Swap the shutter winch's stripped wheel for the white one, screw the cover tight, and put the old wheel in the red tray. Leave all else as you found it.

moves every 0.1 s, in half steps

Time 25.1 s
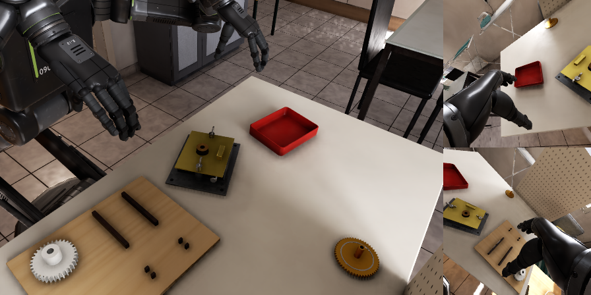C542 R453591367500600500590500457096t515488623i521606624m504606625r487607622l472604602e392589327 L514606450500600500410500543096t515512623i521394624m504394625r487393622l472396602e491605523

R498498502 L498498502
Lm500502500
Li498500500m500519499r500511501l500502501
Li496500500m500544485r500542494l502524507
Li495500500m501556462r502564467l506554496
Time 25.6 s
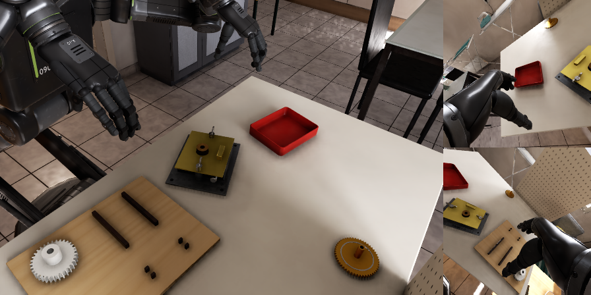C542 R453591367500600500590500457096t515488623i521606624m504606625r487607622l472604602e392589327 L514606450500600500410500543087t515512623i518395624m504426618r487420621l473409608e491605523

Li496500500m502543456r503553448l507562468
Lm502519467r502525453l504540454
Lr501504475
Lm501501493l500500485
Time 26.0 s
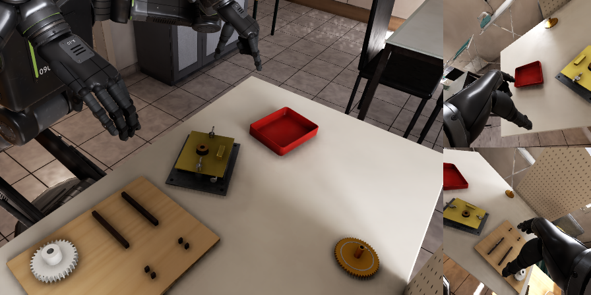C542 R453591367500600500590500457096t515488623i521606624m504606625r487607622l472604602e392589327 L514606450500600500410500543072t515512623i515395624m506456578r490460568l478461564e491605523

Lm500500496r500500498l501500497
Rm500498500 Lr500500498l501500496
Ri498500500m500481499r500489501l500498501 Ll500499497
Ri496500500m500456485r500458494l502476507 Ll501500498
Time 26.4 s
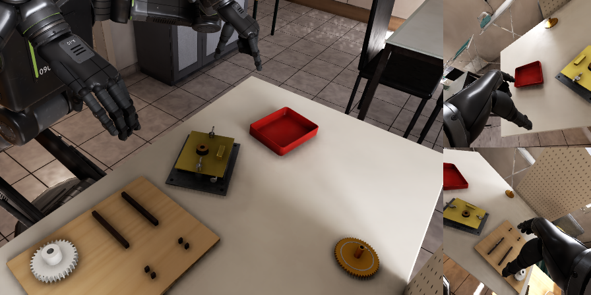C542 R453591367500600500590500457096t515488623i520606624m504595625r487601622l472603603e392589327 L514606450500600500410500543072t515512623i515395624m506456575r490460566l478461560e491605523

Ri495500500m502444462r502436467l506446496 Ll500500499
Rm502457456r503447447l507438468
Ri498500500m502481467r502475452l504461454
Rl501487464
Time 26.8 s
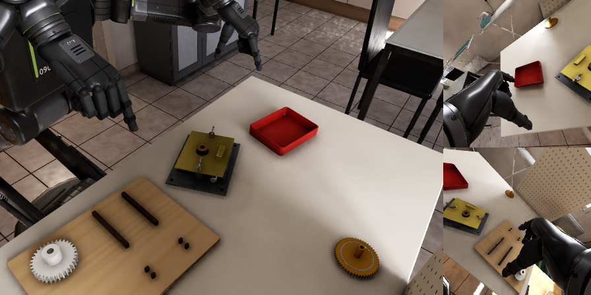C542 R453591367500600500590500457071t515488623i516604624m506544580r490540570l478538570e392589327 L514606450500600500410500543072t515512623i515395624m506456575r490460566l478461560e491605523

Rm500499493l501500483
Ri499499500m500500496r500500498l501500495 L498498500i500503501
R504504504500496500500t500506501i499494501l501500496e498498500 L496500494500504500500t500494501i500511501
R516512510500492500500t500511501i500489501e494494498 L492502486500508500500t500489501i500516501e502494498
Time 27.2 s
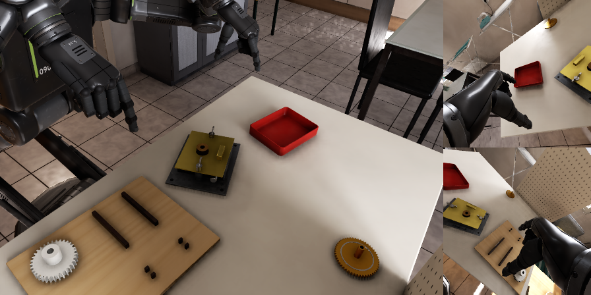C542 R454591367499600500591501458066t515491624i515601625m506544575r490540567l479539560e392589327 L514606449500600500410500545065t515509624i515402625m506456575r490460566l478461560e491605523

R534528522500482500500t500512501i500486501e494490498 L486506472500518500500t500488501i500514500e502490500
R551542535500474500500t500513500i500487500e498486500 L481508460500526500500t500487500i500512500e504484500
R563558545500466498500t500513500i500487500e510498504 L475512450500534500500t500487500i500507500e504482496
R569568549500462498500t500513500i500495500e526520510 L473514444498538500500t500487500i500506500e504492486
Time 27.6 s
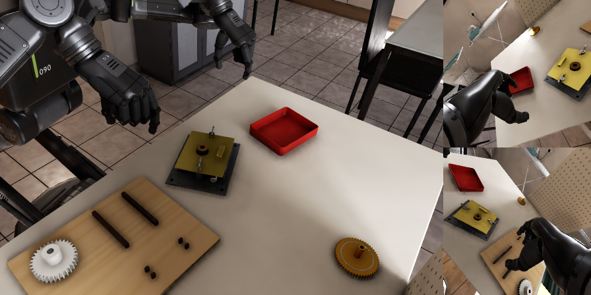C542 R464601374499600500597501475042t515507624i515584625m506544575r490540566l479539559e392587327 L510608441500600501420499560042t515493624i515416625m506456575r490460566l478461560e492602522

R571570549500460498500t500507500i500494500 L471514440498542500500t500495500i500506500m500500499e504504476
R569568545500460498500t500505500 L471516438498542500500t501482499i501521498m500500497r500499498l501500498
R559566539502468498500t500508499i500489499m500500498r500501499l500500499 L471518442500542500500t500498500i500502500m500501500r500499500l501500500
R546568531502480498500t500501500i500498500m500500499l501500500 L471520444498540500500t500488499i500510499m500501499r500500499l501500499
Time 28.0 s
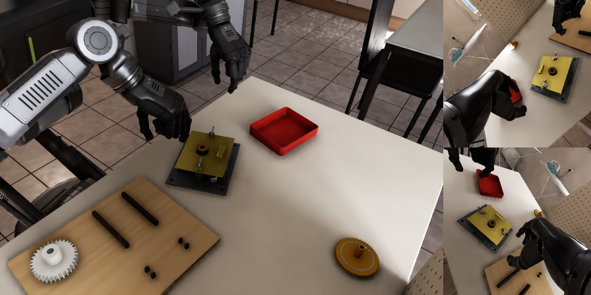C542 R477614382499600500600501499029t515516624i515577625m506544574r490540566l479539559e399594330 L505612429500600501440499580024t516482624i516428625m506457573r490459565l479461559e493603517

R532560522t500507500i500492500 L471530450498532500500t499506500i499490501m500500501r500500501l500500501
R520550516t500497501i500504501l500500501 L475544456498520500500
R510530510t500498500m500500501 L481550464500510500500
R502514506 L486546476m500500501
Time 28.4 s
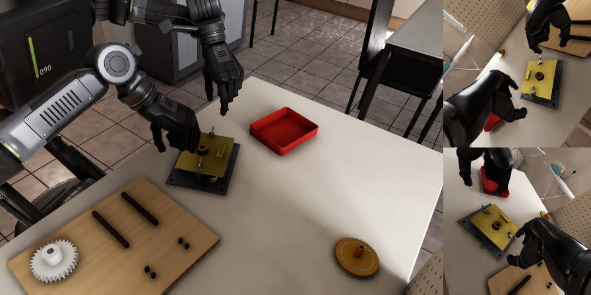C542 R481623384500600500600500500031t515515624i515579626m506544574r490541566l478539560e402600332 L501620420500600500451499587032t515486624i515421625m506456574r490460566l479461560e492608511

L492530488
R498498502
L498502500
hold
hold
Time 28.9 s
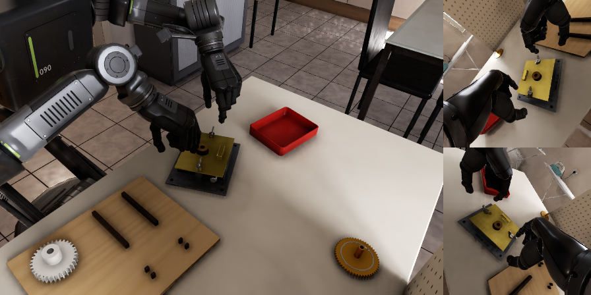C542 R481623385500600500600500500033t515514624i515580626m506544574r490541566l478539560e402600332 L500623419500600500451500587033t515486624i515420625m506456574r490460566l479461560e492611511

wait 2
R498496502 L498496502
L498494504
hold
L498496502
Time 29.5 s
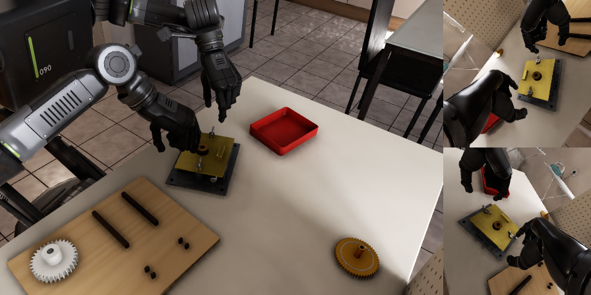C542 R481623385500600500600500500033t515514624i515580626m506544574r490541566l478539560e402600332 L500623419500600500451500587033t515486624i515420625m506456574r490460566l479461560e492610511

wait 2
R492502506 L494512502
R488506510 L488526504
R490508508 L488536504
R494504504 L494534502
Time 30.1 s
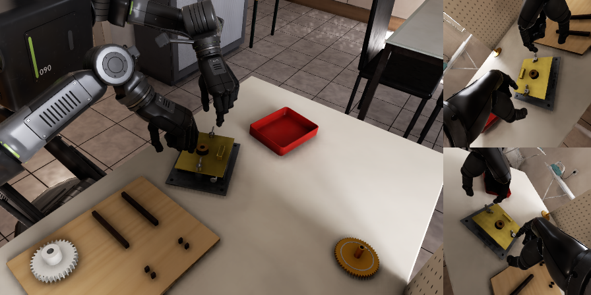C542 R480624386500600500600500500033t515514624i515580626m506544574r490541566l478539560e402600332 L499627419500600500451500587033t515486624i515420625m506456574r490460566l479461560e491613512

R498504502 L498530502
R498504500 L498524504
R498504500 L498516508
R498502502 L496508510
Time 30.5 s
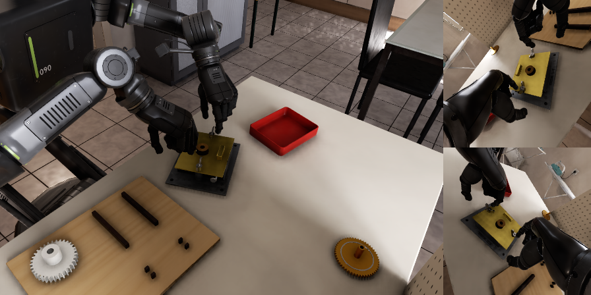C542 R480625386500600500600500500033t515514624i515580626m506544574r490541566l478539560e401601332 L498633420500600500451500587033t515486624i515420625m506456575r490460566l479461560e490616514

R498504502 L494502514
R498506502 L492500516
R498518500 L488498516
R498526500 L486498514
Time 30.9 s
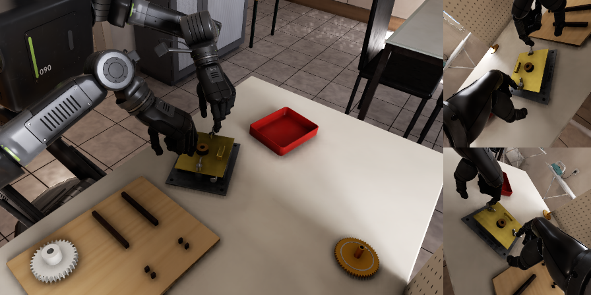C542 R479627386500600500600500500033t515514624i515580626m506544574r490541566l478539560e401602332 L497633423500600500451500587033t515486624i515419625m506456575r490460566l479461560e489616516

R498530498 L482498510
R496524498 L478498506
R498516494 L476498502500502500500i501505500
R500508490 L474498498i501506500
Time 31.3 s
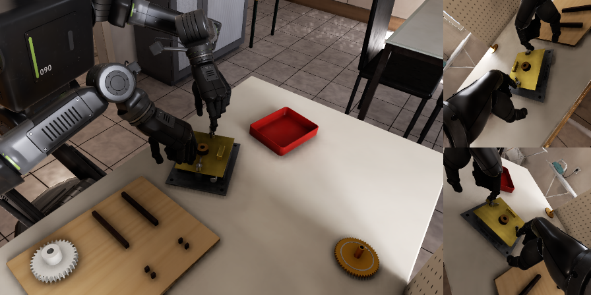C542 R479633385500600500600500500033t515514624i515580626m506544574r490541566l478539560e399605332 L494633424500600500451500587035t515486624i514416625m506456575r490460566l479461560e489617517

R502502486 L474498492i502507500
R504500484 L476498486i502506500
R508498484 L482498482i502504500
R510498486 L488498480i502501500
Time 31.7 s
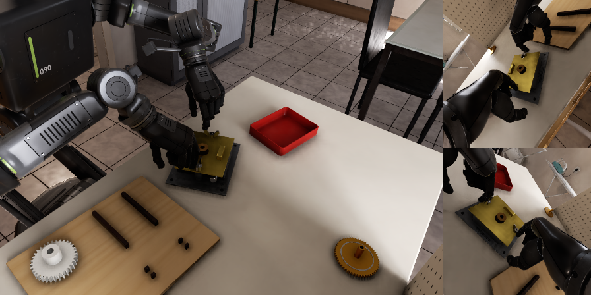C542 R481633382500600500600500500033t515514624i515580626m506544574r490541566l478539560e398605331 L491633422500600500451500587031t515487624i515424625m506456574r490460566l479461560e489617515

R514498490 L494500480i501499500
R518496492 L500500480i501497500
R520498496 L506500480i500495500
R522498502i499505499 L510498484i500494501
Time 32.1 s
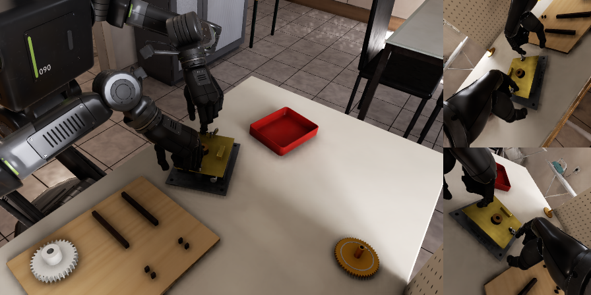C542 R483633381500600501600500501031t515514624i516576626m506544574r490541566l478539560e400605332 L490633418500600500451500587030t515486624i516426625m506456575r490460566l479461560e490617511

R518498510i499506499 L514498488i500493501
R516498514i499508500 L516498492
R512498518i498509500 L518498496i499494500
R510498522i499510500 L520498502i499494500
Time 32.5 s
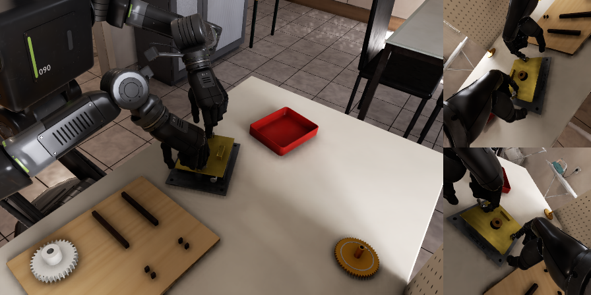C542 R486633383500600500600500500030t515514624i515575625m506544574r490541566l478539560e403605333 L493633416500600500452500588032t515486624i516422626m506456575r490460566l479461560e490617509

R506500524i499511500 L522498508i498494500
R502500528i500512501 L520498514
R496500530i500513501 L516498518
R492500530i501513501 L512498520
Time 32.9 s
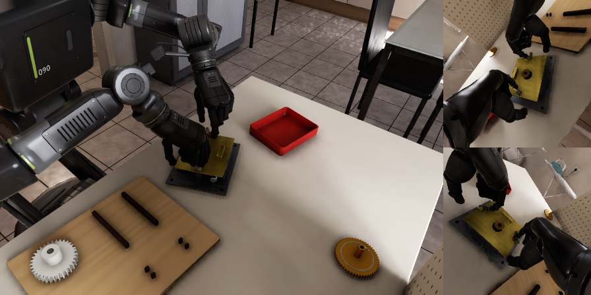C542 R486633385500600500600500499031t515514624i513577625m506544574r490541566l478539560e405605334 L497633417500600500452500588035t515486624i516417626m506456575r490460566l479461560e490617511

R488502528i502512500 L508498524i498500499
R484502522i503506500 L504498526i498502499
R480498510i502498500 L496498524i498504499
R476496504i502494501 L490498522i499506500e498494520
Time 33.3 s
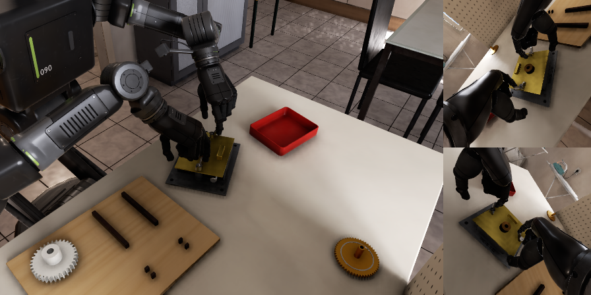C542 R484633389500600500600500500039t515514624i515592625m506544574r490541566l478539560e405605334 L498633421500600500452500588036t515487624i514414625m506456575r490460566l479461560e490617515

R478496498i501492501 L486498518i500507500
R480496492i501490501 L482496514i501508500
R484498488i500489500 L478498510i501508500
R486498484i500489500 L476498504i502509500
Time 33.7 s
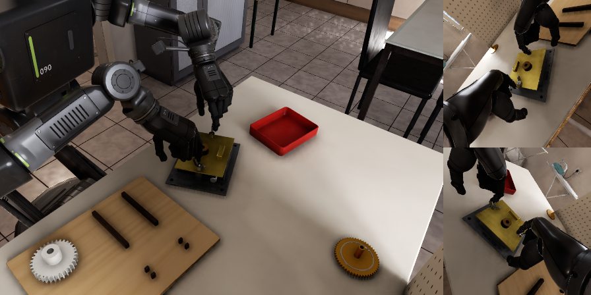C542 R481633388500600500600500501036t515514624i517587626m506544574r490541566l478539560e402605333 L495633424500600500451500587035t515487624i513417625m506456575r490460566l479461560e489616518

R490498480i499489500 L476498498i502508500
R494496478i499491500 L476498492
R500496476 L476498486i502504500
R506496478i498496499 L478498482
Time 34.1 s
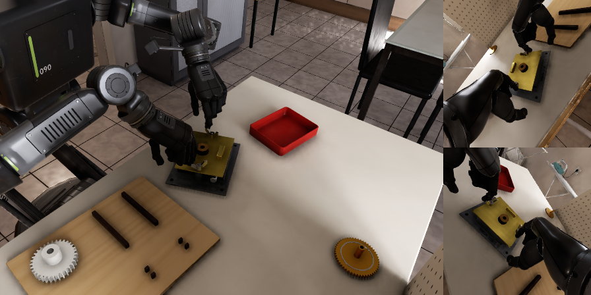C542 R480633384500600500600500501030t515514624i516576626m506544574r490541566l478539560e399604331 L492633423500600500451500587031t515487624i515424625m506457574r490460566l479461560e489616516

R510498480i498499499 L484498480i502500501
R514498484i498501500 L490498480i501498501
R518498488i498504500 L498500482i501495501
R518498494i498505500 L502500482i500494500
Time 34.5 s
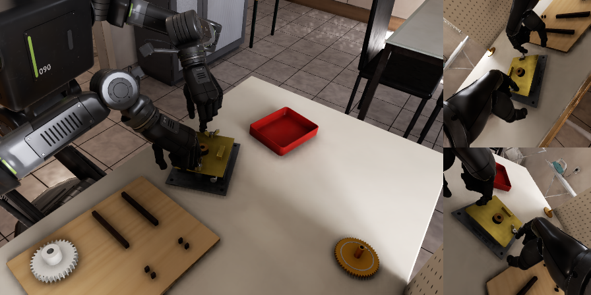C542 R482633381500600501600500501029t515514624i515573625m506544574r490541566l478539560e399604331 L490633419500600500451500587030t515486624i516427625m506456574r490460566l479461560e490616512

R512498498i499507500 Li500493500
R506498500i499508500 Li499493500
Ri499508501 Li499493500
Ri499508501 Li499494500
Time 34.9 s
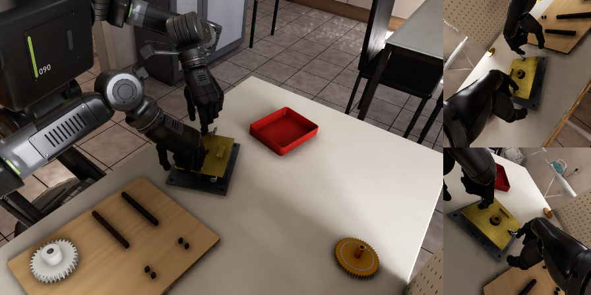C542 R484633381500600500600500501031t515514624i515576625m506544574r490541566l478539560e400604332 L490633418500600500452500587032t515486624i516422625m506456575r490460566l479461560e490617511

Ri499508500 L500498500i499494500
Ri500507500
hold
Li499496500
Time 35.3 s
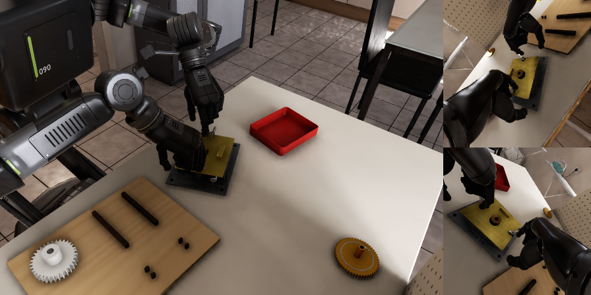C542 R484633381500600500600500500033t515514624i514580625m506544574r490541566l478539560e400604332 L490633418500600500452500587033t515486624i515419625m506456575r490460566l479461560e490617511

hold
Li499497500
hold
Ri500504500 Li499498500
R504498504 L504498498
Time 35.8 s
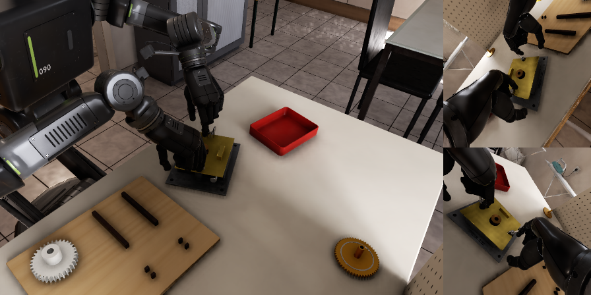C542 R484633381500600500600500500033t515514624i515581626m506544574r490541566l478539560e400604332 L490633418500600500452500588034t515487624i515419626m506456575r490460566l479461560e490617511

R510498508 L512498492
R514498514i501503500 L518498492
R514498518 L520498494i500498500
R512498522 L520498498
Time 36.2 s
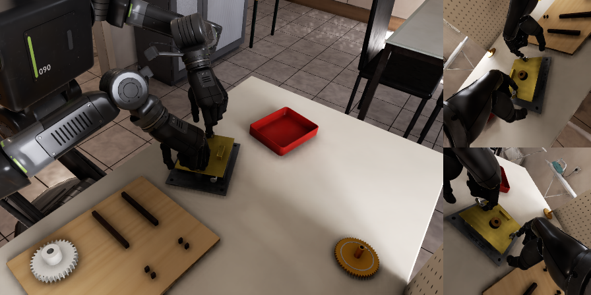C542 R486633382500600500600500500033t515514624i515581626m506544574r490541566l478539560e402604333 L493633416500600500452500588033t515487624i515420626m506456575r490460566l479461560e490616510

R506496524 L520500504
R500496526 L518498510
R496496528i501501500 L516498514
R492496528i501499500 L514498516
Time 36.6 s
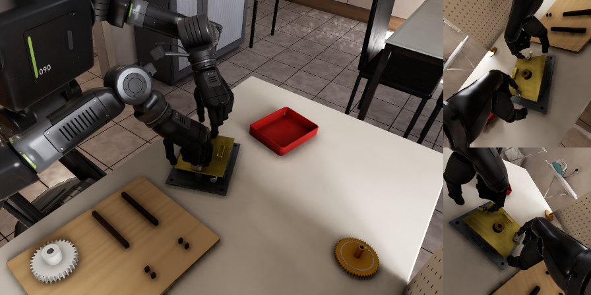C542 R487633386500600500600500500035t515514624i515584625m506544574r490541566l478539560e405604335 L496633417500600500452500588034t515487624i516419626m506456575r490460566l479461560e490616511

R488498524 L512498520
R484498520i501496500 L508498524
R480498516i501495500 L502498524i498502499
R476498510i501494500 L494500524i498504499
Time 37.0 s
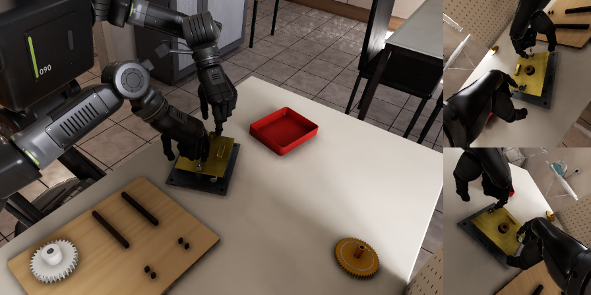C542 R485633389500600500600500500035t515514624i515585625m506544574r490541566l478539560e405604335 L498633420500600500452500588036t515487624i515415625m506456575r490460566l479461560e490616515

R476500504i501493500 L490500522i499506499
R478500496i501492500 L484498518i500507500
R482498492 L480496514i501507500
R486498486i500493499 L478496508i501508500
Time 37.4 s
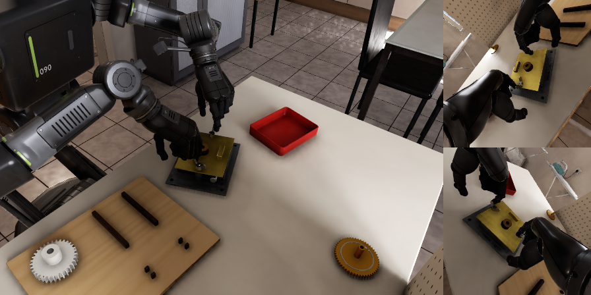C542 R481633388500600500600500500033t515514624i516581626m506544574r490541566l478539560e402604333 L496633424500600500451500587035t515487624i513417625m506456575r490460566l479461560e489616517

R488498482 L476498504
R492498480 L476498498i502507500
R496498478i499497500 L476498492
R502498478i499499500 L478498486
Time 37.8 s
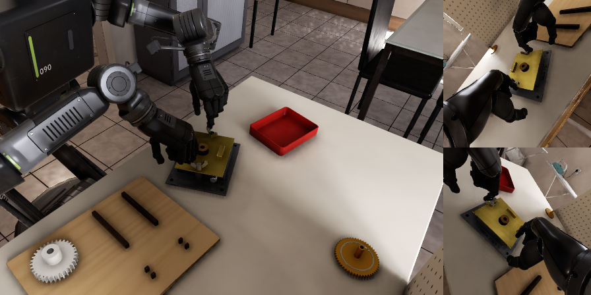C542 R480633385500600500600500501031t515514624i516576625m506544574r490541566l478539560e399604332 L493633424500600500451500587032t515487624i514423625m506457574r490460566l479461560e489617517

R506498478i498500500 L480498484
R510498482i498502500 L484500480i501500500
R514496484i498503501 L490500478i501498501
R518498490i499504501 L498500478i501497501
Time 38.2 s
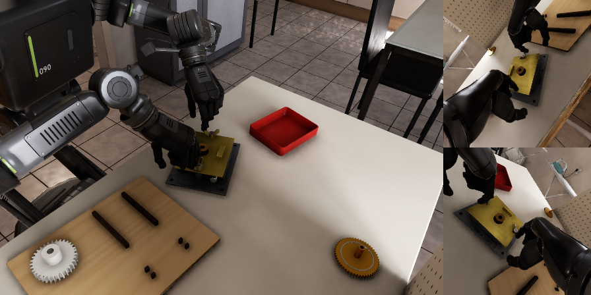C542 R482633382500600500600500501030t515514624i515575625m506544574r490541566l478539560e399604331 L490633420500600500451500587030t515486624i515426625m506456574r490460566l479461560e490617513

R520498496i499505501 L502498480i501496501
R520498502i499506500 L508498482i501495500
R520498506i499507500 L514498486i500494500
R518498510i499508500 L518498490i500493500
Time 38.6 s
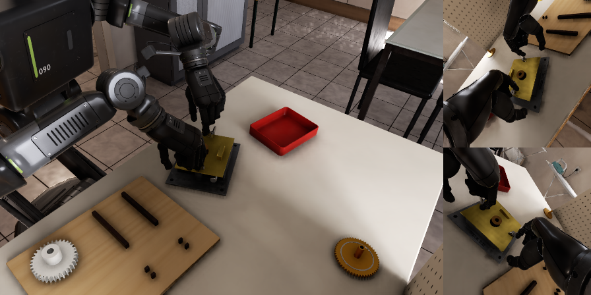C542 R485633381500600501600500501030t515514624i515575625m506544574r490541566l478539560e401604332 L492633417500600500452500587031t515486624i516424625m506456575r490460566l479461560e490617510

R516498516i499509500 L520496496i499493500
R512498520i499510500 L522496502i499493500
R508498522i499511500 L522498508
R502498526i500511500 L522498514
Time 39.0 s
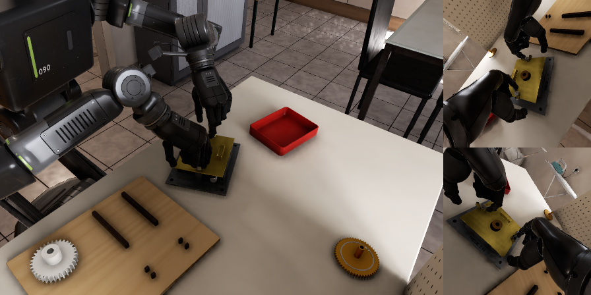C542 R487633384500600500600500500033t515514624i514582625m506544574r490541566l478539560e404604334 L496633416500600500452500588033t515486624i516419625m506456575r490460566l479461560e490616510

R496498528 L518500516
R490496526i501501500 L514498520i498499500
R486496522i502498500 L508498522
R482496516i502496500 L502498522i498502500
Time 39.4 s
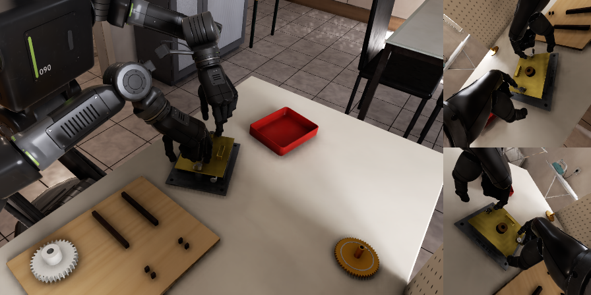C542 R486633388500600500600500500037t515514624i513588625m506544574r490541566l478539560e405604335 L499633419500600500452500588036t515487624i515415625m506456575r490460566l479461560e490616513

R480496512i502494500 L496498522i499504500
R478498506i502493500 L492498522i499505500
R478498500i501492500 L486498520i500506500e500496518
R478498494i501491500 L482498516i500507500
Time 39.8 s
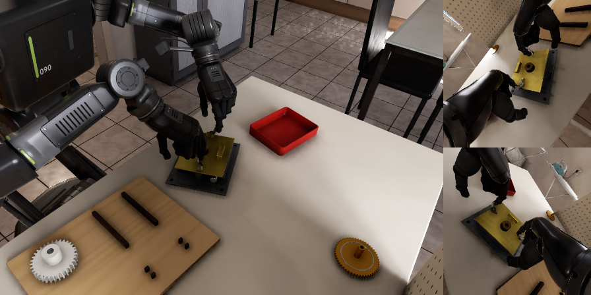C542 R483632389500600500600500500036t515514624i515586625m506544574r490541566l478539560e404604334 L498633423500600500451500587036t515487624i514415625m506456575r490460566l479461560e489616517

R482498488i500491500 L478496510i501508500
R486498484i500491500 L476496504i501508500
R490498480 L474498498i502508500
R494498478i499494500 L476498492
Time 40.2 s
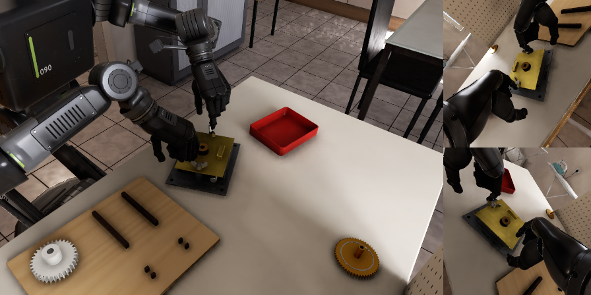C542 R480633386500600500600500501032t515514624i516578625m506544574r490541566l478539560e400604332 L494633424500600500451500587033t515487624i514421625m506456574r490460566l479461560e489616518

R498496476i499497500 L478498488
R500498482i499499500 L482498490
Ri499501500 Li501501500
R500498496i499502500 Li501499500
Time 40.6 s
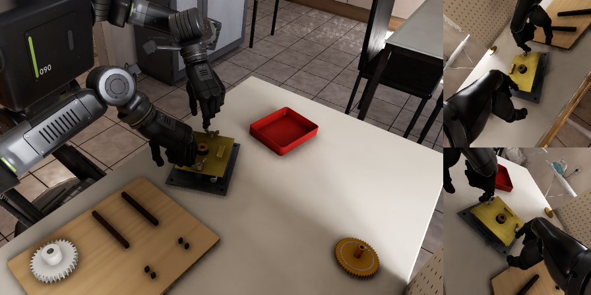C542 R480633383500600501600500501030t515514624i516575625m506544574r490541566l478539560e398604331 L491632423500600500451500587031t515487624i515425625m506457574r490460566l479461560e490616516

Ri499503500 Li501498500
Ri498504500 Li501496500
Ri498505500 Li501496500
Ri498505500 Li501495500
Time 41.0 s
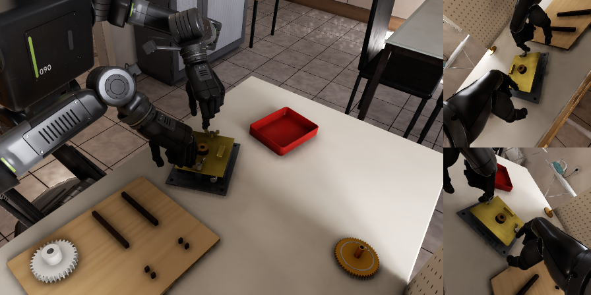C542 R480633383500600500600500501031t515514624i515576625m506544574r490541566l478539560e398604331 L491633423500600500451500587031t515486624i516424625m506456574r490460566l479461560e490616516

Ri499505500
Ri499505500 Li500495500
Ri499506500
Li499495500
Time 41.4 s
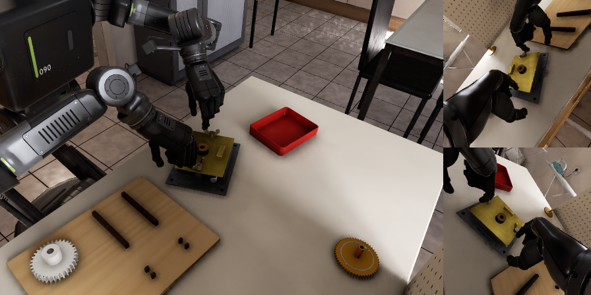C542 R480633383500600500600500500032t515514624i514578625m506544574r490541566l478539560e398604331 L491633422500600500451500587032t515486624i516422625m506456574r490460566l479461560e490616515

Ri500506500
Li499495501
hold
R502498498i500505500 L498498496i499495500
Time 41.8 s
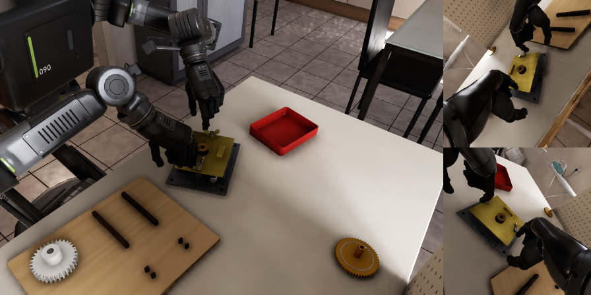C542 R480632383500600500600500500032t515514624i515579625m506544574r490541566l478539560e398604331 L491632422500600500452500588033t515486624i515421626m506456575r490460566l479461560e490616515

R508498492 L496498488i499495500
R512498490 L496498482
R516498490i500506500 L498498480
R518498492i499506500 L502498480
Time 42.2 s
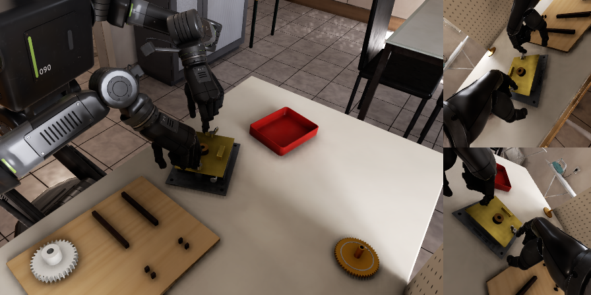C542 R482632381500600500600500501032t515514624i516579625m506544574r490541566l478539560e399604331 L490632420500600500451500587033t515486624i514419626m506456574r490460566l479461560e490616513

R520498496 L508498482
R520500504 L512498484i501497500
R518500512 L516498488
R516498516 L518498492
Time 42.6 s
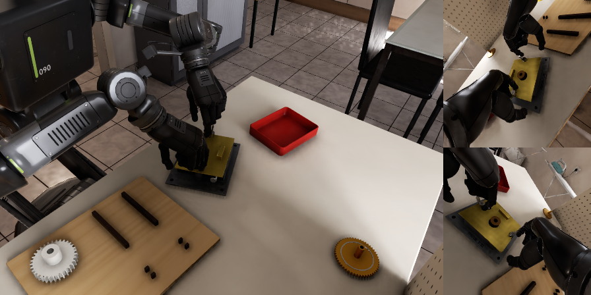C542 R486632381500600500600500500033t515514624i514581625m506544574r490541566l478539560e401604333 L492633416500600500452500588033t515487624i515420626m506456575r490460566l479461560e490616510

R512498520i500503500 L520496498
R506498524 L522496504
R500498526i501501500 L520498510i499498499
R496498526i501500500 L516498514
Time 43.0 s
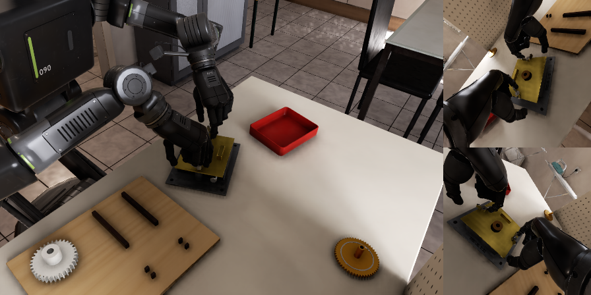C542 R487632384500600500600500500034t515514624i514583625m506544574r490541566l478539560e404604334 L496633416500600500452500588034t515487624i516418626m506456575r490460566l479461560e490616510

R494498526 L512498518i498499499
R488500524i502498500 L510498522i498500500
R484500522i502497500 L506498524i498502500
R480500516i502495500 L500498524i499503500
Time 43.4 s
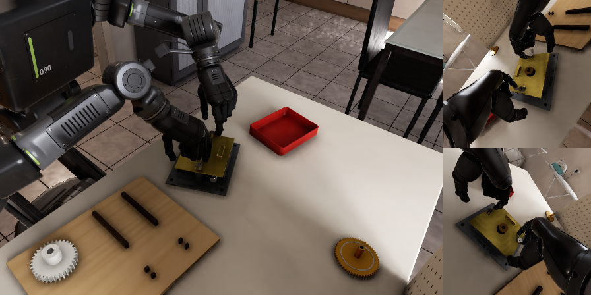C542 R486632388500600500600500500035t515514624i515585625m506544574r490541566l478539560e406604335 L498632420500600500452500588036t515487624i515415625m506456575r490460566l479461560e490616514

R478498508i501494500 L494498522i499505500
R478498502i501493500 L490498520i500506500
R478498496i501492500 L486498516i500507500
R480498492 L482498512i501507500
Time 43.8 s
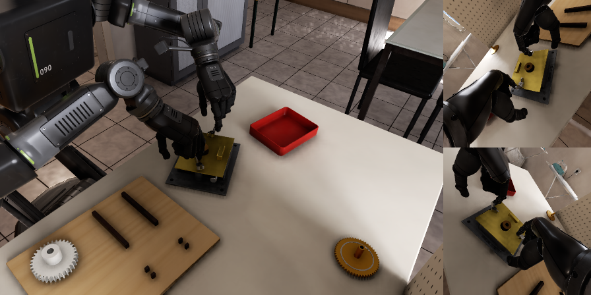C542 R482632389500600500600500500034t515514624i516583625m506544574r490541566l478539560e403604334 L497632423500600500451500587035t515487624i514416625m506456575r490460566l479461560e490616517

R482500486i500493500 L478498508i501508500
R486500482 L476498502
R492498480i499495500 L478498496i501501500
R498496476 L480498490i500498500
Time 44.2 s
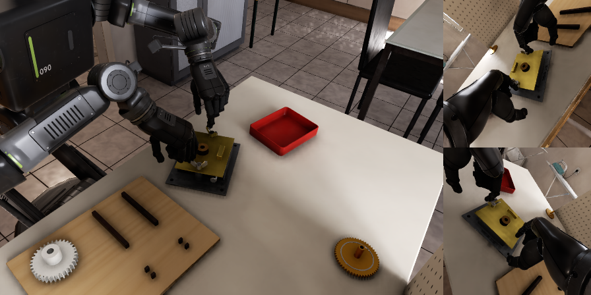C542 R480633386500600500600500501031t515514624i516576625m506544574r490541566l478539560e400604332 L493632424500600500451500587032t515487624i515423625m506456574r490460566l479461560e489616517

R502496476i499499500 L482498488i500497500
R506496478i498500500 L484498484
R510496482i498502500 L488498482
R514496486i498503500 L494498482
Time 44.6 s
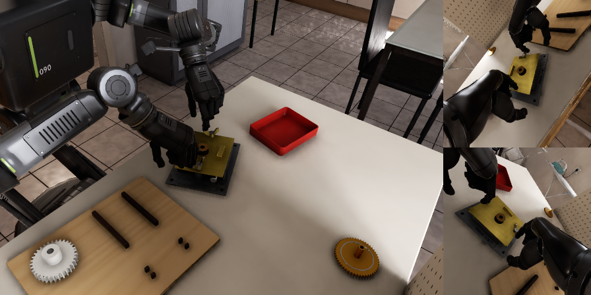C542 R481632382500600500600500501030t515514624i515575626m506544574r490541566l478539560e398604331 L490632421500600500452500587033t515486624i515421625m506456575r490460566l479461560e490617513

R518498492i498504500 L500498482
R518498498i499505500 L504498482
R518498502i499505500 L508498484
R516498508i501502500 L512498490
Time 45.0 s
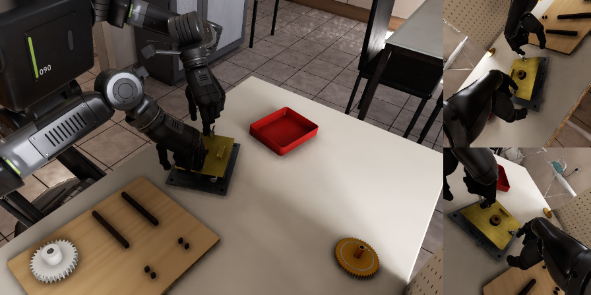C542 R484632381500600501600500500032t515514624i514579626m506544574r490541566l478539560e400604332 L491633417500600500452500587033t515486624i515421625m506456575r490460566l479461560e490616510

R514498512 L516496494
R512498516 L518496498
R510496518 L520496500
R504496520 L518498506
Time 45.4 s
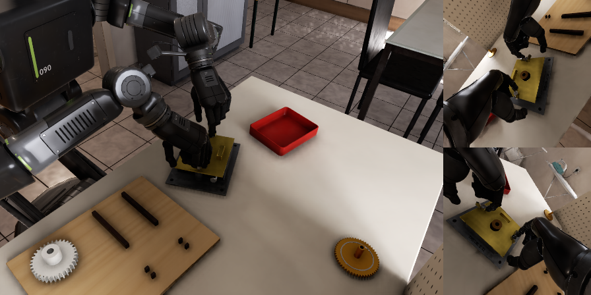C542 R487632383500600500600500500033t515514624i515580626m506544574r490541566l478539560e404604334 L495632416500600500452500587033t515486624i515421625m506456575r490460566l479461560e490616509

R500498522 L516498510
R494498524 L514500514
R492498520 L510500516
R490498516 L506500514
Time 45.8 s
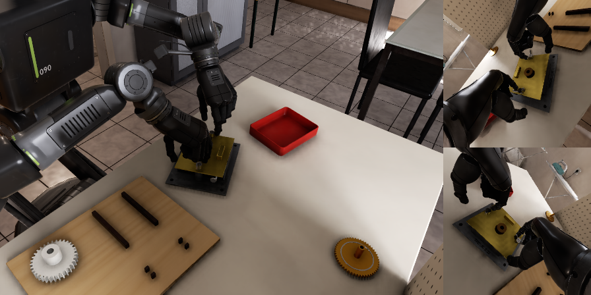C542 R487632387500600500600500500033t515514624i515580626m506544574r490541566l478539560e406604335 L498633418500600500451500587033t515486624i515421625m506456575r490460566l479461560e490616512

R492498510 L502498510
R496494504 L500494502
R504486498 L498486492e504488492
R514478492 L496478482
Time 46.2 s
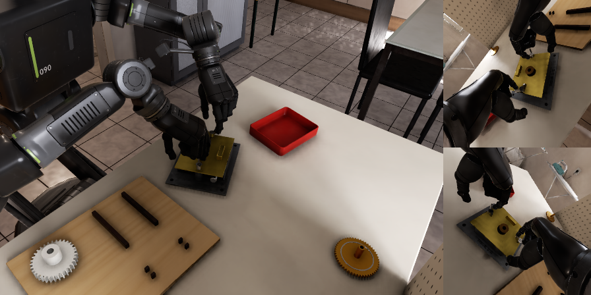C542 R486632388500600500600500500033t515514624i515580626m506544574r490541566l478539560e406603335 L499632419500600500452500587033t515486624i515421625m506456575r490460566l479461560e490615513

R522472488 L496474472
R524472488 L496474470
R522476488 L498476472
R514482492 L498482482
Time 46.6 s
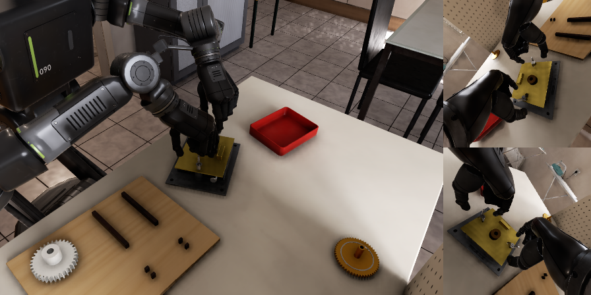C542 R491627386500600500600500500033t515514624i515580626m506544574r490541566l478539560e408601336 L498627413500600500452500587033t515486624i515421625m506456575r490460566l479461560e491612506

hold
hold
R500498502
L498498500
hold
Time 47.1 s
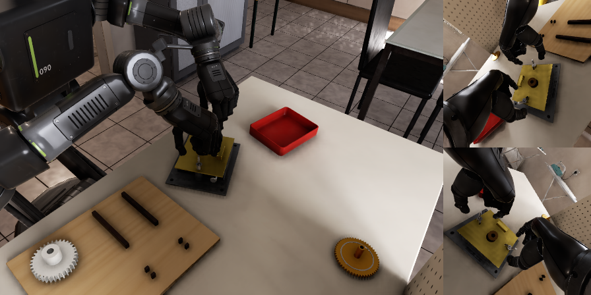C542 R492626385500600500600500500033t515514624i515580626m506544574r490541566l478539560e409600336 L498626412500600500452500587033t515486624i515421625m506456575r490460566l479461560e492612505

Lt500503501i501496501m500500504
Lt500510501i503488501m499495522
Lt500519501i505482501m499478542
Lt500522499i506479499m500446545
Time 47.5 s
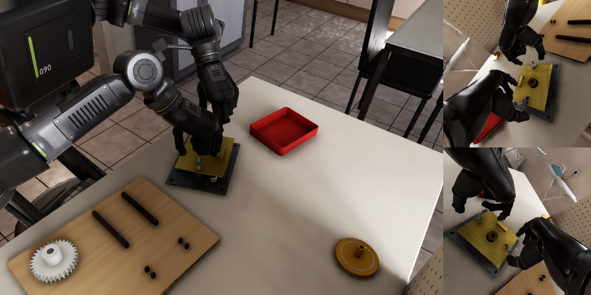C542 R492626385500600500600500500033t515514624i515580626m506544574r490541566l478539560e409600336 L498626412500600500452500587059t514501626i518405627m505447607r490460566l479461560e492612505

Lt501516497i506486498m501447528
Li504492498m502459509
Lm501481500
hold
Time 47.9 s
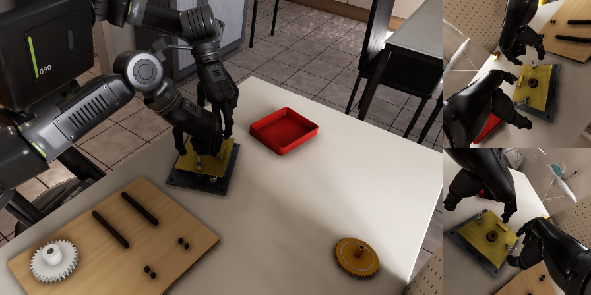C542 R492626385500600500600500500033t515514624i515580626m506544574r490541566l478539560e409600336 L498626412500600500452500587096t515512623i523394624m506395625r490460566l479461560e492612505

hold
L498498502
Rt500496501i501505501m500500506
Rt500487501i504514501m499508527
Rt500479500i505519500m499534546
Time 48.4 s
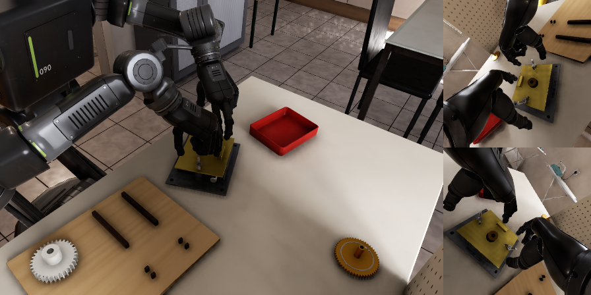C542 R492626385500600500600500500046t515506625i517589627m505546591r490541566l478539560e409600336 L498626412500600500452500587096t515512623i523394624m507394625r490460566l479461560e492612505

Rt500479498i506517498m500558542
Rt500485498i505513498m501547525
Rm501530504
Ri502504499m501514500
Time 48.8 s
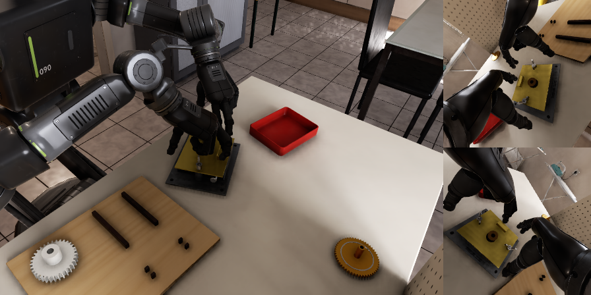C542 R492626385500600500600500500096t515488623i523605624m506600625r490541566l478539560e409600336 L498626412500600500452500587096t515512623i523394624m507394625r490460566l479461560e492612505

hold
hold
R500502498500498500500t500508501i500493501m500494500 L500500504t500490502i500507501m500504500
R502506496498494500500t500514502i500487502m500488500 L502502506500498500500t500484502i500513501m500509500
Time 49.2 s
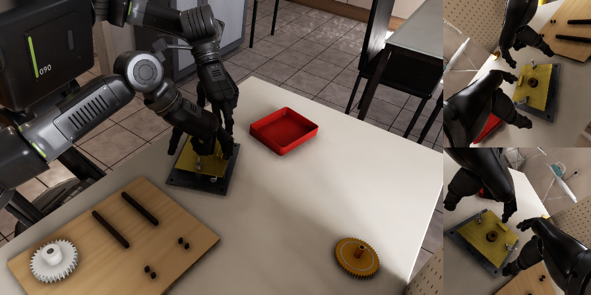C542 R492626385500600500600500501095t515492624i524602625m506603625r490541566l478539560e409600336 L498627413500600500451500587096t516508624i523398625m506396625r490460566l479461560e492612505

R500510496498492500500t500516501i500485501 L502508506t499483502i500514501m500512500
R500510498500490500500t500513500i500488500m500488500 L500510504500496500500t499487500i500512500m500512500
R500512500500490500500t500511500i500490500m500488500 L498514504t500489500i500512500m500512500
R500514500500492500500t500512500i500489500m500488500 L498514502t500488500i500511500m500512500
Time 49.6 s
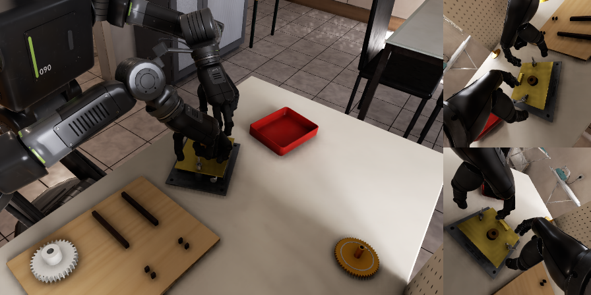C542 R493629385500600500600500508063t515508624i524586626m506587625r490541566l478539560e408601336 L499629413500600500450500586062t515490625i523415625m506411625r490460566l479461560e491613506

R498516500500494500500t500514500i500488500m500488500 L500518502500498500500t500486500i500512500m500512500
R498518500t500512500i500489500m500488500 L500518502t500489500i500512500m500512500
R498516502500498500500t500509500i500490500m500488500 L498516502t500492500i500510500m500512500
R496514502t500502500i500494500m500495500 L496514502t500498500i500505500m500507500
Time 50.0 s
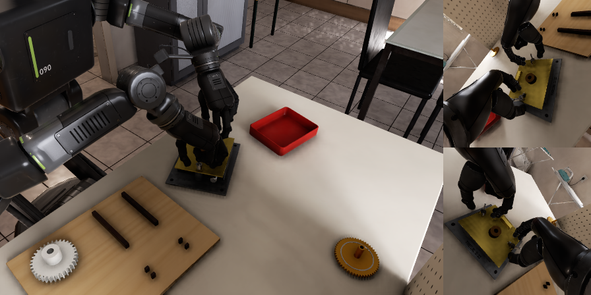C542 R493633385500600500599500510035t515522625i524572626m506573626r490541566l478539560e407603336 L499633413500600500449500586035t515478625i523429626m506426625r490460566l479461560e491615507

R498510502t500502500i500496500m500495500 L498510500t500498500i500503500m500505500
R498508500t500502499i500497499m500498499l501500500 L500506500t500498499i500502499
Rt501511498i500494499m500494498r500500498l501500498 L500502500t501490498i500506499m500505499r500500498l500500498
Rt500502500i500499500m500499500r500500501l501500500 Lt500498500i500501500m500501500r500501500l501500500
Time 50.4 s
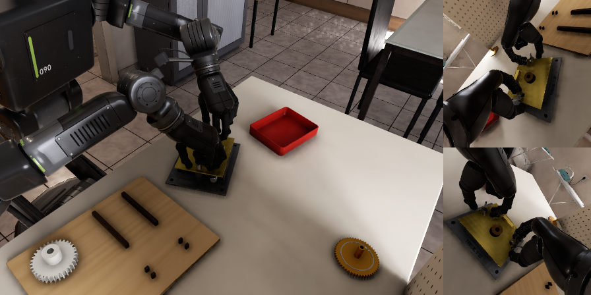C542 R493634385500600500599500510025t516527623i524567625m506568624r490541565l479539559e407604336 L499634413499600500449500586026t515472624i523433625m506430625r490460565l479461559e490616507

Rt500507499i500497500m500496500r500500499l500500499 Lt501493499i500503500m500504499r500500499l500500499
Rt499495501i500503500m500502501r500500501l500500501 Lt500505501i500497501m500499501r500500501l500500501
hold
Rt500502501i500496501m500496501 Lt499498500i500504500m500504500
Rt500504500i500497500m500495500 Lt499496500
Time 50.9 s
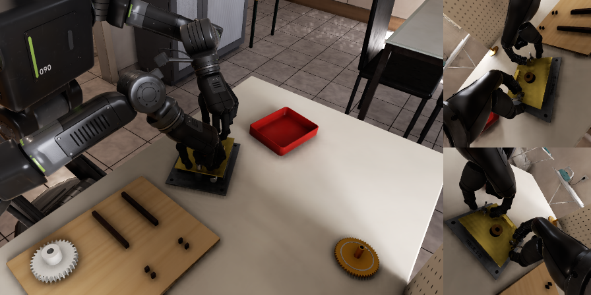C542 R493634385500600500599500510028t515525624i524568625m506569625r490541566l479539560e407604336 L499634413500600500449500586028t515474624i523432626m506431626r490460566l478461559e490616507

Rt500505500i500495500 Lm500506500
Rt500505500i500494500m500494500 Lt500496500i500505500m500505500
Ri500495500m500495500 Lm500505500
Rt500504500i500495500m500495500 Lt500497500i500504500m500505500
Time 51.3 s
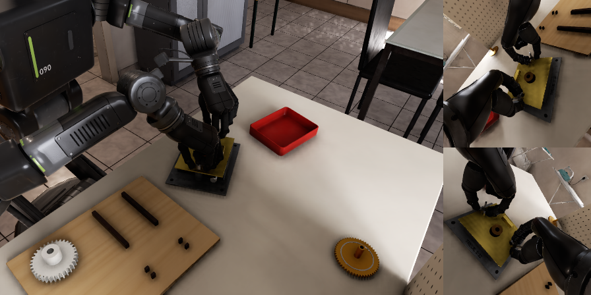C542 R493634385500600500599500510013t515532624i524561626m506561626r490541566l479539560e407604336 L499634413500600500449500586015t515468624i523439625m506438625r490460566l478461559e490616507

Rt500505500i500494500m500494500 Lt500497500i500505500m500505500
Rt500505500i500495500m500495500 Lt500496500i500505500m500505500
Rt500500499i500494500m500495500 Lt500496500i500505500m500505500
Rt500503499i500497499m500499499 Lt500501500i500501500m500501500
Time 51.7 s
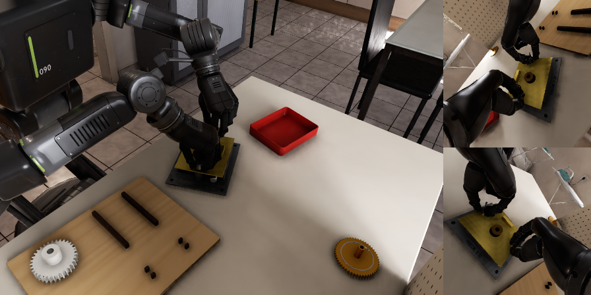C542 R493634385500600500599500510007t515534625i524557626m506556626r490541566l479539560e407604336 L499634413500600500449500586008t515466625i524443626m506443626r490460566l478461559e490616507

Rt501508497i499495498m500497498l500500499 Lt501495498i499503498m500502498
Rt501515496i498495497m500496497r500500497l500500497 Lt501489496i499506497m499505497r500500497l501500497
Rt502518495i498493497m500493497l501500497 Lt502485495i499508497m499506496
Rt502516495i498492497r500500497 Lt501487496r500500497
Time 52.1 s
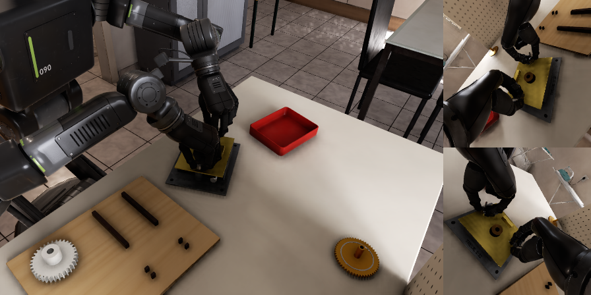C542 R492634384500600500599500510005t515535624i524556626m506555625r490540564l479539557e407604336 L499634413500600500449500586006t515465624i524443625m506444625r490460564l479461557e490616507

Rr500500497l501501497 Lr500500497l501499497
Rt502510497i498493498m499496498 Li498508497m500504498r500500497
R500496502r500500497 L498496502m500504499
R500492502r500501497l500500498 L498492502t501493498i498506498m500502500r500500497l500500498
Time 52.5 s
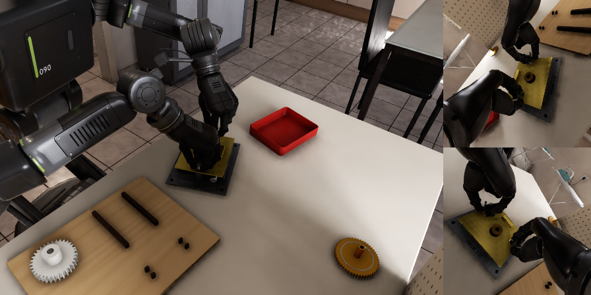C542 R492634384500600500599500510005t515536624i524557626m506554625r490540561l479540555e407604336 L499634413500600500449500586005t515464624i524443625m506445624r490460561l479460554e490616507

R500488502m500497499l500500498 L498488502l500500498
R500484502 L498484502r500499497l500500498
R498482502r500501498l500501498 L498482502l500499498
R498478502 L498478502t501492498i498507498m500504499
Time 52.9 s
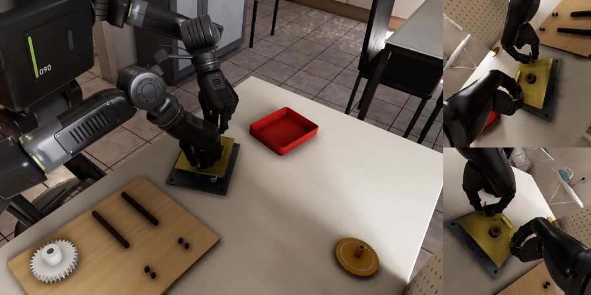C542 R493632385500600500599500510005t515535624i524557626m506554625r490541558l479540552e407603336 L499632413500600500449500586005t515464624i524443626m506444625r490459558l479460552e491615507

R498478502 L498478502
R498480500r499501499l500501499 L498480502t501491497i498508497r499499499l500499499
R498484500 L500484502
R498486500 L500488502
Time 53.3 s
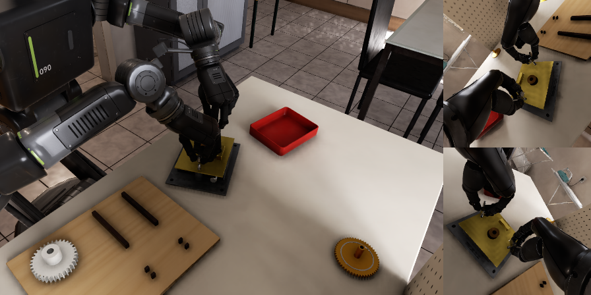C542 R493629384500600500599500510005t515535624i524557626m506554625r490542556l478542551e408601336 L499629413500600500449500586005t515464624i523444625m506445625r490459556l478458551e491613506

R498490502 L498492502t501490497r500498499
hold
L498496500
hold
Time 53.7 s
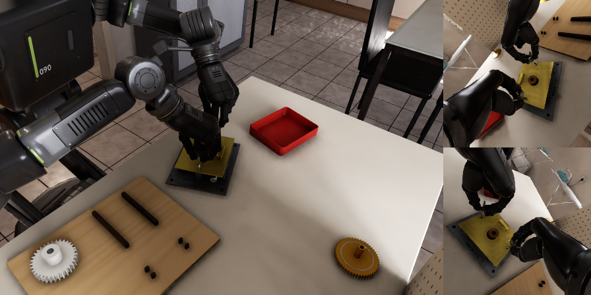C542 R492628385500600500599500510005t515535624i524557626m506554625r489543556l478542551e408601336 L499628414500600500449500586005t515464624i523444625m506446625r490457556l478458551e491613506

hold
R512498494 L500498518
R530498484 L499496536
R552498473 L503498562
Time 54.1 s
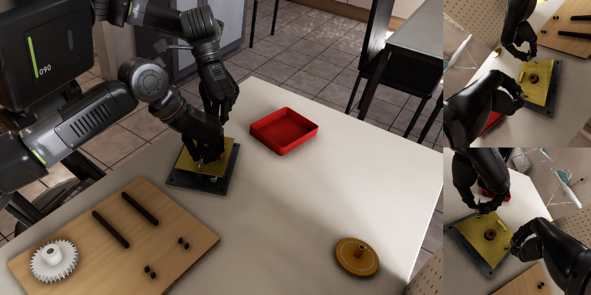C542 R495628383500600500599500510005t515535624i524557626m506554625r489543556l478542551e409601336 L499628416500600500449500586005t515464624i523444625m506446625r490457556l478458551e491613509

R571498465 L507498578
R583496457t500511496i499492497 L507504584
R587498455t500513496i499491497m500496498 L503512574
R577504459t501514495 L499522552
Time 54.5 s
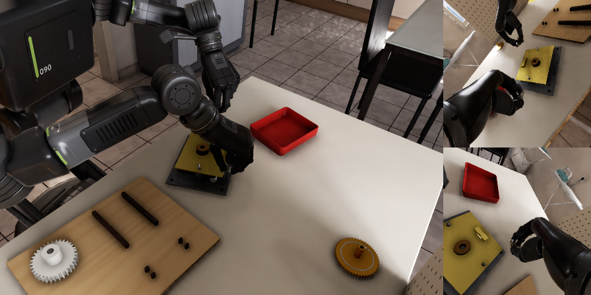C542 R510628375499600500599501510004t515536624i524556626m506555625r489543556l478542551e417599342 L500629431500600500449500586005t515464624i523444625m506446625r490457556l478458551e489614524

R563514465i498491496m500495497 L500530532e485508542
R542524475 L498536516
R524530482 L498538510
R510536492i497491497 L498540504
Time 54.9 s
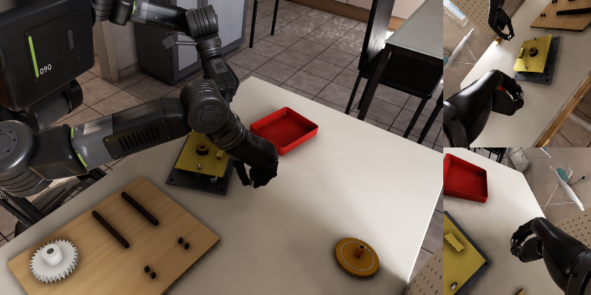C542 R520632370499600500599501510004t515536624i525556625m506554625r489543556l478542551e422599347 L500636436500600500449500586005t515464624i523444625m506446625r490457556l478458551e486616530

R502538496 L498540502
R500540500 L498536498
R498540500 L496530498
R498536500t502509497i498492497m500497499r500501499 L498516498
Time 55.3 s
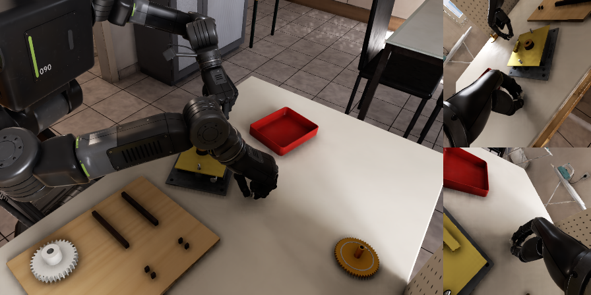C542 R521640370499600500599501510004t515536624i524557626m506554625r489543556l478542551e422603348 L500643436500600500449500586005t515464624i523444625m506446625r490457556l478458551e484620532

R496532500 L498506500
R496518500
Rt501510497 Lt500490497
hold
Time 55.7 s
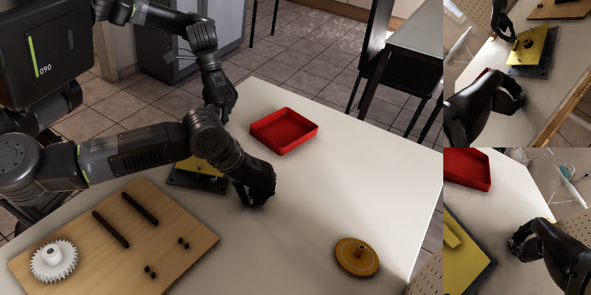C542 R521644370500600500599500510005t515535624i524556626m507554625r490543556l478542551e421605348 L500644436500600500449500586005t515464624i523444625m506445625r490457556l478458551e484620532

hold
hold
hold
R498500500 L496498498
hold
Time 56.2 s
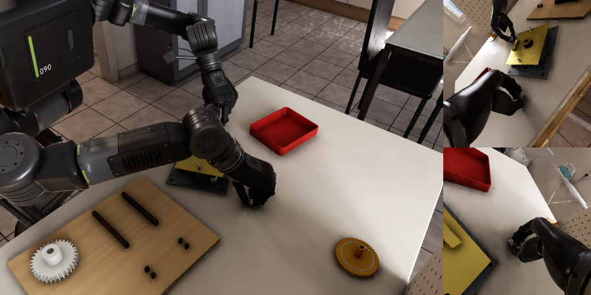C542 R521644370500600500599500510005t515535624i524556626m507554625r490543556l478542551e421605348 L500644436500600500449500586005t514464624i523444625m506445625r490457556l478458551e484620532

hold
Rt502513496i498492497
Rt502514496i498491497m499496498
Rt502515495
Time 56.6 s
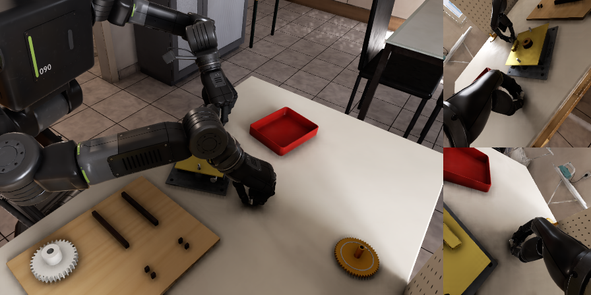C542 R521644370500600500599500510004t515536624i524556626m506554625r490543556l478542551e421605348 L500644436500600500449500586005t514464624i523444625m506445625r490457556l478458551e484620532

Rt501507498i499495498m500498499 Lt500495499i499504499m500502499
R496498500t500499500i500500499m501500500 L500496500t500499500i500501500m500501500
R498496500t500498500i500501500m501501500 Lt500501500i500499500m500499500
Rt500498500i500502500m500502500 L498494502t500501500i500498500m500498500
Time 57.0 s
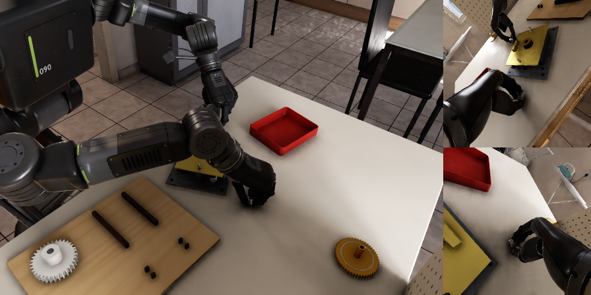C542 R521644370500600500599500510007t515534624i524557625m507555625r490543556l478542551e421605347 L500644436500600500449500586007t514466624i524443626m506445626r490457556l478458551e484620532

R498486500t500498500i500502500m500503500 L498484502t500502500i500498500m500497500
R496472500t500498500i500503500m500503500 L498466502t500502500i500497500m500497500
R498450500t500492500i499509500m500510500r500498504l500499503e506484502 L498446498t501508500i500491500m500489500r500502504l500501503
R498428500t500487500i499513500m500515500r500499503 L498428494t501508500i500491500m500489500
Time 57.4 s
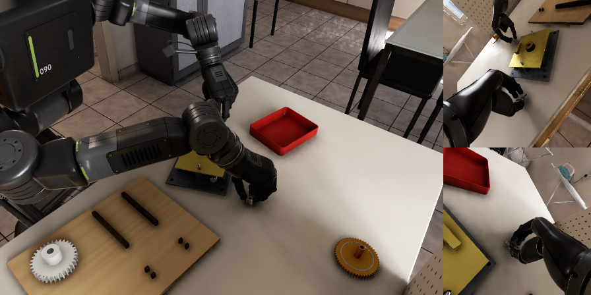C542 R521640370500600500599500510014t515531624i524561626m507559625r490543556l478541551e421603347 L500639436500600500449500586014t514469624i524439626m506440625r490457556l478458551e485618531

R494414498t500483500i500517500m500518500r500498507l501498506 L498428486500496500500t501506500r500502507l501502506
R488406492t500488500i500513500m500514500r500500504l501499504 L500434476500490500500m501496500r500500504l500501503
R470416478500502500500t500494500r500500504l500500503 L501452462500480500500r500500504
R445430459500506500500r500500502l500500502 L503468450500468498500r500500502l500500502
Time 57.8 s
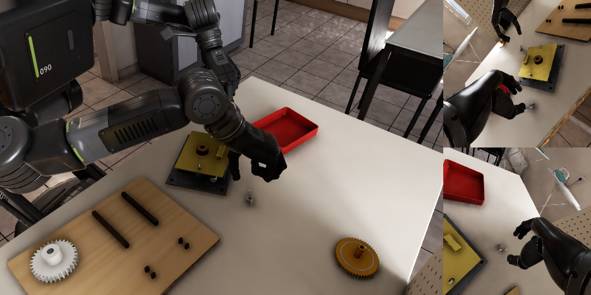C542 R519623368500600500600500510048t515515625i524578626m507578625r490542563l478540557e421596346 L501627432500600500444500583028t515475624i524432626m506431625r490459563l478460556e489613523

R421450441500508500500r500500502 L503484438500460498500r500500502
R407466429502510500500 L503494430500458500500r500500502
R407478429502508500500r500500501l501500501 L505498428500458500500l500500502
R413484435500508502500r500499501 L505496428500458500500r500501501e503482404
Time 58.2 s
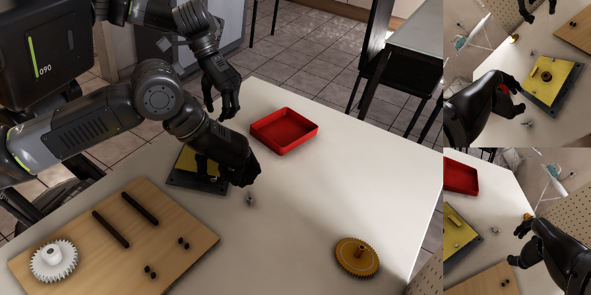C542 R503616355500600500600500504049t515515625i524579626m507579625r490542564l478540558e407594334 L502625419499600500423500564028t515475624i524432626m507431625r490459565l478460558e492611506

R429486451500506502500l501500501 L505496430500458498500r500501501
R449490465r500499501 L505496432500458498500l501501501
R470496482500502500500 L505500434500458498500e489478410
L505500438500460500500e487466418
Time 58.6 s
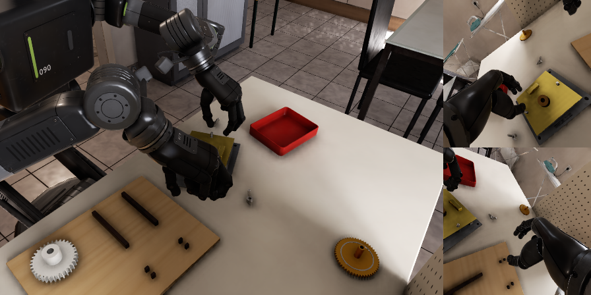C542 R492614347500600500600500501049t515515625i524579626m507579625r490540566l479540559e397594329 L503625405500600500408500540028t515475624i524432626m507431625r490460566l479461560e491607487

R496498500 L505500448500468500500e489462436
L503498464500478500500e491468456
L500498480500486498500e494480474
hold
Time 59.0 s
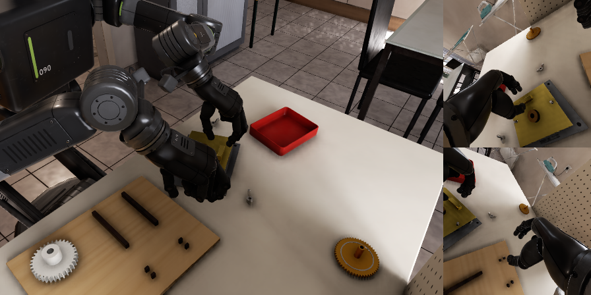C542 R491614347500600500600500500049t515515625i524579626m507579625r490540566l479540559e396594329 L504625396500600500403500523028t515475624i524432626m507431625r490460566l479461560e489601478

hold
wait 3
R500496504 L500498504
hold
hold
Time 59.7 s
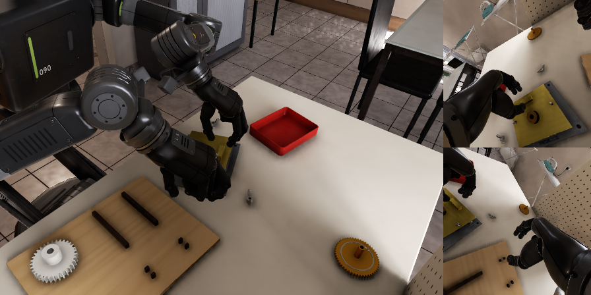C542 R492614347500600500600500501049t515515625i524579626m507579625r490540566l479540559e396594329 L504625396500600500403500522028t515475624i524432626m507431625r490460566l479461560e489600477

R500498504
hold
hold
L500508504
L500522506e502502510
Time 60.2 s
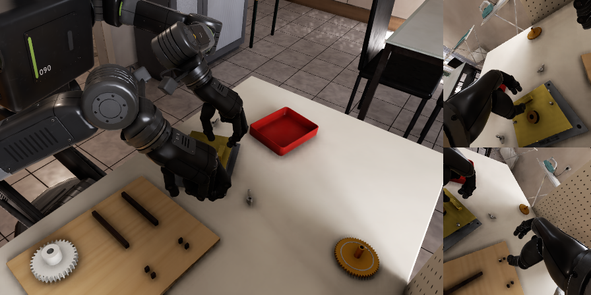C542 R492614347500600500600500500049t515515625i524579626m507579625r490540566l479540559e396594329 L504626396500600500403500522028t515475624i524432626m507431625r490460566l479461560e489601477

L500532506e504498512
L498534504e504502510
L500534504e502512506
L500528504
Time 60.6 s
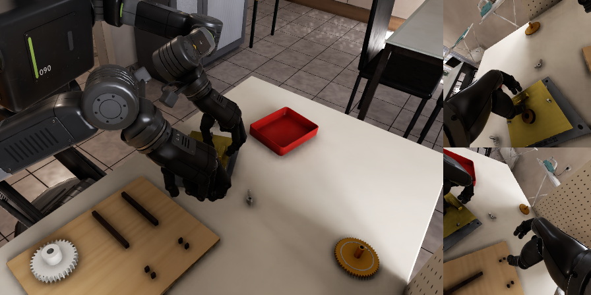C542 R492614347500600500600500500049t515515625i524579626m507579625r490540566l479540559e397595329 L504633397500600500403500522028t515475624i524432626m507431625r490460566l479461560e490602480

L500516502
hold
L498500502
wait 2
Lt500496501i500506500m500505500
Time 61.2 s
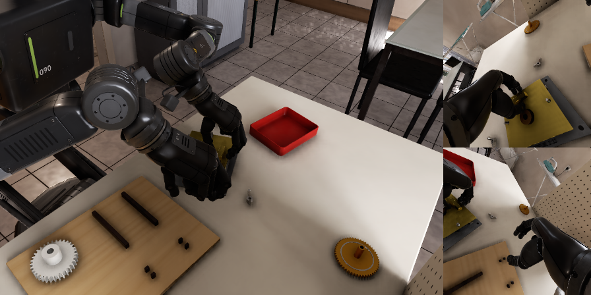C542 R492614347500600500600500500049t515515625i524579626m507579625r490540566l479540559e396595329 L504635397500600500403500522027t515474624i524432626m507431625r490460566l479461560e490603480

hold
Lt500496500i500507500m500505500
Lt500494500i500507500m500505500
Lt500494500i500507500m500505500
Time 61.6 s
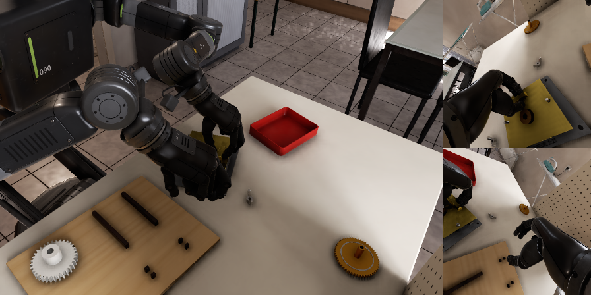C542 R492614347500600500600500500049t515515625i524579626m507579625r490540566l479540559e396595329 L504635397500600500403500522014t515468625i524440626m507438626r490460566l479461560e490603480

Lt500495500i500507500m500505500
L498488504t500494500i500502499m500506500
L498474504t500499499m500506500
L498458502t500497499i499502498m500501499e502472498
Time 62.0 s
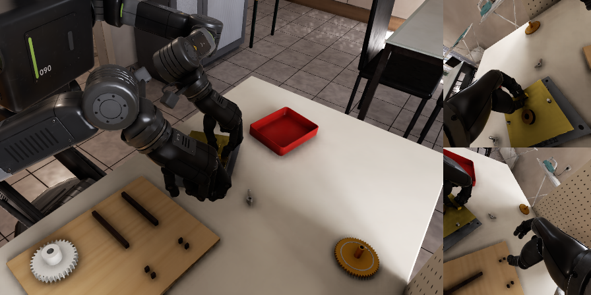C542 R492614347500600500600500500049t515515625i524579626m507579625r490540566l479540559e397595329 L504632397500600500403500522009t515467625i524442626m507442627r490460566l479461560e490602480

L498448502t501489496i498509498m499504497r500500499l500500499e504454498
L500446506t502481494i498512497m499507496r500500497l500500497e506442504
L504450512t502479492i498513496m499509496l501500497e506442510
L510454526500502500500t499504502i501499501m500499502r500500501l500500501e510454528
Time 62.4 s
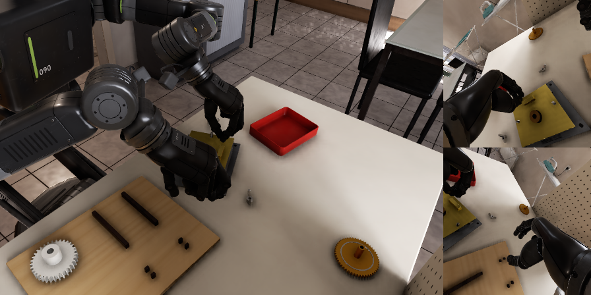C542 R492614347500600500600500500049t515515625i524579626m507579625r490540566l479540559e396594329 L505623398500600500403500523000t515455622i524449625m506448623r490460564l479461557e491592480

L519462546500510500500t500502502i500501500m500501502e513472552
R500498512 L529474574500518502500i500501501e519492582
R500500530 L539484599498522502500t500501500i499501500m501500500e518506612
R501508558500502500500 L544494615498524500500t501491497i498506498m500504498r500499498l500499499e514514630
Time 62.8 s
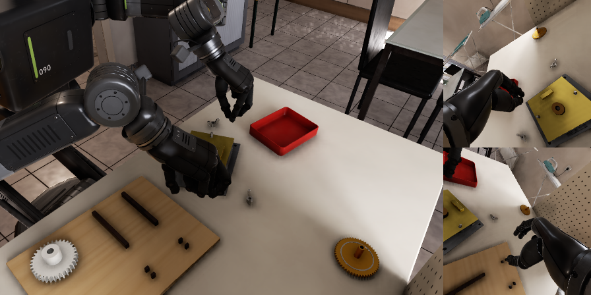C542 R492615350500600500600500500049t515515625i524579626m507579625r490540566l479540559e397594329 L511618413500600500406500534000t515459624i524449626m506448625r490460566l479461560e494589495

R501510586 L546496619500526500500t502482493i497510496m499508496r500500497l501500497e504518634
R500514608500502502500 L546498621500526500500t503478491i498510495m499510495r500500497l501499497e492524630
R502514620500502500500 L546498621500526500500i498508496r500500497
R504514624500504500500 L544500621500526500500r500500497l501500498
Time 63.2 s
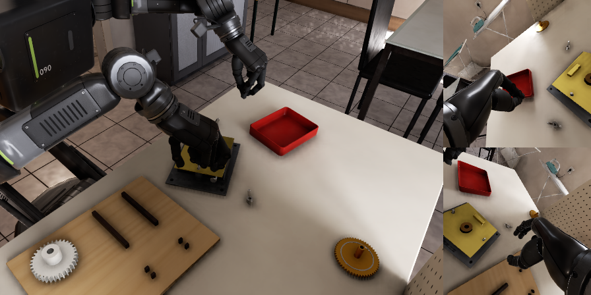C542 R492618371500600500600500499049t515515625i524579626m507579625r490540566l479540559e403596332 L520618436500600500413500550000t514457624i523453624m506450624r490460562l479460556e493593521

R502518624500504500500 L538500615500524500500t503482493i498505497m499507496r500500497l500500498
R502520620500504500500 L533500596500520500500t503481492i498506497m499508496r500500497l500500498
R500522614 L525500572500516500500i498506497r500500497l500500498
R501524592 L515498542500510500500t503485495i498504498m500506498r500499498l500499498
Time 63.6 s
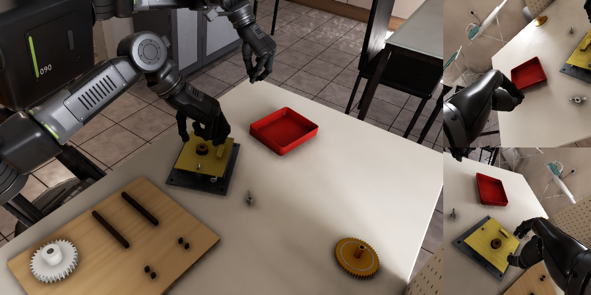C542 R493622394500600500600500496049t515515625i524579626m507579625r490540566l479540559e414596339 L526619453500600499420501561000t514457624i523453624m505450624r490460559l479460554e487595540

R501524562e536518531 L506498518t503486495m500506497
R502520530 L500498502m500506497l500499499
R500510510 Lt503487495i499503498m500505497r499498499
Lt503486495m500506497r499499500
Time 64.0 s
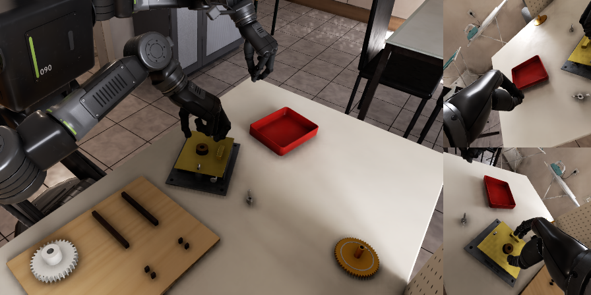C542 R494626400500600500600500496049t515515625i524579626m507579625r490540566l479540559e418599343 L527619454500600499421501561000t514457624i523453625m506450625r490458558l478459553e486595542

R498498500
Lm500505497
Lt502487495
Lm499505498l500500501
R496498496 L496498498
L496498496m499506497
Lm500505497
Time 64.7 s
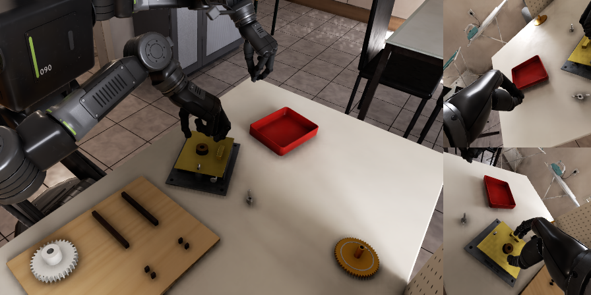C542 R494626400500600500600500496049t515515625i524579626m507579625r490540566l479540559e418599343 L527619454500600499421501561000t514457624i523453625m506450625r490458558l478459553e486595542

R498498498
hold
hold
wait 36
R496494482 L490498482500496500500i500501499
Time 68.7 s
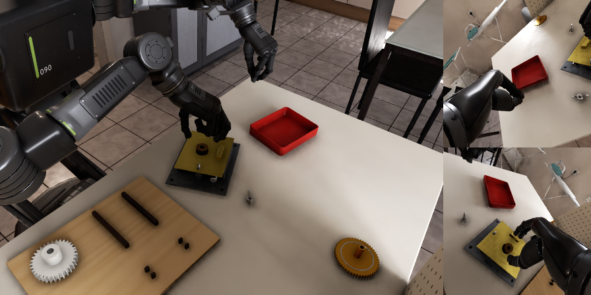C542 R494626400500600500600500496049t515515625i524579626m507579625r490540566l479540559e418599343 L527619454500600499421501561000t514457624i523453625m507450625r490458558l478459553e486595542

R497488460 L483500462500492500500t502492497i500499500m499502499r500500501l501501501
R499482428 L471502430502486500500t502503499i501491501m500493500r500500503l500500502e527494436
R499478406500498500500 L463504409502482500500t501513500i501485501m500486500r500501504l501502504e531492414
R496476388 L458504393500478500500t501514500m500486500e532494396
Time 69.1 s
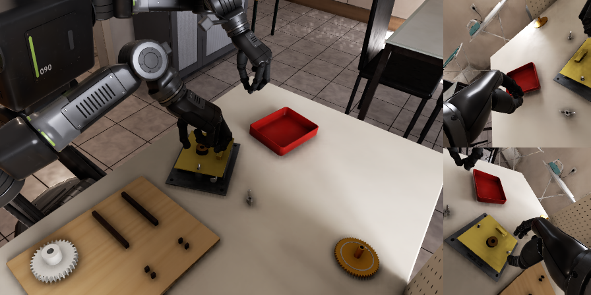C542 R494623385499600500600501497049t515515625i524579626m507579625r490540566l479540559e412598338 L521620440500600500415500553006t515463624i524443626m506441625r490459562l478460556e490594531

R492476380500496500500 L454504389500476500500t500512501i500489500r500500502l501502503e528496386
R492474376 L452504387500476500500r500500502l500500502e520494376
R492476376500496500500 L452502387500476498500r500500502e512492370
R494476386 L452502389500476498500r500500502l500500501e502492370
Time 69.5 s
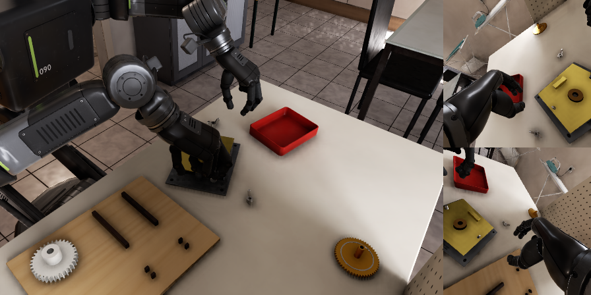C542 R493618361499600500600501499049t515515625i524579626m507579625r490540566l479540559e401596332 L513621418500600500408500538022t515472624i524435626m506435625r490459564l478461559e494593508

R493480400500498500500 L452506391500476500500r500500502e492494370
R497480426500498498500 L457506399500476500500e482494378
R497484450 L463510411500478500500r500501501e478496392
R498490476 L473526440
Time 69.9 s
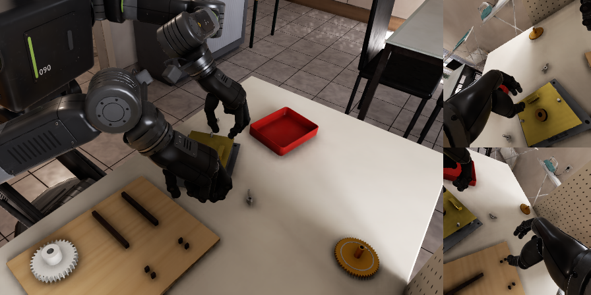C542 R492616347500600501600500501049t515515625i524579626m507579625r490540566l479540559e397595329 L505623399500600500403500524022t515472624i524435626m506435625r490460566l478461559e492592484

L486540468498494500500
R500496502 L496544492
L498538502
L496534504
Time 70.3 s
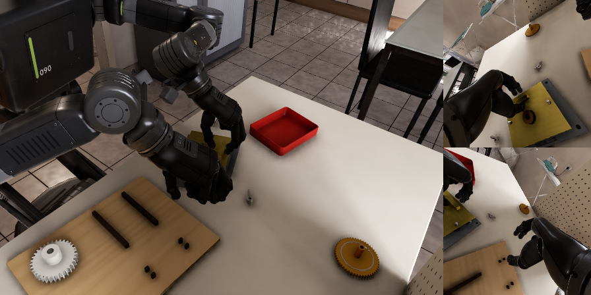C542 R492615346500600500600500501049t515515625i524579626m507579625r490540566l479540559e397595329 L504632396500600500403500523022t515472624i524435626m506435625r490460566l478461559e490596480

L498528504500500498500
L498518504
hold
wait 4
R500496506 L502498506
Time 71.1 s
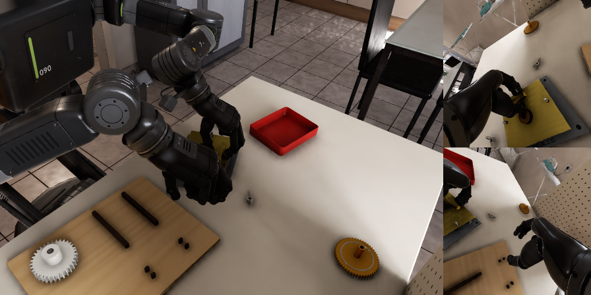C542 R492615346500600500600500500049t515515625i524579626m507579625r490540566l479540559e397595329 L504635396500600500403500523022t515471624i524435626m506435625r490460566l478461559e490599480

R500496508
hold
hold
hold
Lt500496500i500506500m500504500
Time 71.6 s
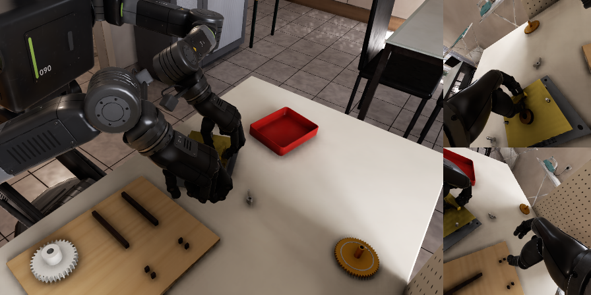C542 R492615347500600500600500500049t515515625i524579626m507579625r490540566l479540559e397595329 L504635397500600500403500523022t515472624i524435626m506435625r490460566l478461559e491599481

Lt500495500
Li500506499m500504500
Lt500496500i500507499m500504500
Lt500496500i500501499m500504500
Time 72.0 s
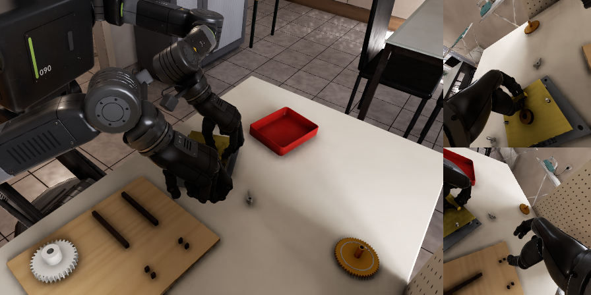C542 R492615347500600500600500500049t515515625i524579626m507579625r490540566l479540559e397595329 L504635397500600500403500522012t515467624i524441626m506439625r490460566l478461559e491599481

Lt500496500m500504500
Lt499500500i499500500m500505500
L498496502t500493498i499506499m500503499r500500499
L500490504t501484494i498511497m500507496r500500497l501499498
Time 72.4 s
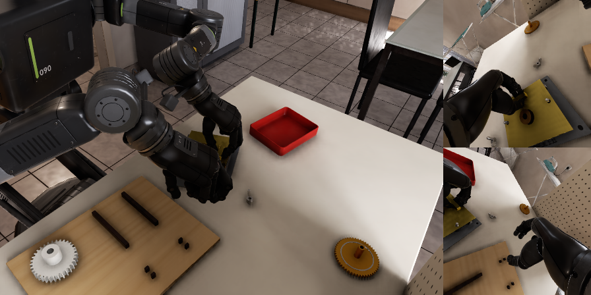C542 R492615347500600500600500500049t515515625i524579626m507579625r490540566l479540559e397595329 L504635397500600500403500522009t515465625i524442626m506441626r490460566l478462559e491599481

L498482504t503474489i498514494m499511493
L498472504i498513495r500500497l501499497
L498466502i497513495m499511495r500500497
L500462502l501500498
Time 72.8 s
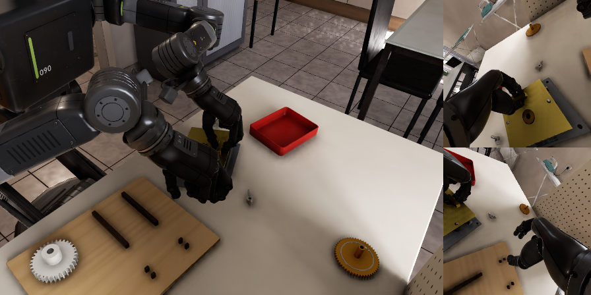C542 R492615347500600500600500500049t515515625i524579626m507579625r490540566l479540559e397595329 L504630397500600500403501522006t515464624i523443625m506443624r490460562l479460556e491597481

L502462502r500500497l500500498
L502472502e500480498
L500486502r500499497l500500498
hold
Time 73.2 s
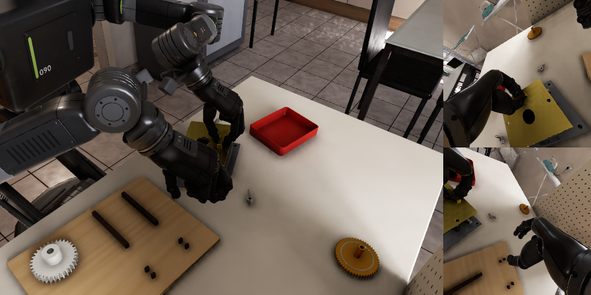C542 R492615347500600500600500500049t515515625i524579626m507579625r490540566l479540559e397595329 L504626397500600500403501523006t515464624i523443625m506443625r490460559l479460554e491593480

Lr500499498l500499498
hold
L498490504r500499498
L498474504
L502462512500502502500r500499499l500499499
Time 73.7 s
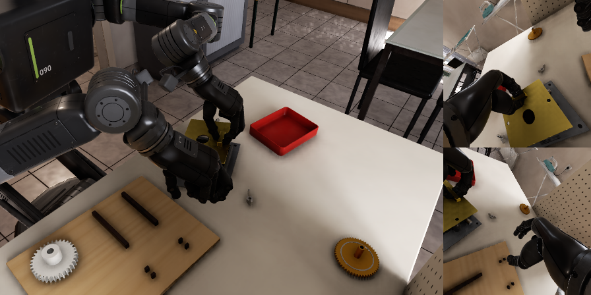C542 R492615347500600500600500500049t515515625i524579626m507579625r490540566l479540559e397595329 L504624397500600500403500523006t515464624i523443625m506443625r490458557l478459552e491593480

L510458530500506502500
L521468558500512500500
L533478582500518500500t502475489r499499499
R500498510 L541490599500520500500e516506608
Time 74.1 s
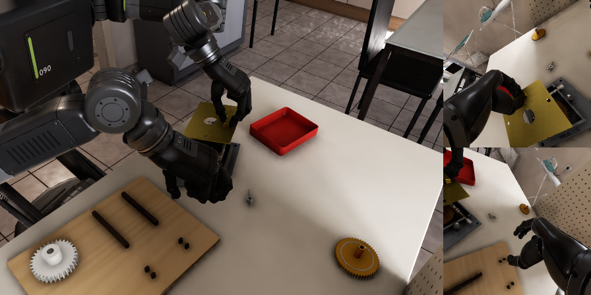C542 R492615347500600500600500500049t515515625i524579626m507579625r490540566l479540559e397595329 L509619408500600500405500531006t515464624i523443625m506443625r490458556l478458551e493591490

R498498526 L539496603500522502500e510508616
R497500552 L537498603500522500500e502510616
R497506580500502500500 L536498605500522500500e494512616
R499508602500504500500 L538496607500522500500e486510614
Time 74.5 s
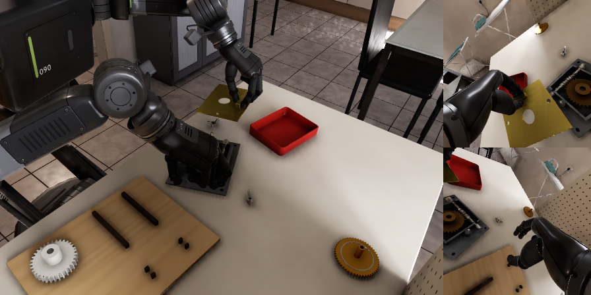C542 R492616358500600500600500500049t515515625i524579626m507579625r490540566l479540559e398595330 L517618428500600500411501545006t515464624i523443625m506443625r489457556l478458551e494593513

R498510618 L540498607500522502500e478510614
R498510624500504500500 L541498603500522502500e475508602
R498512624 L537496595500520500500e471504590
R498514618500502500500 L531496580500518500500
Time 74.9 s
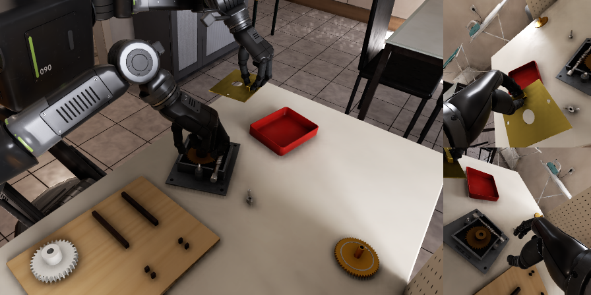C542 R492619382500600500600500497049t515515625i524579626m507579625r490540566l479540559e407596335 L524619448500600500418500557006t515464624i523443625m506443625r489457556l478458551e489595534

R500518610500502500500 L521494560500512500500
R503524594 L513496538500508500500
R505526568 L506498518
R503522540
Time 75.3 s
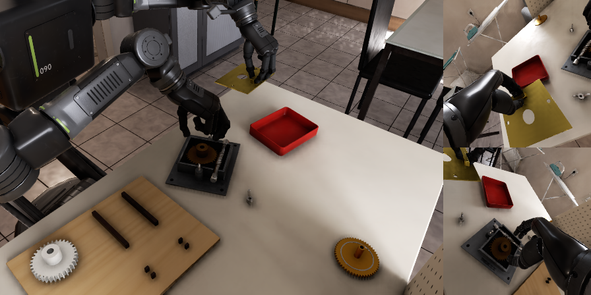C542 R493624399500600500600500496049t515515625i524579626m507579625r490540566l479540559e417597342 L527619455500600499421500561006t515464624i523443625m506443625r489457556l478458551e485595542

R502512516 L496494498502500500500
L496494498
hold
hold
hold
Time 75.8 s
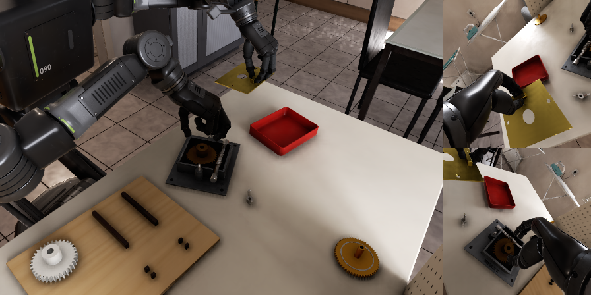C542 R494625400500600500600500496049t515515625i524579626m507579625r490540566l479540559e418598343 L527619455500600500421500561006t515464624i523443625m506443625r489457556l478458551e486595542

hold
R496498498 L496496498
R496498496 L496496496
R496498496
R496498496
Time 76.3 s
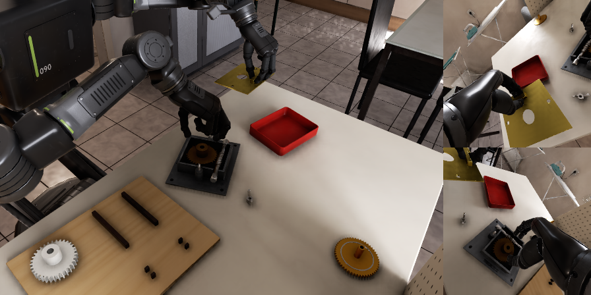C542 R493625399500600500600500496049t515515625i524579626m507579625r490540566l479540559e418598343 L527619454500600500421500561006t515464624i523443625m506443625r489457556l478458551e486595542

hold
hold
R496510502
R496526504 L496496498
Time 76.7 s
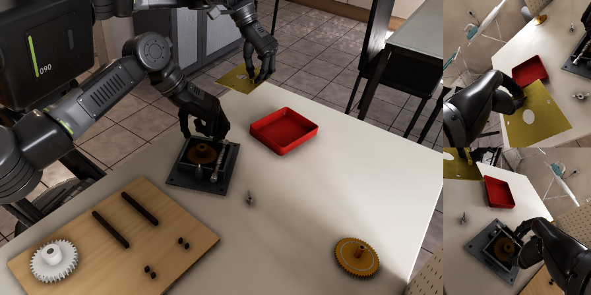C542 R493626399500600500600500496049t515515625i524579626m507579625r490540566l479540559e417598343 L527619454500600500421500561006t515464624i523443625m506443625r489457556l478458551e486595542

R498540504
R500544500
R498542498500502500500
R498534500
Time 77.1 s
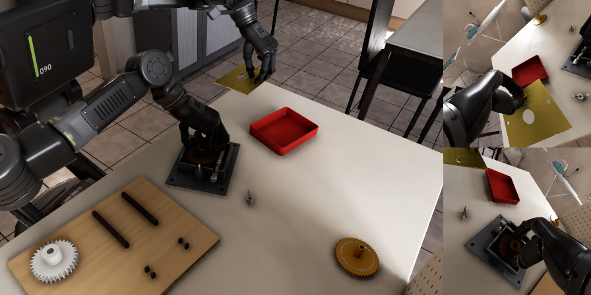C542 R493635400499600500600501496049t515515625i524579626m507579625r490540566l479540559e417602343 L527619454500600500421500561006t515464624i523443625m506443625r489457556l478458551e486595541

R498518500
hold
hold
hold
Rt500505500i500495500m500495500 Lt501476490i499512496
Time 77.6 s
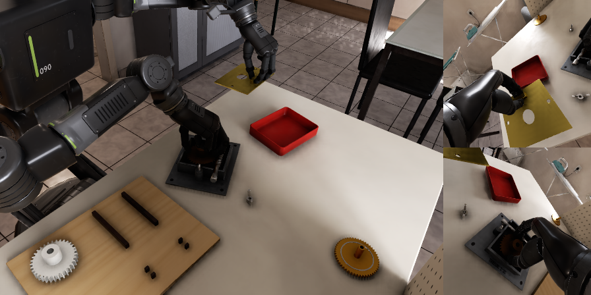C542 R493637400500600500600500496049t515515625i524579626m507579625r490540566l479540559e416604343 L527619454500600500421500561006t515464624i523443625m506443625r489457556l478458551e486595541

hold
R496498500t500505500i500494500
Rt500505500i500494500m500495500
Rt500504500i500494500
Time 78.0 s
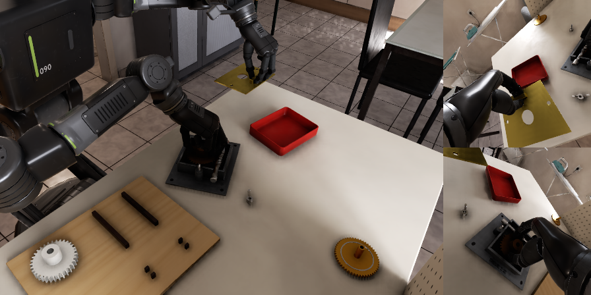C542 R493637400500600500600500496035t515521625i524571626m507572625r490540566l479540559e416604343 L527619454500600500421500561006t514464624i524443626m506442625r489457556l478458551e486595541

Rt500505500i500494500m500495501
Rt500505500i500494500m500495501
Rt500505500i500494500m500495500
Rt500505500i500494500m500494500
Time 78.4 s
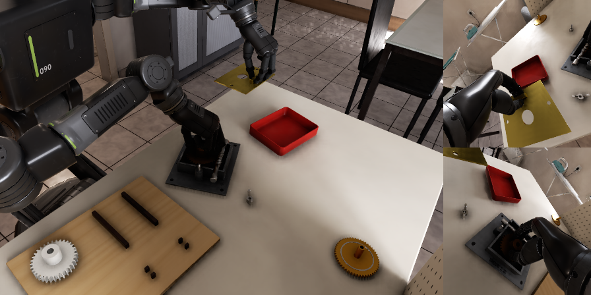C542 R493637400500600500600500496024t515527625i524565626m507567626r490540566l479540559e416604343 L527619454500600500421500561006t514464624i524443626m506442625r489457556l478458551e486595541

Rt500505500i500493500 Lt503475490i498511496
Rt500501499i500497499m500498499
Rt501511497i499494498m499495497r500500499l500500499
Rt502520493i498490496m499490495r500500497l500500497
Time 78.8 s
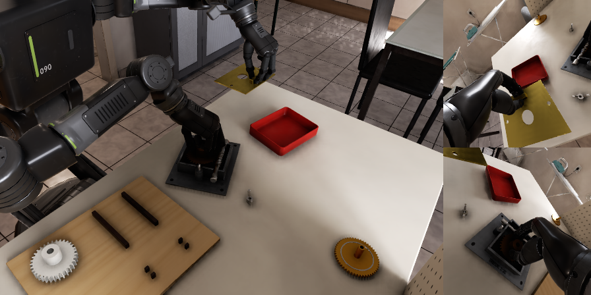C542 R493637400500600500600500496021t515528624i524563626m506565625r490540565l479540559e416604343 L527619454500600500421500561006t514464624i524443626m506442625r489457556l478458551e486595541

Rt503526491i497487495m499487495
Rr500500497
Ri498486495r500500497l501501498
Rl501501498
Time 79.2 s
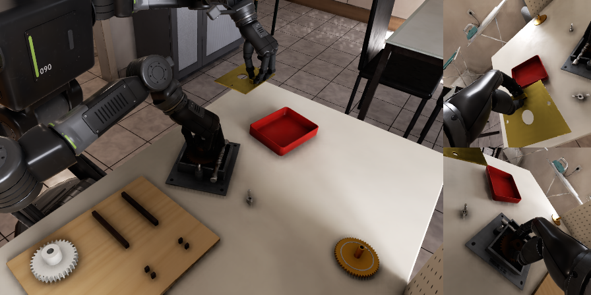C542 R493637400500600500600500496019t515529624i524562625m506565625r490540561l479540555e416604343 L527619454500600500421500561006t514464624i524443626m506442625r489457556l478458551e486595541

Rm500488495r500500497l501501498
Rr500501497l500500498
R498494500
R498484500r500501497l500500498
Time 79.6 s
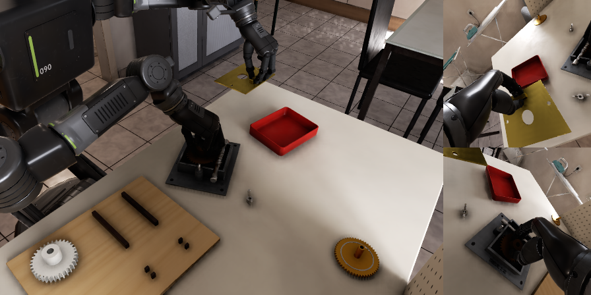C542 R493636400500600500600500496019t515529624i525562625m506565625r490541558l479540553e416604343 L527619454500600500421500561006t514464624i524443626m506442625r489457556l478458551e486595541

R498468498
R498450498
R498436500r500501499l500501499e510476504
R498438500
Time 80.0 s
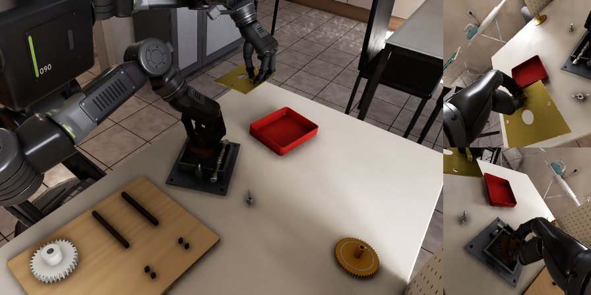C542 R493627400500600500600500496019t515529624i525562625m506565625r490542557l478541552e417600343 L527619454500600500421500561006t514464624i524443626m506442625r489457556l478458551e486595541

R498452500 Lt504475489
R498472498
hold
hold
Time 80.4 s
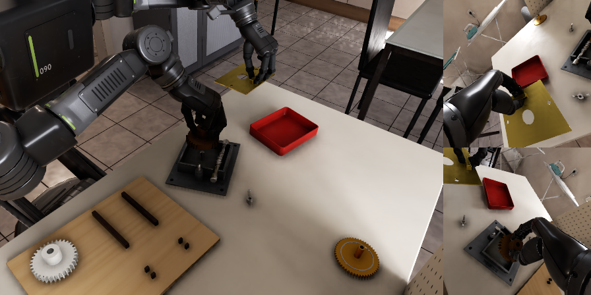C542 R494623400499600500600501496019t515529624i525562625m506565625r490542556l478542551e419597344 L527619454500600500421500561006t515464624i524443626m506442625r489457556l478458551e486595541

hold
R514498498
R536498495500498500500
R566496489
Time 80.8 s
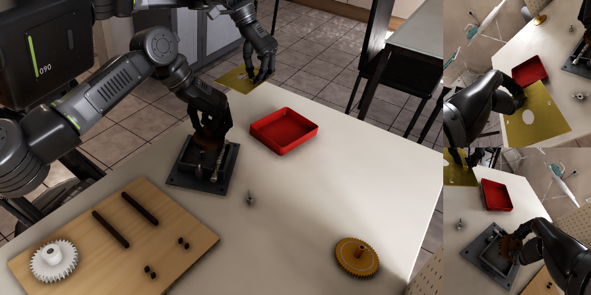C542 R498623399499600500600501496019t515529624i525562625m506565625r490542556l478542551e420597345 L527619454500600500421500561006t515464624i524443626m506442625r489457556l478458551e486595541

R588496483500498500500
R610496482500498498500 L498496500
R618498480500496498500
R612504480
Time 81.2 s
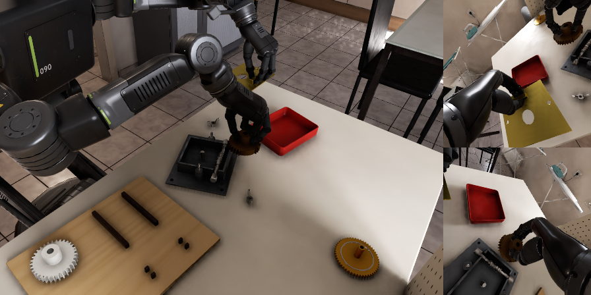C542 R520623396499600500600501498019t515529624i525562625m506565625r490542556l478542551e429594354 L527619454500600500421500561006t515464624i524443626m506442625r489457556l478458551e486595541

R592512481
R562528489
R534540492
R512552496
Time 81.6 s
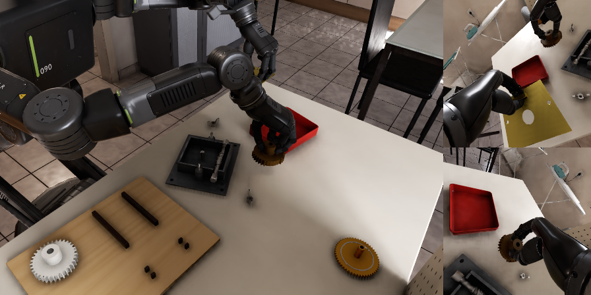C542 R531629394499600500600501499019t515529624i525562625m506565625r490542556l478542551e435594364 L527619454500600500421500561006t515464624i524443626m506442625r489457556l478458551e486595541

R502556498
R498552500
R498542500
R498522500
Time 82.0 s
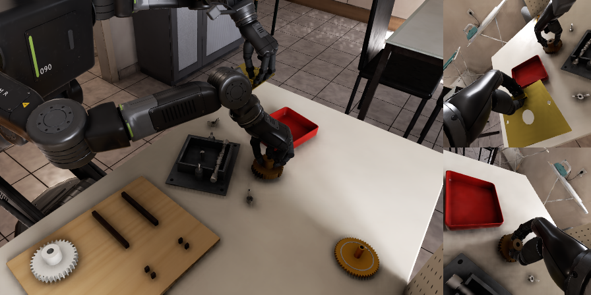C542 R532639394499600500600501499019t515529624i525562625m506565625r490542556l478542551e435599364 L527619454500600500421500561006t515464624i524443626m506442625r489457556l478458551e486595541

hold
hold
hold
R496496500500498500500t502519494i497489496m500491496r500501500
Rt501506499i499496499m500497499
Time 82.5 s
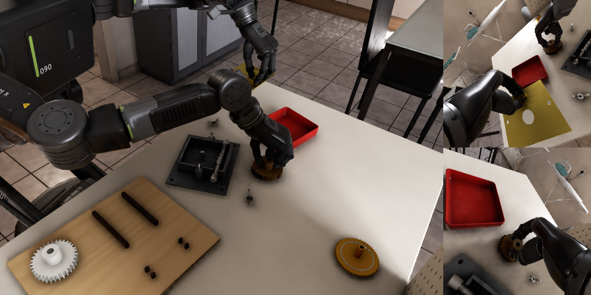C542 R532639394500600500600500499019t515529624i525562625m506565625r490542556l478542551e435600364 L527619454500600500421500561006t515464624i524443626m506442625r489457556l478458551e486595541

R498494498t500499500i500501500m500501500r500499500
R498490498t500499500r500499500
R498476498t500499500i500502500m500502500
R494458500t500498500i500502500m500502500
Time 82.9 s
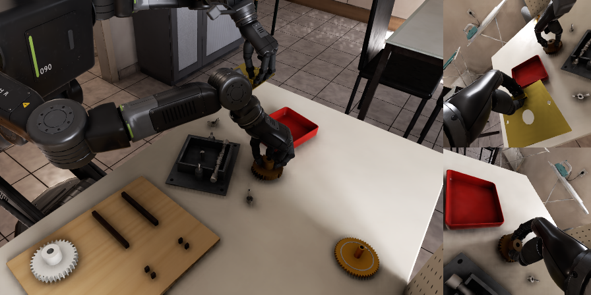C542 R532638394499600500600501499023t515527624i525564626m506566625r490542556l478542551e435599364 L527619454500600500421500561006t515464624i524443626m506442625r489457556l478458551e486595541

R490430498t500495500i500508500m500506500r500500501l500499501e504474500
R480416490500502500500t500489500i500513500m500511500r500498503l500499504
R452430469500506500500t500489500i499513500m500511500r500499506l500499503 Lt505475489
R421456447500510500500t500493500m500507500l501499506
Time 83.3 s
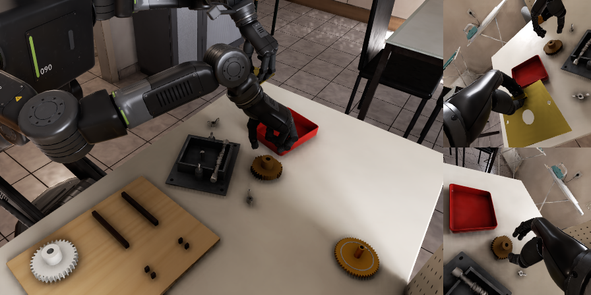C542 R528624392500600500600500498043t515518625i525576626m506576625r491540559l478540554e433594360 L527619455500600500421500561006t515464624i524443626m506442625r489457556l478458551e486595541

R395480430500514500500t500497500r500500503
R385490424502516500500r500500502
R381498424502514502500r500500502l500500502
R377500422500514502500
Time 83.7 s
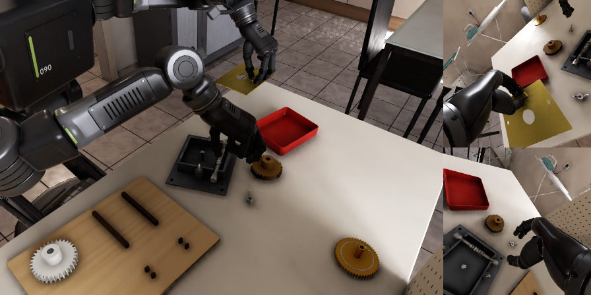C542 R508622378501600500599499488049t515515625i524579626m506579625r491540563l479540558e417595342 L527619454500600500421500561006t516464624i524443626m506443625r489457556l478458551e486595541

R377500424500514502500r500500502
R377502422500516502500r500500502l500499501
R381502424502516502500
R383502426500514502500
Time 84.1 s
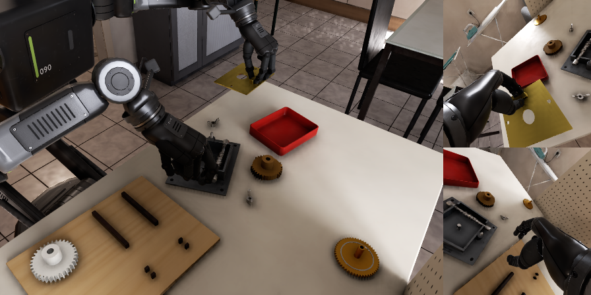C542 R485622363501600500598499478049t515515625i524579626m506579625r491540566l479539560e395597329 L527619454500600500421500561006t516464624i524443626m506443625r489457556l478458551e486595542

R383498426500514502500 Lt503476490i497512495
R379496426500514502500
R381496426502514502500
R381500424502514502500
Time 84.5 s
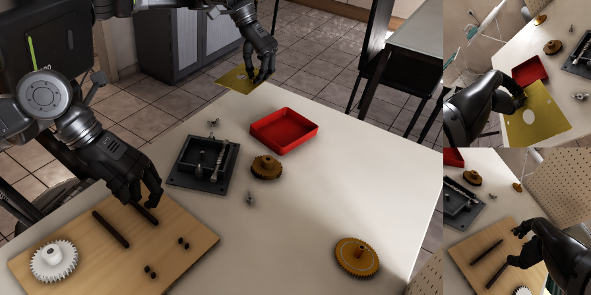C542 R462622348500600500595500469049t515515625i524579626m506579625r491540566l478539560e369596323 L527619454500600500421500561006t516464624i524443626m506443625r489457556l478458551e486595541

R383498424500516502500
R385498426500516502500
R397498436500512500500
R411502445500510500500
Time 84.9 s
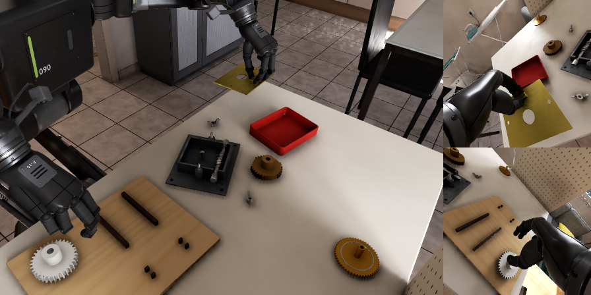C542 R440622334500600500592500460049t515515625i524579626m506579625r491540566l478539560e343592325 L527619454500600500421500561006t516464624i524443626m506443625r489457556l478458551e486595541

R439510463500508500500
R468520480
R488516494
R496506498
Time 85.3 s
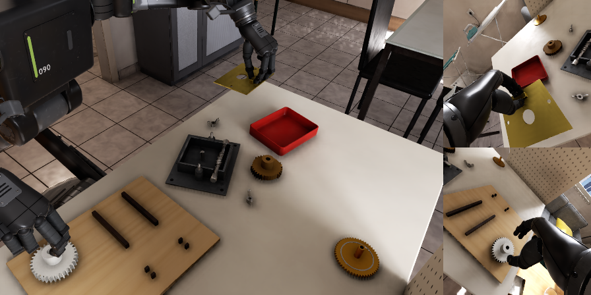C542 R432625329500600500590500457049t515515625i524579626m506579625r491540566l478539560e332589329 L527619454500600500421500561006t516464624i524443626m506443625r489457556l478458551e486595541

hold
hold
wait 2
R500498504
hold
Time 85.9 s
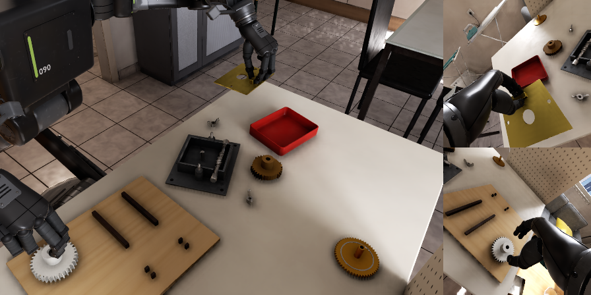C542 R432625329500600500590500457049t515515625i524579626m506579625r491540566l478539560e332589329 L527619454500600500421500561006t516464624i524443626m506443625r489457556l478458551e486595541

hold
hold
R500510504
R500524506
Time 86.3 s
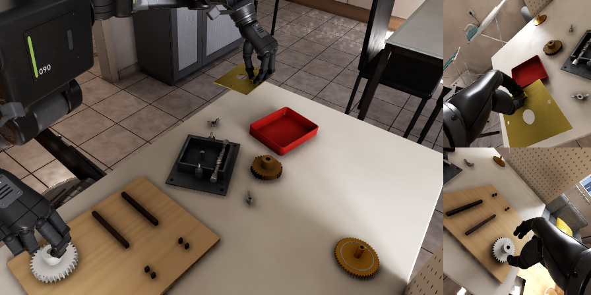C542 R432626329500600500590500457049t515515625i524579626m506579625r491540566l478539560e332589329 L527619454500600500421500561006t516464624i524443626m506443625r489457556l478458551e486595541

R500538506
R498544502
R498542502
R498534502
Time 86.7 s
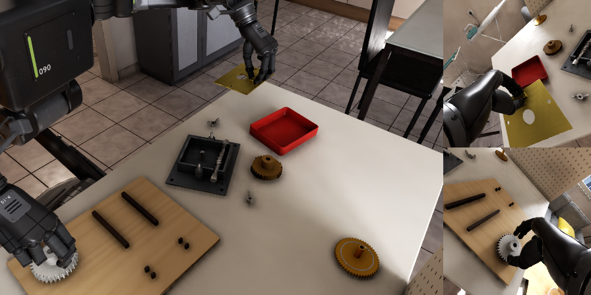C542 R432635329500600500590500457049t515515625i524579626m506579625r491540566l478539560e331589329 L527619454500600500421500561006t516464624i524443626m506443625r489457556l478458551e486595541

R498516502
hold
R498498502
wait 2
Rt500505500i500495500m500495500
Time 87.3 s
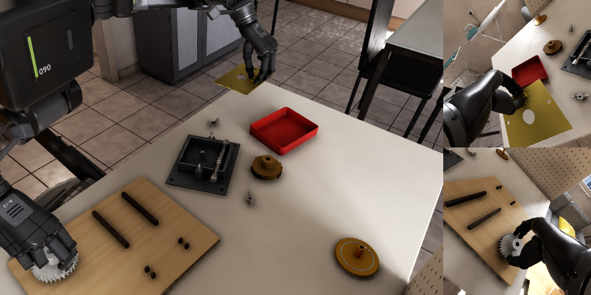C542 R432636329500600500590500457049t515515625i524579626m506579625r491540566l478539560e331589329 L527619454500600500421500561006t516464624i524443626m506443625r489457556l478458551e486595541

R502498502 Lt502476490
Rt500505500i500494500m500495500
Rt500505500i500494500m500495500
Rt500504500i500494500m500495500
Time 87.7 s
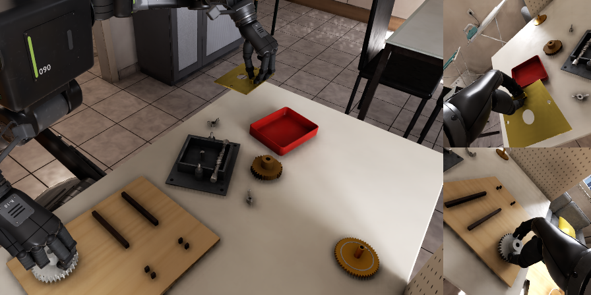C542 R432637330500600500590500457037t515520625i524572626m506573625r491540566l478539560e332589329 L527619454500600500421500561006t515464624i524443626m506443625r489457556l478458551e486595541

Rt500504500i500494500m500495500
Rt500505500i500494500m500495500
Rt500505500i500494500m500495500
Rt500505500i500494500m500494500
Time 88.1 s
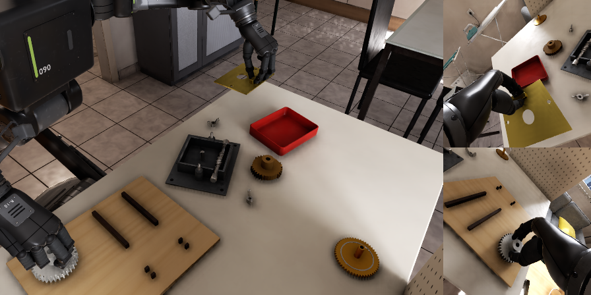C542 R432637330500600500590500457025t515526625i524565626m506567626r491540566l478539560e332589329 L527619454500600500421500561006t515464624i524443626m506443625r489457556l478458551e486595541

Rt500505500i500494500m500494500
Rt500501499i500498499m500499499
Rt501511497i499495498m500496498r500500499l500500499
Rt502521494i498491497m499492496r500500497l501500497
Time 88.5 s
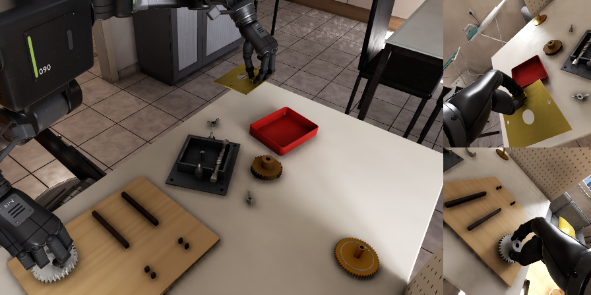C542 R432637330500600500590500457022t515526625i524562625m506565625r491540566l478539560e332589329 L527619454500600500421500561006t515464624i524443626m506443625r489457556l478458551e486595541

Rt503528491i498488496m499488495
Rt502526491r500500497l501501497
Ri497486495m500487495r499500497l501501497
hold
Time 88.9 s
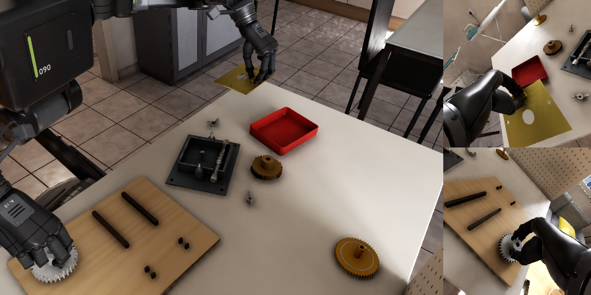C542 R432637330500600500590500457019t515529624i524562626m506564625r490540562l479540556e331589329 L527619454500600500421500561006t515464624i524443626m506443625r489457556l478458551e486595541

Rr500500497l500500498
Rr500501497l500500498
R498494502
R498484502m499486494r500501497l500501498
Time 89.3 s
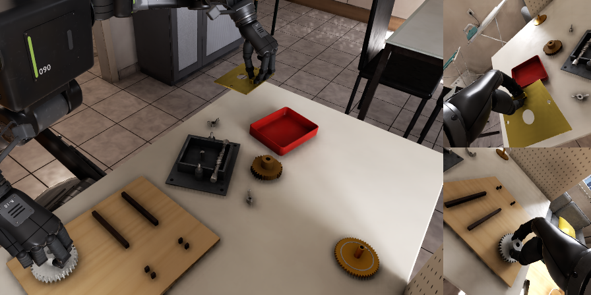C542 R432636330500600500590500457019t515529624i523562626m506564625r490541559l479540553e331589329 L527619454500600500421500561006t515464624i524443626m506443625r489457556l478458551e486595541

R500470502
R500454502
R502442502r499501499l500501499
R500444502
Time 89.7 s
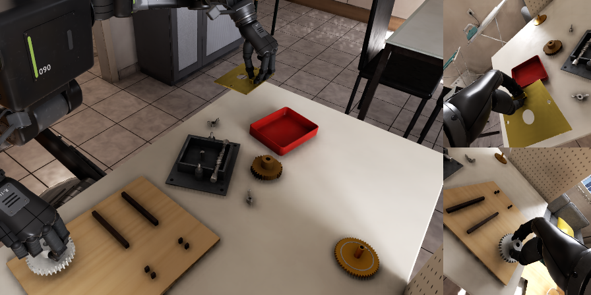C542 R433629330500600500590500456019t515529624i523562626m505564625r490541557l478541552e332589329 L527619454500600500421500561006t515464624i524443626m506443625r489457556l478458551e486595541

R500456502
R498474502
hold
hold
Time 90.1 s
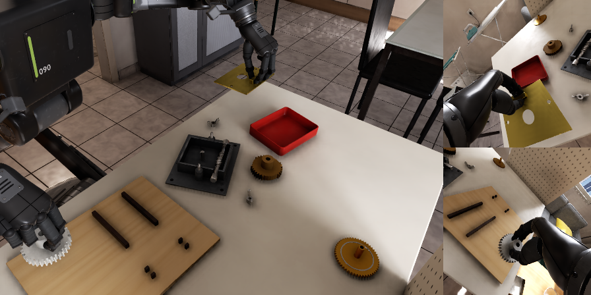C542 R433624330500600500590500457019t515529624i523562626m505564625r490542556l478541551e333589328 L527619454500600500421500561006t515464624i524443626m506443625r489457556l478458551e486595541

hold
R510496514500498500500
R522494530500496500500
R543494553500492500500
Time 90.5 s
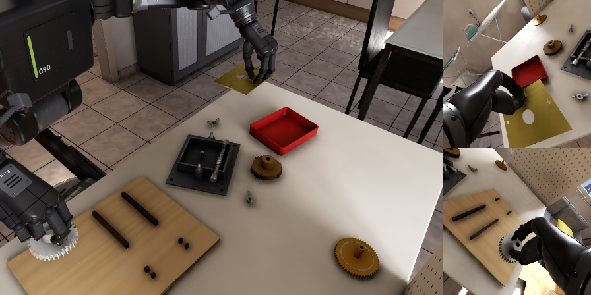C542 R435623333500600500591500458019t515529624i523562626m505564625r490542556l478541551e336590327 L527619454500600500421500561006t515464624i524443626m506443625r489457556l478458551e486595541

R559492571500488500500
R571490589500486500500e608520476
R577484599498484500500
R582484605498482500500
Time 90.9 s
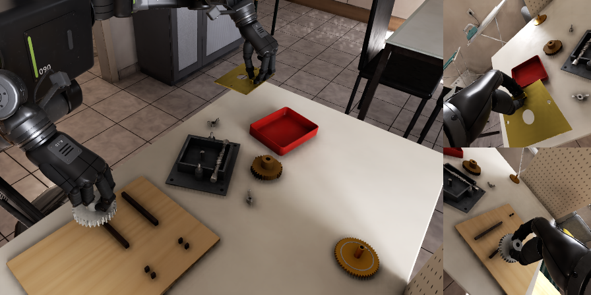C542 R450621350500600500595500467019t515529624i523562626m505564625r490542556l478541551e355594323 L527619454500600500421500561006t515464624i524443626m506443625r489457556l478458551e486595541

R586486605500482500500
R589492603500484500500
R588496605500484500500
R589500603500482500500
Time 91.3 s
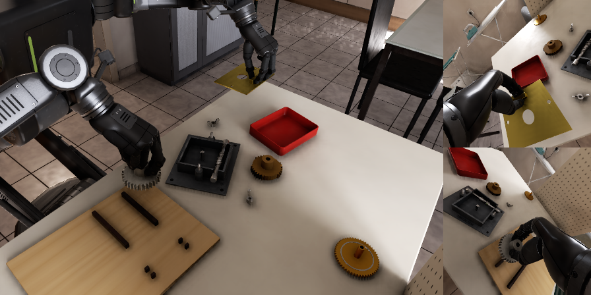C542 R467621371499600500598501478019t515529624i523562626m505564625r490542556l478541551e384597325 L527619454500600500421500561006t515464624i524443626m506443625r489457556l478458551e486595541

R589500599500482498500
R587504597500484498500
R585504597500484498500
R577504589500484498500
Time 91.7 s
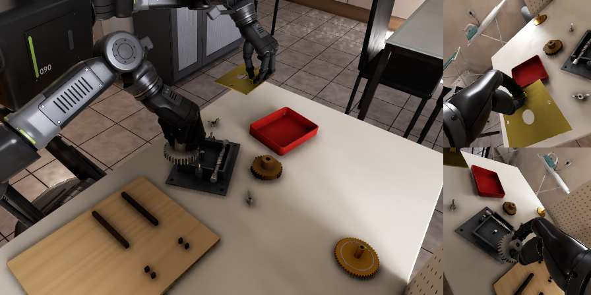C542 R485622390499600500599501490019t515529624i523562626m505564625r490542556l478541551e407598335 L527619454500600500421500561006t515464624i524443626m506443625r489457556l478458551e486595541

R565504575500486498500
R545508553
R528510534502494498500t501525491i498485495r500501499
R512514516
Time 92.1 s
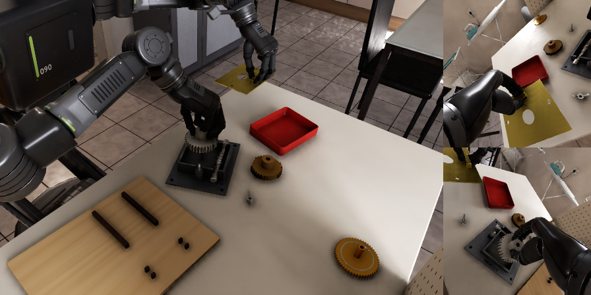C542 R493624400499600500600501496018t514529624i523562626m505564625r490542556l478541551e418598343 L527619454500600500421500561006t515464624i524443626m506443625r489457556l478458551e486595541

R504516506
R500520502
R498518502
R496512500
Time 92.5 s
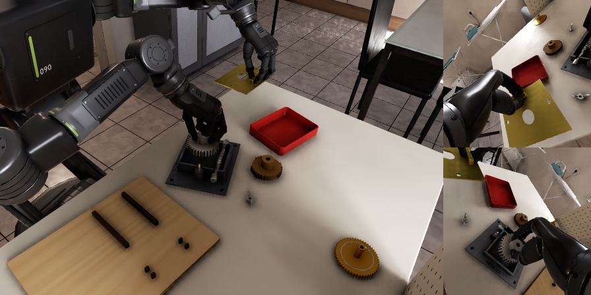C542 R494628401500600500600500496018t514529624i524561626m505564625r490543556l478541551e419600344 L527619454500600500421500561006t515464624i524443626m506443625r489457556l478458551e486595541

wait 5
R498498498
hold
hold
hold
R494498496
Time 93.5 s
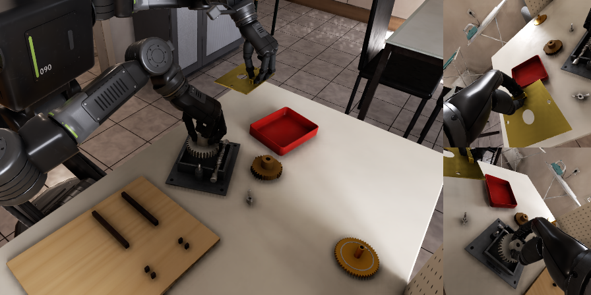C542 R494628401500600500600500496018t513529624i524561626m505564625r490543556l478541551e418600344 L527619454500600500421500561006t515464624i524443626m506443625r489457556l478458551e486595541

Rt504525491
R494498496
hold
hold
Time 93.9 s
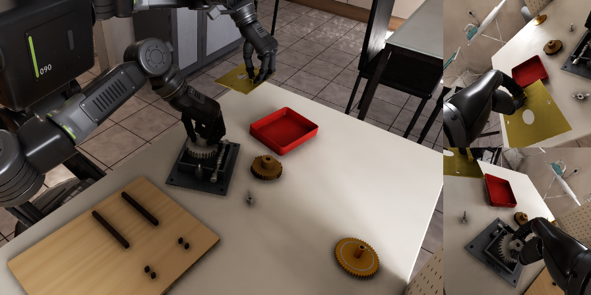C542 R493628400500600500600500496018t514529624i524561626m505564625r490543556l478541551e418601343 L527619454500600500421500561006t515464624i524443626m506443625r489457556l478458551e486595541

hold
R498500500
R498502500
R498506500
R498508500
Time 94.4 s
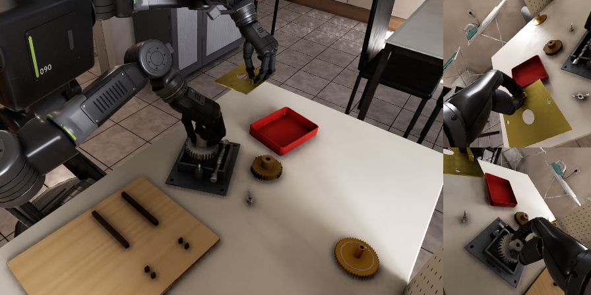C542 R494629400500600500600500496018t514529624i524561626m505564625r490543556l478541551e418601343 L527619454500600500421500561006t515464624i524443626m506443625r489457556l478458551e486595541

R496512500
R496512498
R496510498
R496508498
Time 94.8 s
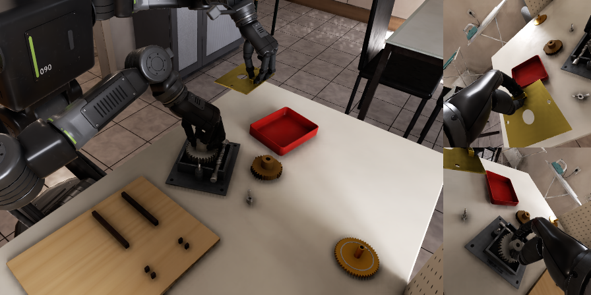C542 R494632400500600500600500496018t514529624i524561626m505564625r490543556l478541551e417602343 L527619454500600500421500561006t515464624i524443626m506443625r489457556l478458551e486595541

R496504500
hold
hold
hold
hold
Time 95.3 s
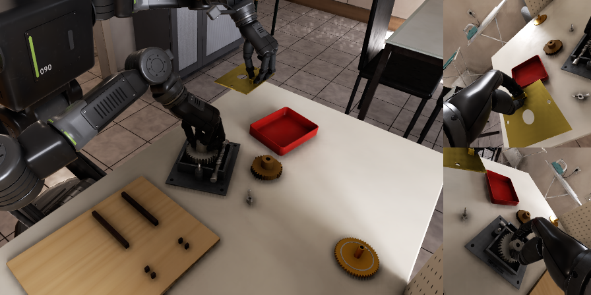C542 R493633400500600500600500496018t514529624i524561626m505564625r490543556l478541551e417603343 L527619454500600500421500561006t515464624i524443626m506443625r489457556l478458551e486595541

R496508500
R496520500
R496522500
R496514500
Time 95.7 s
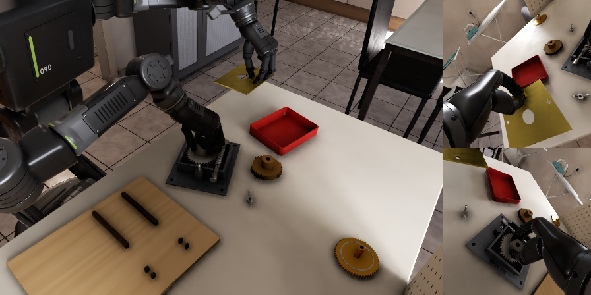C542 R493636400500600500600500496018t514529624i524561626m505564625r490543556l478541551e416604343 L527619454500600500421500561006t515464624i524443626m506443625r489457556l478458551e486595541

R496506500
hold
hold
R496498500t501513497i499492498m501493498
Rt500499500i500499500m500499500
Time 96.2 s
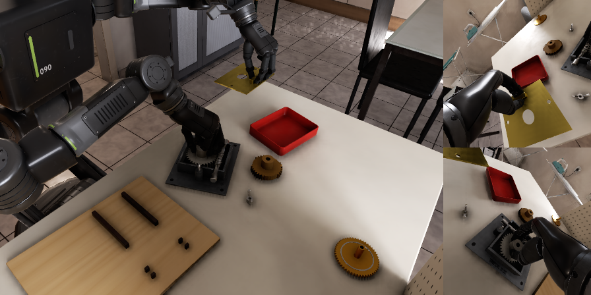C542 R493637400500600500600500496019t514529624i524562626m505564625r490543556l478541551e416605343 L527619454500600500421500561006t515464624i524443626m506443625r489457556l478458551e486595541

R496496500i500501500m500501500
R496492500t500499500i500502500m499501500
R496478500t500499500i499502500m500502500
R498458498t500497500i499502500m500502500
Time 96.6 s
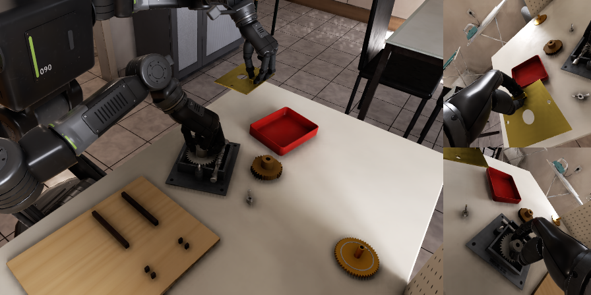C542 R493635400500600500600500496023t514527625i524564626m505567626r490543556l478541551e417604343 L527619454500600500421500561006t515464624i524443626m506443625r489457556l478458551e486595541

R500432494t501492500i499510499m500508499r500499504l500499502
R500416484t501488500i500514499m501513499l501497503 L496496496
R497420450m501510500r500498507l501498505 L492498482500496500500
R493442414500498500500m501505500 L485500464500492502500
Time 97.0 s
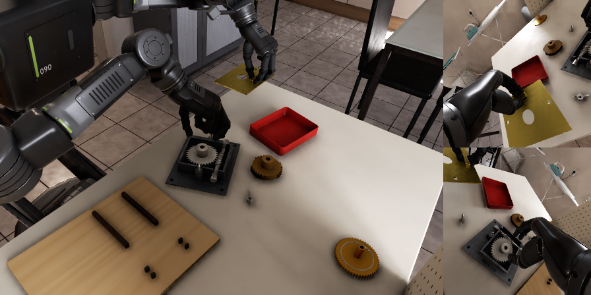C542 R494621397500600500600500496046t515517625i523577625m506578625r490541560l479539554e417597342 L527619454500600500421500561006t515464624i524443625m506443625r489457556l478458551e486595541

R492466380r500500504 L471502434500486502500
R494482366500496500500r500500502l500500502 L461502409500480504500
R494486360r500500502 L456506391502476504500e534494394
R494488364500496500500r500500502l500500502 L456506385502476504500e528490380
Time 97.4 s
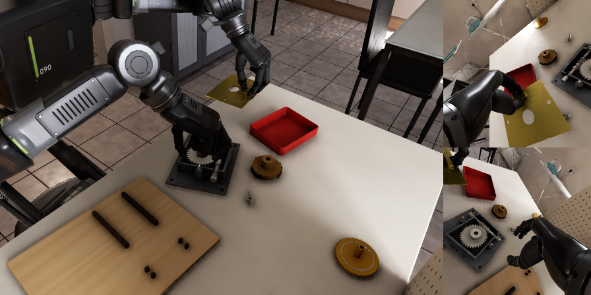C542 R493617372500600500600500498049t515514624i524579625m506579625r490541564l478539558e405595333 L521620438497600500414498551006t515464624i524443625m506443625r489457556l478458551e492595526

R494486376r500500502 L454508379500474504500e520492370
R494488394l501500502 L452506379500474504500e510494366
R495492422498498500500 L450508381500474504500e500496364
R495494446 L452508385500476504500e490494368
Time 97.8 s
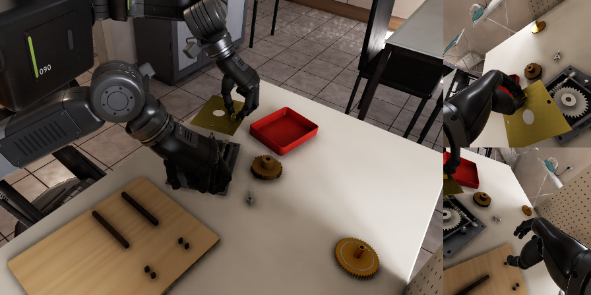C542 R492615350499600500600501500049t515514624i524579625m506579625r490541566l479539560e397595330 L512622414495600499406495535006t515464624i524443625m506443625r489457556l478458551e494594500

R496496476 L457508403500480504500e484496388
L467506424500484502500e481496412
L479508454498490502500
L488512480498494500500
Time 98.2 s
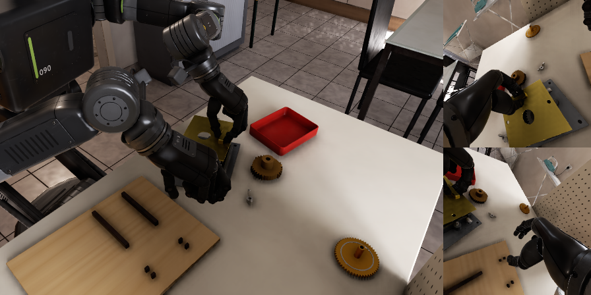C542 R492615347499600500600501500049t515514624i524579625m506579625r490541566l479539560e396594329 L505624397493600499403493524006t515464624i524443625m506443625r489457556l478458551e491593482

R500496504500500500500 L496518496
L498516502
L498510502
hold
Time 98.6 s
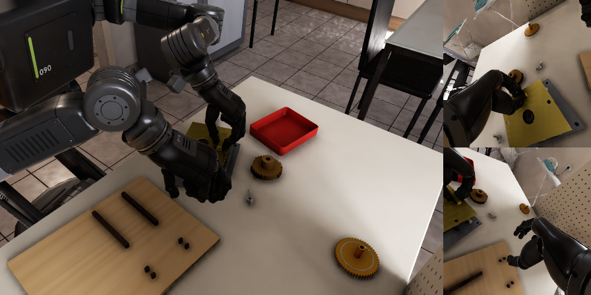C542 R492615347499600500600501501049t515514624i524579625m506579625r490541566l479539560e397594329 L505628397493600498403493523006t515464624i524443625m506443625r489457556l478458551e491595481

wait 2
R498498504
hold
L500496504
L502496506
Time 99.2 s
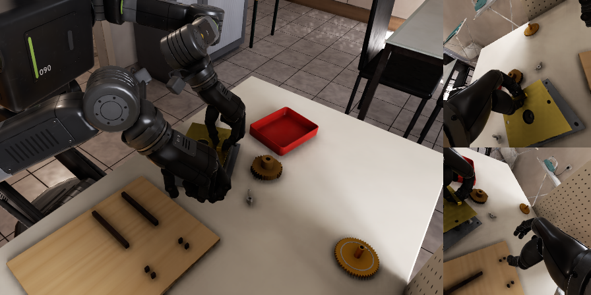C542 R492615347499600500600501500049t515514624i524579625m506579625r490541566l479539560e396594329 L504628396493600498403494523006t515464624i524443625m506443625r489457556l478458551e491595481

hold
L500496506
hold
hold
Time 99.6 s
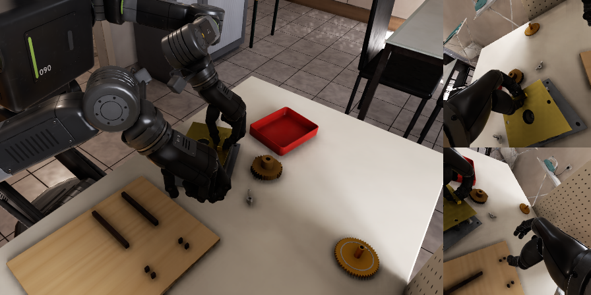C542 R492615347499600500600501500049t515514624i524579625m506579625r490541566l479539560e396594329 L505628397493600498403494523006t515464624i524443625m506443625r489457556l478458551e491595482

hold
L498498500500498500500
L496500500502496500500
L496504500
L498506500502496502500
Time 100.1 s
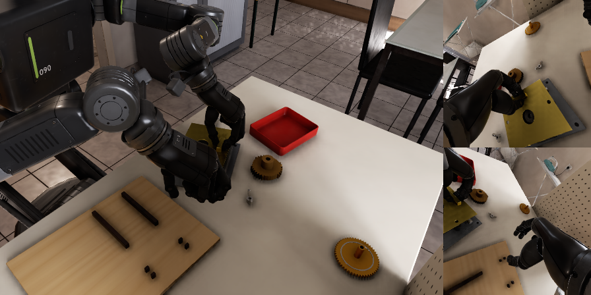C542 R492615347499600500600501500049t515514624i524579625m506579625r490541566l479539560e396594329 L504629397493600499403493521006t515464624i524443625m506443625r489457556l478458551e491595481

L500512500
L500514502
L500514502
L500514502
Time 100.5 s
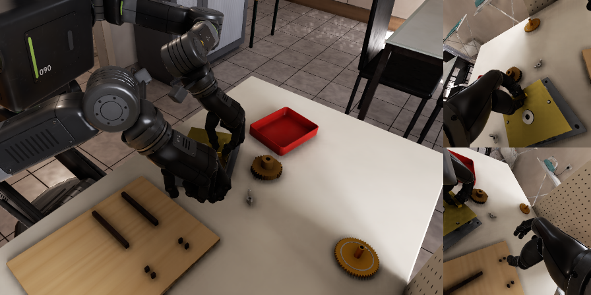C542 R492615347499600500600501500049t515514624i524579625m506579625r490541566l479539560e397594329 L505632396492600499402493520006t515464624i524443625m506443625r489457556l478458551e490597480

L500514502
L498514504
L498508504
hold
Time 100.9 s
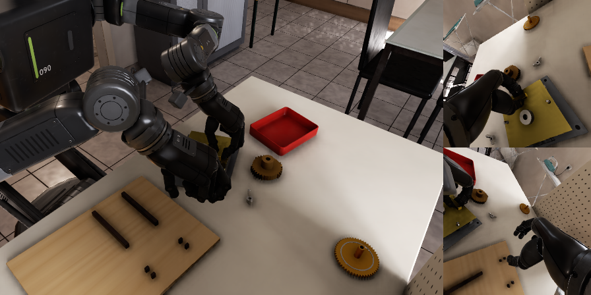C542 R492615347499600500600501500049t515514624i524579625m506579625r490541566l479539560e397594329 L504635397492600499402493520006t515464624i524443625m506443625r489457556l478458551e490599481

L500498502
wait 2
Rt500505500i500495500m500495500 Lt502488496i499506498m499506497
L500496502t501500500i500500501m500501500
Rt500505500i500495500m500495500 L500494502t500501500i500499500m500499500
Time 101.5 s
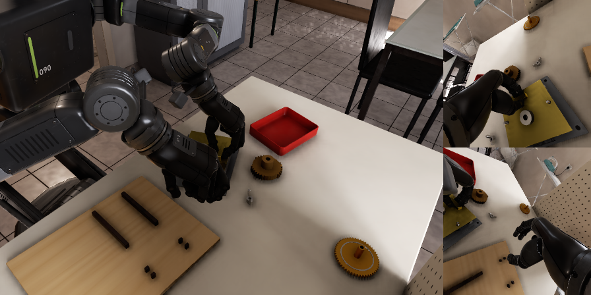C542 R492615347499600500600501500041t515518625i524575625m506575625r490541566l479539560e397595329 L505635396492600499402492520009t515466625i524443626m506442625r489457556l478458551e490599481

Rt500505500i500495500m500495500 L498490502t500501500i500498500m500498500
Rt500504500i500495500m500496500 L498478502t500501499i500497499m500497499
Rt500504500 L498462504498502498500t500502500i500497500m500497500
Rt501508499i500497500m500496499r500500499l500500499 L498450512500506498500t500507500i500491500m500492500r500500503l501502502
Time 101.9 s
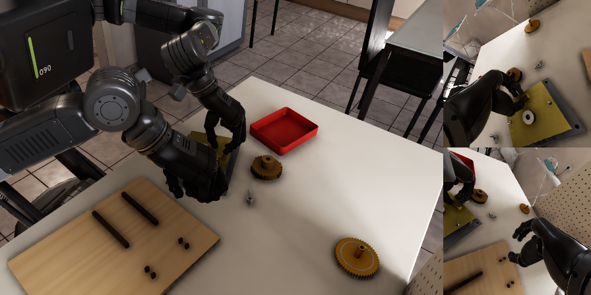C542 R492615347499600500600501500032t515523625i524569625m506570625r490541566l479539560e397595329 L505630396493600499402493521014t515468624i524439626m506439625r489457556l478458551e490597480

Rt500502500i501500500m500499500r500499500l500500499 L496450524500510498500t500507500r500501504l501503503e508472522
Ri500501500l500500499 L495462544500520498500r500502507l501502505
Ri500501500l500500501 L493480562498530498500
Rl500500501 L491494574498538498500r500500504
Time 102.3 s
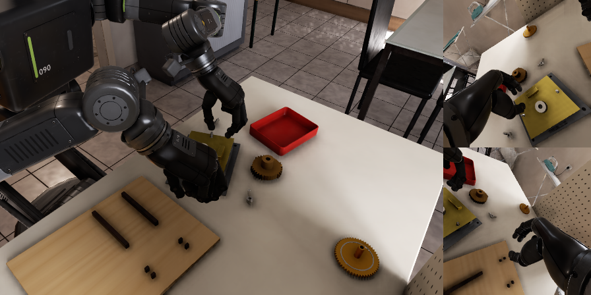C542 R492615347499600500600501500030t515524625i524570625m506569625r490540566l479539559e396594329 L504624405494600499407495536027t515474624i524432626m506433625r490459563l479461556e493594489

R502498504 L491496578500540496500r500500502l500500502
R512502512 L491496578500540496500r500500502
R526508524 L489498576500538496500l500500502
R551518543500502500500 L489500576498540498500r500500502
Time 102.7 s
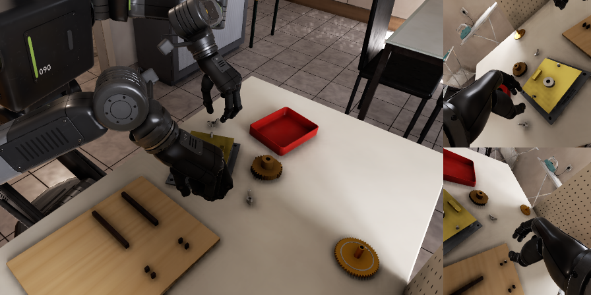C542 R495616350499600500600501500030t515524625i524570625m506569625r490540566l478539560e399595330 L502624420497600500419498559027t515474624i524432626m506433625r490459565l478461558e494596508

R571524559 L493500572498538498500l501500502e489506594
R585528569 L495500568500538496500r500501501e485502590
R587532569500502498500 L493502560500534496500
R579538565 L491510548500526498500
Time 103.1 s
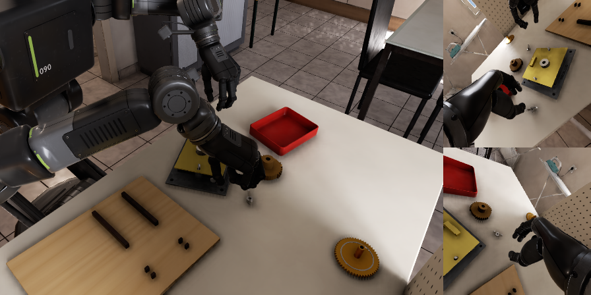C542 R512622362499600500600501499030t515524625i524570625m506569625r490540566l479539560e413596339 L501625432500600500436500577027t515474624i524432626m506433625r490460566l479461560e491597526

R565544555 L491518536500516500500
R545542541 L494526520500508500500
R530534526 L498528506
R514518512 L498520500
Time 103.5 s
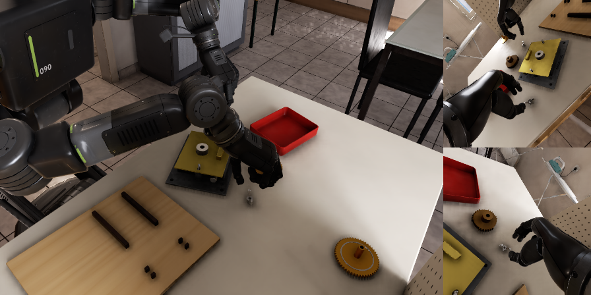C542 R520630370499600500600501499030t515524625i524570625m506569625r490540566l479539560e422598347 L500630436500600500440500580027t515474624i524432626m506433625r490460566l479461560e489600532

L498508498
R498498500 L498500500500500500500
hold
hold
hold
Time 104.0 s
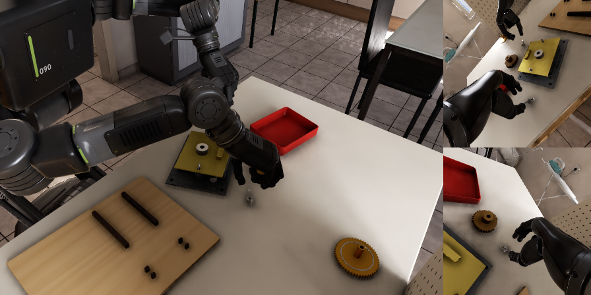C542 R521631370500600500600500499030t515524625i524570625m506569625r490540566l479539560e422599347 L500631436500600500440500580027t515474624i524432626m506433625r490460566l479461560e489601533

hold
L498498498
L496498496
hold
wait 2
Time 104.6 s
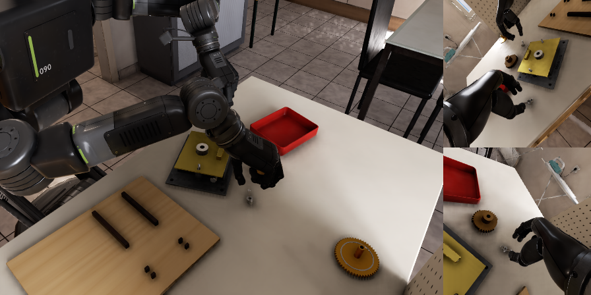C542 R521631370500600500600500499030t515524625i524570625m506569625r490540566l479539560e422599347 L500631435500600500440500580027t515474624i524432626m506433625r490460566l479461560e489601532

R498504502500492500500 L498502502500510500500t500502501i500498500m500498501
R498512502500482500500 L496510504500520500500
R498526500500484500500 L498526506500520500500t500501500m500498500
R498536500 L498536502500514500500
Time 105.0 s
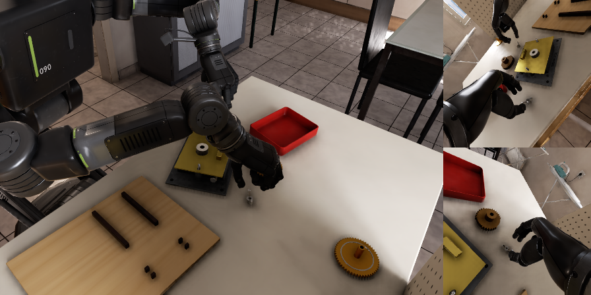C542 R521633370500600500600500507030t515524625i524570625m506569625r490540566l479539560e422600347 L500633436500600500448500586031t515476625i524430626m506431626r490460566l479461560e488602534

R496542500500498500500 L498544500
R494544500 L498544498
R496538500 L498540500
R498530500 L500532500
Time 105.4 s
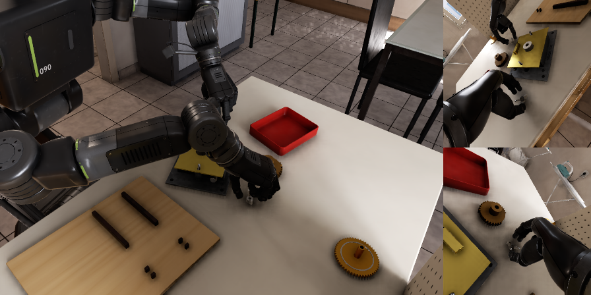C542 R520642370499600500600500508030t515524625i524570625m506569625r490540566l479539560e421604347 L500642436500600500451500587030t515476624i524430626m506430625r490460566l479461560e487606535

R498516500 L498520502
hold
hold
L498500500
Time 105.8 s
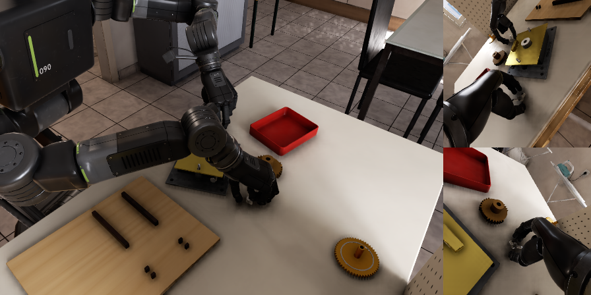C542 R520644370500600500600500508030t515525624i524570625m506569625r490540566l479539560e421605347 L500644436500600500451500587030t515476624i524430626m506430625r490460566l479461560e486607536

Li500501500
Rt500499500
Rt500503500i500498500m500497500 Lt500497500i500504500m500502500
Rt500505500i500495500m500495500 Lt500495500i500506500m500504500
Rm500495500 Lm500504500
Rt500506500i500495500m500495500 Lt500496500i500507499m500504500
Rt500505500i500495500m500495500 Lt500496500i500507499m500504500
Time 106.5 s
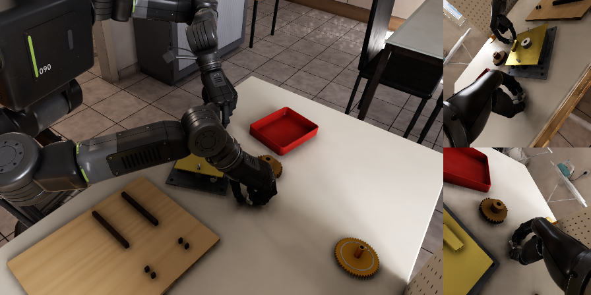C542 R520644370499600500600501508021t515528625i524565625m506564625r490540566l479539560e421605347 L500644436500600500451500587021t515471624i524435626m506435625r490460566l479461560e486608535

Rt500505500i500495500m500495500 Lm500504500
Rt500506500i500495500m500495500 Lt500496500i500504500m500504500
Rt500506500i500495500m500495500 Lt500495500i500504500m500504500
Rt500507499i500495500m500495500 Lt500495500m500504500
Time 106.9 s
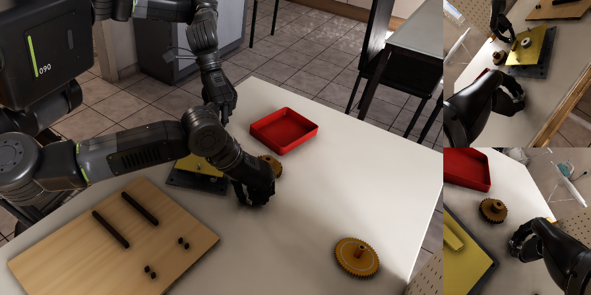C542 R520644370500600500600500508010t515533625i524559625m506558626r490540566l479539560e421605347 L500644436500600500451500587013t515469625i524442625m506439625r490460566l479461560e487607535

Rt500507499i500495500m500495500 Lt500494499i500504500m500505500
Rt500502499i500494500m500500499 Lt500493499i499504500m500505500
Rt500507498i499498499m500497498l500500499 Lt500498499i499500500m500505500
Rt501512496i499497498m500495497r500501498l500500498 Lm500502500
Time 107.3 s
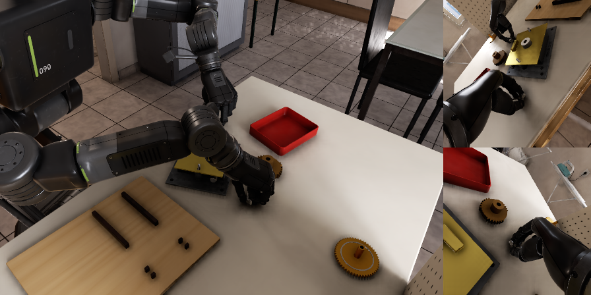C542 R520644370500600500600500508007t515534625i524555626m506557625r490540566l478539560e421605347 L500644436500600500451500587008t515467625i524444626m506444626r490460566l479461560e487607535

Rt502518494i498495497m500492497r500500497l501500497 Lt501493498i499503499m500501499l500500499
Rr500500497 Lt501487496i499507498m500503498r500500497l500500498
Rt501516495r500500497l501501497 Lt501483495i499508497m500505497l501500497
Rt501515495i498493497r500500497 Lr500500497
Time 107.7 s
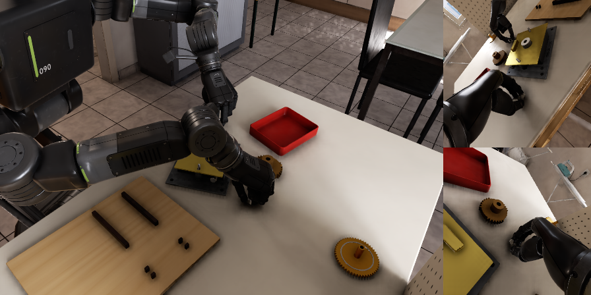C542 R520644370500600500600500508005t515536624i524556625m507556625r490540563l479539557e421605347 L500644436500600500451500587006t515465624i524445625m506445625r490460564l479461558e487607535

Rr500500497l501501498 Lr500500497l501499497
R500498500r500500497l500500498 Lm499506497r500500497
L498498500l500500498
Rr500501497l500500498 L496498500r500499497l500500498
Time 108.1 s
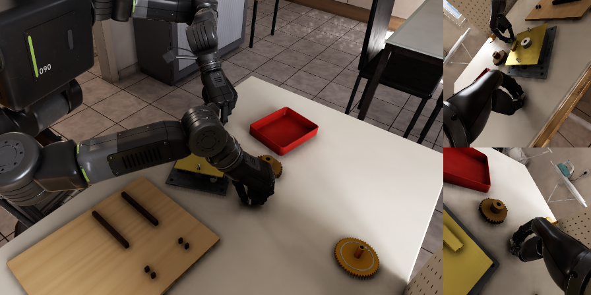C542 R521644370500600500600500508005t515536624i524557625m507556625r490540560l479540554e421605347 L500644436500600500451500587005t515465624i524445625m506445625r490460561l479460555e487607535

R500496500
Lr500499497l500499498
Rr500501498l500501499
R498494500
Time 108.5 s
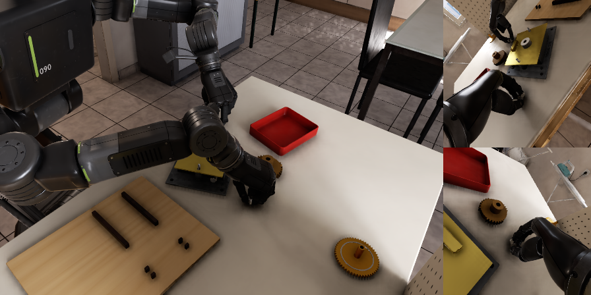C542 R521644370499600500600500508005t515536624i524557625m507556625r490541557l479540552e421605348 L500644436500600500451500587005t514464624i524445625m505445625r490459558l478460553e487607535

R498492498 L498494500t502487496i498508498r500499498l500499499
R498488498r499501499l500501499 L498490502
R498480500 L498478502
R496470500 L498468500
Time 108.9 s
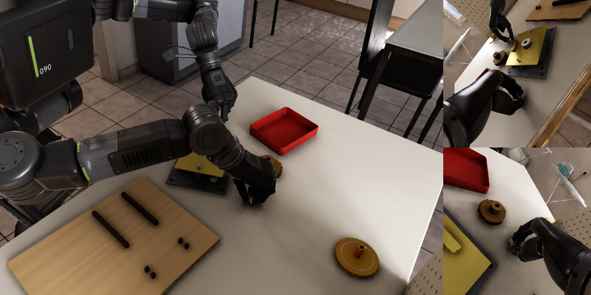C542 R521642370500600500600500508005t515536624i524557625m507556625r490542556l478542551e421604347 L500643436500600500451500587005t515464624i524445626m505445625r490458556l478459552e487607536

R498456502 L496456500i498508497r500498499l500499499e508474496
R498448500 L494448500e508472496
R496446502 L496444500
R496448502 L498446498
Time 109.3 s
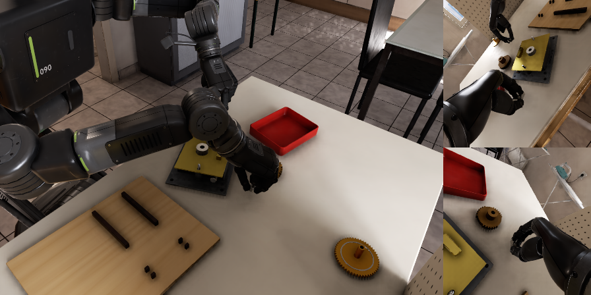C542 R521633370500600500600500508005t515536624i524557625m507556625r490542556l478542551e422600347 L499634436500600500450500587005t515465624i524445626m505445625r490457555l478458551e488602535

R496460502 L498460498
R500472500 L498474500
R498486500 L498486500
hold
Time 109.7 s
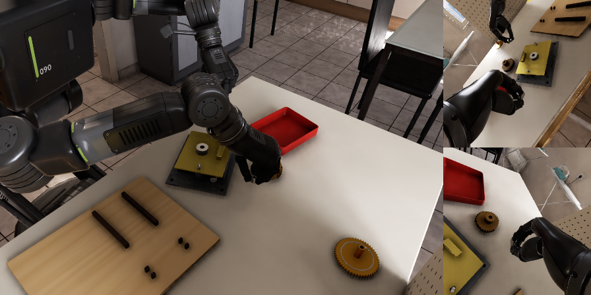C542 R521628370500600500600500508005t515536624i524557625m507556625r490542556l478542551e423597347 L499628436500600500451500587005t515465624i524445626m505445625r490457555l478458551e489600534

hold
R498498500
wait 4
R498498502
hold
hold
R498498500
hold
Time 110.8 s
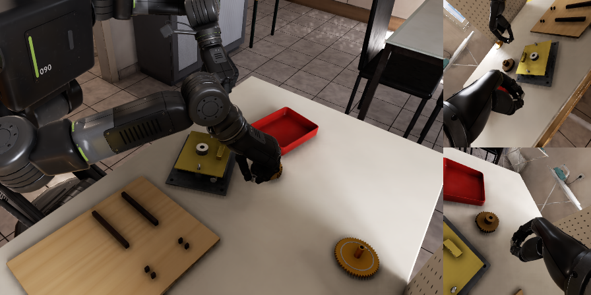C542 R521628371500600500600500508005t515536624i524557625m507556625r490542556l478542551e423597348 L499628436500600500451500587005t515465624i524445626m505445625r490457555l478458551e489600534

R490498504498500498500 L498496492
R476498510498502496500 L498496476
R454498519496502494500 L497494452498500502500
R432496531496504490500e455520461 L495494426498502506500
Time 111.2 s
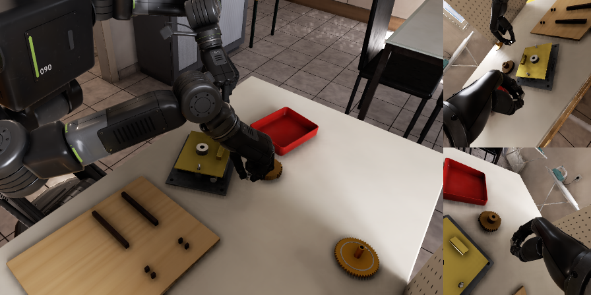C542 R517628373502600499600498507005t515536624i524557625m507556625r490542556l478542551e420598344 L499628432499600500451500587005t515465624i524445626m505445625r490457555l478458551e490600530

R415494541494506486500e447522459 L495492412498502506500
R407494545494506486500 L497490412498500506500
R409492547494506486500 L499492428498500504500
R417494545494506488500 L499502452i498509496
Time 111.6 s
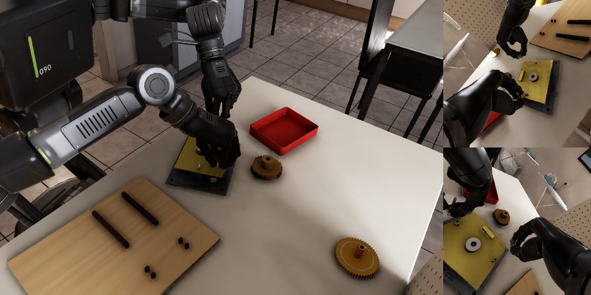C542 R501627381512599494599488503005t515536624i524557625m507556625r490542556l478542551e409601337 L499627415495600499451498587005t515465624i524445626m505445625r490457555l478458551e493600514

R435498535496504490500 L498510476498500500500
R456502523498502494500 L500514492
R476506514 L500512498
R492510504 L500506500
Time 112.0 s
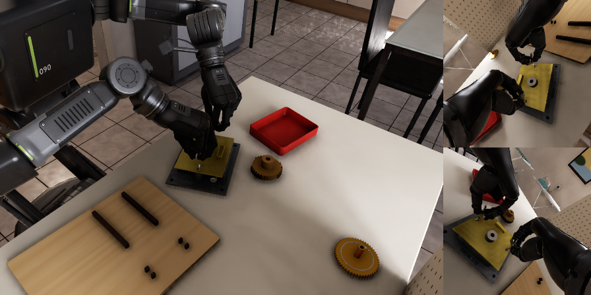C542 R491627385517598492599483502005t515536624i524557625m507556625r490542556l478542551e404603334 L499629412494600498451499587004t515465624i525446625m505445625r490457555l478458551e493601511

R498510500
R500506500
Rt501514495m499492496r500501500 L498498502
hold
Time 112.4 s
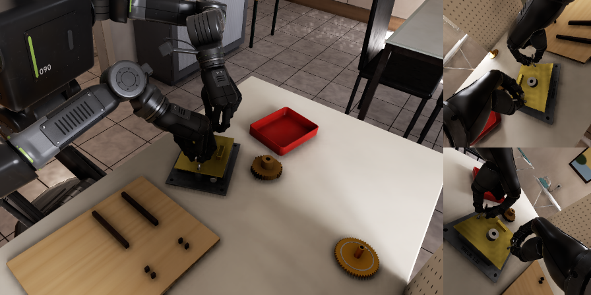C542 R491629385517598492599484501005t515536624i524557625m507555625r490542556l478542551e404604334 L499630412494600498451499587004t515465624i525446625m505445625r490457555l478458551e493601511

R498498502
hold
R500498500502502508500 L494500504502500494500
R504500498504502514500 L492500506504500490500
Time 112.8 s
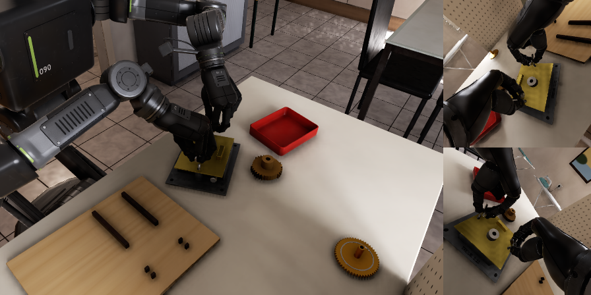C542 R491629385515599493599485501005t515536624i524557625m506555625r490543556l478542551e405603334 L499630412495600498451499587004t515465624i525446625m505445625r490457555l478458551e493601511

R506500498506502518500 L494500506504500490500
R504500498506500516500
R502498498504500510500
R500498498502500504500
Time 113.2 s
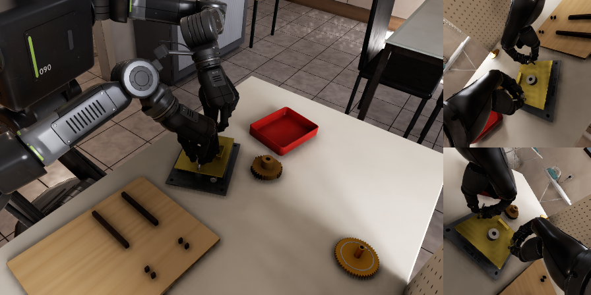C542 R492630385504600496600496500005t515536624i524557625m506555625r490543556l478542551e407602336 L499630413500600500451500587004t515465624i525446625m505445625r490457555l478458551e493601511

hold
hold
R498500500504500504500 L496500500
R498502500506500506500 L496502500
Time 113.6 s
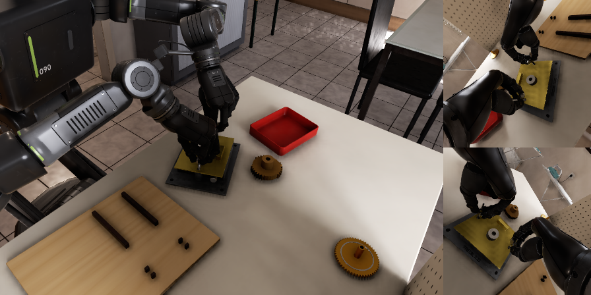C542 R492630385503600497600497500005t515536624i524557625m506555625r490543556l478542551e407602336 L499630413500600500451500587004t515465624i525446625m505445625r490457555l478458551e494601511

R498506498506500508500 L496506500
R498508498504500506500 L496508502
R500510500 L496510502
R500510502t500514495m499494497 L498512504
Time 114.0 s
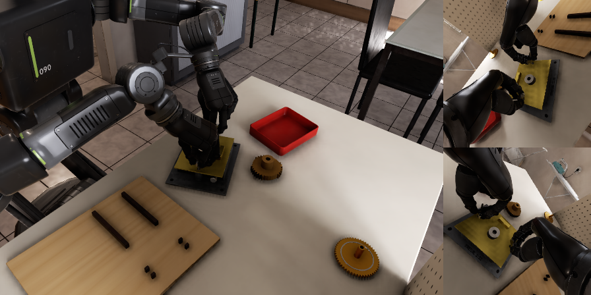C542 R492632384499600501600501500005t515536624i524557625m506555625r490543556l478542551e408602336 L498632413500600500451500587004t515465624i525446625m505445625r490457555l478458551e493602511

R498510500 L498514504
R498510500 L500516504
R498506500 L500516504
hold
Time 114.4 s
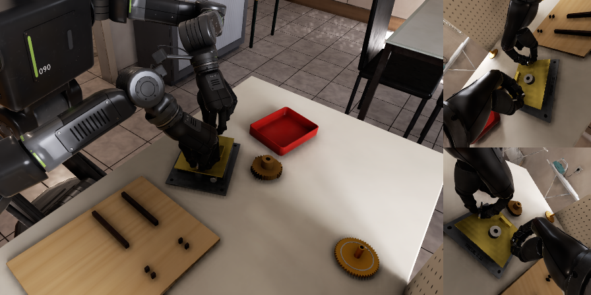C542 R492634385499600501600501500004t515537624i524557625m505555625r490543556l478542551e407603336 L498633413500600499451501587004t515465624i524447625m505446624r490457555l478458551e493603511

Li497507497m501503499
hold
Lm500506497
L498492502
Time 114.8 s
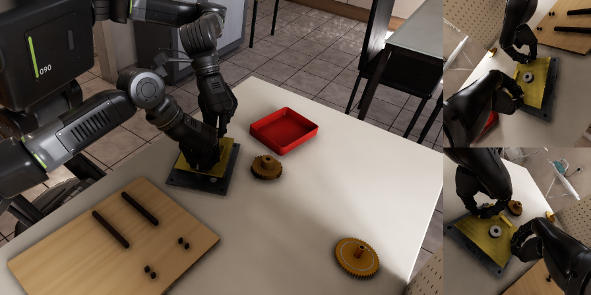C542 R492634385499600501600501500004t514537624i524557625m505554625r490543556l478542551e407604336 L498635413500600500451500587004t515464624i524446625m506443625r490457555l478458551e493603511

L498486502
L498478502m500509496
L498472502e504480496
L498470500
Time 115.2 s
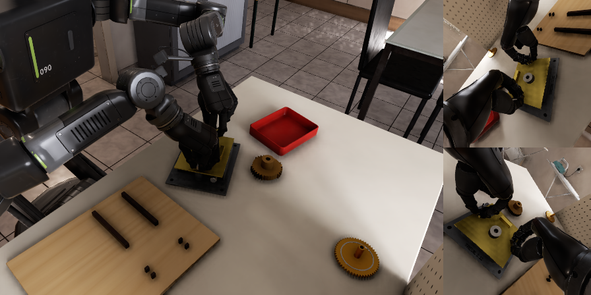C542 R492634385499600501600501500004t514537624i524557625m505554625r490543556l478542551e407604336 L498632413500600500451499587003t515463624i523446625m506442626r490457555l478458551e493602511

Rt501513496i499491497m500495498
Lt501491497i500503499m500505498
Lt501498499i500501500m500499500r500500501l501501501
Lt500499500i500500501m500498501r500501502l501501502
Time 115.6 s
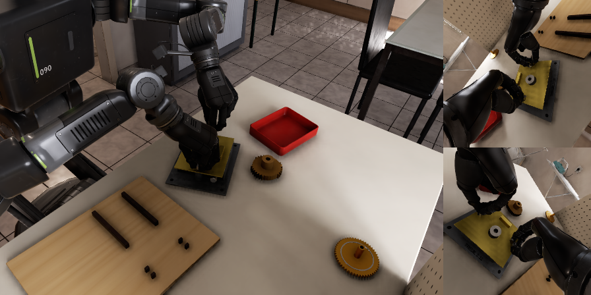C542 R492634384499600501600501500004t515537624i525557625m506555625r490543556l478542551e407604336 L498630413500600500451500587000t515458622i523448624m506449623r490457556l478458551e494600511

Lt500501502i501496501m500501502r500503511l501503509
Lm500501502r500503510
Lt500499501m500502501
Li500502500m500500499
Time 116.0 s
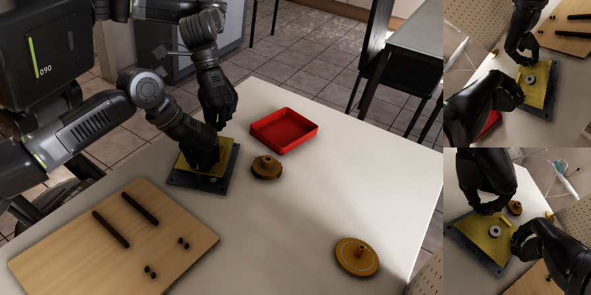C542 R492634384499600501600501500004t515537624i525557625m506555625r490543556l478542551e407604336 L498630413500600500451500587000t515459624i524445625m506449625r490460566l479461559e494600511

L498496500502500496500t500494497i499505499m500502498r500500498l500500499
L496496498504500486500r500500497l500500497
L492494498504500480500t500493498i499504499m500504499l501500497
L490494498504500478500t500494498i499503499r500500497
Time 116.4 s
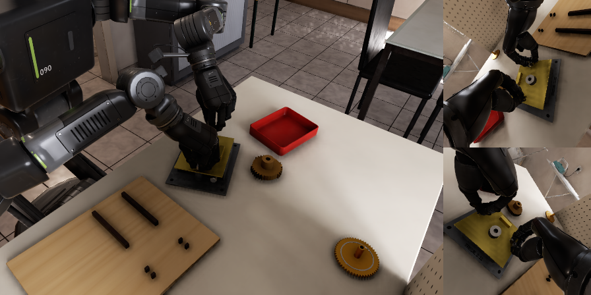C542 R492634384499600501600501500004t515537624i525557625m506555625r490543556l478542551e407604336 L498630413507600502451501587000t516456623i523449624m506448624r490460564l479461557e494599510

R498498502 L494494498504500482500t500493497m500504498r500500497l501499498
Lt500494498m499504498l500500498
Rt502512496i497490496 Lt500498499i501500500m499502499r500500497l500500498
Ll500500498
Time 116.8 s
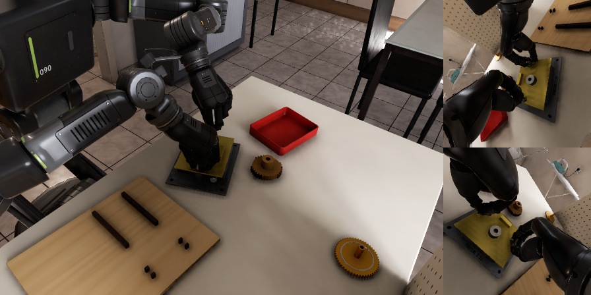C542 R492634384499600501600501500004t515537624i525557625m506554625r490543556l478542551e407604336 L498630412515599504451503587000t516455623i523450624m506449625r490460561l479461555e494598508

Lt500497499r500499498l500499498
Lt500497499
L498496502t499503500i500495501m501497500r500499501l500500501
Lt499513502i501487502m501488501r500501503l501502503
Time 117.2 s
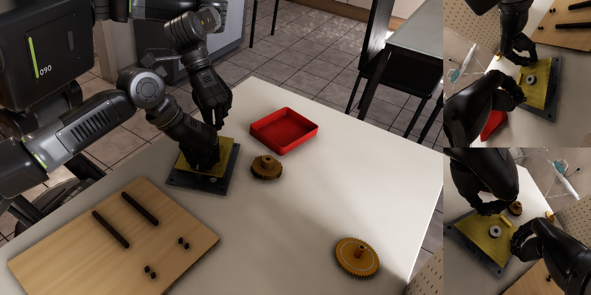C542 R492634384499600501600501500004t515537624i524557625m506554625r490543556l478542551e407604336 L498630412514599504451503587000t516456623i524449624m506448625r491459559l479460553e494598508

L502496504498500508500t499520501i501484501m501484500r500501506l500501506
L506498504496500516500i500485500m500485500
L508500506494500520500m500491500r499499503
L504502504494500520500t500504500r499500502
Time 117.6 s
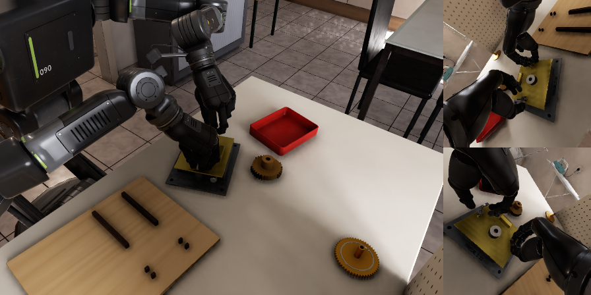C542 R492634384499600501600501500004t515537624i524557625m506554625r490543556l478542551e408604336 L498630413506600502451501587028t515474624i524432625m506431625r490460565l479461559e494600510

L502500502494500514500r500500501
Lr500500501
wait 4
L498498502
hold
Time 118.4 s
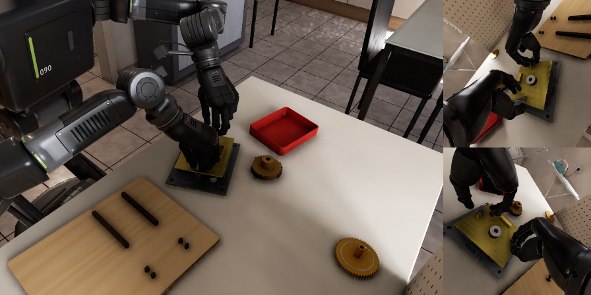C542 R492634384499600501600501500004t515537624i524557625m506554625r490543556l478542551e407604336 L499630413500600499451500587031t515476624i524430625m507430625r490460566l478461559e494601511

hold
Rt501506498i499495498m500498499 L496490504t500506500i500494500m500494500
R498498500500502500500t501500500i500499500m500499500 L494482506
R498496502t500499500i500501500m500501500 L490478510
R498494502500498500500t500499500i500502500m500502500 L486482514
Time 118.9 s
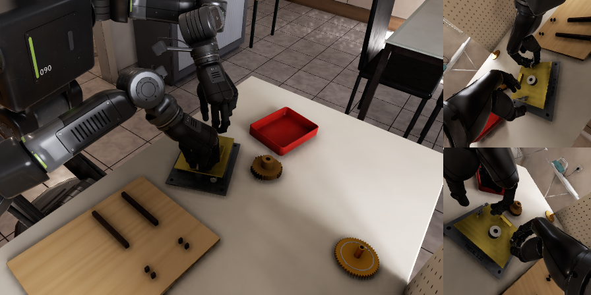C542 R492634384499600501600501499006t515535625i525558626m506555625r490543556l478542551e408604336 L498628414500600499451501587041t515481624i524425625m507425625r490460566l478461559e494600512

R498486502t500498500i500502500m500503500 L484486516
R498474500t500497500i500503500m500503500 L486488516
R490464500t500492500i499508500m500510500r500499502l501498502 L490492512
R482462500t500487500i499513500m500515500r500498506l501498503
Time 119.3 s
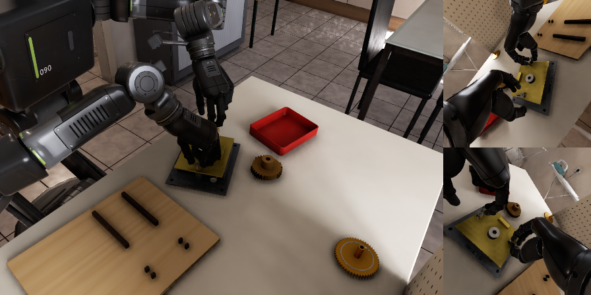C542 R492630384499600501600501501014t515532624i524562626m506560625r490543556l478541551e408602336 L495626416500600499451501587042t515482624i524425625m507424625r490460566l478461559e494599514

R478468500500500498500t500486500i499514500m501516500r500499505l501498505
R480478500498500498500r500499503l500499503
R486488500r500500502
Rr500500502l500500502
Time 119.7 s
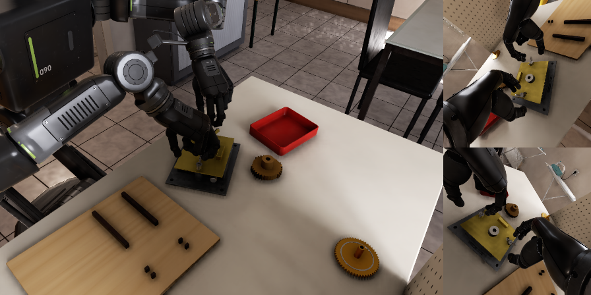C542 R488626384500600500600500501042t515518624i523575626m506575625r490541562l478539556e406600334 L495626416500600499451500587042t515482624i524425625m507424625r490460566l478461559e494599514

Rr500500502
R498498502r500500502
Rr500500502l501500502
Rr500500502
hold
Rt500497501i499504501m499496498
Rt500488501i497514501m499481487
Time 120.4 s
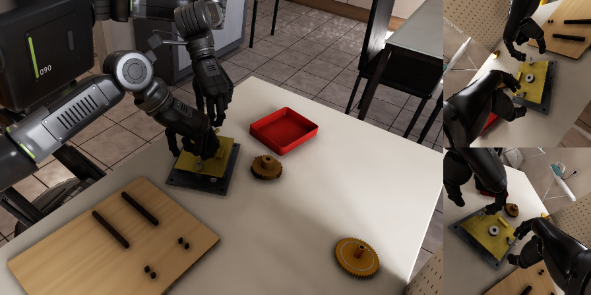C542 R488626384500600500600500501043t515517625i523576626m506575625r490541565l479539559e406600334 L495626416500600499451500587042t515482624i524425625m507424625r490460566l478461559e494599514

Rt500478500i495524500m499473471
Rt500475498i494525497m500474456r500499501l500500501
Rt500481497i494516496m501487465
Ri496507498m501495479
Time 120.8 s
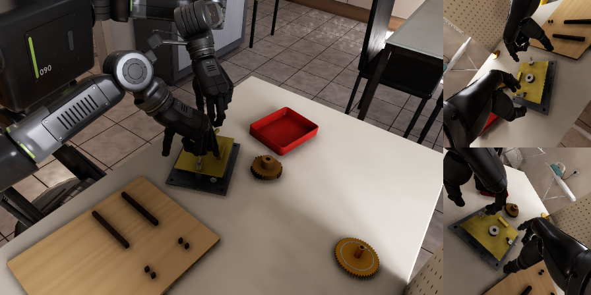C542 R488626384500600500600500501067t515492624i517603624m506545582r490540566l479539560e406600334 L495626416500600499451500587042t515482624i524425625m507424625r490460566l478461559e494599514

Rm500499492
hold
hold
hold
Lt500504501i499495501m499504498
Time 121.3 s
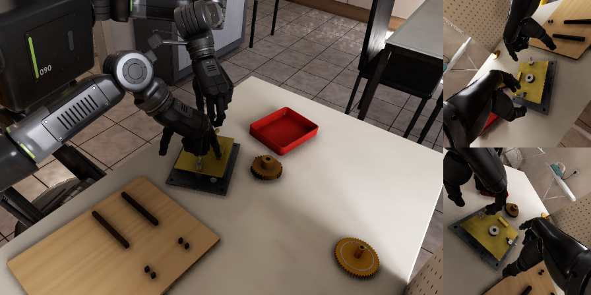C542 R488626384500600500600500501071t515488623i515606624m506544574r490540566l479539560e406600334 L495626416500600499451500587042t515482624i524424625m507424625r490460566l478461559e494599514

Lt500513502i497485502m498519487
Lt500523501i495479501m499527471
Lt500525498i494476498m500527456
Lt500518497i494484497m502513465
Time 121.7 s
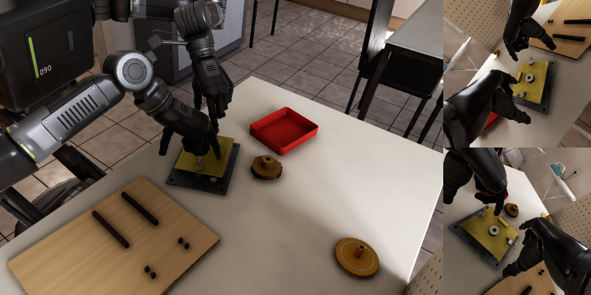C542 R488626384500600500600500501071t515488623i515606624m506544574r490540566l479539560e406600334 L495626416500600499451500587064t515506625i518399626m506455588r490460566l478461559e494599514

Lm501505479
Lm500501492
hold
hold
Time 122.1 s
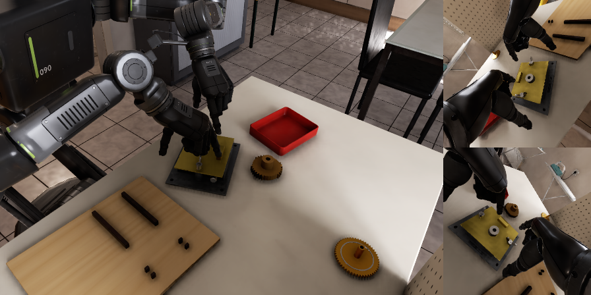C542 R488626384500600500600500501071t515488623i515606624m506544574r490540566l479539560e406600334 L495626416500600499451500587071t515512623i515395624m506457575r490460566l478461559e494599514

R498506498t500508502i500492502 L498506500t501499500i500501500
R498514498t500514502i500486502 L498514498t500493501i499507501
R496522498t500517501i500483501 L498522500t500488501i500512501
R498522500t500513500i500488500 L498524500t500485501i500516501
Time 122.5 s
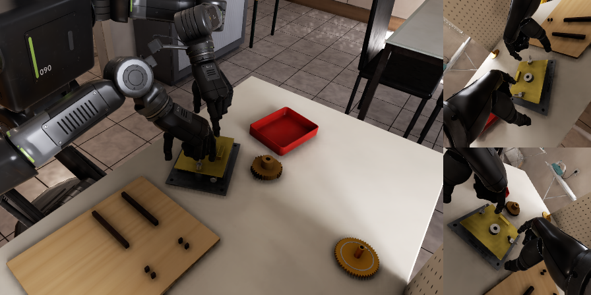C542 R488629384500600500600500501048t515503625i515590625m506544574r490540566l479539560e405601334 L495629416500600499451500587057t515503624i515405625m506457574r490460566l478461559e493600514

R498520498t500510500i500489500 L498522502t500487500i500514500
R498516498i500495500 L496516502t500488500i500513500
R496510494t501519499i501482499m500500498r500500498l500500498 L492508502t500493500i500506500
R494504490t500504500i500497500m501500500r500500499l501500500 L488504500t500493500i500505500
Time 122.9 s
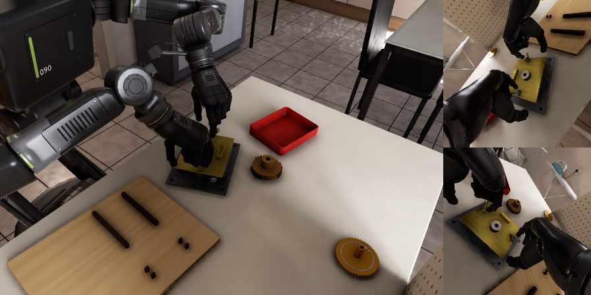C542 R488632383500600500600500501028t515517624i515576625m506544573r490540565l479539559e404603334 L495632416500600499451500587037t515490624i515418625m506457574r490460566l478461559e493602514

R490500486i500497500 L484502502t500495500i500505500
R486498486t500495500i500505500m500500501r500500501l500500501 L482500504t501485499i501515499m500500497r500500498l500500498
R482498490 L482498510t500499500i500500501m500499500r500500501l501500500
R480498494i500502500 L484496514i500496500r500500501
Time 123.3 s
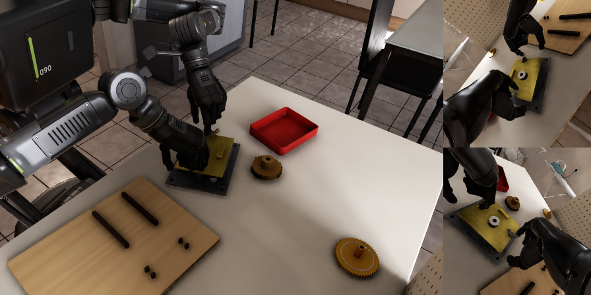C542 R485632380500600500600500501033t515514624i515581625m506544574r490540566l479539560e401603332 L492633417500600499451501587027t516481624i515422626m506457573r490460566l479461559e493603515

R478498500 L486498518i500495500m500500502r500500501l500500501e498492514
R476498502 L490498520i500498499
R478500508i500496500 L494498520i500502500
R480500512i500495500 L498498520i500504500
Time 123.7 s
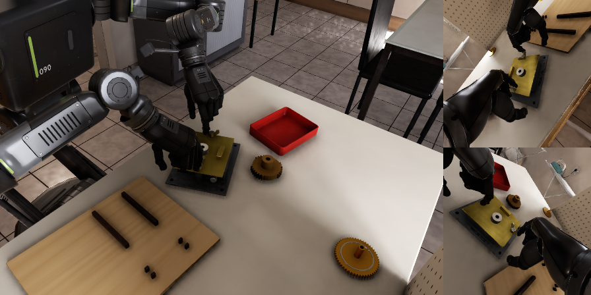C542 R481632381500600500600500500034t515514624i515583625m506544574r490540566l478539560e398603331 L490633420500600499451501587035t515486624i515415625m506457575r490460566l478461559e493602518

R486498518i500494500 L504498520i500506500
R490498522i500494500 L510498522i500507500
R496498524i501494500 L514498520i500508500
R500498526 L518498516i499507500
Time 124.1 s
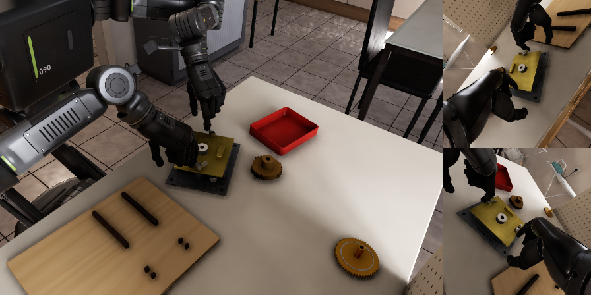C542 R480633384500600500600500500032t515514624i514579625m506544574r490540566l478539560e399603331 L492633423500600499452500588033t515486624i516421625m506457575r490460566l478461559e492602522

R506496526 L520498510i499505500
R510496524 L522498506
R514496520 L522498500
R516498516i501501500 L522498496i499499500
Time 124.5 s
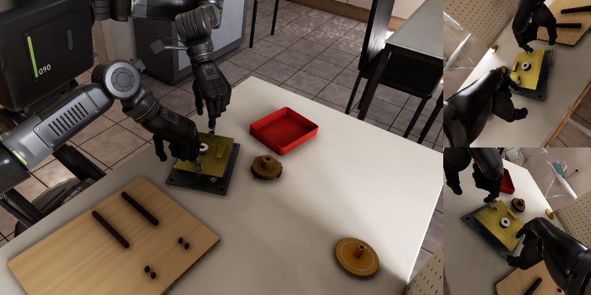C542 R482632388500600500600500500030t515514624i515575625m506543574r490540566l478539560e402603333 L495633424500600500452500587030t515486624i516426625m506457575r490460566l478461559e492602523

R520498510i501503500 L518498492i498497500
R522498504i501504500 L514498490i498495500
R520498498i501506500 L512498486i498494500
R518500492i500507500 L508498484i499493500
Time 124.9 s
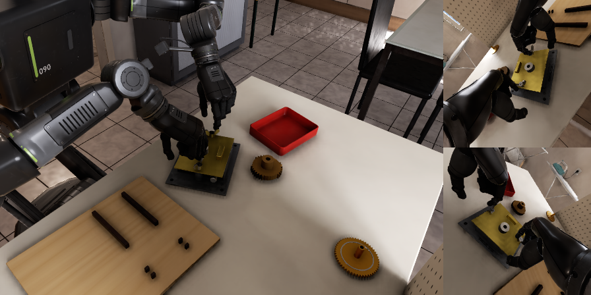C542 R485632388500600500600500501030t515514624i516575625m506544574r490540566l478539560e405603335 L498633422500600500451500587030t515486624i515425625m506457575r490460566l478461559e492602521

R514500486i500508501 L504498480i499493500
R510498482i499508501 L500498478i499492500
R506498478i499507501 L494498480
R502496476i498505500 L490498480i500494500
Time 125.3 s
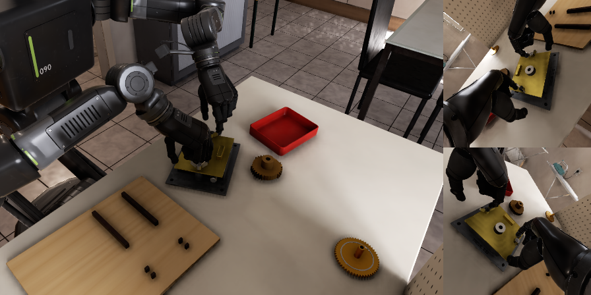C542 R488633386500600500600500501033t515514624i516581626m506544574r490540566l478539560e405603334 L498633419500600500451500587033t515486624i514419625m506457575r490460566l478461559e493602518

R498496474 L484496484
R492496476 L482496486i501497500
R488498480i498500499 L478496490
R482498484i499498499 L478496494i502499500
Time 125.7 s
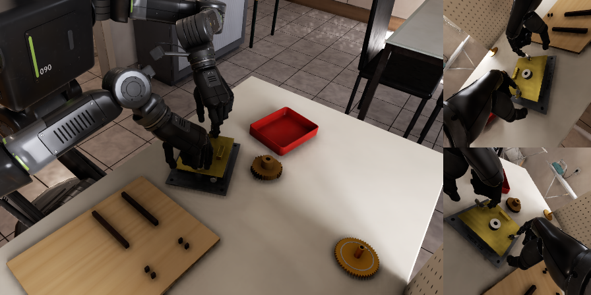C542 R487632381500600500600500501035t515514624i515585625m506544574r490540566l478539560e402603333 L496633417500600500451500587035t515486624i513416625m506457575r490460566l478461559e493602515

R480498488i499496499 L476496500i502501500
R478498494i499495500 L476496504i502503500
R478498500i500494500 L478498508i502504500
R478498504 L482496512i502505500
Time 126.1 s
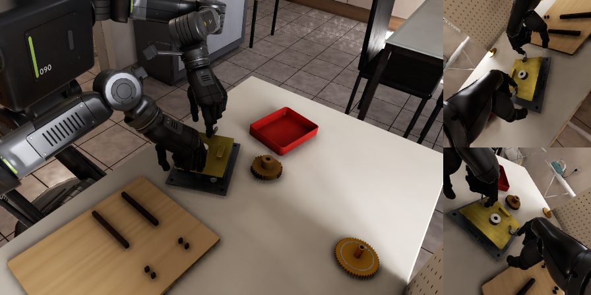C542 R483632380500600500600500501035t515514624i514584625m506544574r490540566l478539560e399603331 L492633417500600499451501587035t515486624i515415625m506457575r490460566l478461559e493603515

R480498510i501493500 L486496516i502506500
R482498514 L490496520i501507500
R486498520i501493500 L494498520i500508500
R490498522i501494500 L498498522i500508500
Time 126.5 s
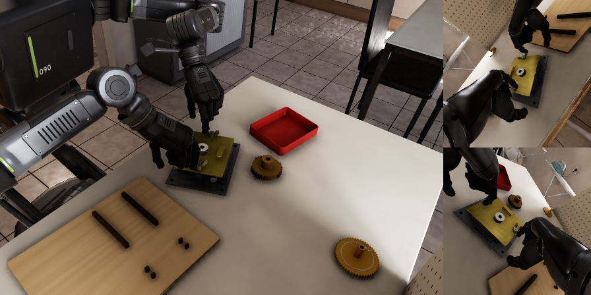C542 R480632382500600500600500500033t515514624i514580625m506544574r490540566l478539560e398603331 L490632420500600499451501587034t515486624i516418625m506457575r490460566l478461559e492603518

R496498524i501494500 L504498520
R502498524 L510498518i499506500
R506498524 L516500516
R510498522i501499500 L516500514
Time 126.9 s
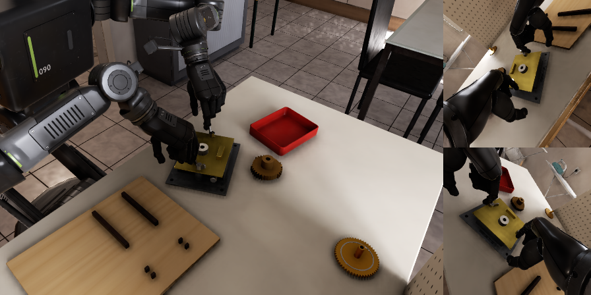C542 R481632386500600500600500500030t515514624i515575625m506543574r490540566l478539560e400603332 L492633423500600500451500587031t515486624i516423626m506457575r490460566l478461559e492603521

Ri501501501
Ri501503501 L506498504i499500500
L502498502i498499500
R500498504i501504500 Li498498500
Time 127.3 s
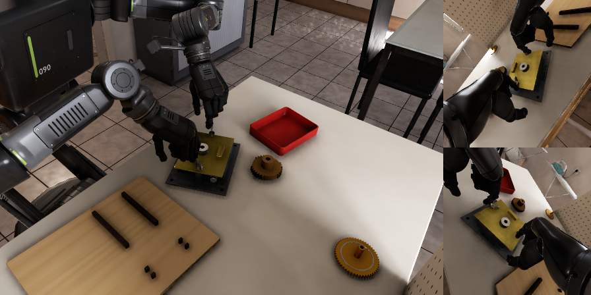C542 R481632387500600500600500500030t515514624i515576626m506543574r490540566l478539560e402603333 L493633424500600500451500587031t515486624i515424626m506457575r490460566l478461559e492603522

Ri501504500 Li498497499
Ri501505500 Li499497499
Ri500505500 Li499496500
Ri500505500 Li499496500
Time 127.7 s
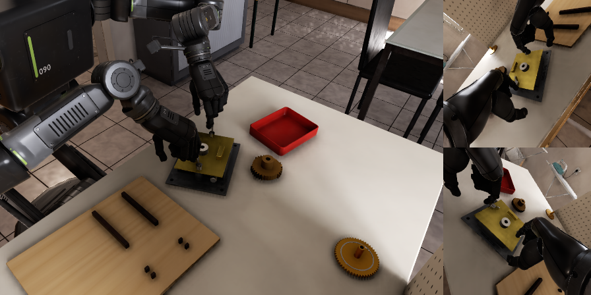C542 R481632387500600500600500500032t515514624i515578626m506544574r490540566l478539560e402603333 L493633424500600500451500587031t515486624i515423625m506457575r490460566l478461559e492603522

Ri500505500 Li499495500
L500498500500500500500
R502498502i500505500 Li499495500
Li499494501
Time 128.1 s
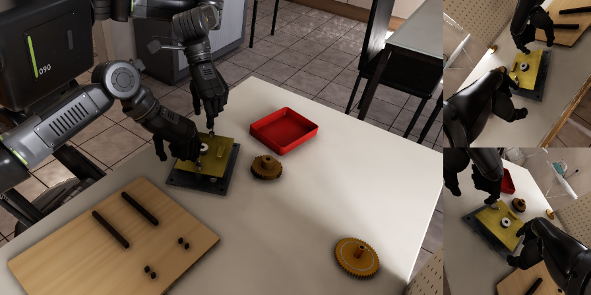C542 R481633388500600500600500500032t515514624i515579625m506544574r490540566l478539560e402603333 L493633424500600500451500587031t515486624i515423625m506457575r490460566l478461559e492603522

hold
hold
Li499495500
hold
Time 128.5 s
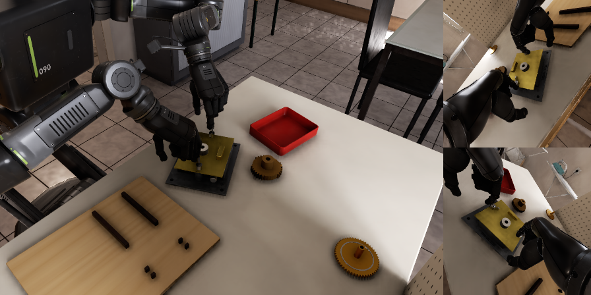C542 R481633388500600500600500500032t515514624i515580625m506544574r490540566l478539560e402603333 L493633424500600500451500587032t515486624i515421626m506457575r490460566l478461559e492603522

R506498504 L504498500i500495500
R512498506 L510498502i500494500
R518498506 L516498500
R520498502 L518498498
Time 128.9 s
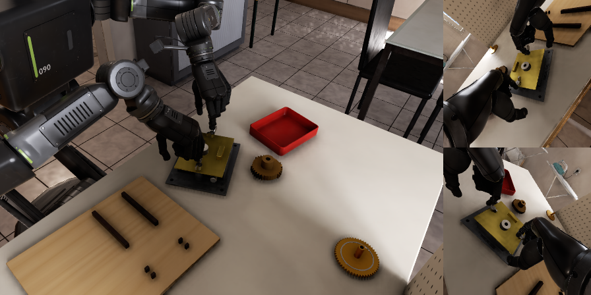C542 R483633388500600500600500501032t515514624i515579625m506544574r490540566l478539560e404603334 L495633424500600500452500588033t515486624i516419626m506457575r490460566l478461559e492603523

R522498498 L518498494i499495499e502492496
R520498492 L516498492
R516498486i499505500 L514500488i498496499
R512498482 L508500482
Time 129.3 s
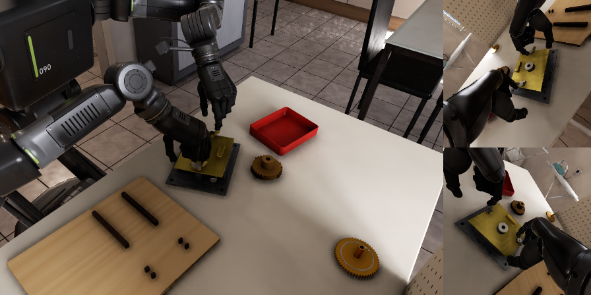C542 R487633387500600500600500501033t515514624i516581626m506544574r490540566l478539560e405603335 L498633423500600500451500587033t515486624i515419625m506457575r490460566l478461559e492602522

R506498478 L502500480
R502498478 L496498480
R496498476i499502500 L492498480i500497500
R492498478 L488498482
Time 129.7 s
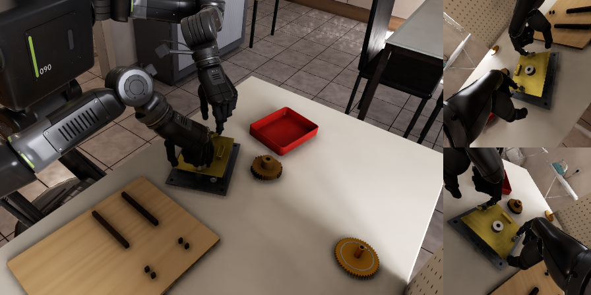C542 R488633383500600500600500501035t515514624i516584626m506544574r490540566l478539560e404603334 L498633419500600500451500587033t515486624i514419625m506457575r490460566l478461559e493602518

R488498480i498499499 L484498484i501498501
R484496484i498497499 L482498488
R480496488 L480498490i502500501
R478498492i499495500 L478498492
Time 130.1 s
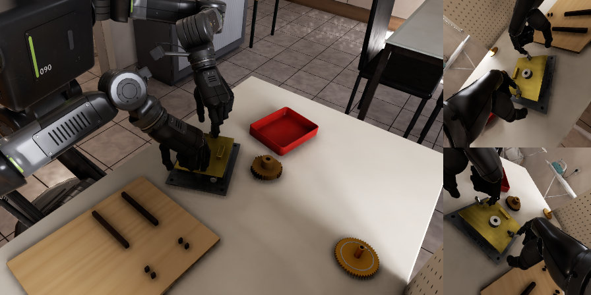C542 R485633381500600500600500501035t515514624i514584625m506544574r490540566l478539560e401603332 L496633417500600500451500587034t515486624i514417626m506457575r490460566l478461559e493602515

R478500498i500494500 L476498496i502502500
R478500504i501493500 L476498502i502503500
R478498512 L478498508i502504500
R480498516i501493500 L482498512i501505500
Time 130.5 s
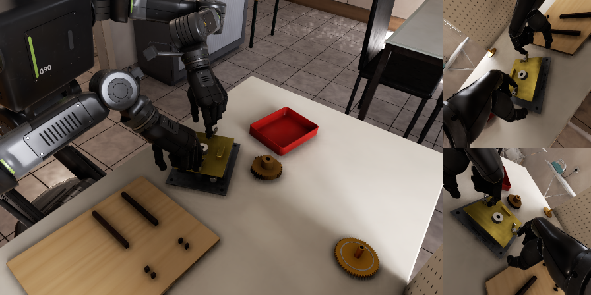C542 R481633381500600500600500500034t515514624i514582625m506544574r490540566l478539560e398603331 L492633417500600500451500587035t515486624i516416626m506457575r490460566l478461559e493602515

R486498520 L486498516
R492498522i502494500 L490500520i501506500
R496498524 L494500522i501507499
R500498524i502497501 L498500522i500507499
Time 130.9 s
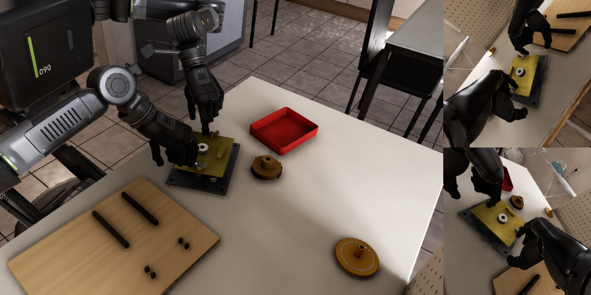C542 R480633384500600500600500500031t515514624i515577625m506544574r490540566l478539560e399603331 L490633420500600500451500587034t515486624i516419625m506457575r490460566l478461559e493603518

R506498522 L504498520i500507499
R512498520 L510498518i499505500
R516498516i501501500 L514498516
R518498514i501503500 L516498514
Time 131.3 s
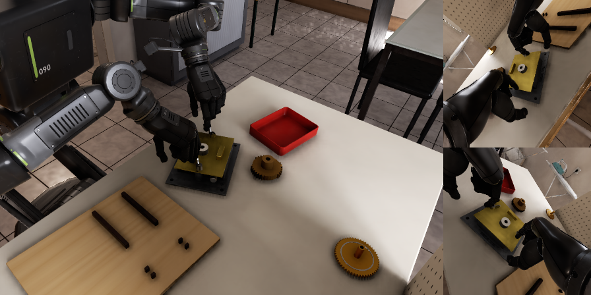C542 R482633388500600500600500500030t515514624i515574626m506544574r490540566l478539560e402603333 L492633423500600500452500588031t515486624i516423625m506457575r490460566l478461559e492603521

R520498508i501504500 L518498512i499502500
R522498502i500506500 L520498508
R522498498i500507500 L520498504i498499500
R520498492i500508500 L520500498i498498500
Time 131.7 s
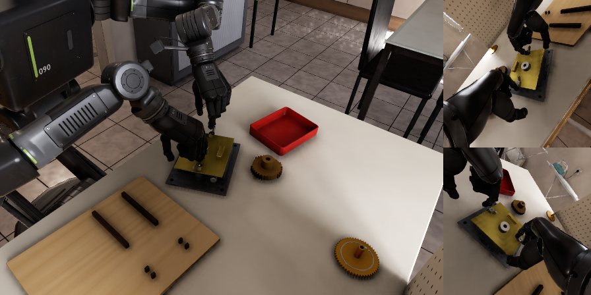C542 R486633388500600500600500501030t515514624i516576625m506544574r490540566l478539560e405603334 L495633424500600500452500588030t515486624i516425625m506457575r490460566l478461559e491603523

R516498484i499508500 L518500494i498496500
R512498480i499508500 L516500490
R506498476i498506500 L512498486i499494500
R500498476i498505500 L506498484i499494500
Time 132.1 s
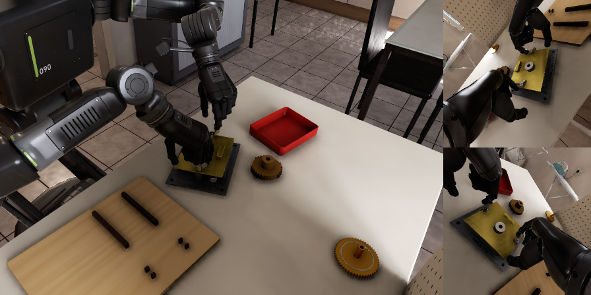C542 R488633385500600500600500501034t515514624i516582625m506544574r490540566l478539560e405603334 L498633422500600500451500587031t515486624i515424625m506457575r490460566l478461559e492603521

R494498476 L502498482i499493500
R490498478i498501500 L498498480i499493500
R486496480i499499500 L494498480i499493500
R482496482i499497500 L488498482i500494500
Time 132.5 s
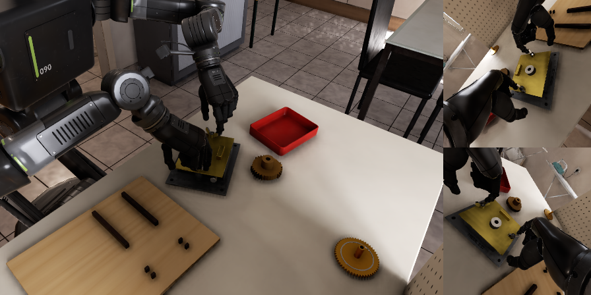C542 R486633381500600500600500501036t515514624i515586626m506544574r490540566l478539560e402603333 L499633419500600500451500587033t515486624i514419625m506457575r490460566l478461559e492603518

R480496488i499495500 L484498484
R478498496i499494500 L480498488
R478498502i500493500 L478498490i501499500e502494488
R480498508i500493500 L478498494
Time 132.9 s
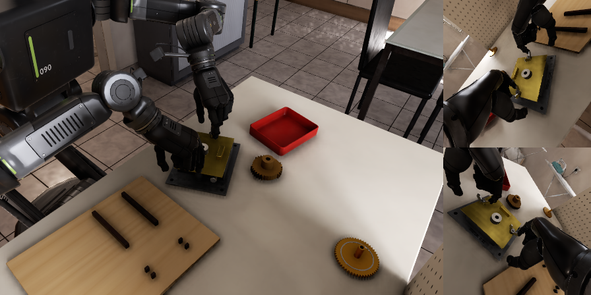C542 R483633380500600500600500501035t515514624i514584626m506544574r490540566l478539560e398603331 L496633417500600500451500587035t515486624i513416625m506457575r490460566l478461559e493603515

R482498512i501492499 L478498500i502501501
R486498516 L478498506i502503501
R488498520i502493499 L480498510
R494496524 L482498512i502506500
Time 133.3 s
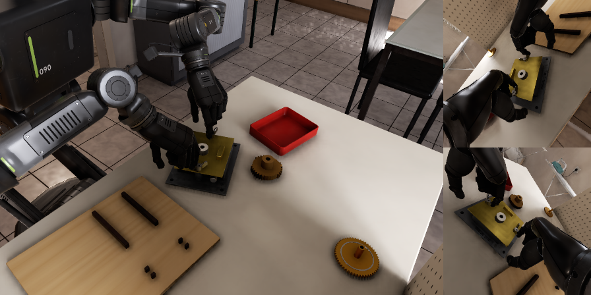C542 R480633383500600500600500500032t515514624i514579625m506544574r490540566l478539560e398603331 L492633417500600500451500587035t515486624i515415626m506457575r490460566l478461559e493602515

R496496520i502496500 L488498512i502507500
Ri501497501 L494498508
Ri501499501 Li501507499
Ri501500501 Li500507499
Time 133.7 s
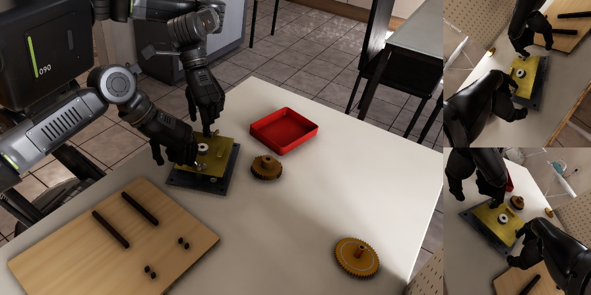C542 R480633385500600500600500500031t515514624i515576625m506544574r490540566l478539560e399603331 L491633418500600500451500587034t515486624i516419625m506457575r490460566l478461559e493602516

Ri501501500 L498498502i500507499
hold
Ri501502500 Li500505500
hold
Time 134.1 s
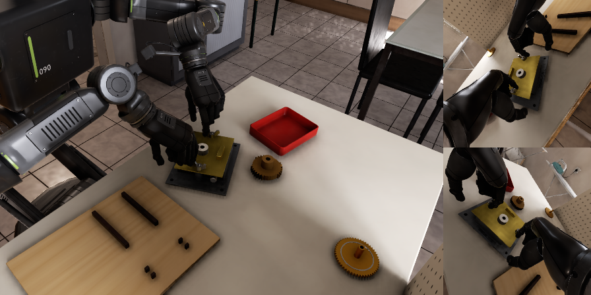C542 R480633385500600500600500500031t515514624i515577625m506544574r490540566l478539560e399603331 L491633418500600500451500587032t515486624i516421625m506457575r490460566l478461559e493602516

Ri501503500 Li499504500
hold
Ri500504500
hold
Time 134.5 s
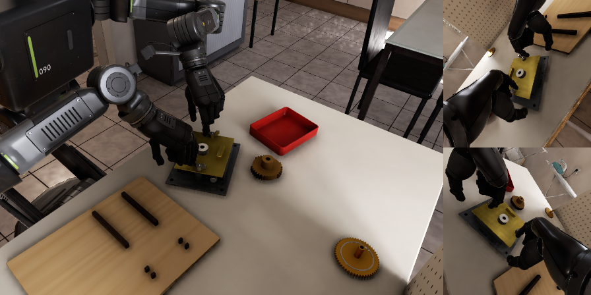C542 R480633385500600500600500500031t515514624i516578625m506544574r490540566l478539560e399603331 L491633418500600500451500587032t515486624i515421625m506457575r490460566l478461559e493602516

R502498506i500504501 L498498506
R504498514i500505501 L498498512
R508498520 L496498518i500503500
R512500522 L498498520
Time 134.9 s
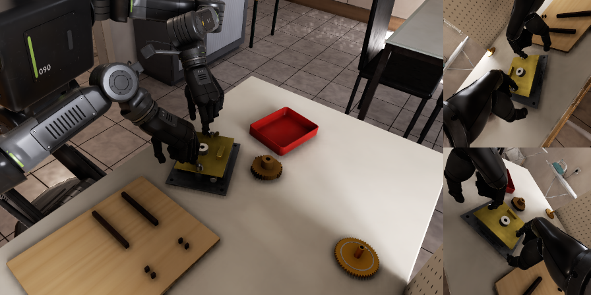C542 R481633387500600500600500500032t515514624i515579626m506544574r490540566l478539560e401603332 L490633420500600500452500587032t515486624i515421625m506457575r490460566l478461559e492603518

R514500518 L502498522
R518500512i500504500 L508498520
R520498504 L512498518
R520498500i500504499 L516498514
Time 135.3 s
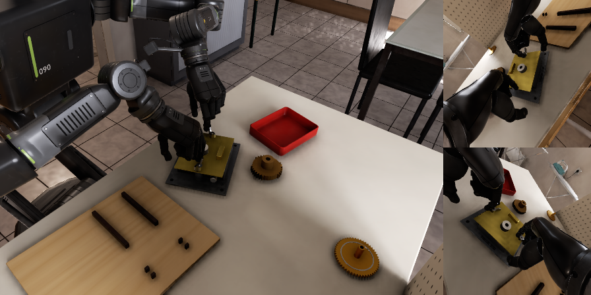C542 R484633389500600500600500501032t515514624i515579626m506544574r490540566l478539560e404603334 L492633423500600500452500588032t515486624i515422625m506457575r490460566l478461559e492603521

R518498494 L516498512i499501500
R516498488 L518498508
R514498484 L520498504i499499500
R508498482 L520498500i499498500
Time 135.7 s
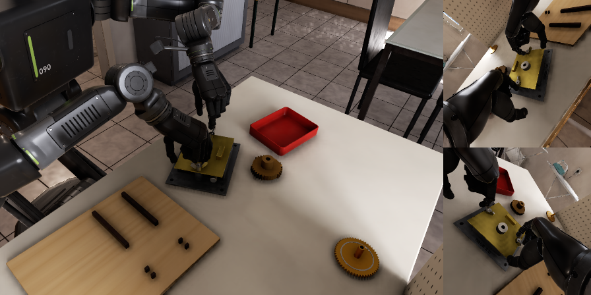C542 R487633387500600500600500501033t515514624i516580625m506544574r490540566l478539560e405603335 L495633424500600500452500588031t515486624i515424625m506457575r490460566l478461559e491603523

R504498480 L518498494i499497500
R498498476i499503500 L514498490i499496500
R496498476i498503500 L512498486i499495500
R490498478i498501500 L508498484
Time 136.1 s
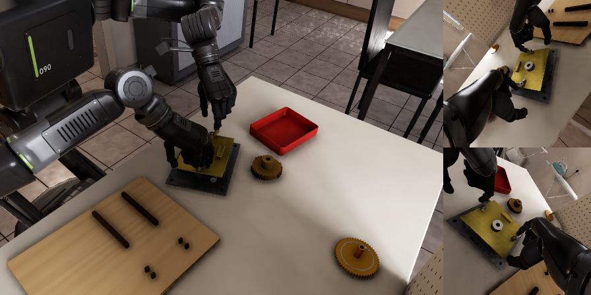C542 R487633383500600500600500501035t515514624i515584625m506544574r490540566l478539560e403603334 L498633423500600500451500587031t515486624i515424625m506457575r490460566l478461559e492603522

R484498482i498499500 L502498480i499494500
R480498484i499497500 L498500480
R478498488i499496500 L494500480i499493499
R478498496i500495500 L488500482
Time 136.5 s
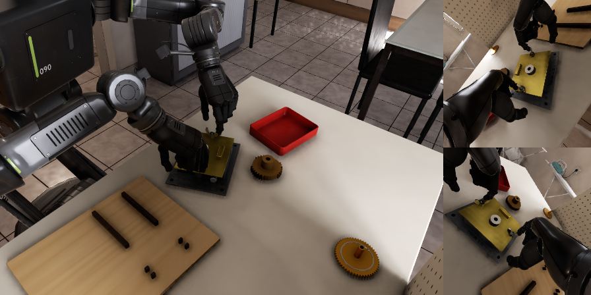C542 R484633380500600500600500501035t515514624i514585625m506544574r490540566l478539560e400603332 L499634419500600500451500587033t515486624i514420625m506457575r490460566l478461559e492603518

R478498502i500494500 L484498484
R480498506i500493500 L480498486
R482498508i501492500 L478498490i501498501
R484498510i501491500 L476498492i502499501
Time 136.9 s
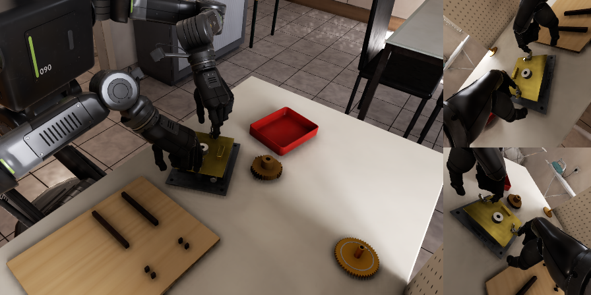C542 R482633381500600500600500500035t515514624i514584625m506544574r490540566l478539560e398603331 L496634417500600500451500587035t515486624i513416625m506457575r490460566l478461559e493603515

R488498510 L476496498i502501501
R490498510i502490500 L476496504i502503501
R492498510i502489500 L478496508i502504500
Ri503488500 L482496512i502505500e500494508
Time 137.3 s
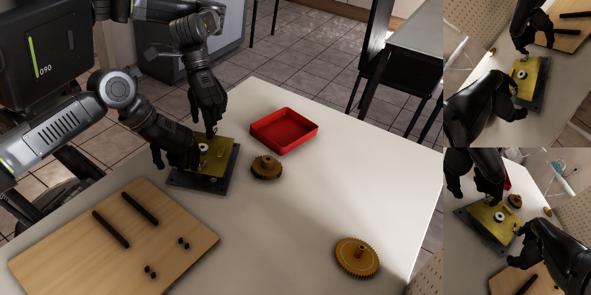C542 R481633382500600500600500500034t515514624i513583625m506544574r490540566l478539560e398603331 L492633417500600500451500587035t515486624i515415626m506457575r490460566l478461559e493603515

R496498506 L486498516i502506500
R498496502i503488500 L490496518i501506500
R500490500 L492498520i500507500
R502478498i502489499 L496496522i500508500
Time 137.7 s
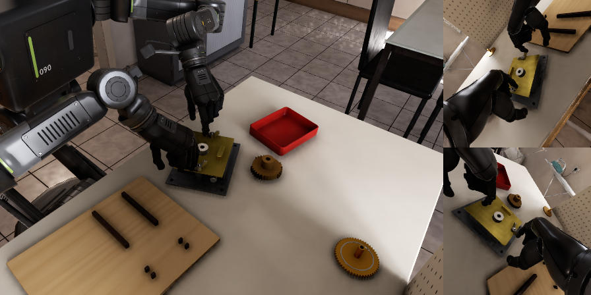C542 R481632381500600500600500500030t515514624i515575626m506544574r490540566l478539560e398603331 L490633420500600500451500587035t515486624i516417626m506457575r490460566l478461559e493602517

R502466500 L500498520
R504456500i500502500 L504498518i500508500
R502458502i499508500 L508500514i499508499
R500474502 L508500512i499509499
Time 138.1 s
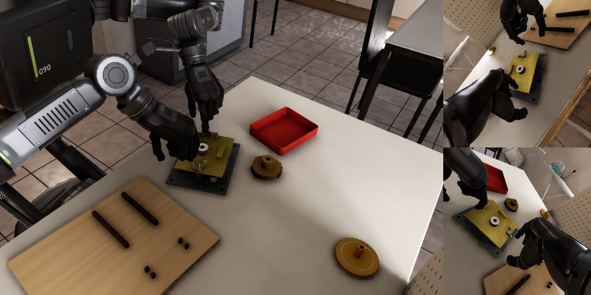C542 R481625381500600500600500501030t515514624i516576625m506544574r490540566l478539560e399599331 L491633422500600499452500588034t515486624i517418626m506457575r490460566l478461559e492602520

Ri499506500 L506500512
Li498509499
L504498506
L500496502
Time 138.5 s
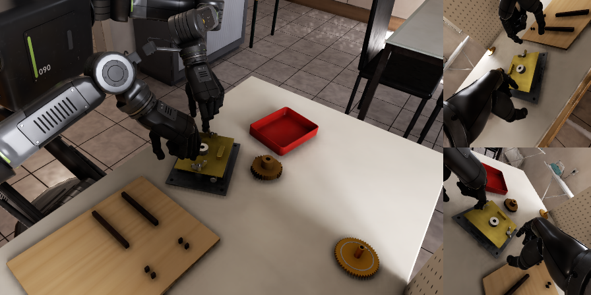C542 R481625381500600500600500501032t515514624i515580625m506544574r490540566l478539560e399599331 L491633422500600499452500588033t515486624i516419625m506457575r490460566l478461559e492603521

L498490498i498509499
L498478496
L500464494
L500456496i499500500
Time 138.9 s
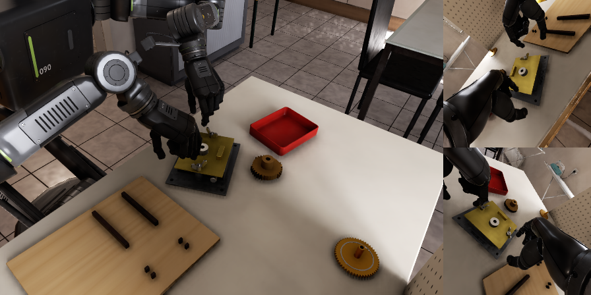C542 R481625381500600500600500501032t515514624i515580625m506544574r490540566l478539560e399599331 L491629422500600500451500587029t515486624i514427625m506457574r490460566l478461559e492601519

L498462498i500495501
L498476500i501494501
Li501494501
hold
Li500499500
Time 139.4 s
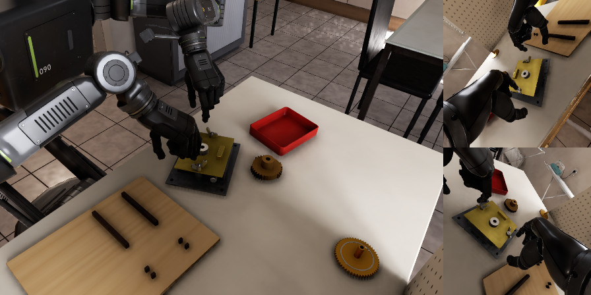C542 R481625381500600500600500501032t515514624i515580625m506544574r490540566l478539560e399599331 L491625421500600500451500587032t515486624i515421626m506457575r490460566l478461559e493599518

hold
Lt500502500i500497500m500500502
Lt500509501i502489501m499497517
Lt500518500i505480500m499480538
Lt500522499i506479499m500448547
Lt500518498i505485498m501445534
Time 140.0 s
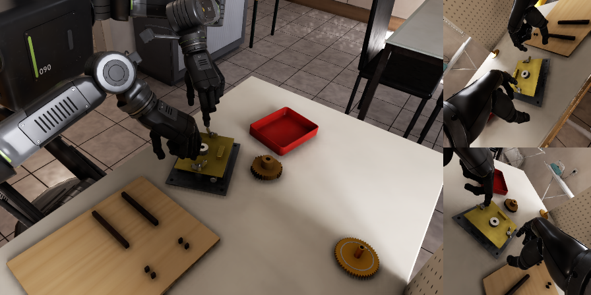C542 R481625381500600500600500501032t515514624i515580625m506544574r490540566l478539560e399599331 L491625421500600500451500587067t515502625i519402626m505439613r490460566l478461559e493599518

Li504492498m501459513
Lm501479500
Li502499500
R498496500t500499500i500501500 Lt500499500i501502500m500501499
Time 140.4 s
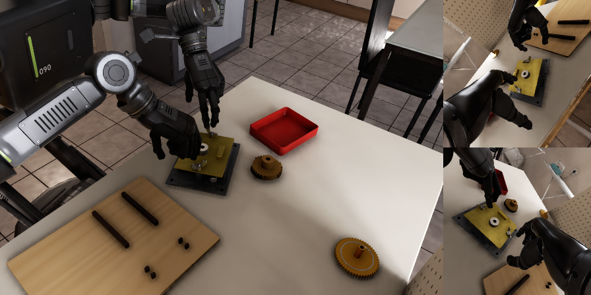C542 R481625381500600500600500501032t515514624i515580625m506544574r490540566l478539560e399599331 L490625421500600500451500587096t515512623i523395625m506395625r490460566l478461559e493599518

R496490490t500493500i500507500 Lt500493502i500508501m500510500
R494482476t500487500i500512500 L498496500t500488501i500513500m500513500
R487470454t500487500i500513500 L506492494500498500500t500485501i500513500m500513500
R481458434 L518486486500496500500i500511500m500512500
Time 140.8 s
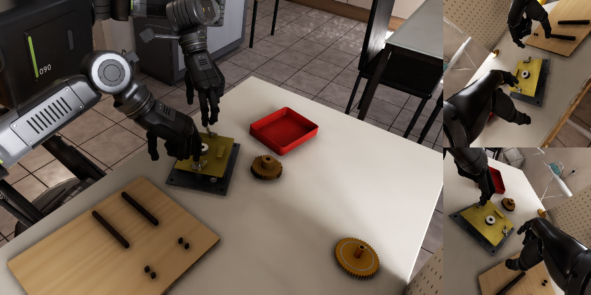C542 R480622376500600500600500501048t515503624i515591625m506544574r490540566l478539560e396598329 L491625421500600500451500587078t515501625i523408625m506408625r490460566l478461559e493598517

R465448419 L542488471500492500500t500490499i500512500m500512500
R449444415 L567492455500488500500t500488500i500506500m500506500
R441448421 L585496439500486500500t500494500i500505500m500505500e505488440
R441454429 L595496431500484498500t500495500i500503500m500503500e505486430
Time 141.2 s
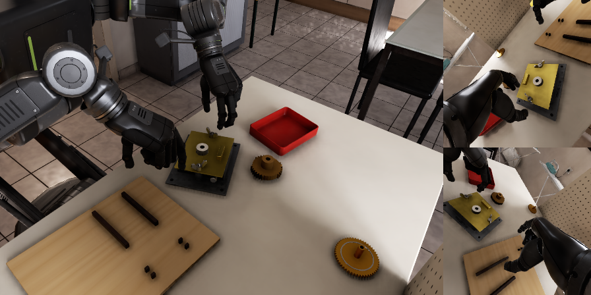C542 R472612360500600500600500501054t515499624i515594625m506544574r490540566l478539560e384594325 L503623413499600500445499584055t515488624i523418625m506418625r490460566l478461559e494597509

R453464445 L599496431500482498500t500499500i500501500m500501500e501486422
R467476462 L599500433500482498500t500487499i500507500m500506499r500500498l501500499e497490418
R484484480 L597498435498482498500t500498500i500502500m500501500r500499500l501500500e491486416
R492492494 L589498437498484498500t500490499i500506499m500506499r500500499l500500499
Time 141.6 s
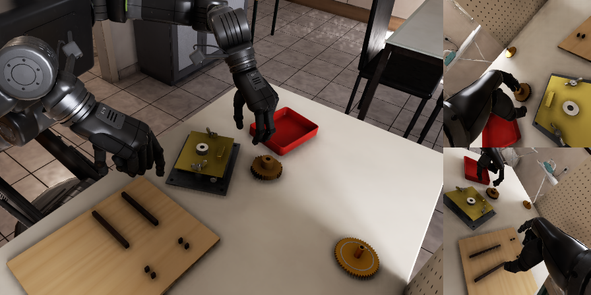C542 R465607351500600500600500501054t515499624i515594625m506544574r490540566l478539560e375592323 L522624399499600501436499577043t515481624i523423625m506423625r490460565l479461559e494594494

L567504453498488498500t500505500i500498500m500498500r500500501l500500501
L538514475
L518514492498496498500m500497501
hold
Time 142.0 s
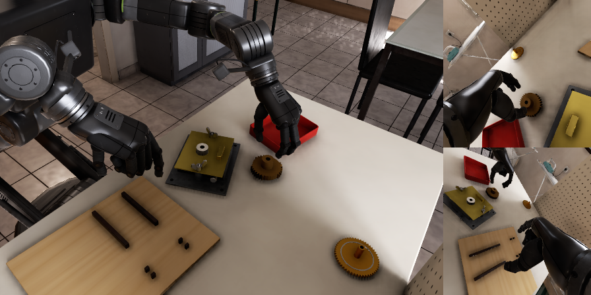C542 R465607351500600500600500501054t515499624i515594625m506544574r490540566l478539560e375592323 L532626392499600500432499573048t515485624i523422625m506421625r490460566l479461560e492594484

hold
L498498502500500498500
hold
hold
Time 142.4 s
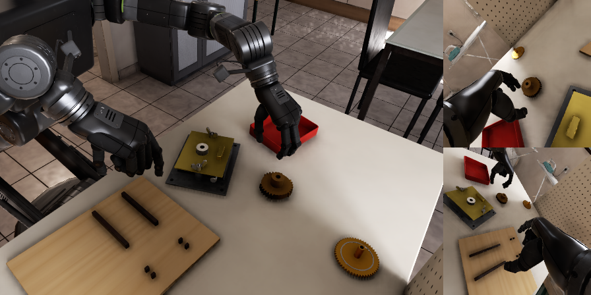C542 R465607351500600500600500501054t515499624i515594625m506544574r490540566l478539560e375592323 L532626392500600500431500573049t515485624i523421625m506421625r490460566l479461560e492594484

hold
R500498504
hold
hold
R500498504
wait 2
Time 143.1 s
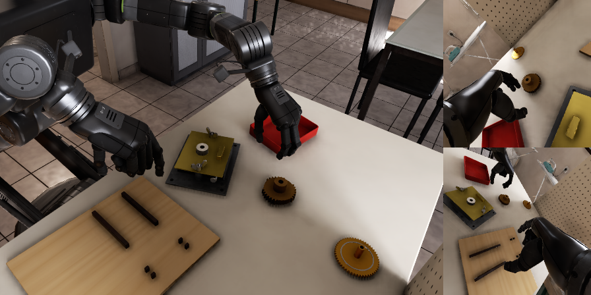C542 R465607352500600500600500501054t515499624i515594625m506544574r490540566l478539560e375592323 L532626392500600500431500573049t515485624i523421625m506421625r490460566l479461560e492594484

L502500488
L508502472
L513504450
L519506438
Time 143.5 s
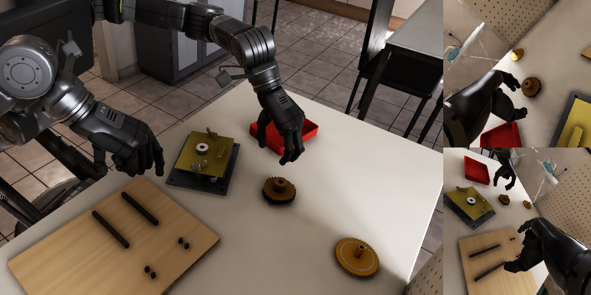C542 R465607352500600500600500501054t515499624i515594625m506544574r490540566l478539560e375592323 L533627387500600500431500573049t515485624i523421625m506421625r490460566l479461560e490593478

L517514436
L515524448
L508536472e477502456
L504546492
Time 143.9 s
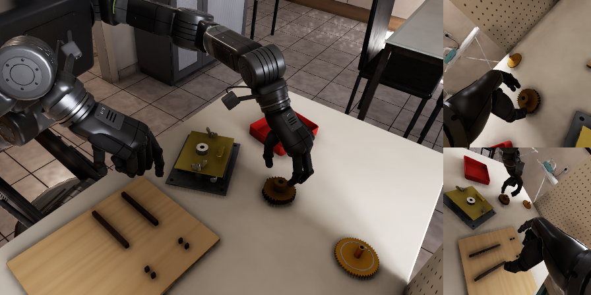C542 R465607351500600500600500501054t515499624i515594625m506544574r490540566l478539560e375592323 L536632376500600500431499573049t515485624i523421625m506421625r490460566l479461560e483592464

L502546502
L500538504
L500520502
hold
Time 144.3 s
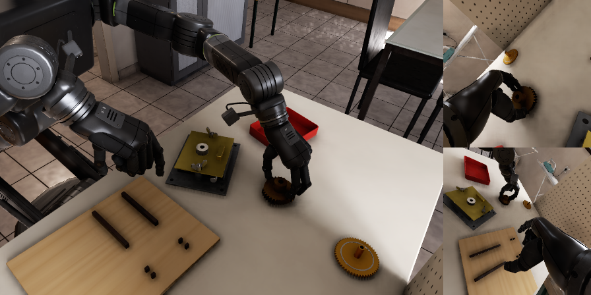C542 R465607352500600500600500501054t515499624i515594625m506544574r490540566l478539560e375592323 L537639376500600500431500573049t515485624i523421625m506421625r490460566l479461560e483596464

R498496502
hold
L498498504
hold
hold
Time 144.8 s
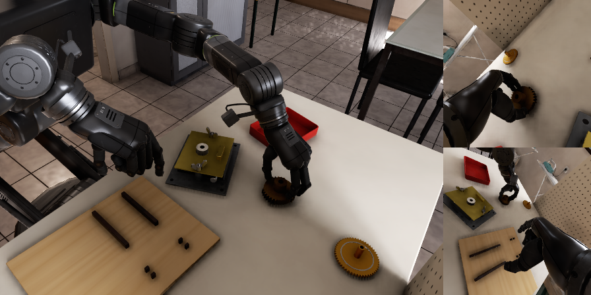C542 R465607352500600500600500501054t515499624i515594625m506544574r490540566l478539560e375592323 L537640376500600500431500573049t515485624i523421625m506421625r490460566l479461560e483596464

Lt500494500i500505500m500505500
hold
Li500505500m500505500
Lt500496500i500505500m500505500
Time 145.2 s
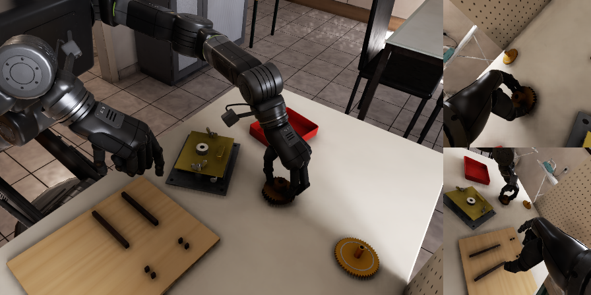C542 R465607352500600500600500501054t515499624i515594625m506544574r490540566l478539560e375592323 L537640376500600500431500573039t515480624i523426625m506426625r490460566l479461560e483596464

Lt500497500i500505500m500505500
Lt500497500i500505500m500505500
Lt500497500i500505500m500505500
Lt500497500i500505500m500505500
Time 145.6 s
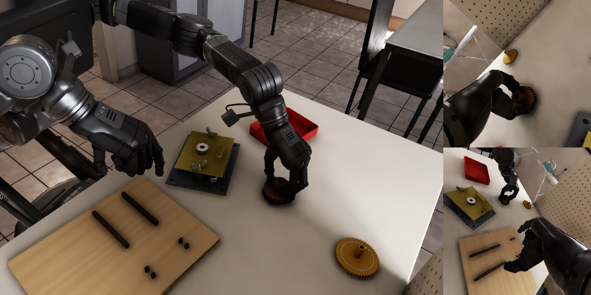C542 R465607352500600500600500501054t515499624i515594625m506544574r490540566l478539560e375592323 L537640376500600500431500573029t515477624i523433625m506432625r490460566l479461560e483596464

Lt500496500i500505500m500505500
Lt500496500i500505500m500505500
Lt500496500i500505500m500505500
Lt500499500i500501500m500501500
Lt500490497i499505498m500504497r500500499l500500499
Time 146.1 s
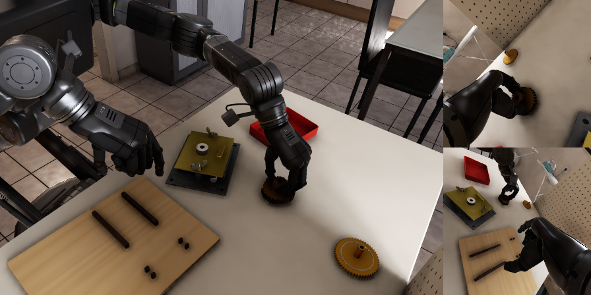C542 R465607352500600500600500501054t515499624i515594625m506544574r490540566l478539560e375592323 L537639376500600500431500573023t515475625i524437626m506437626r490460566l479461560e483596464

Lt501480494i499509497m500508496r500500497l501500497
Lt502474491i498512495m500511494
Lt502476492i498512496r500500497
L498496502t502476492i498513496m499512495r500500497l501500497
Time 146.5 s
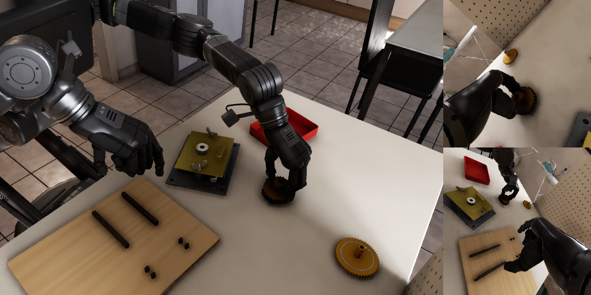C542 R465607352500600500600500501054t515499624i515594625m506544574r490540566l478539560e375592323 L537640376500600500431500573020t516472624i524437625m506438624r490460563l479461557e483596464

hold
Lr500500497
Lr500500497l500500498
hold
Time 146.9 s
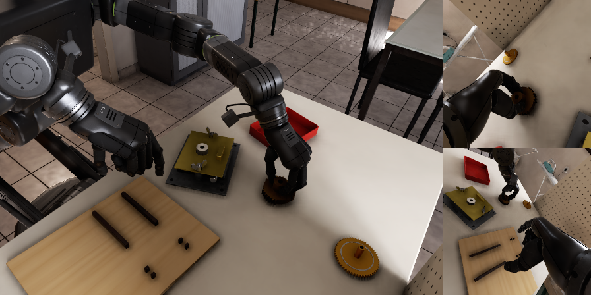C542 R465607352500600500600500501054t515499624i515594625m506544574r490540566l478539560e375592323 L537640376500600500431500573019t515472624i524438625m505438625r490460560l479461554e483596464

hold
Lr500499498l500499498
hold
L498496504
Lm500511496r499499499l500499499
hold
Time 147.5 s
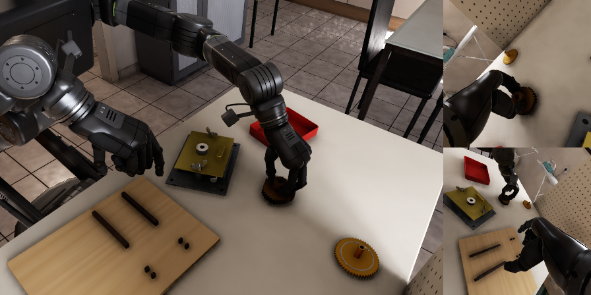C542 R465607352500600500600500501054t515499624i515594625m506544574r490540566l478539560e375592323 L537639376500600500431500573019t515472624i524438625m505438625r490459557l479459551e483596464

L500496504
Lr500498499l500499500
L498494504
L496482504
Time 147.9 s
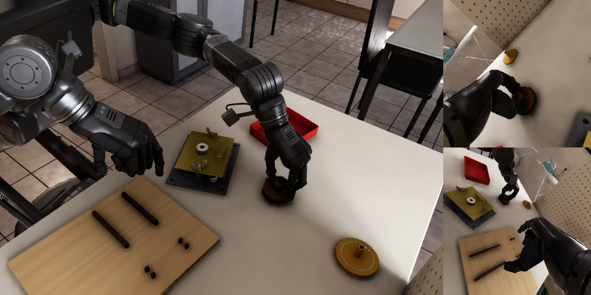C542 R465607352500600500600500501054t515499624i515594625m506544574r490540566l478539560e375592323 L537639376500600500431500573019t515472624i524438625m506438625r490457556l478458551e483596464

L498466504
L498444504
L498430504
L498432504e494456490
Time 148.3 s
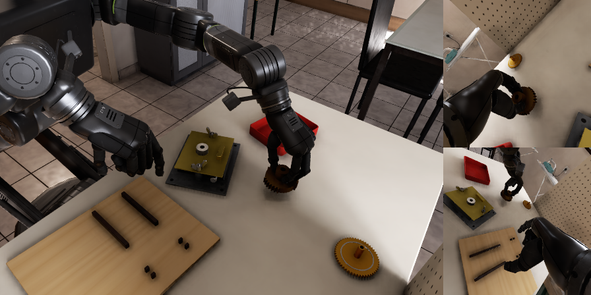C542 R465607352500600500600500501054t515499624i515594625m506544574r490540566l478539560e375592323 L537629376500600500431500573019t515472624i524438625m506438625r490457556l478458551e483592464

L500446502e492458490
L500468502
hold
hold
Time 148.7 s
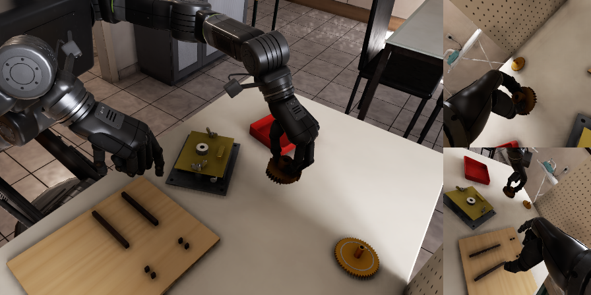C542 R465607352500600500600500501054t515499624i515594625m506544574r490540566l478539560e375592323 L537624376500600500431500573019t515472624i524438625m506438625r490457556l478458551e483586463

hold
hold
L502494520500498500500
L505490538500496500500
L513488570500492500500
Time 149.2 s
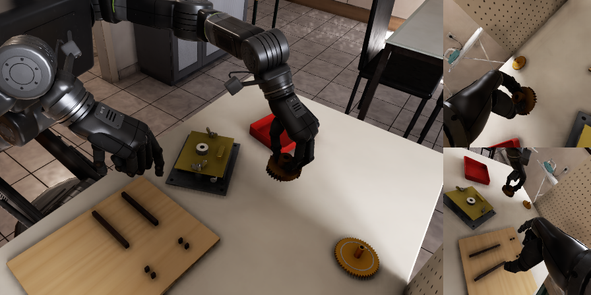C542 R465607351500600500600500501054t515499624i515594625m506544574r490540566l478539560e375592323 L538623379500600500430500572019t515472624i524438625m506438625r490457556l478458551e485586466

L519486594500490500500
L524488616500488500500e540504611
L526494628500486502500e532504620
L528506636500486502500i497513495e526510620
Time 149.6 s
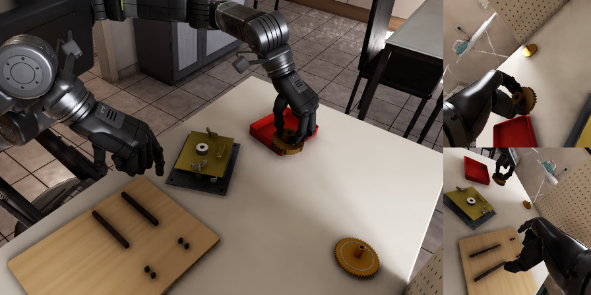C542 R465607352500600500600500501054t515499624i515594625m506544574r490540566l478539560e375592323 L542621399501600500425500566019t516472624i524438625m506438625r490457556l478458551e493587488

L526518634500486502500e516518616
L524524620500486500500e506520604
L520522604500488500500e501516586
L515518576500492502500
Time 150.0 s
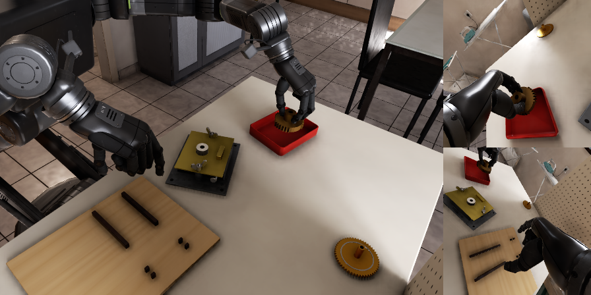C542 R465607352500600500600500501054t515499624i515594625m506544574r490540566l478539560e375592323 L547625423501600500419501559019t515472624i523438625m506438625r490457556l478458551e494590509

L509512554500494502500
L504504528
hold
hold
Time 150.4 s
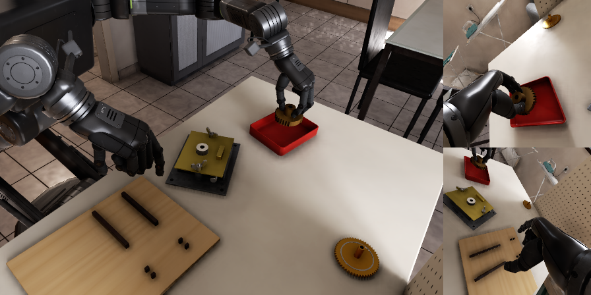C542 R465607352500600500600500501054t515499624i515594625m506544574r490540566l478539560e375592323 L548627430500600499418500557019t515472624i523438625m506438625r490457556l478458551e494592515

hold
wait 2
L500496500
hold
hold
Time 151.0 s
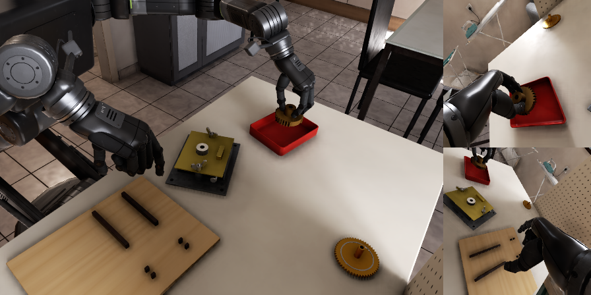C542 R465607352500600500600500501054t515499624i515594625m506544574r490540566l478539560e375592323 L548627430500600500418500557019t515472624i523438625m506438625r490457556l478458551e494592514

hold
L492510500
L488524500
L488538500
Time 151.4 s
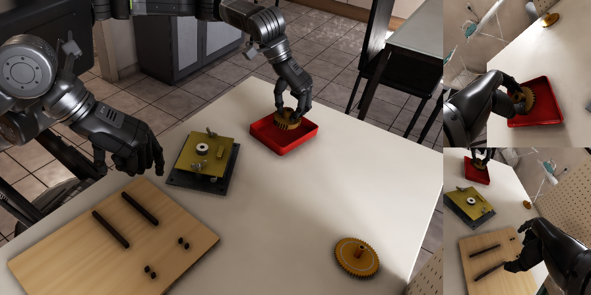C542 R465607352500600500600500501054t515499624i515594625m506544574r490540566l478539560e375592323 L547631429500600500418500557019t515472624i523438625m506438625r490457556l478458551e494593515

L492542500
L496538500
L498530500
L498514502
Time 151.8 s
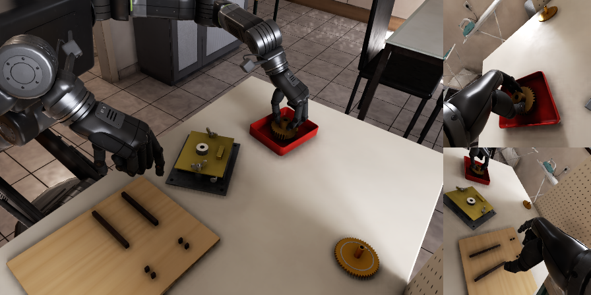C542 R465607352500600500600500501054t515499624i515594625m506544574r490540566l478539560e375592323 L547638429500600500418500557019t515472624i523438625m506438625r490457556l478458551e494597515

hold
hold
hold
Lt501482495i499510497m500508497
Lt500494499i500503499m500503499
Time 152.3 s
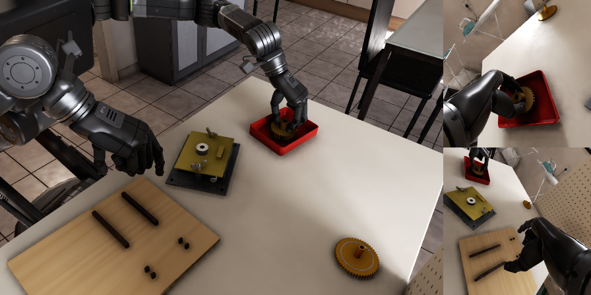C542 R465607352500600500600500501054t515499624i515594625m506544574r490540566l478539560e375592323 L547638429500600500418500557020t515472624i524438625m506438625r490457556l478458551e494597516

L498494500t500501500i500499500m500499500
L498490500t500501500i499498500m500499500
L498478500t500501500i499498500m500498500
L498464502t500502500i500498500m500498500
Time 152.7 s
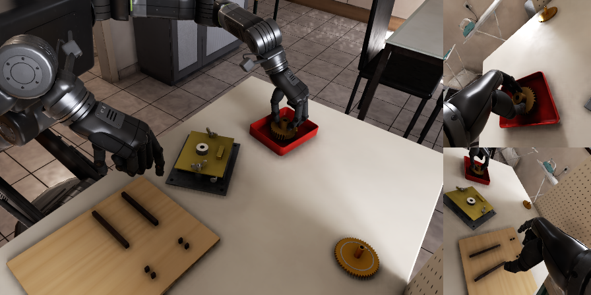C542 R465607352500600500600500501054t515499624i515594625m506544574r490540566l478539560e375592323 L547636429500600500418500557024t515475624i523435625m506436626r490457556l478458551e494596515

L498442502t500505500i500494500m500493500r500501501l500501501e502470496
L494426502t500510500i500488500m500488500r500503503l500500503e502462494
L486416504t500514500i500484500m500484500r500502506l500501504e500458498
L474412506i500486500m501486500r500501504l501502506
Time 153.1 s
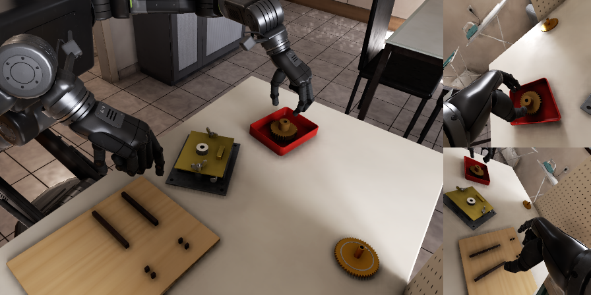C542 R465607352500600500600500501054t515499624i515594625m506544574r490540566l478539560e375592323 L545622429500600500418500557049t515486624i523422626m506422626r490460560l478459554e494590515

L466414510r500500503
L464424509r500500502l500501502
L470442508r500500502l500500502
L478460506r500500502
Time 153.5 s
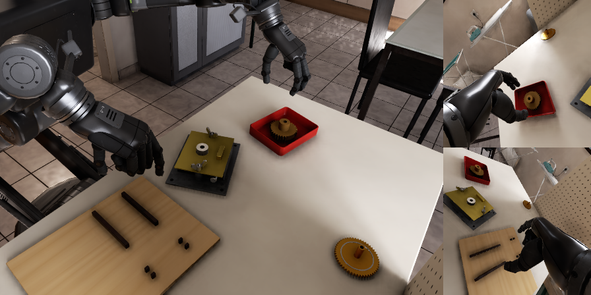C542 R465607352500600500600500501054t515499624i515594625m506544574r490540566l478539560e375592323 L539609430500600500418500557059t515490624i523416625m506416626r490460563l478461558e493584516

L488478504r500500502
Lr500500502l501500501
Lr500500502
hold
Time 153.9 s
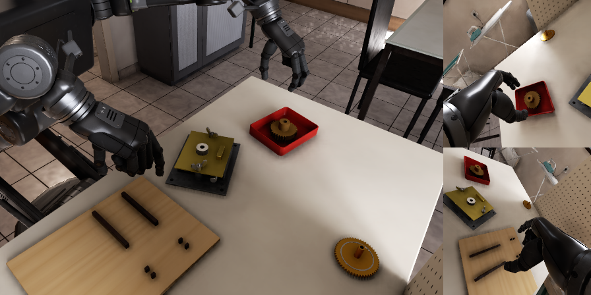C542 R465607352500600500600500501054t515499624i515594625m506544574r490540566l478539560e375592323 L538607431500600500418500557059t515490624i523416625m506416626r490460565l479461559e493583517

hold
hold
hold
hold
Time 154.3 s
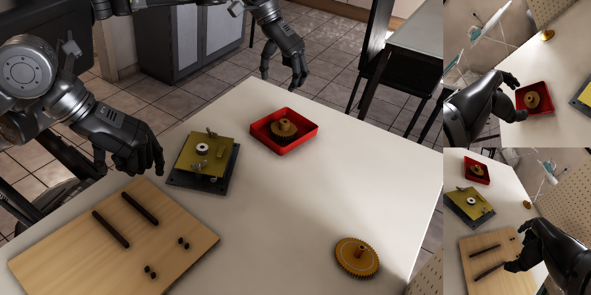C542 R465607352500600500600500501054t515499624i515594625m506544574r490540566l478539560e375592323 L538607431500600500418500557059t515490624i523416625m506416626r490460566l479461559e493583517

hold
hold
hold
hold
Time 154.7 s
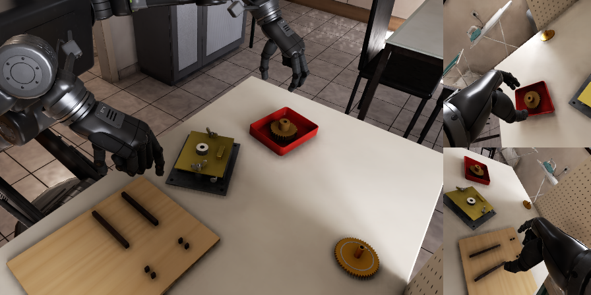C542 R465607352500600500600500501054t515499624i515594625m506544574r490540566l478539560e375592323 L538607431500600500418500557059t515490624i523416625m506416626r490460566l479461559e493583517

done
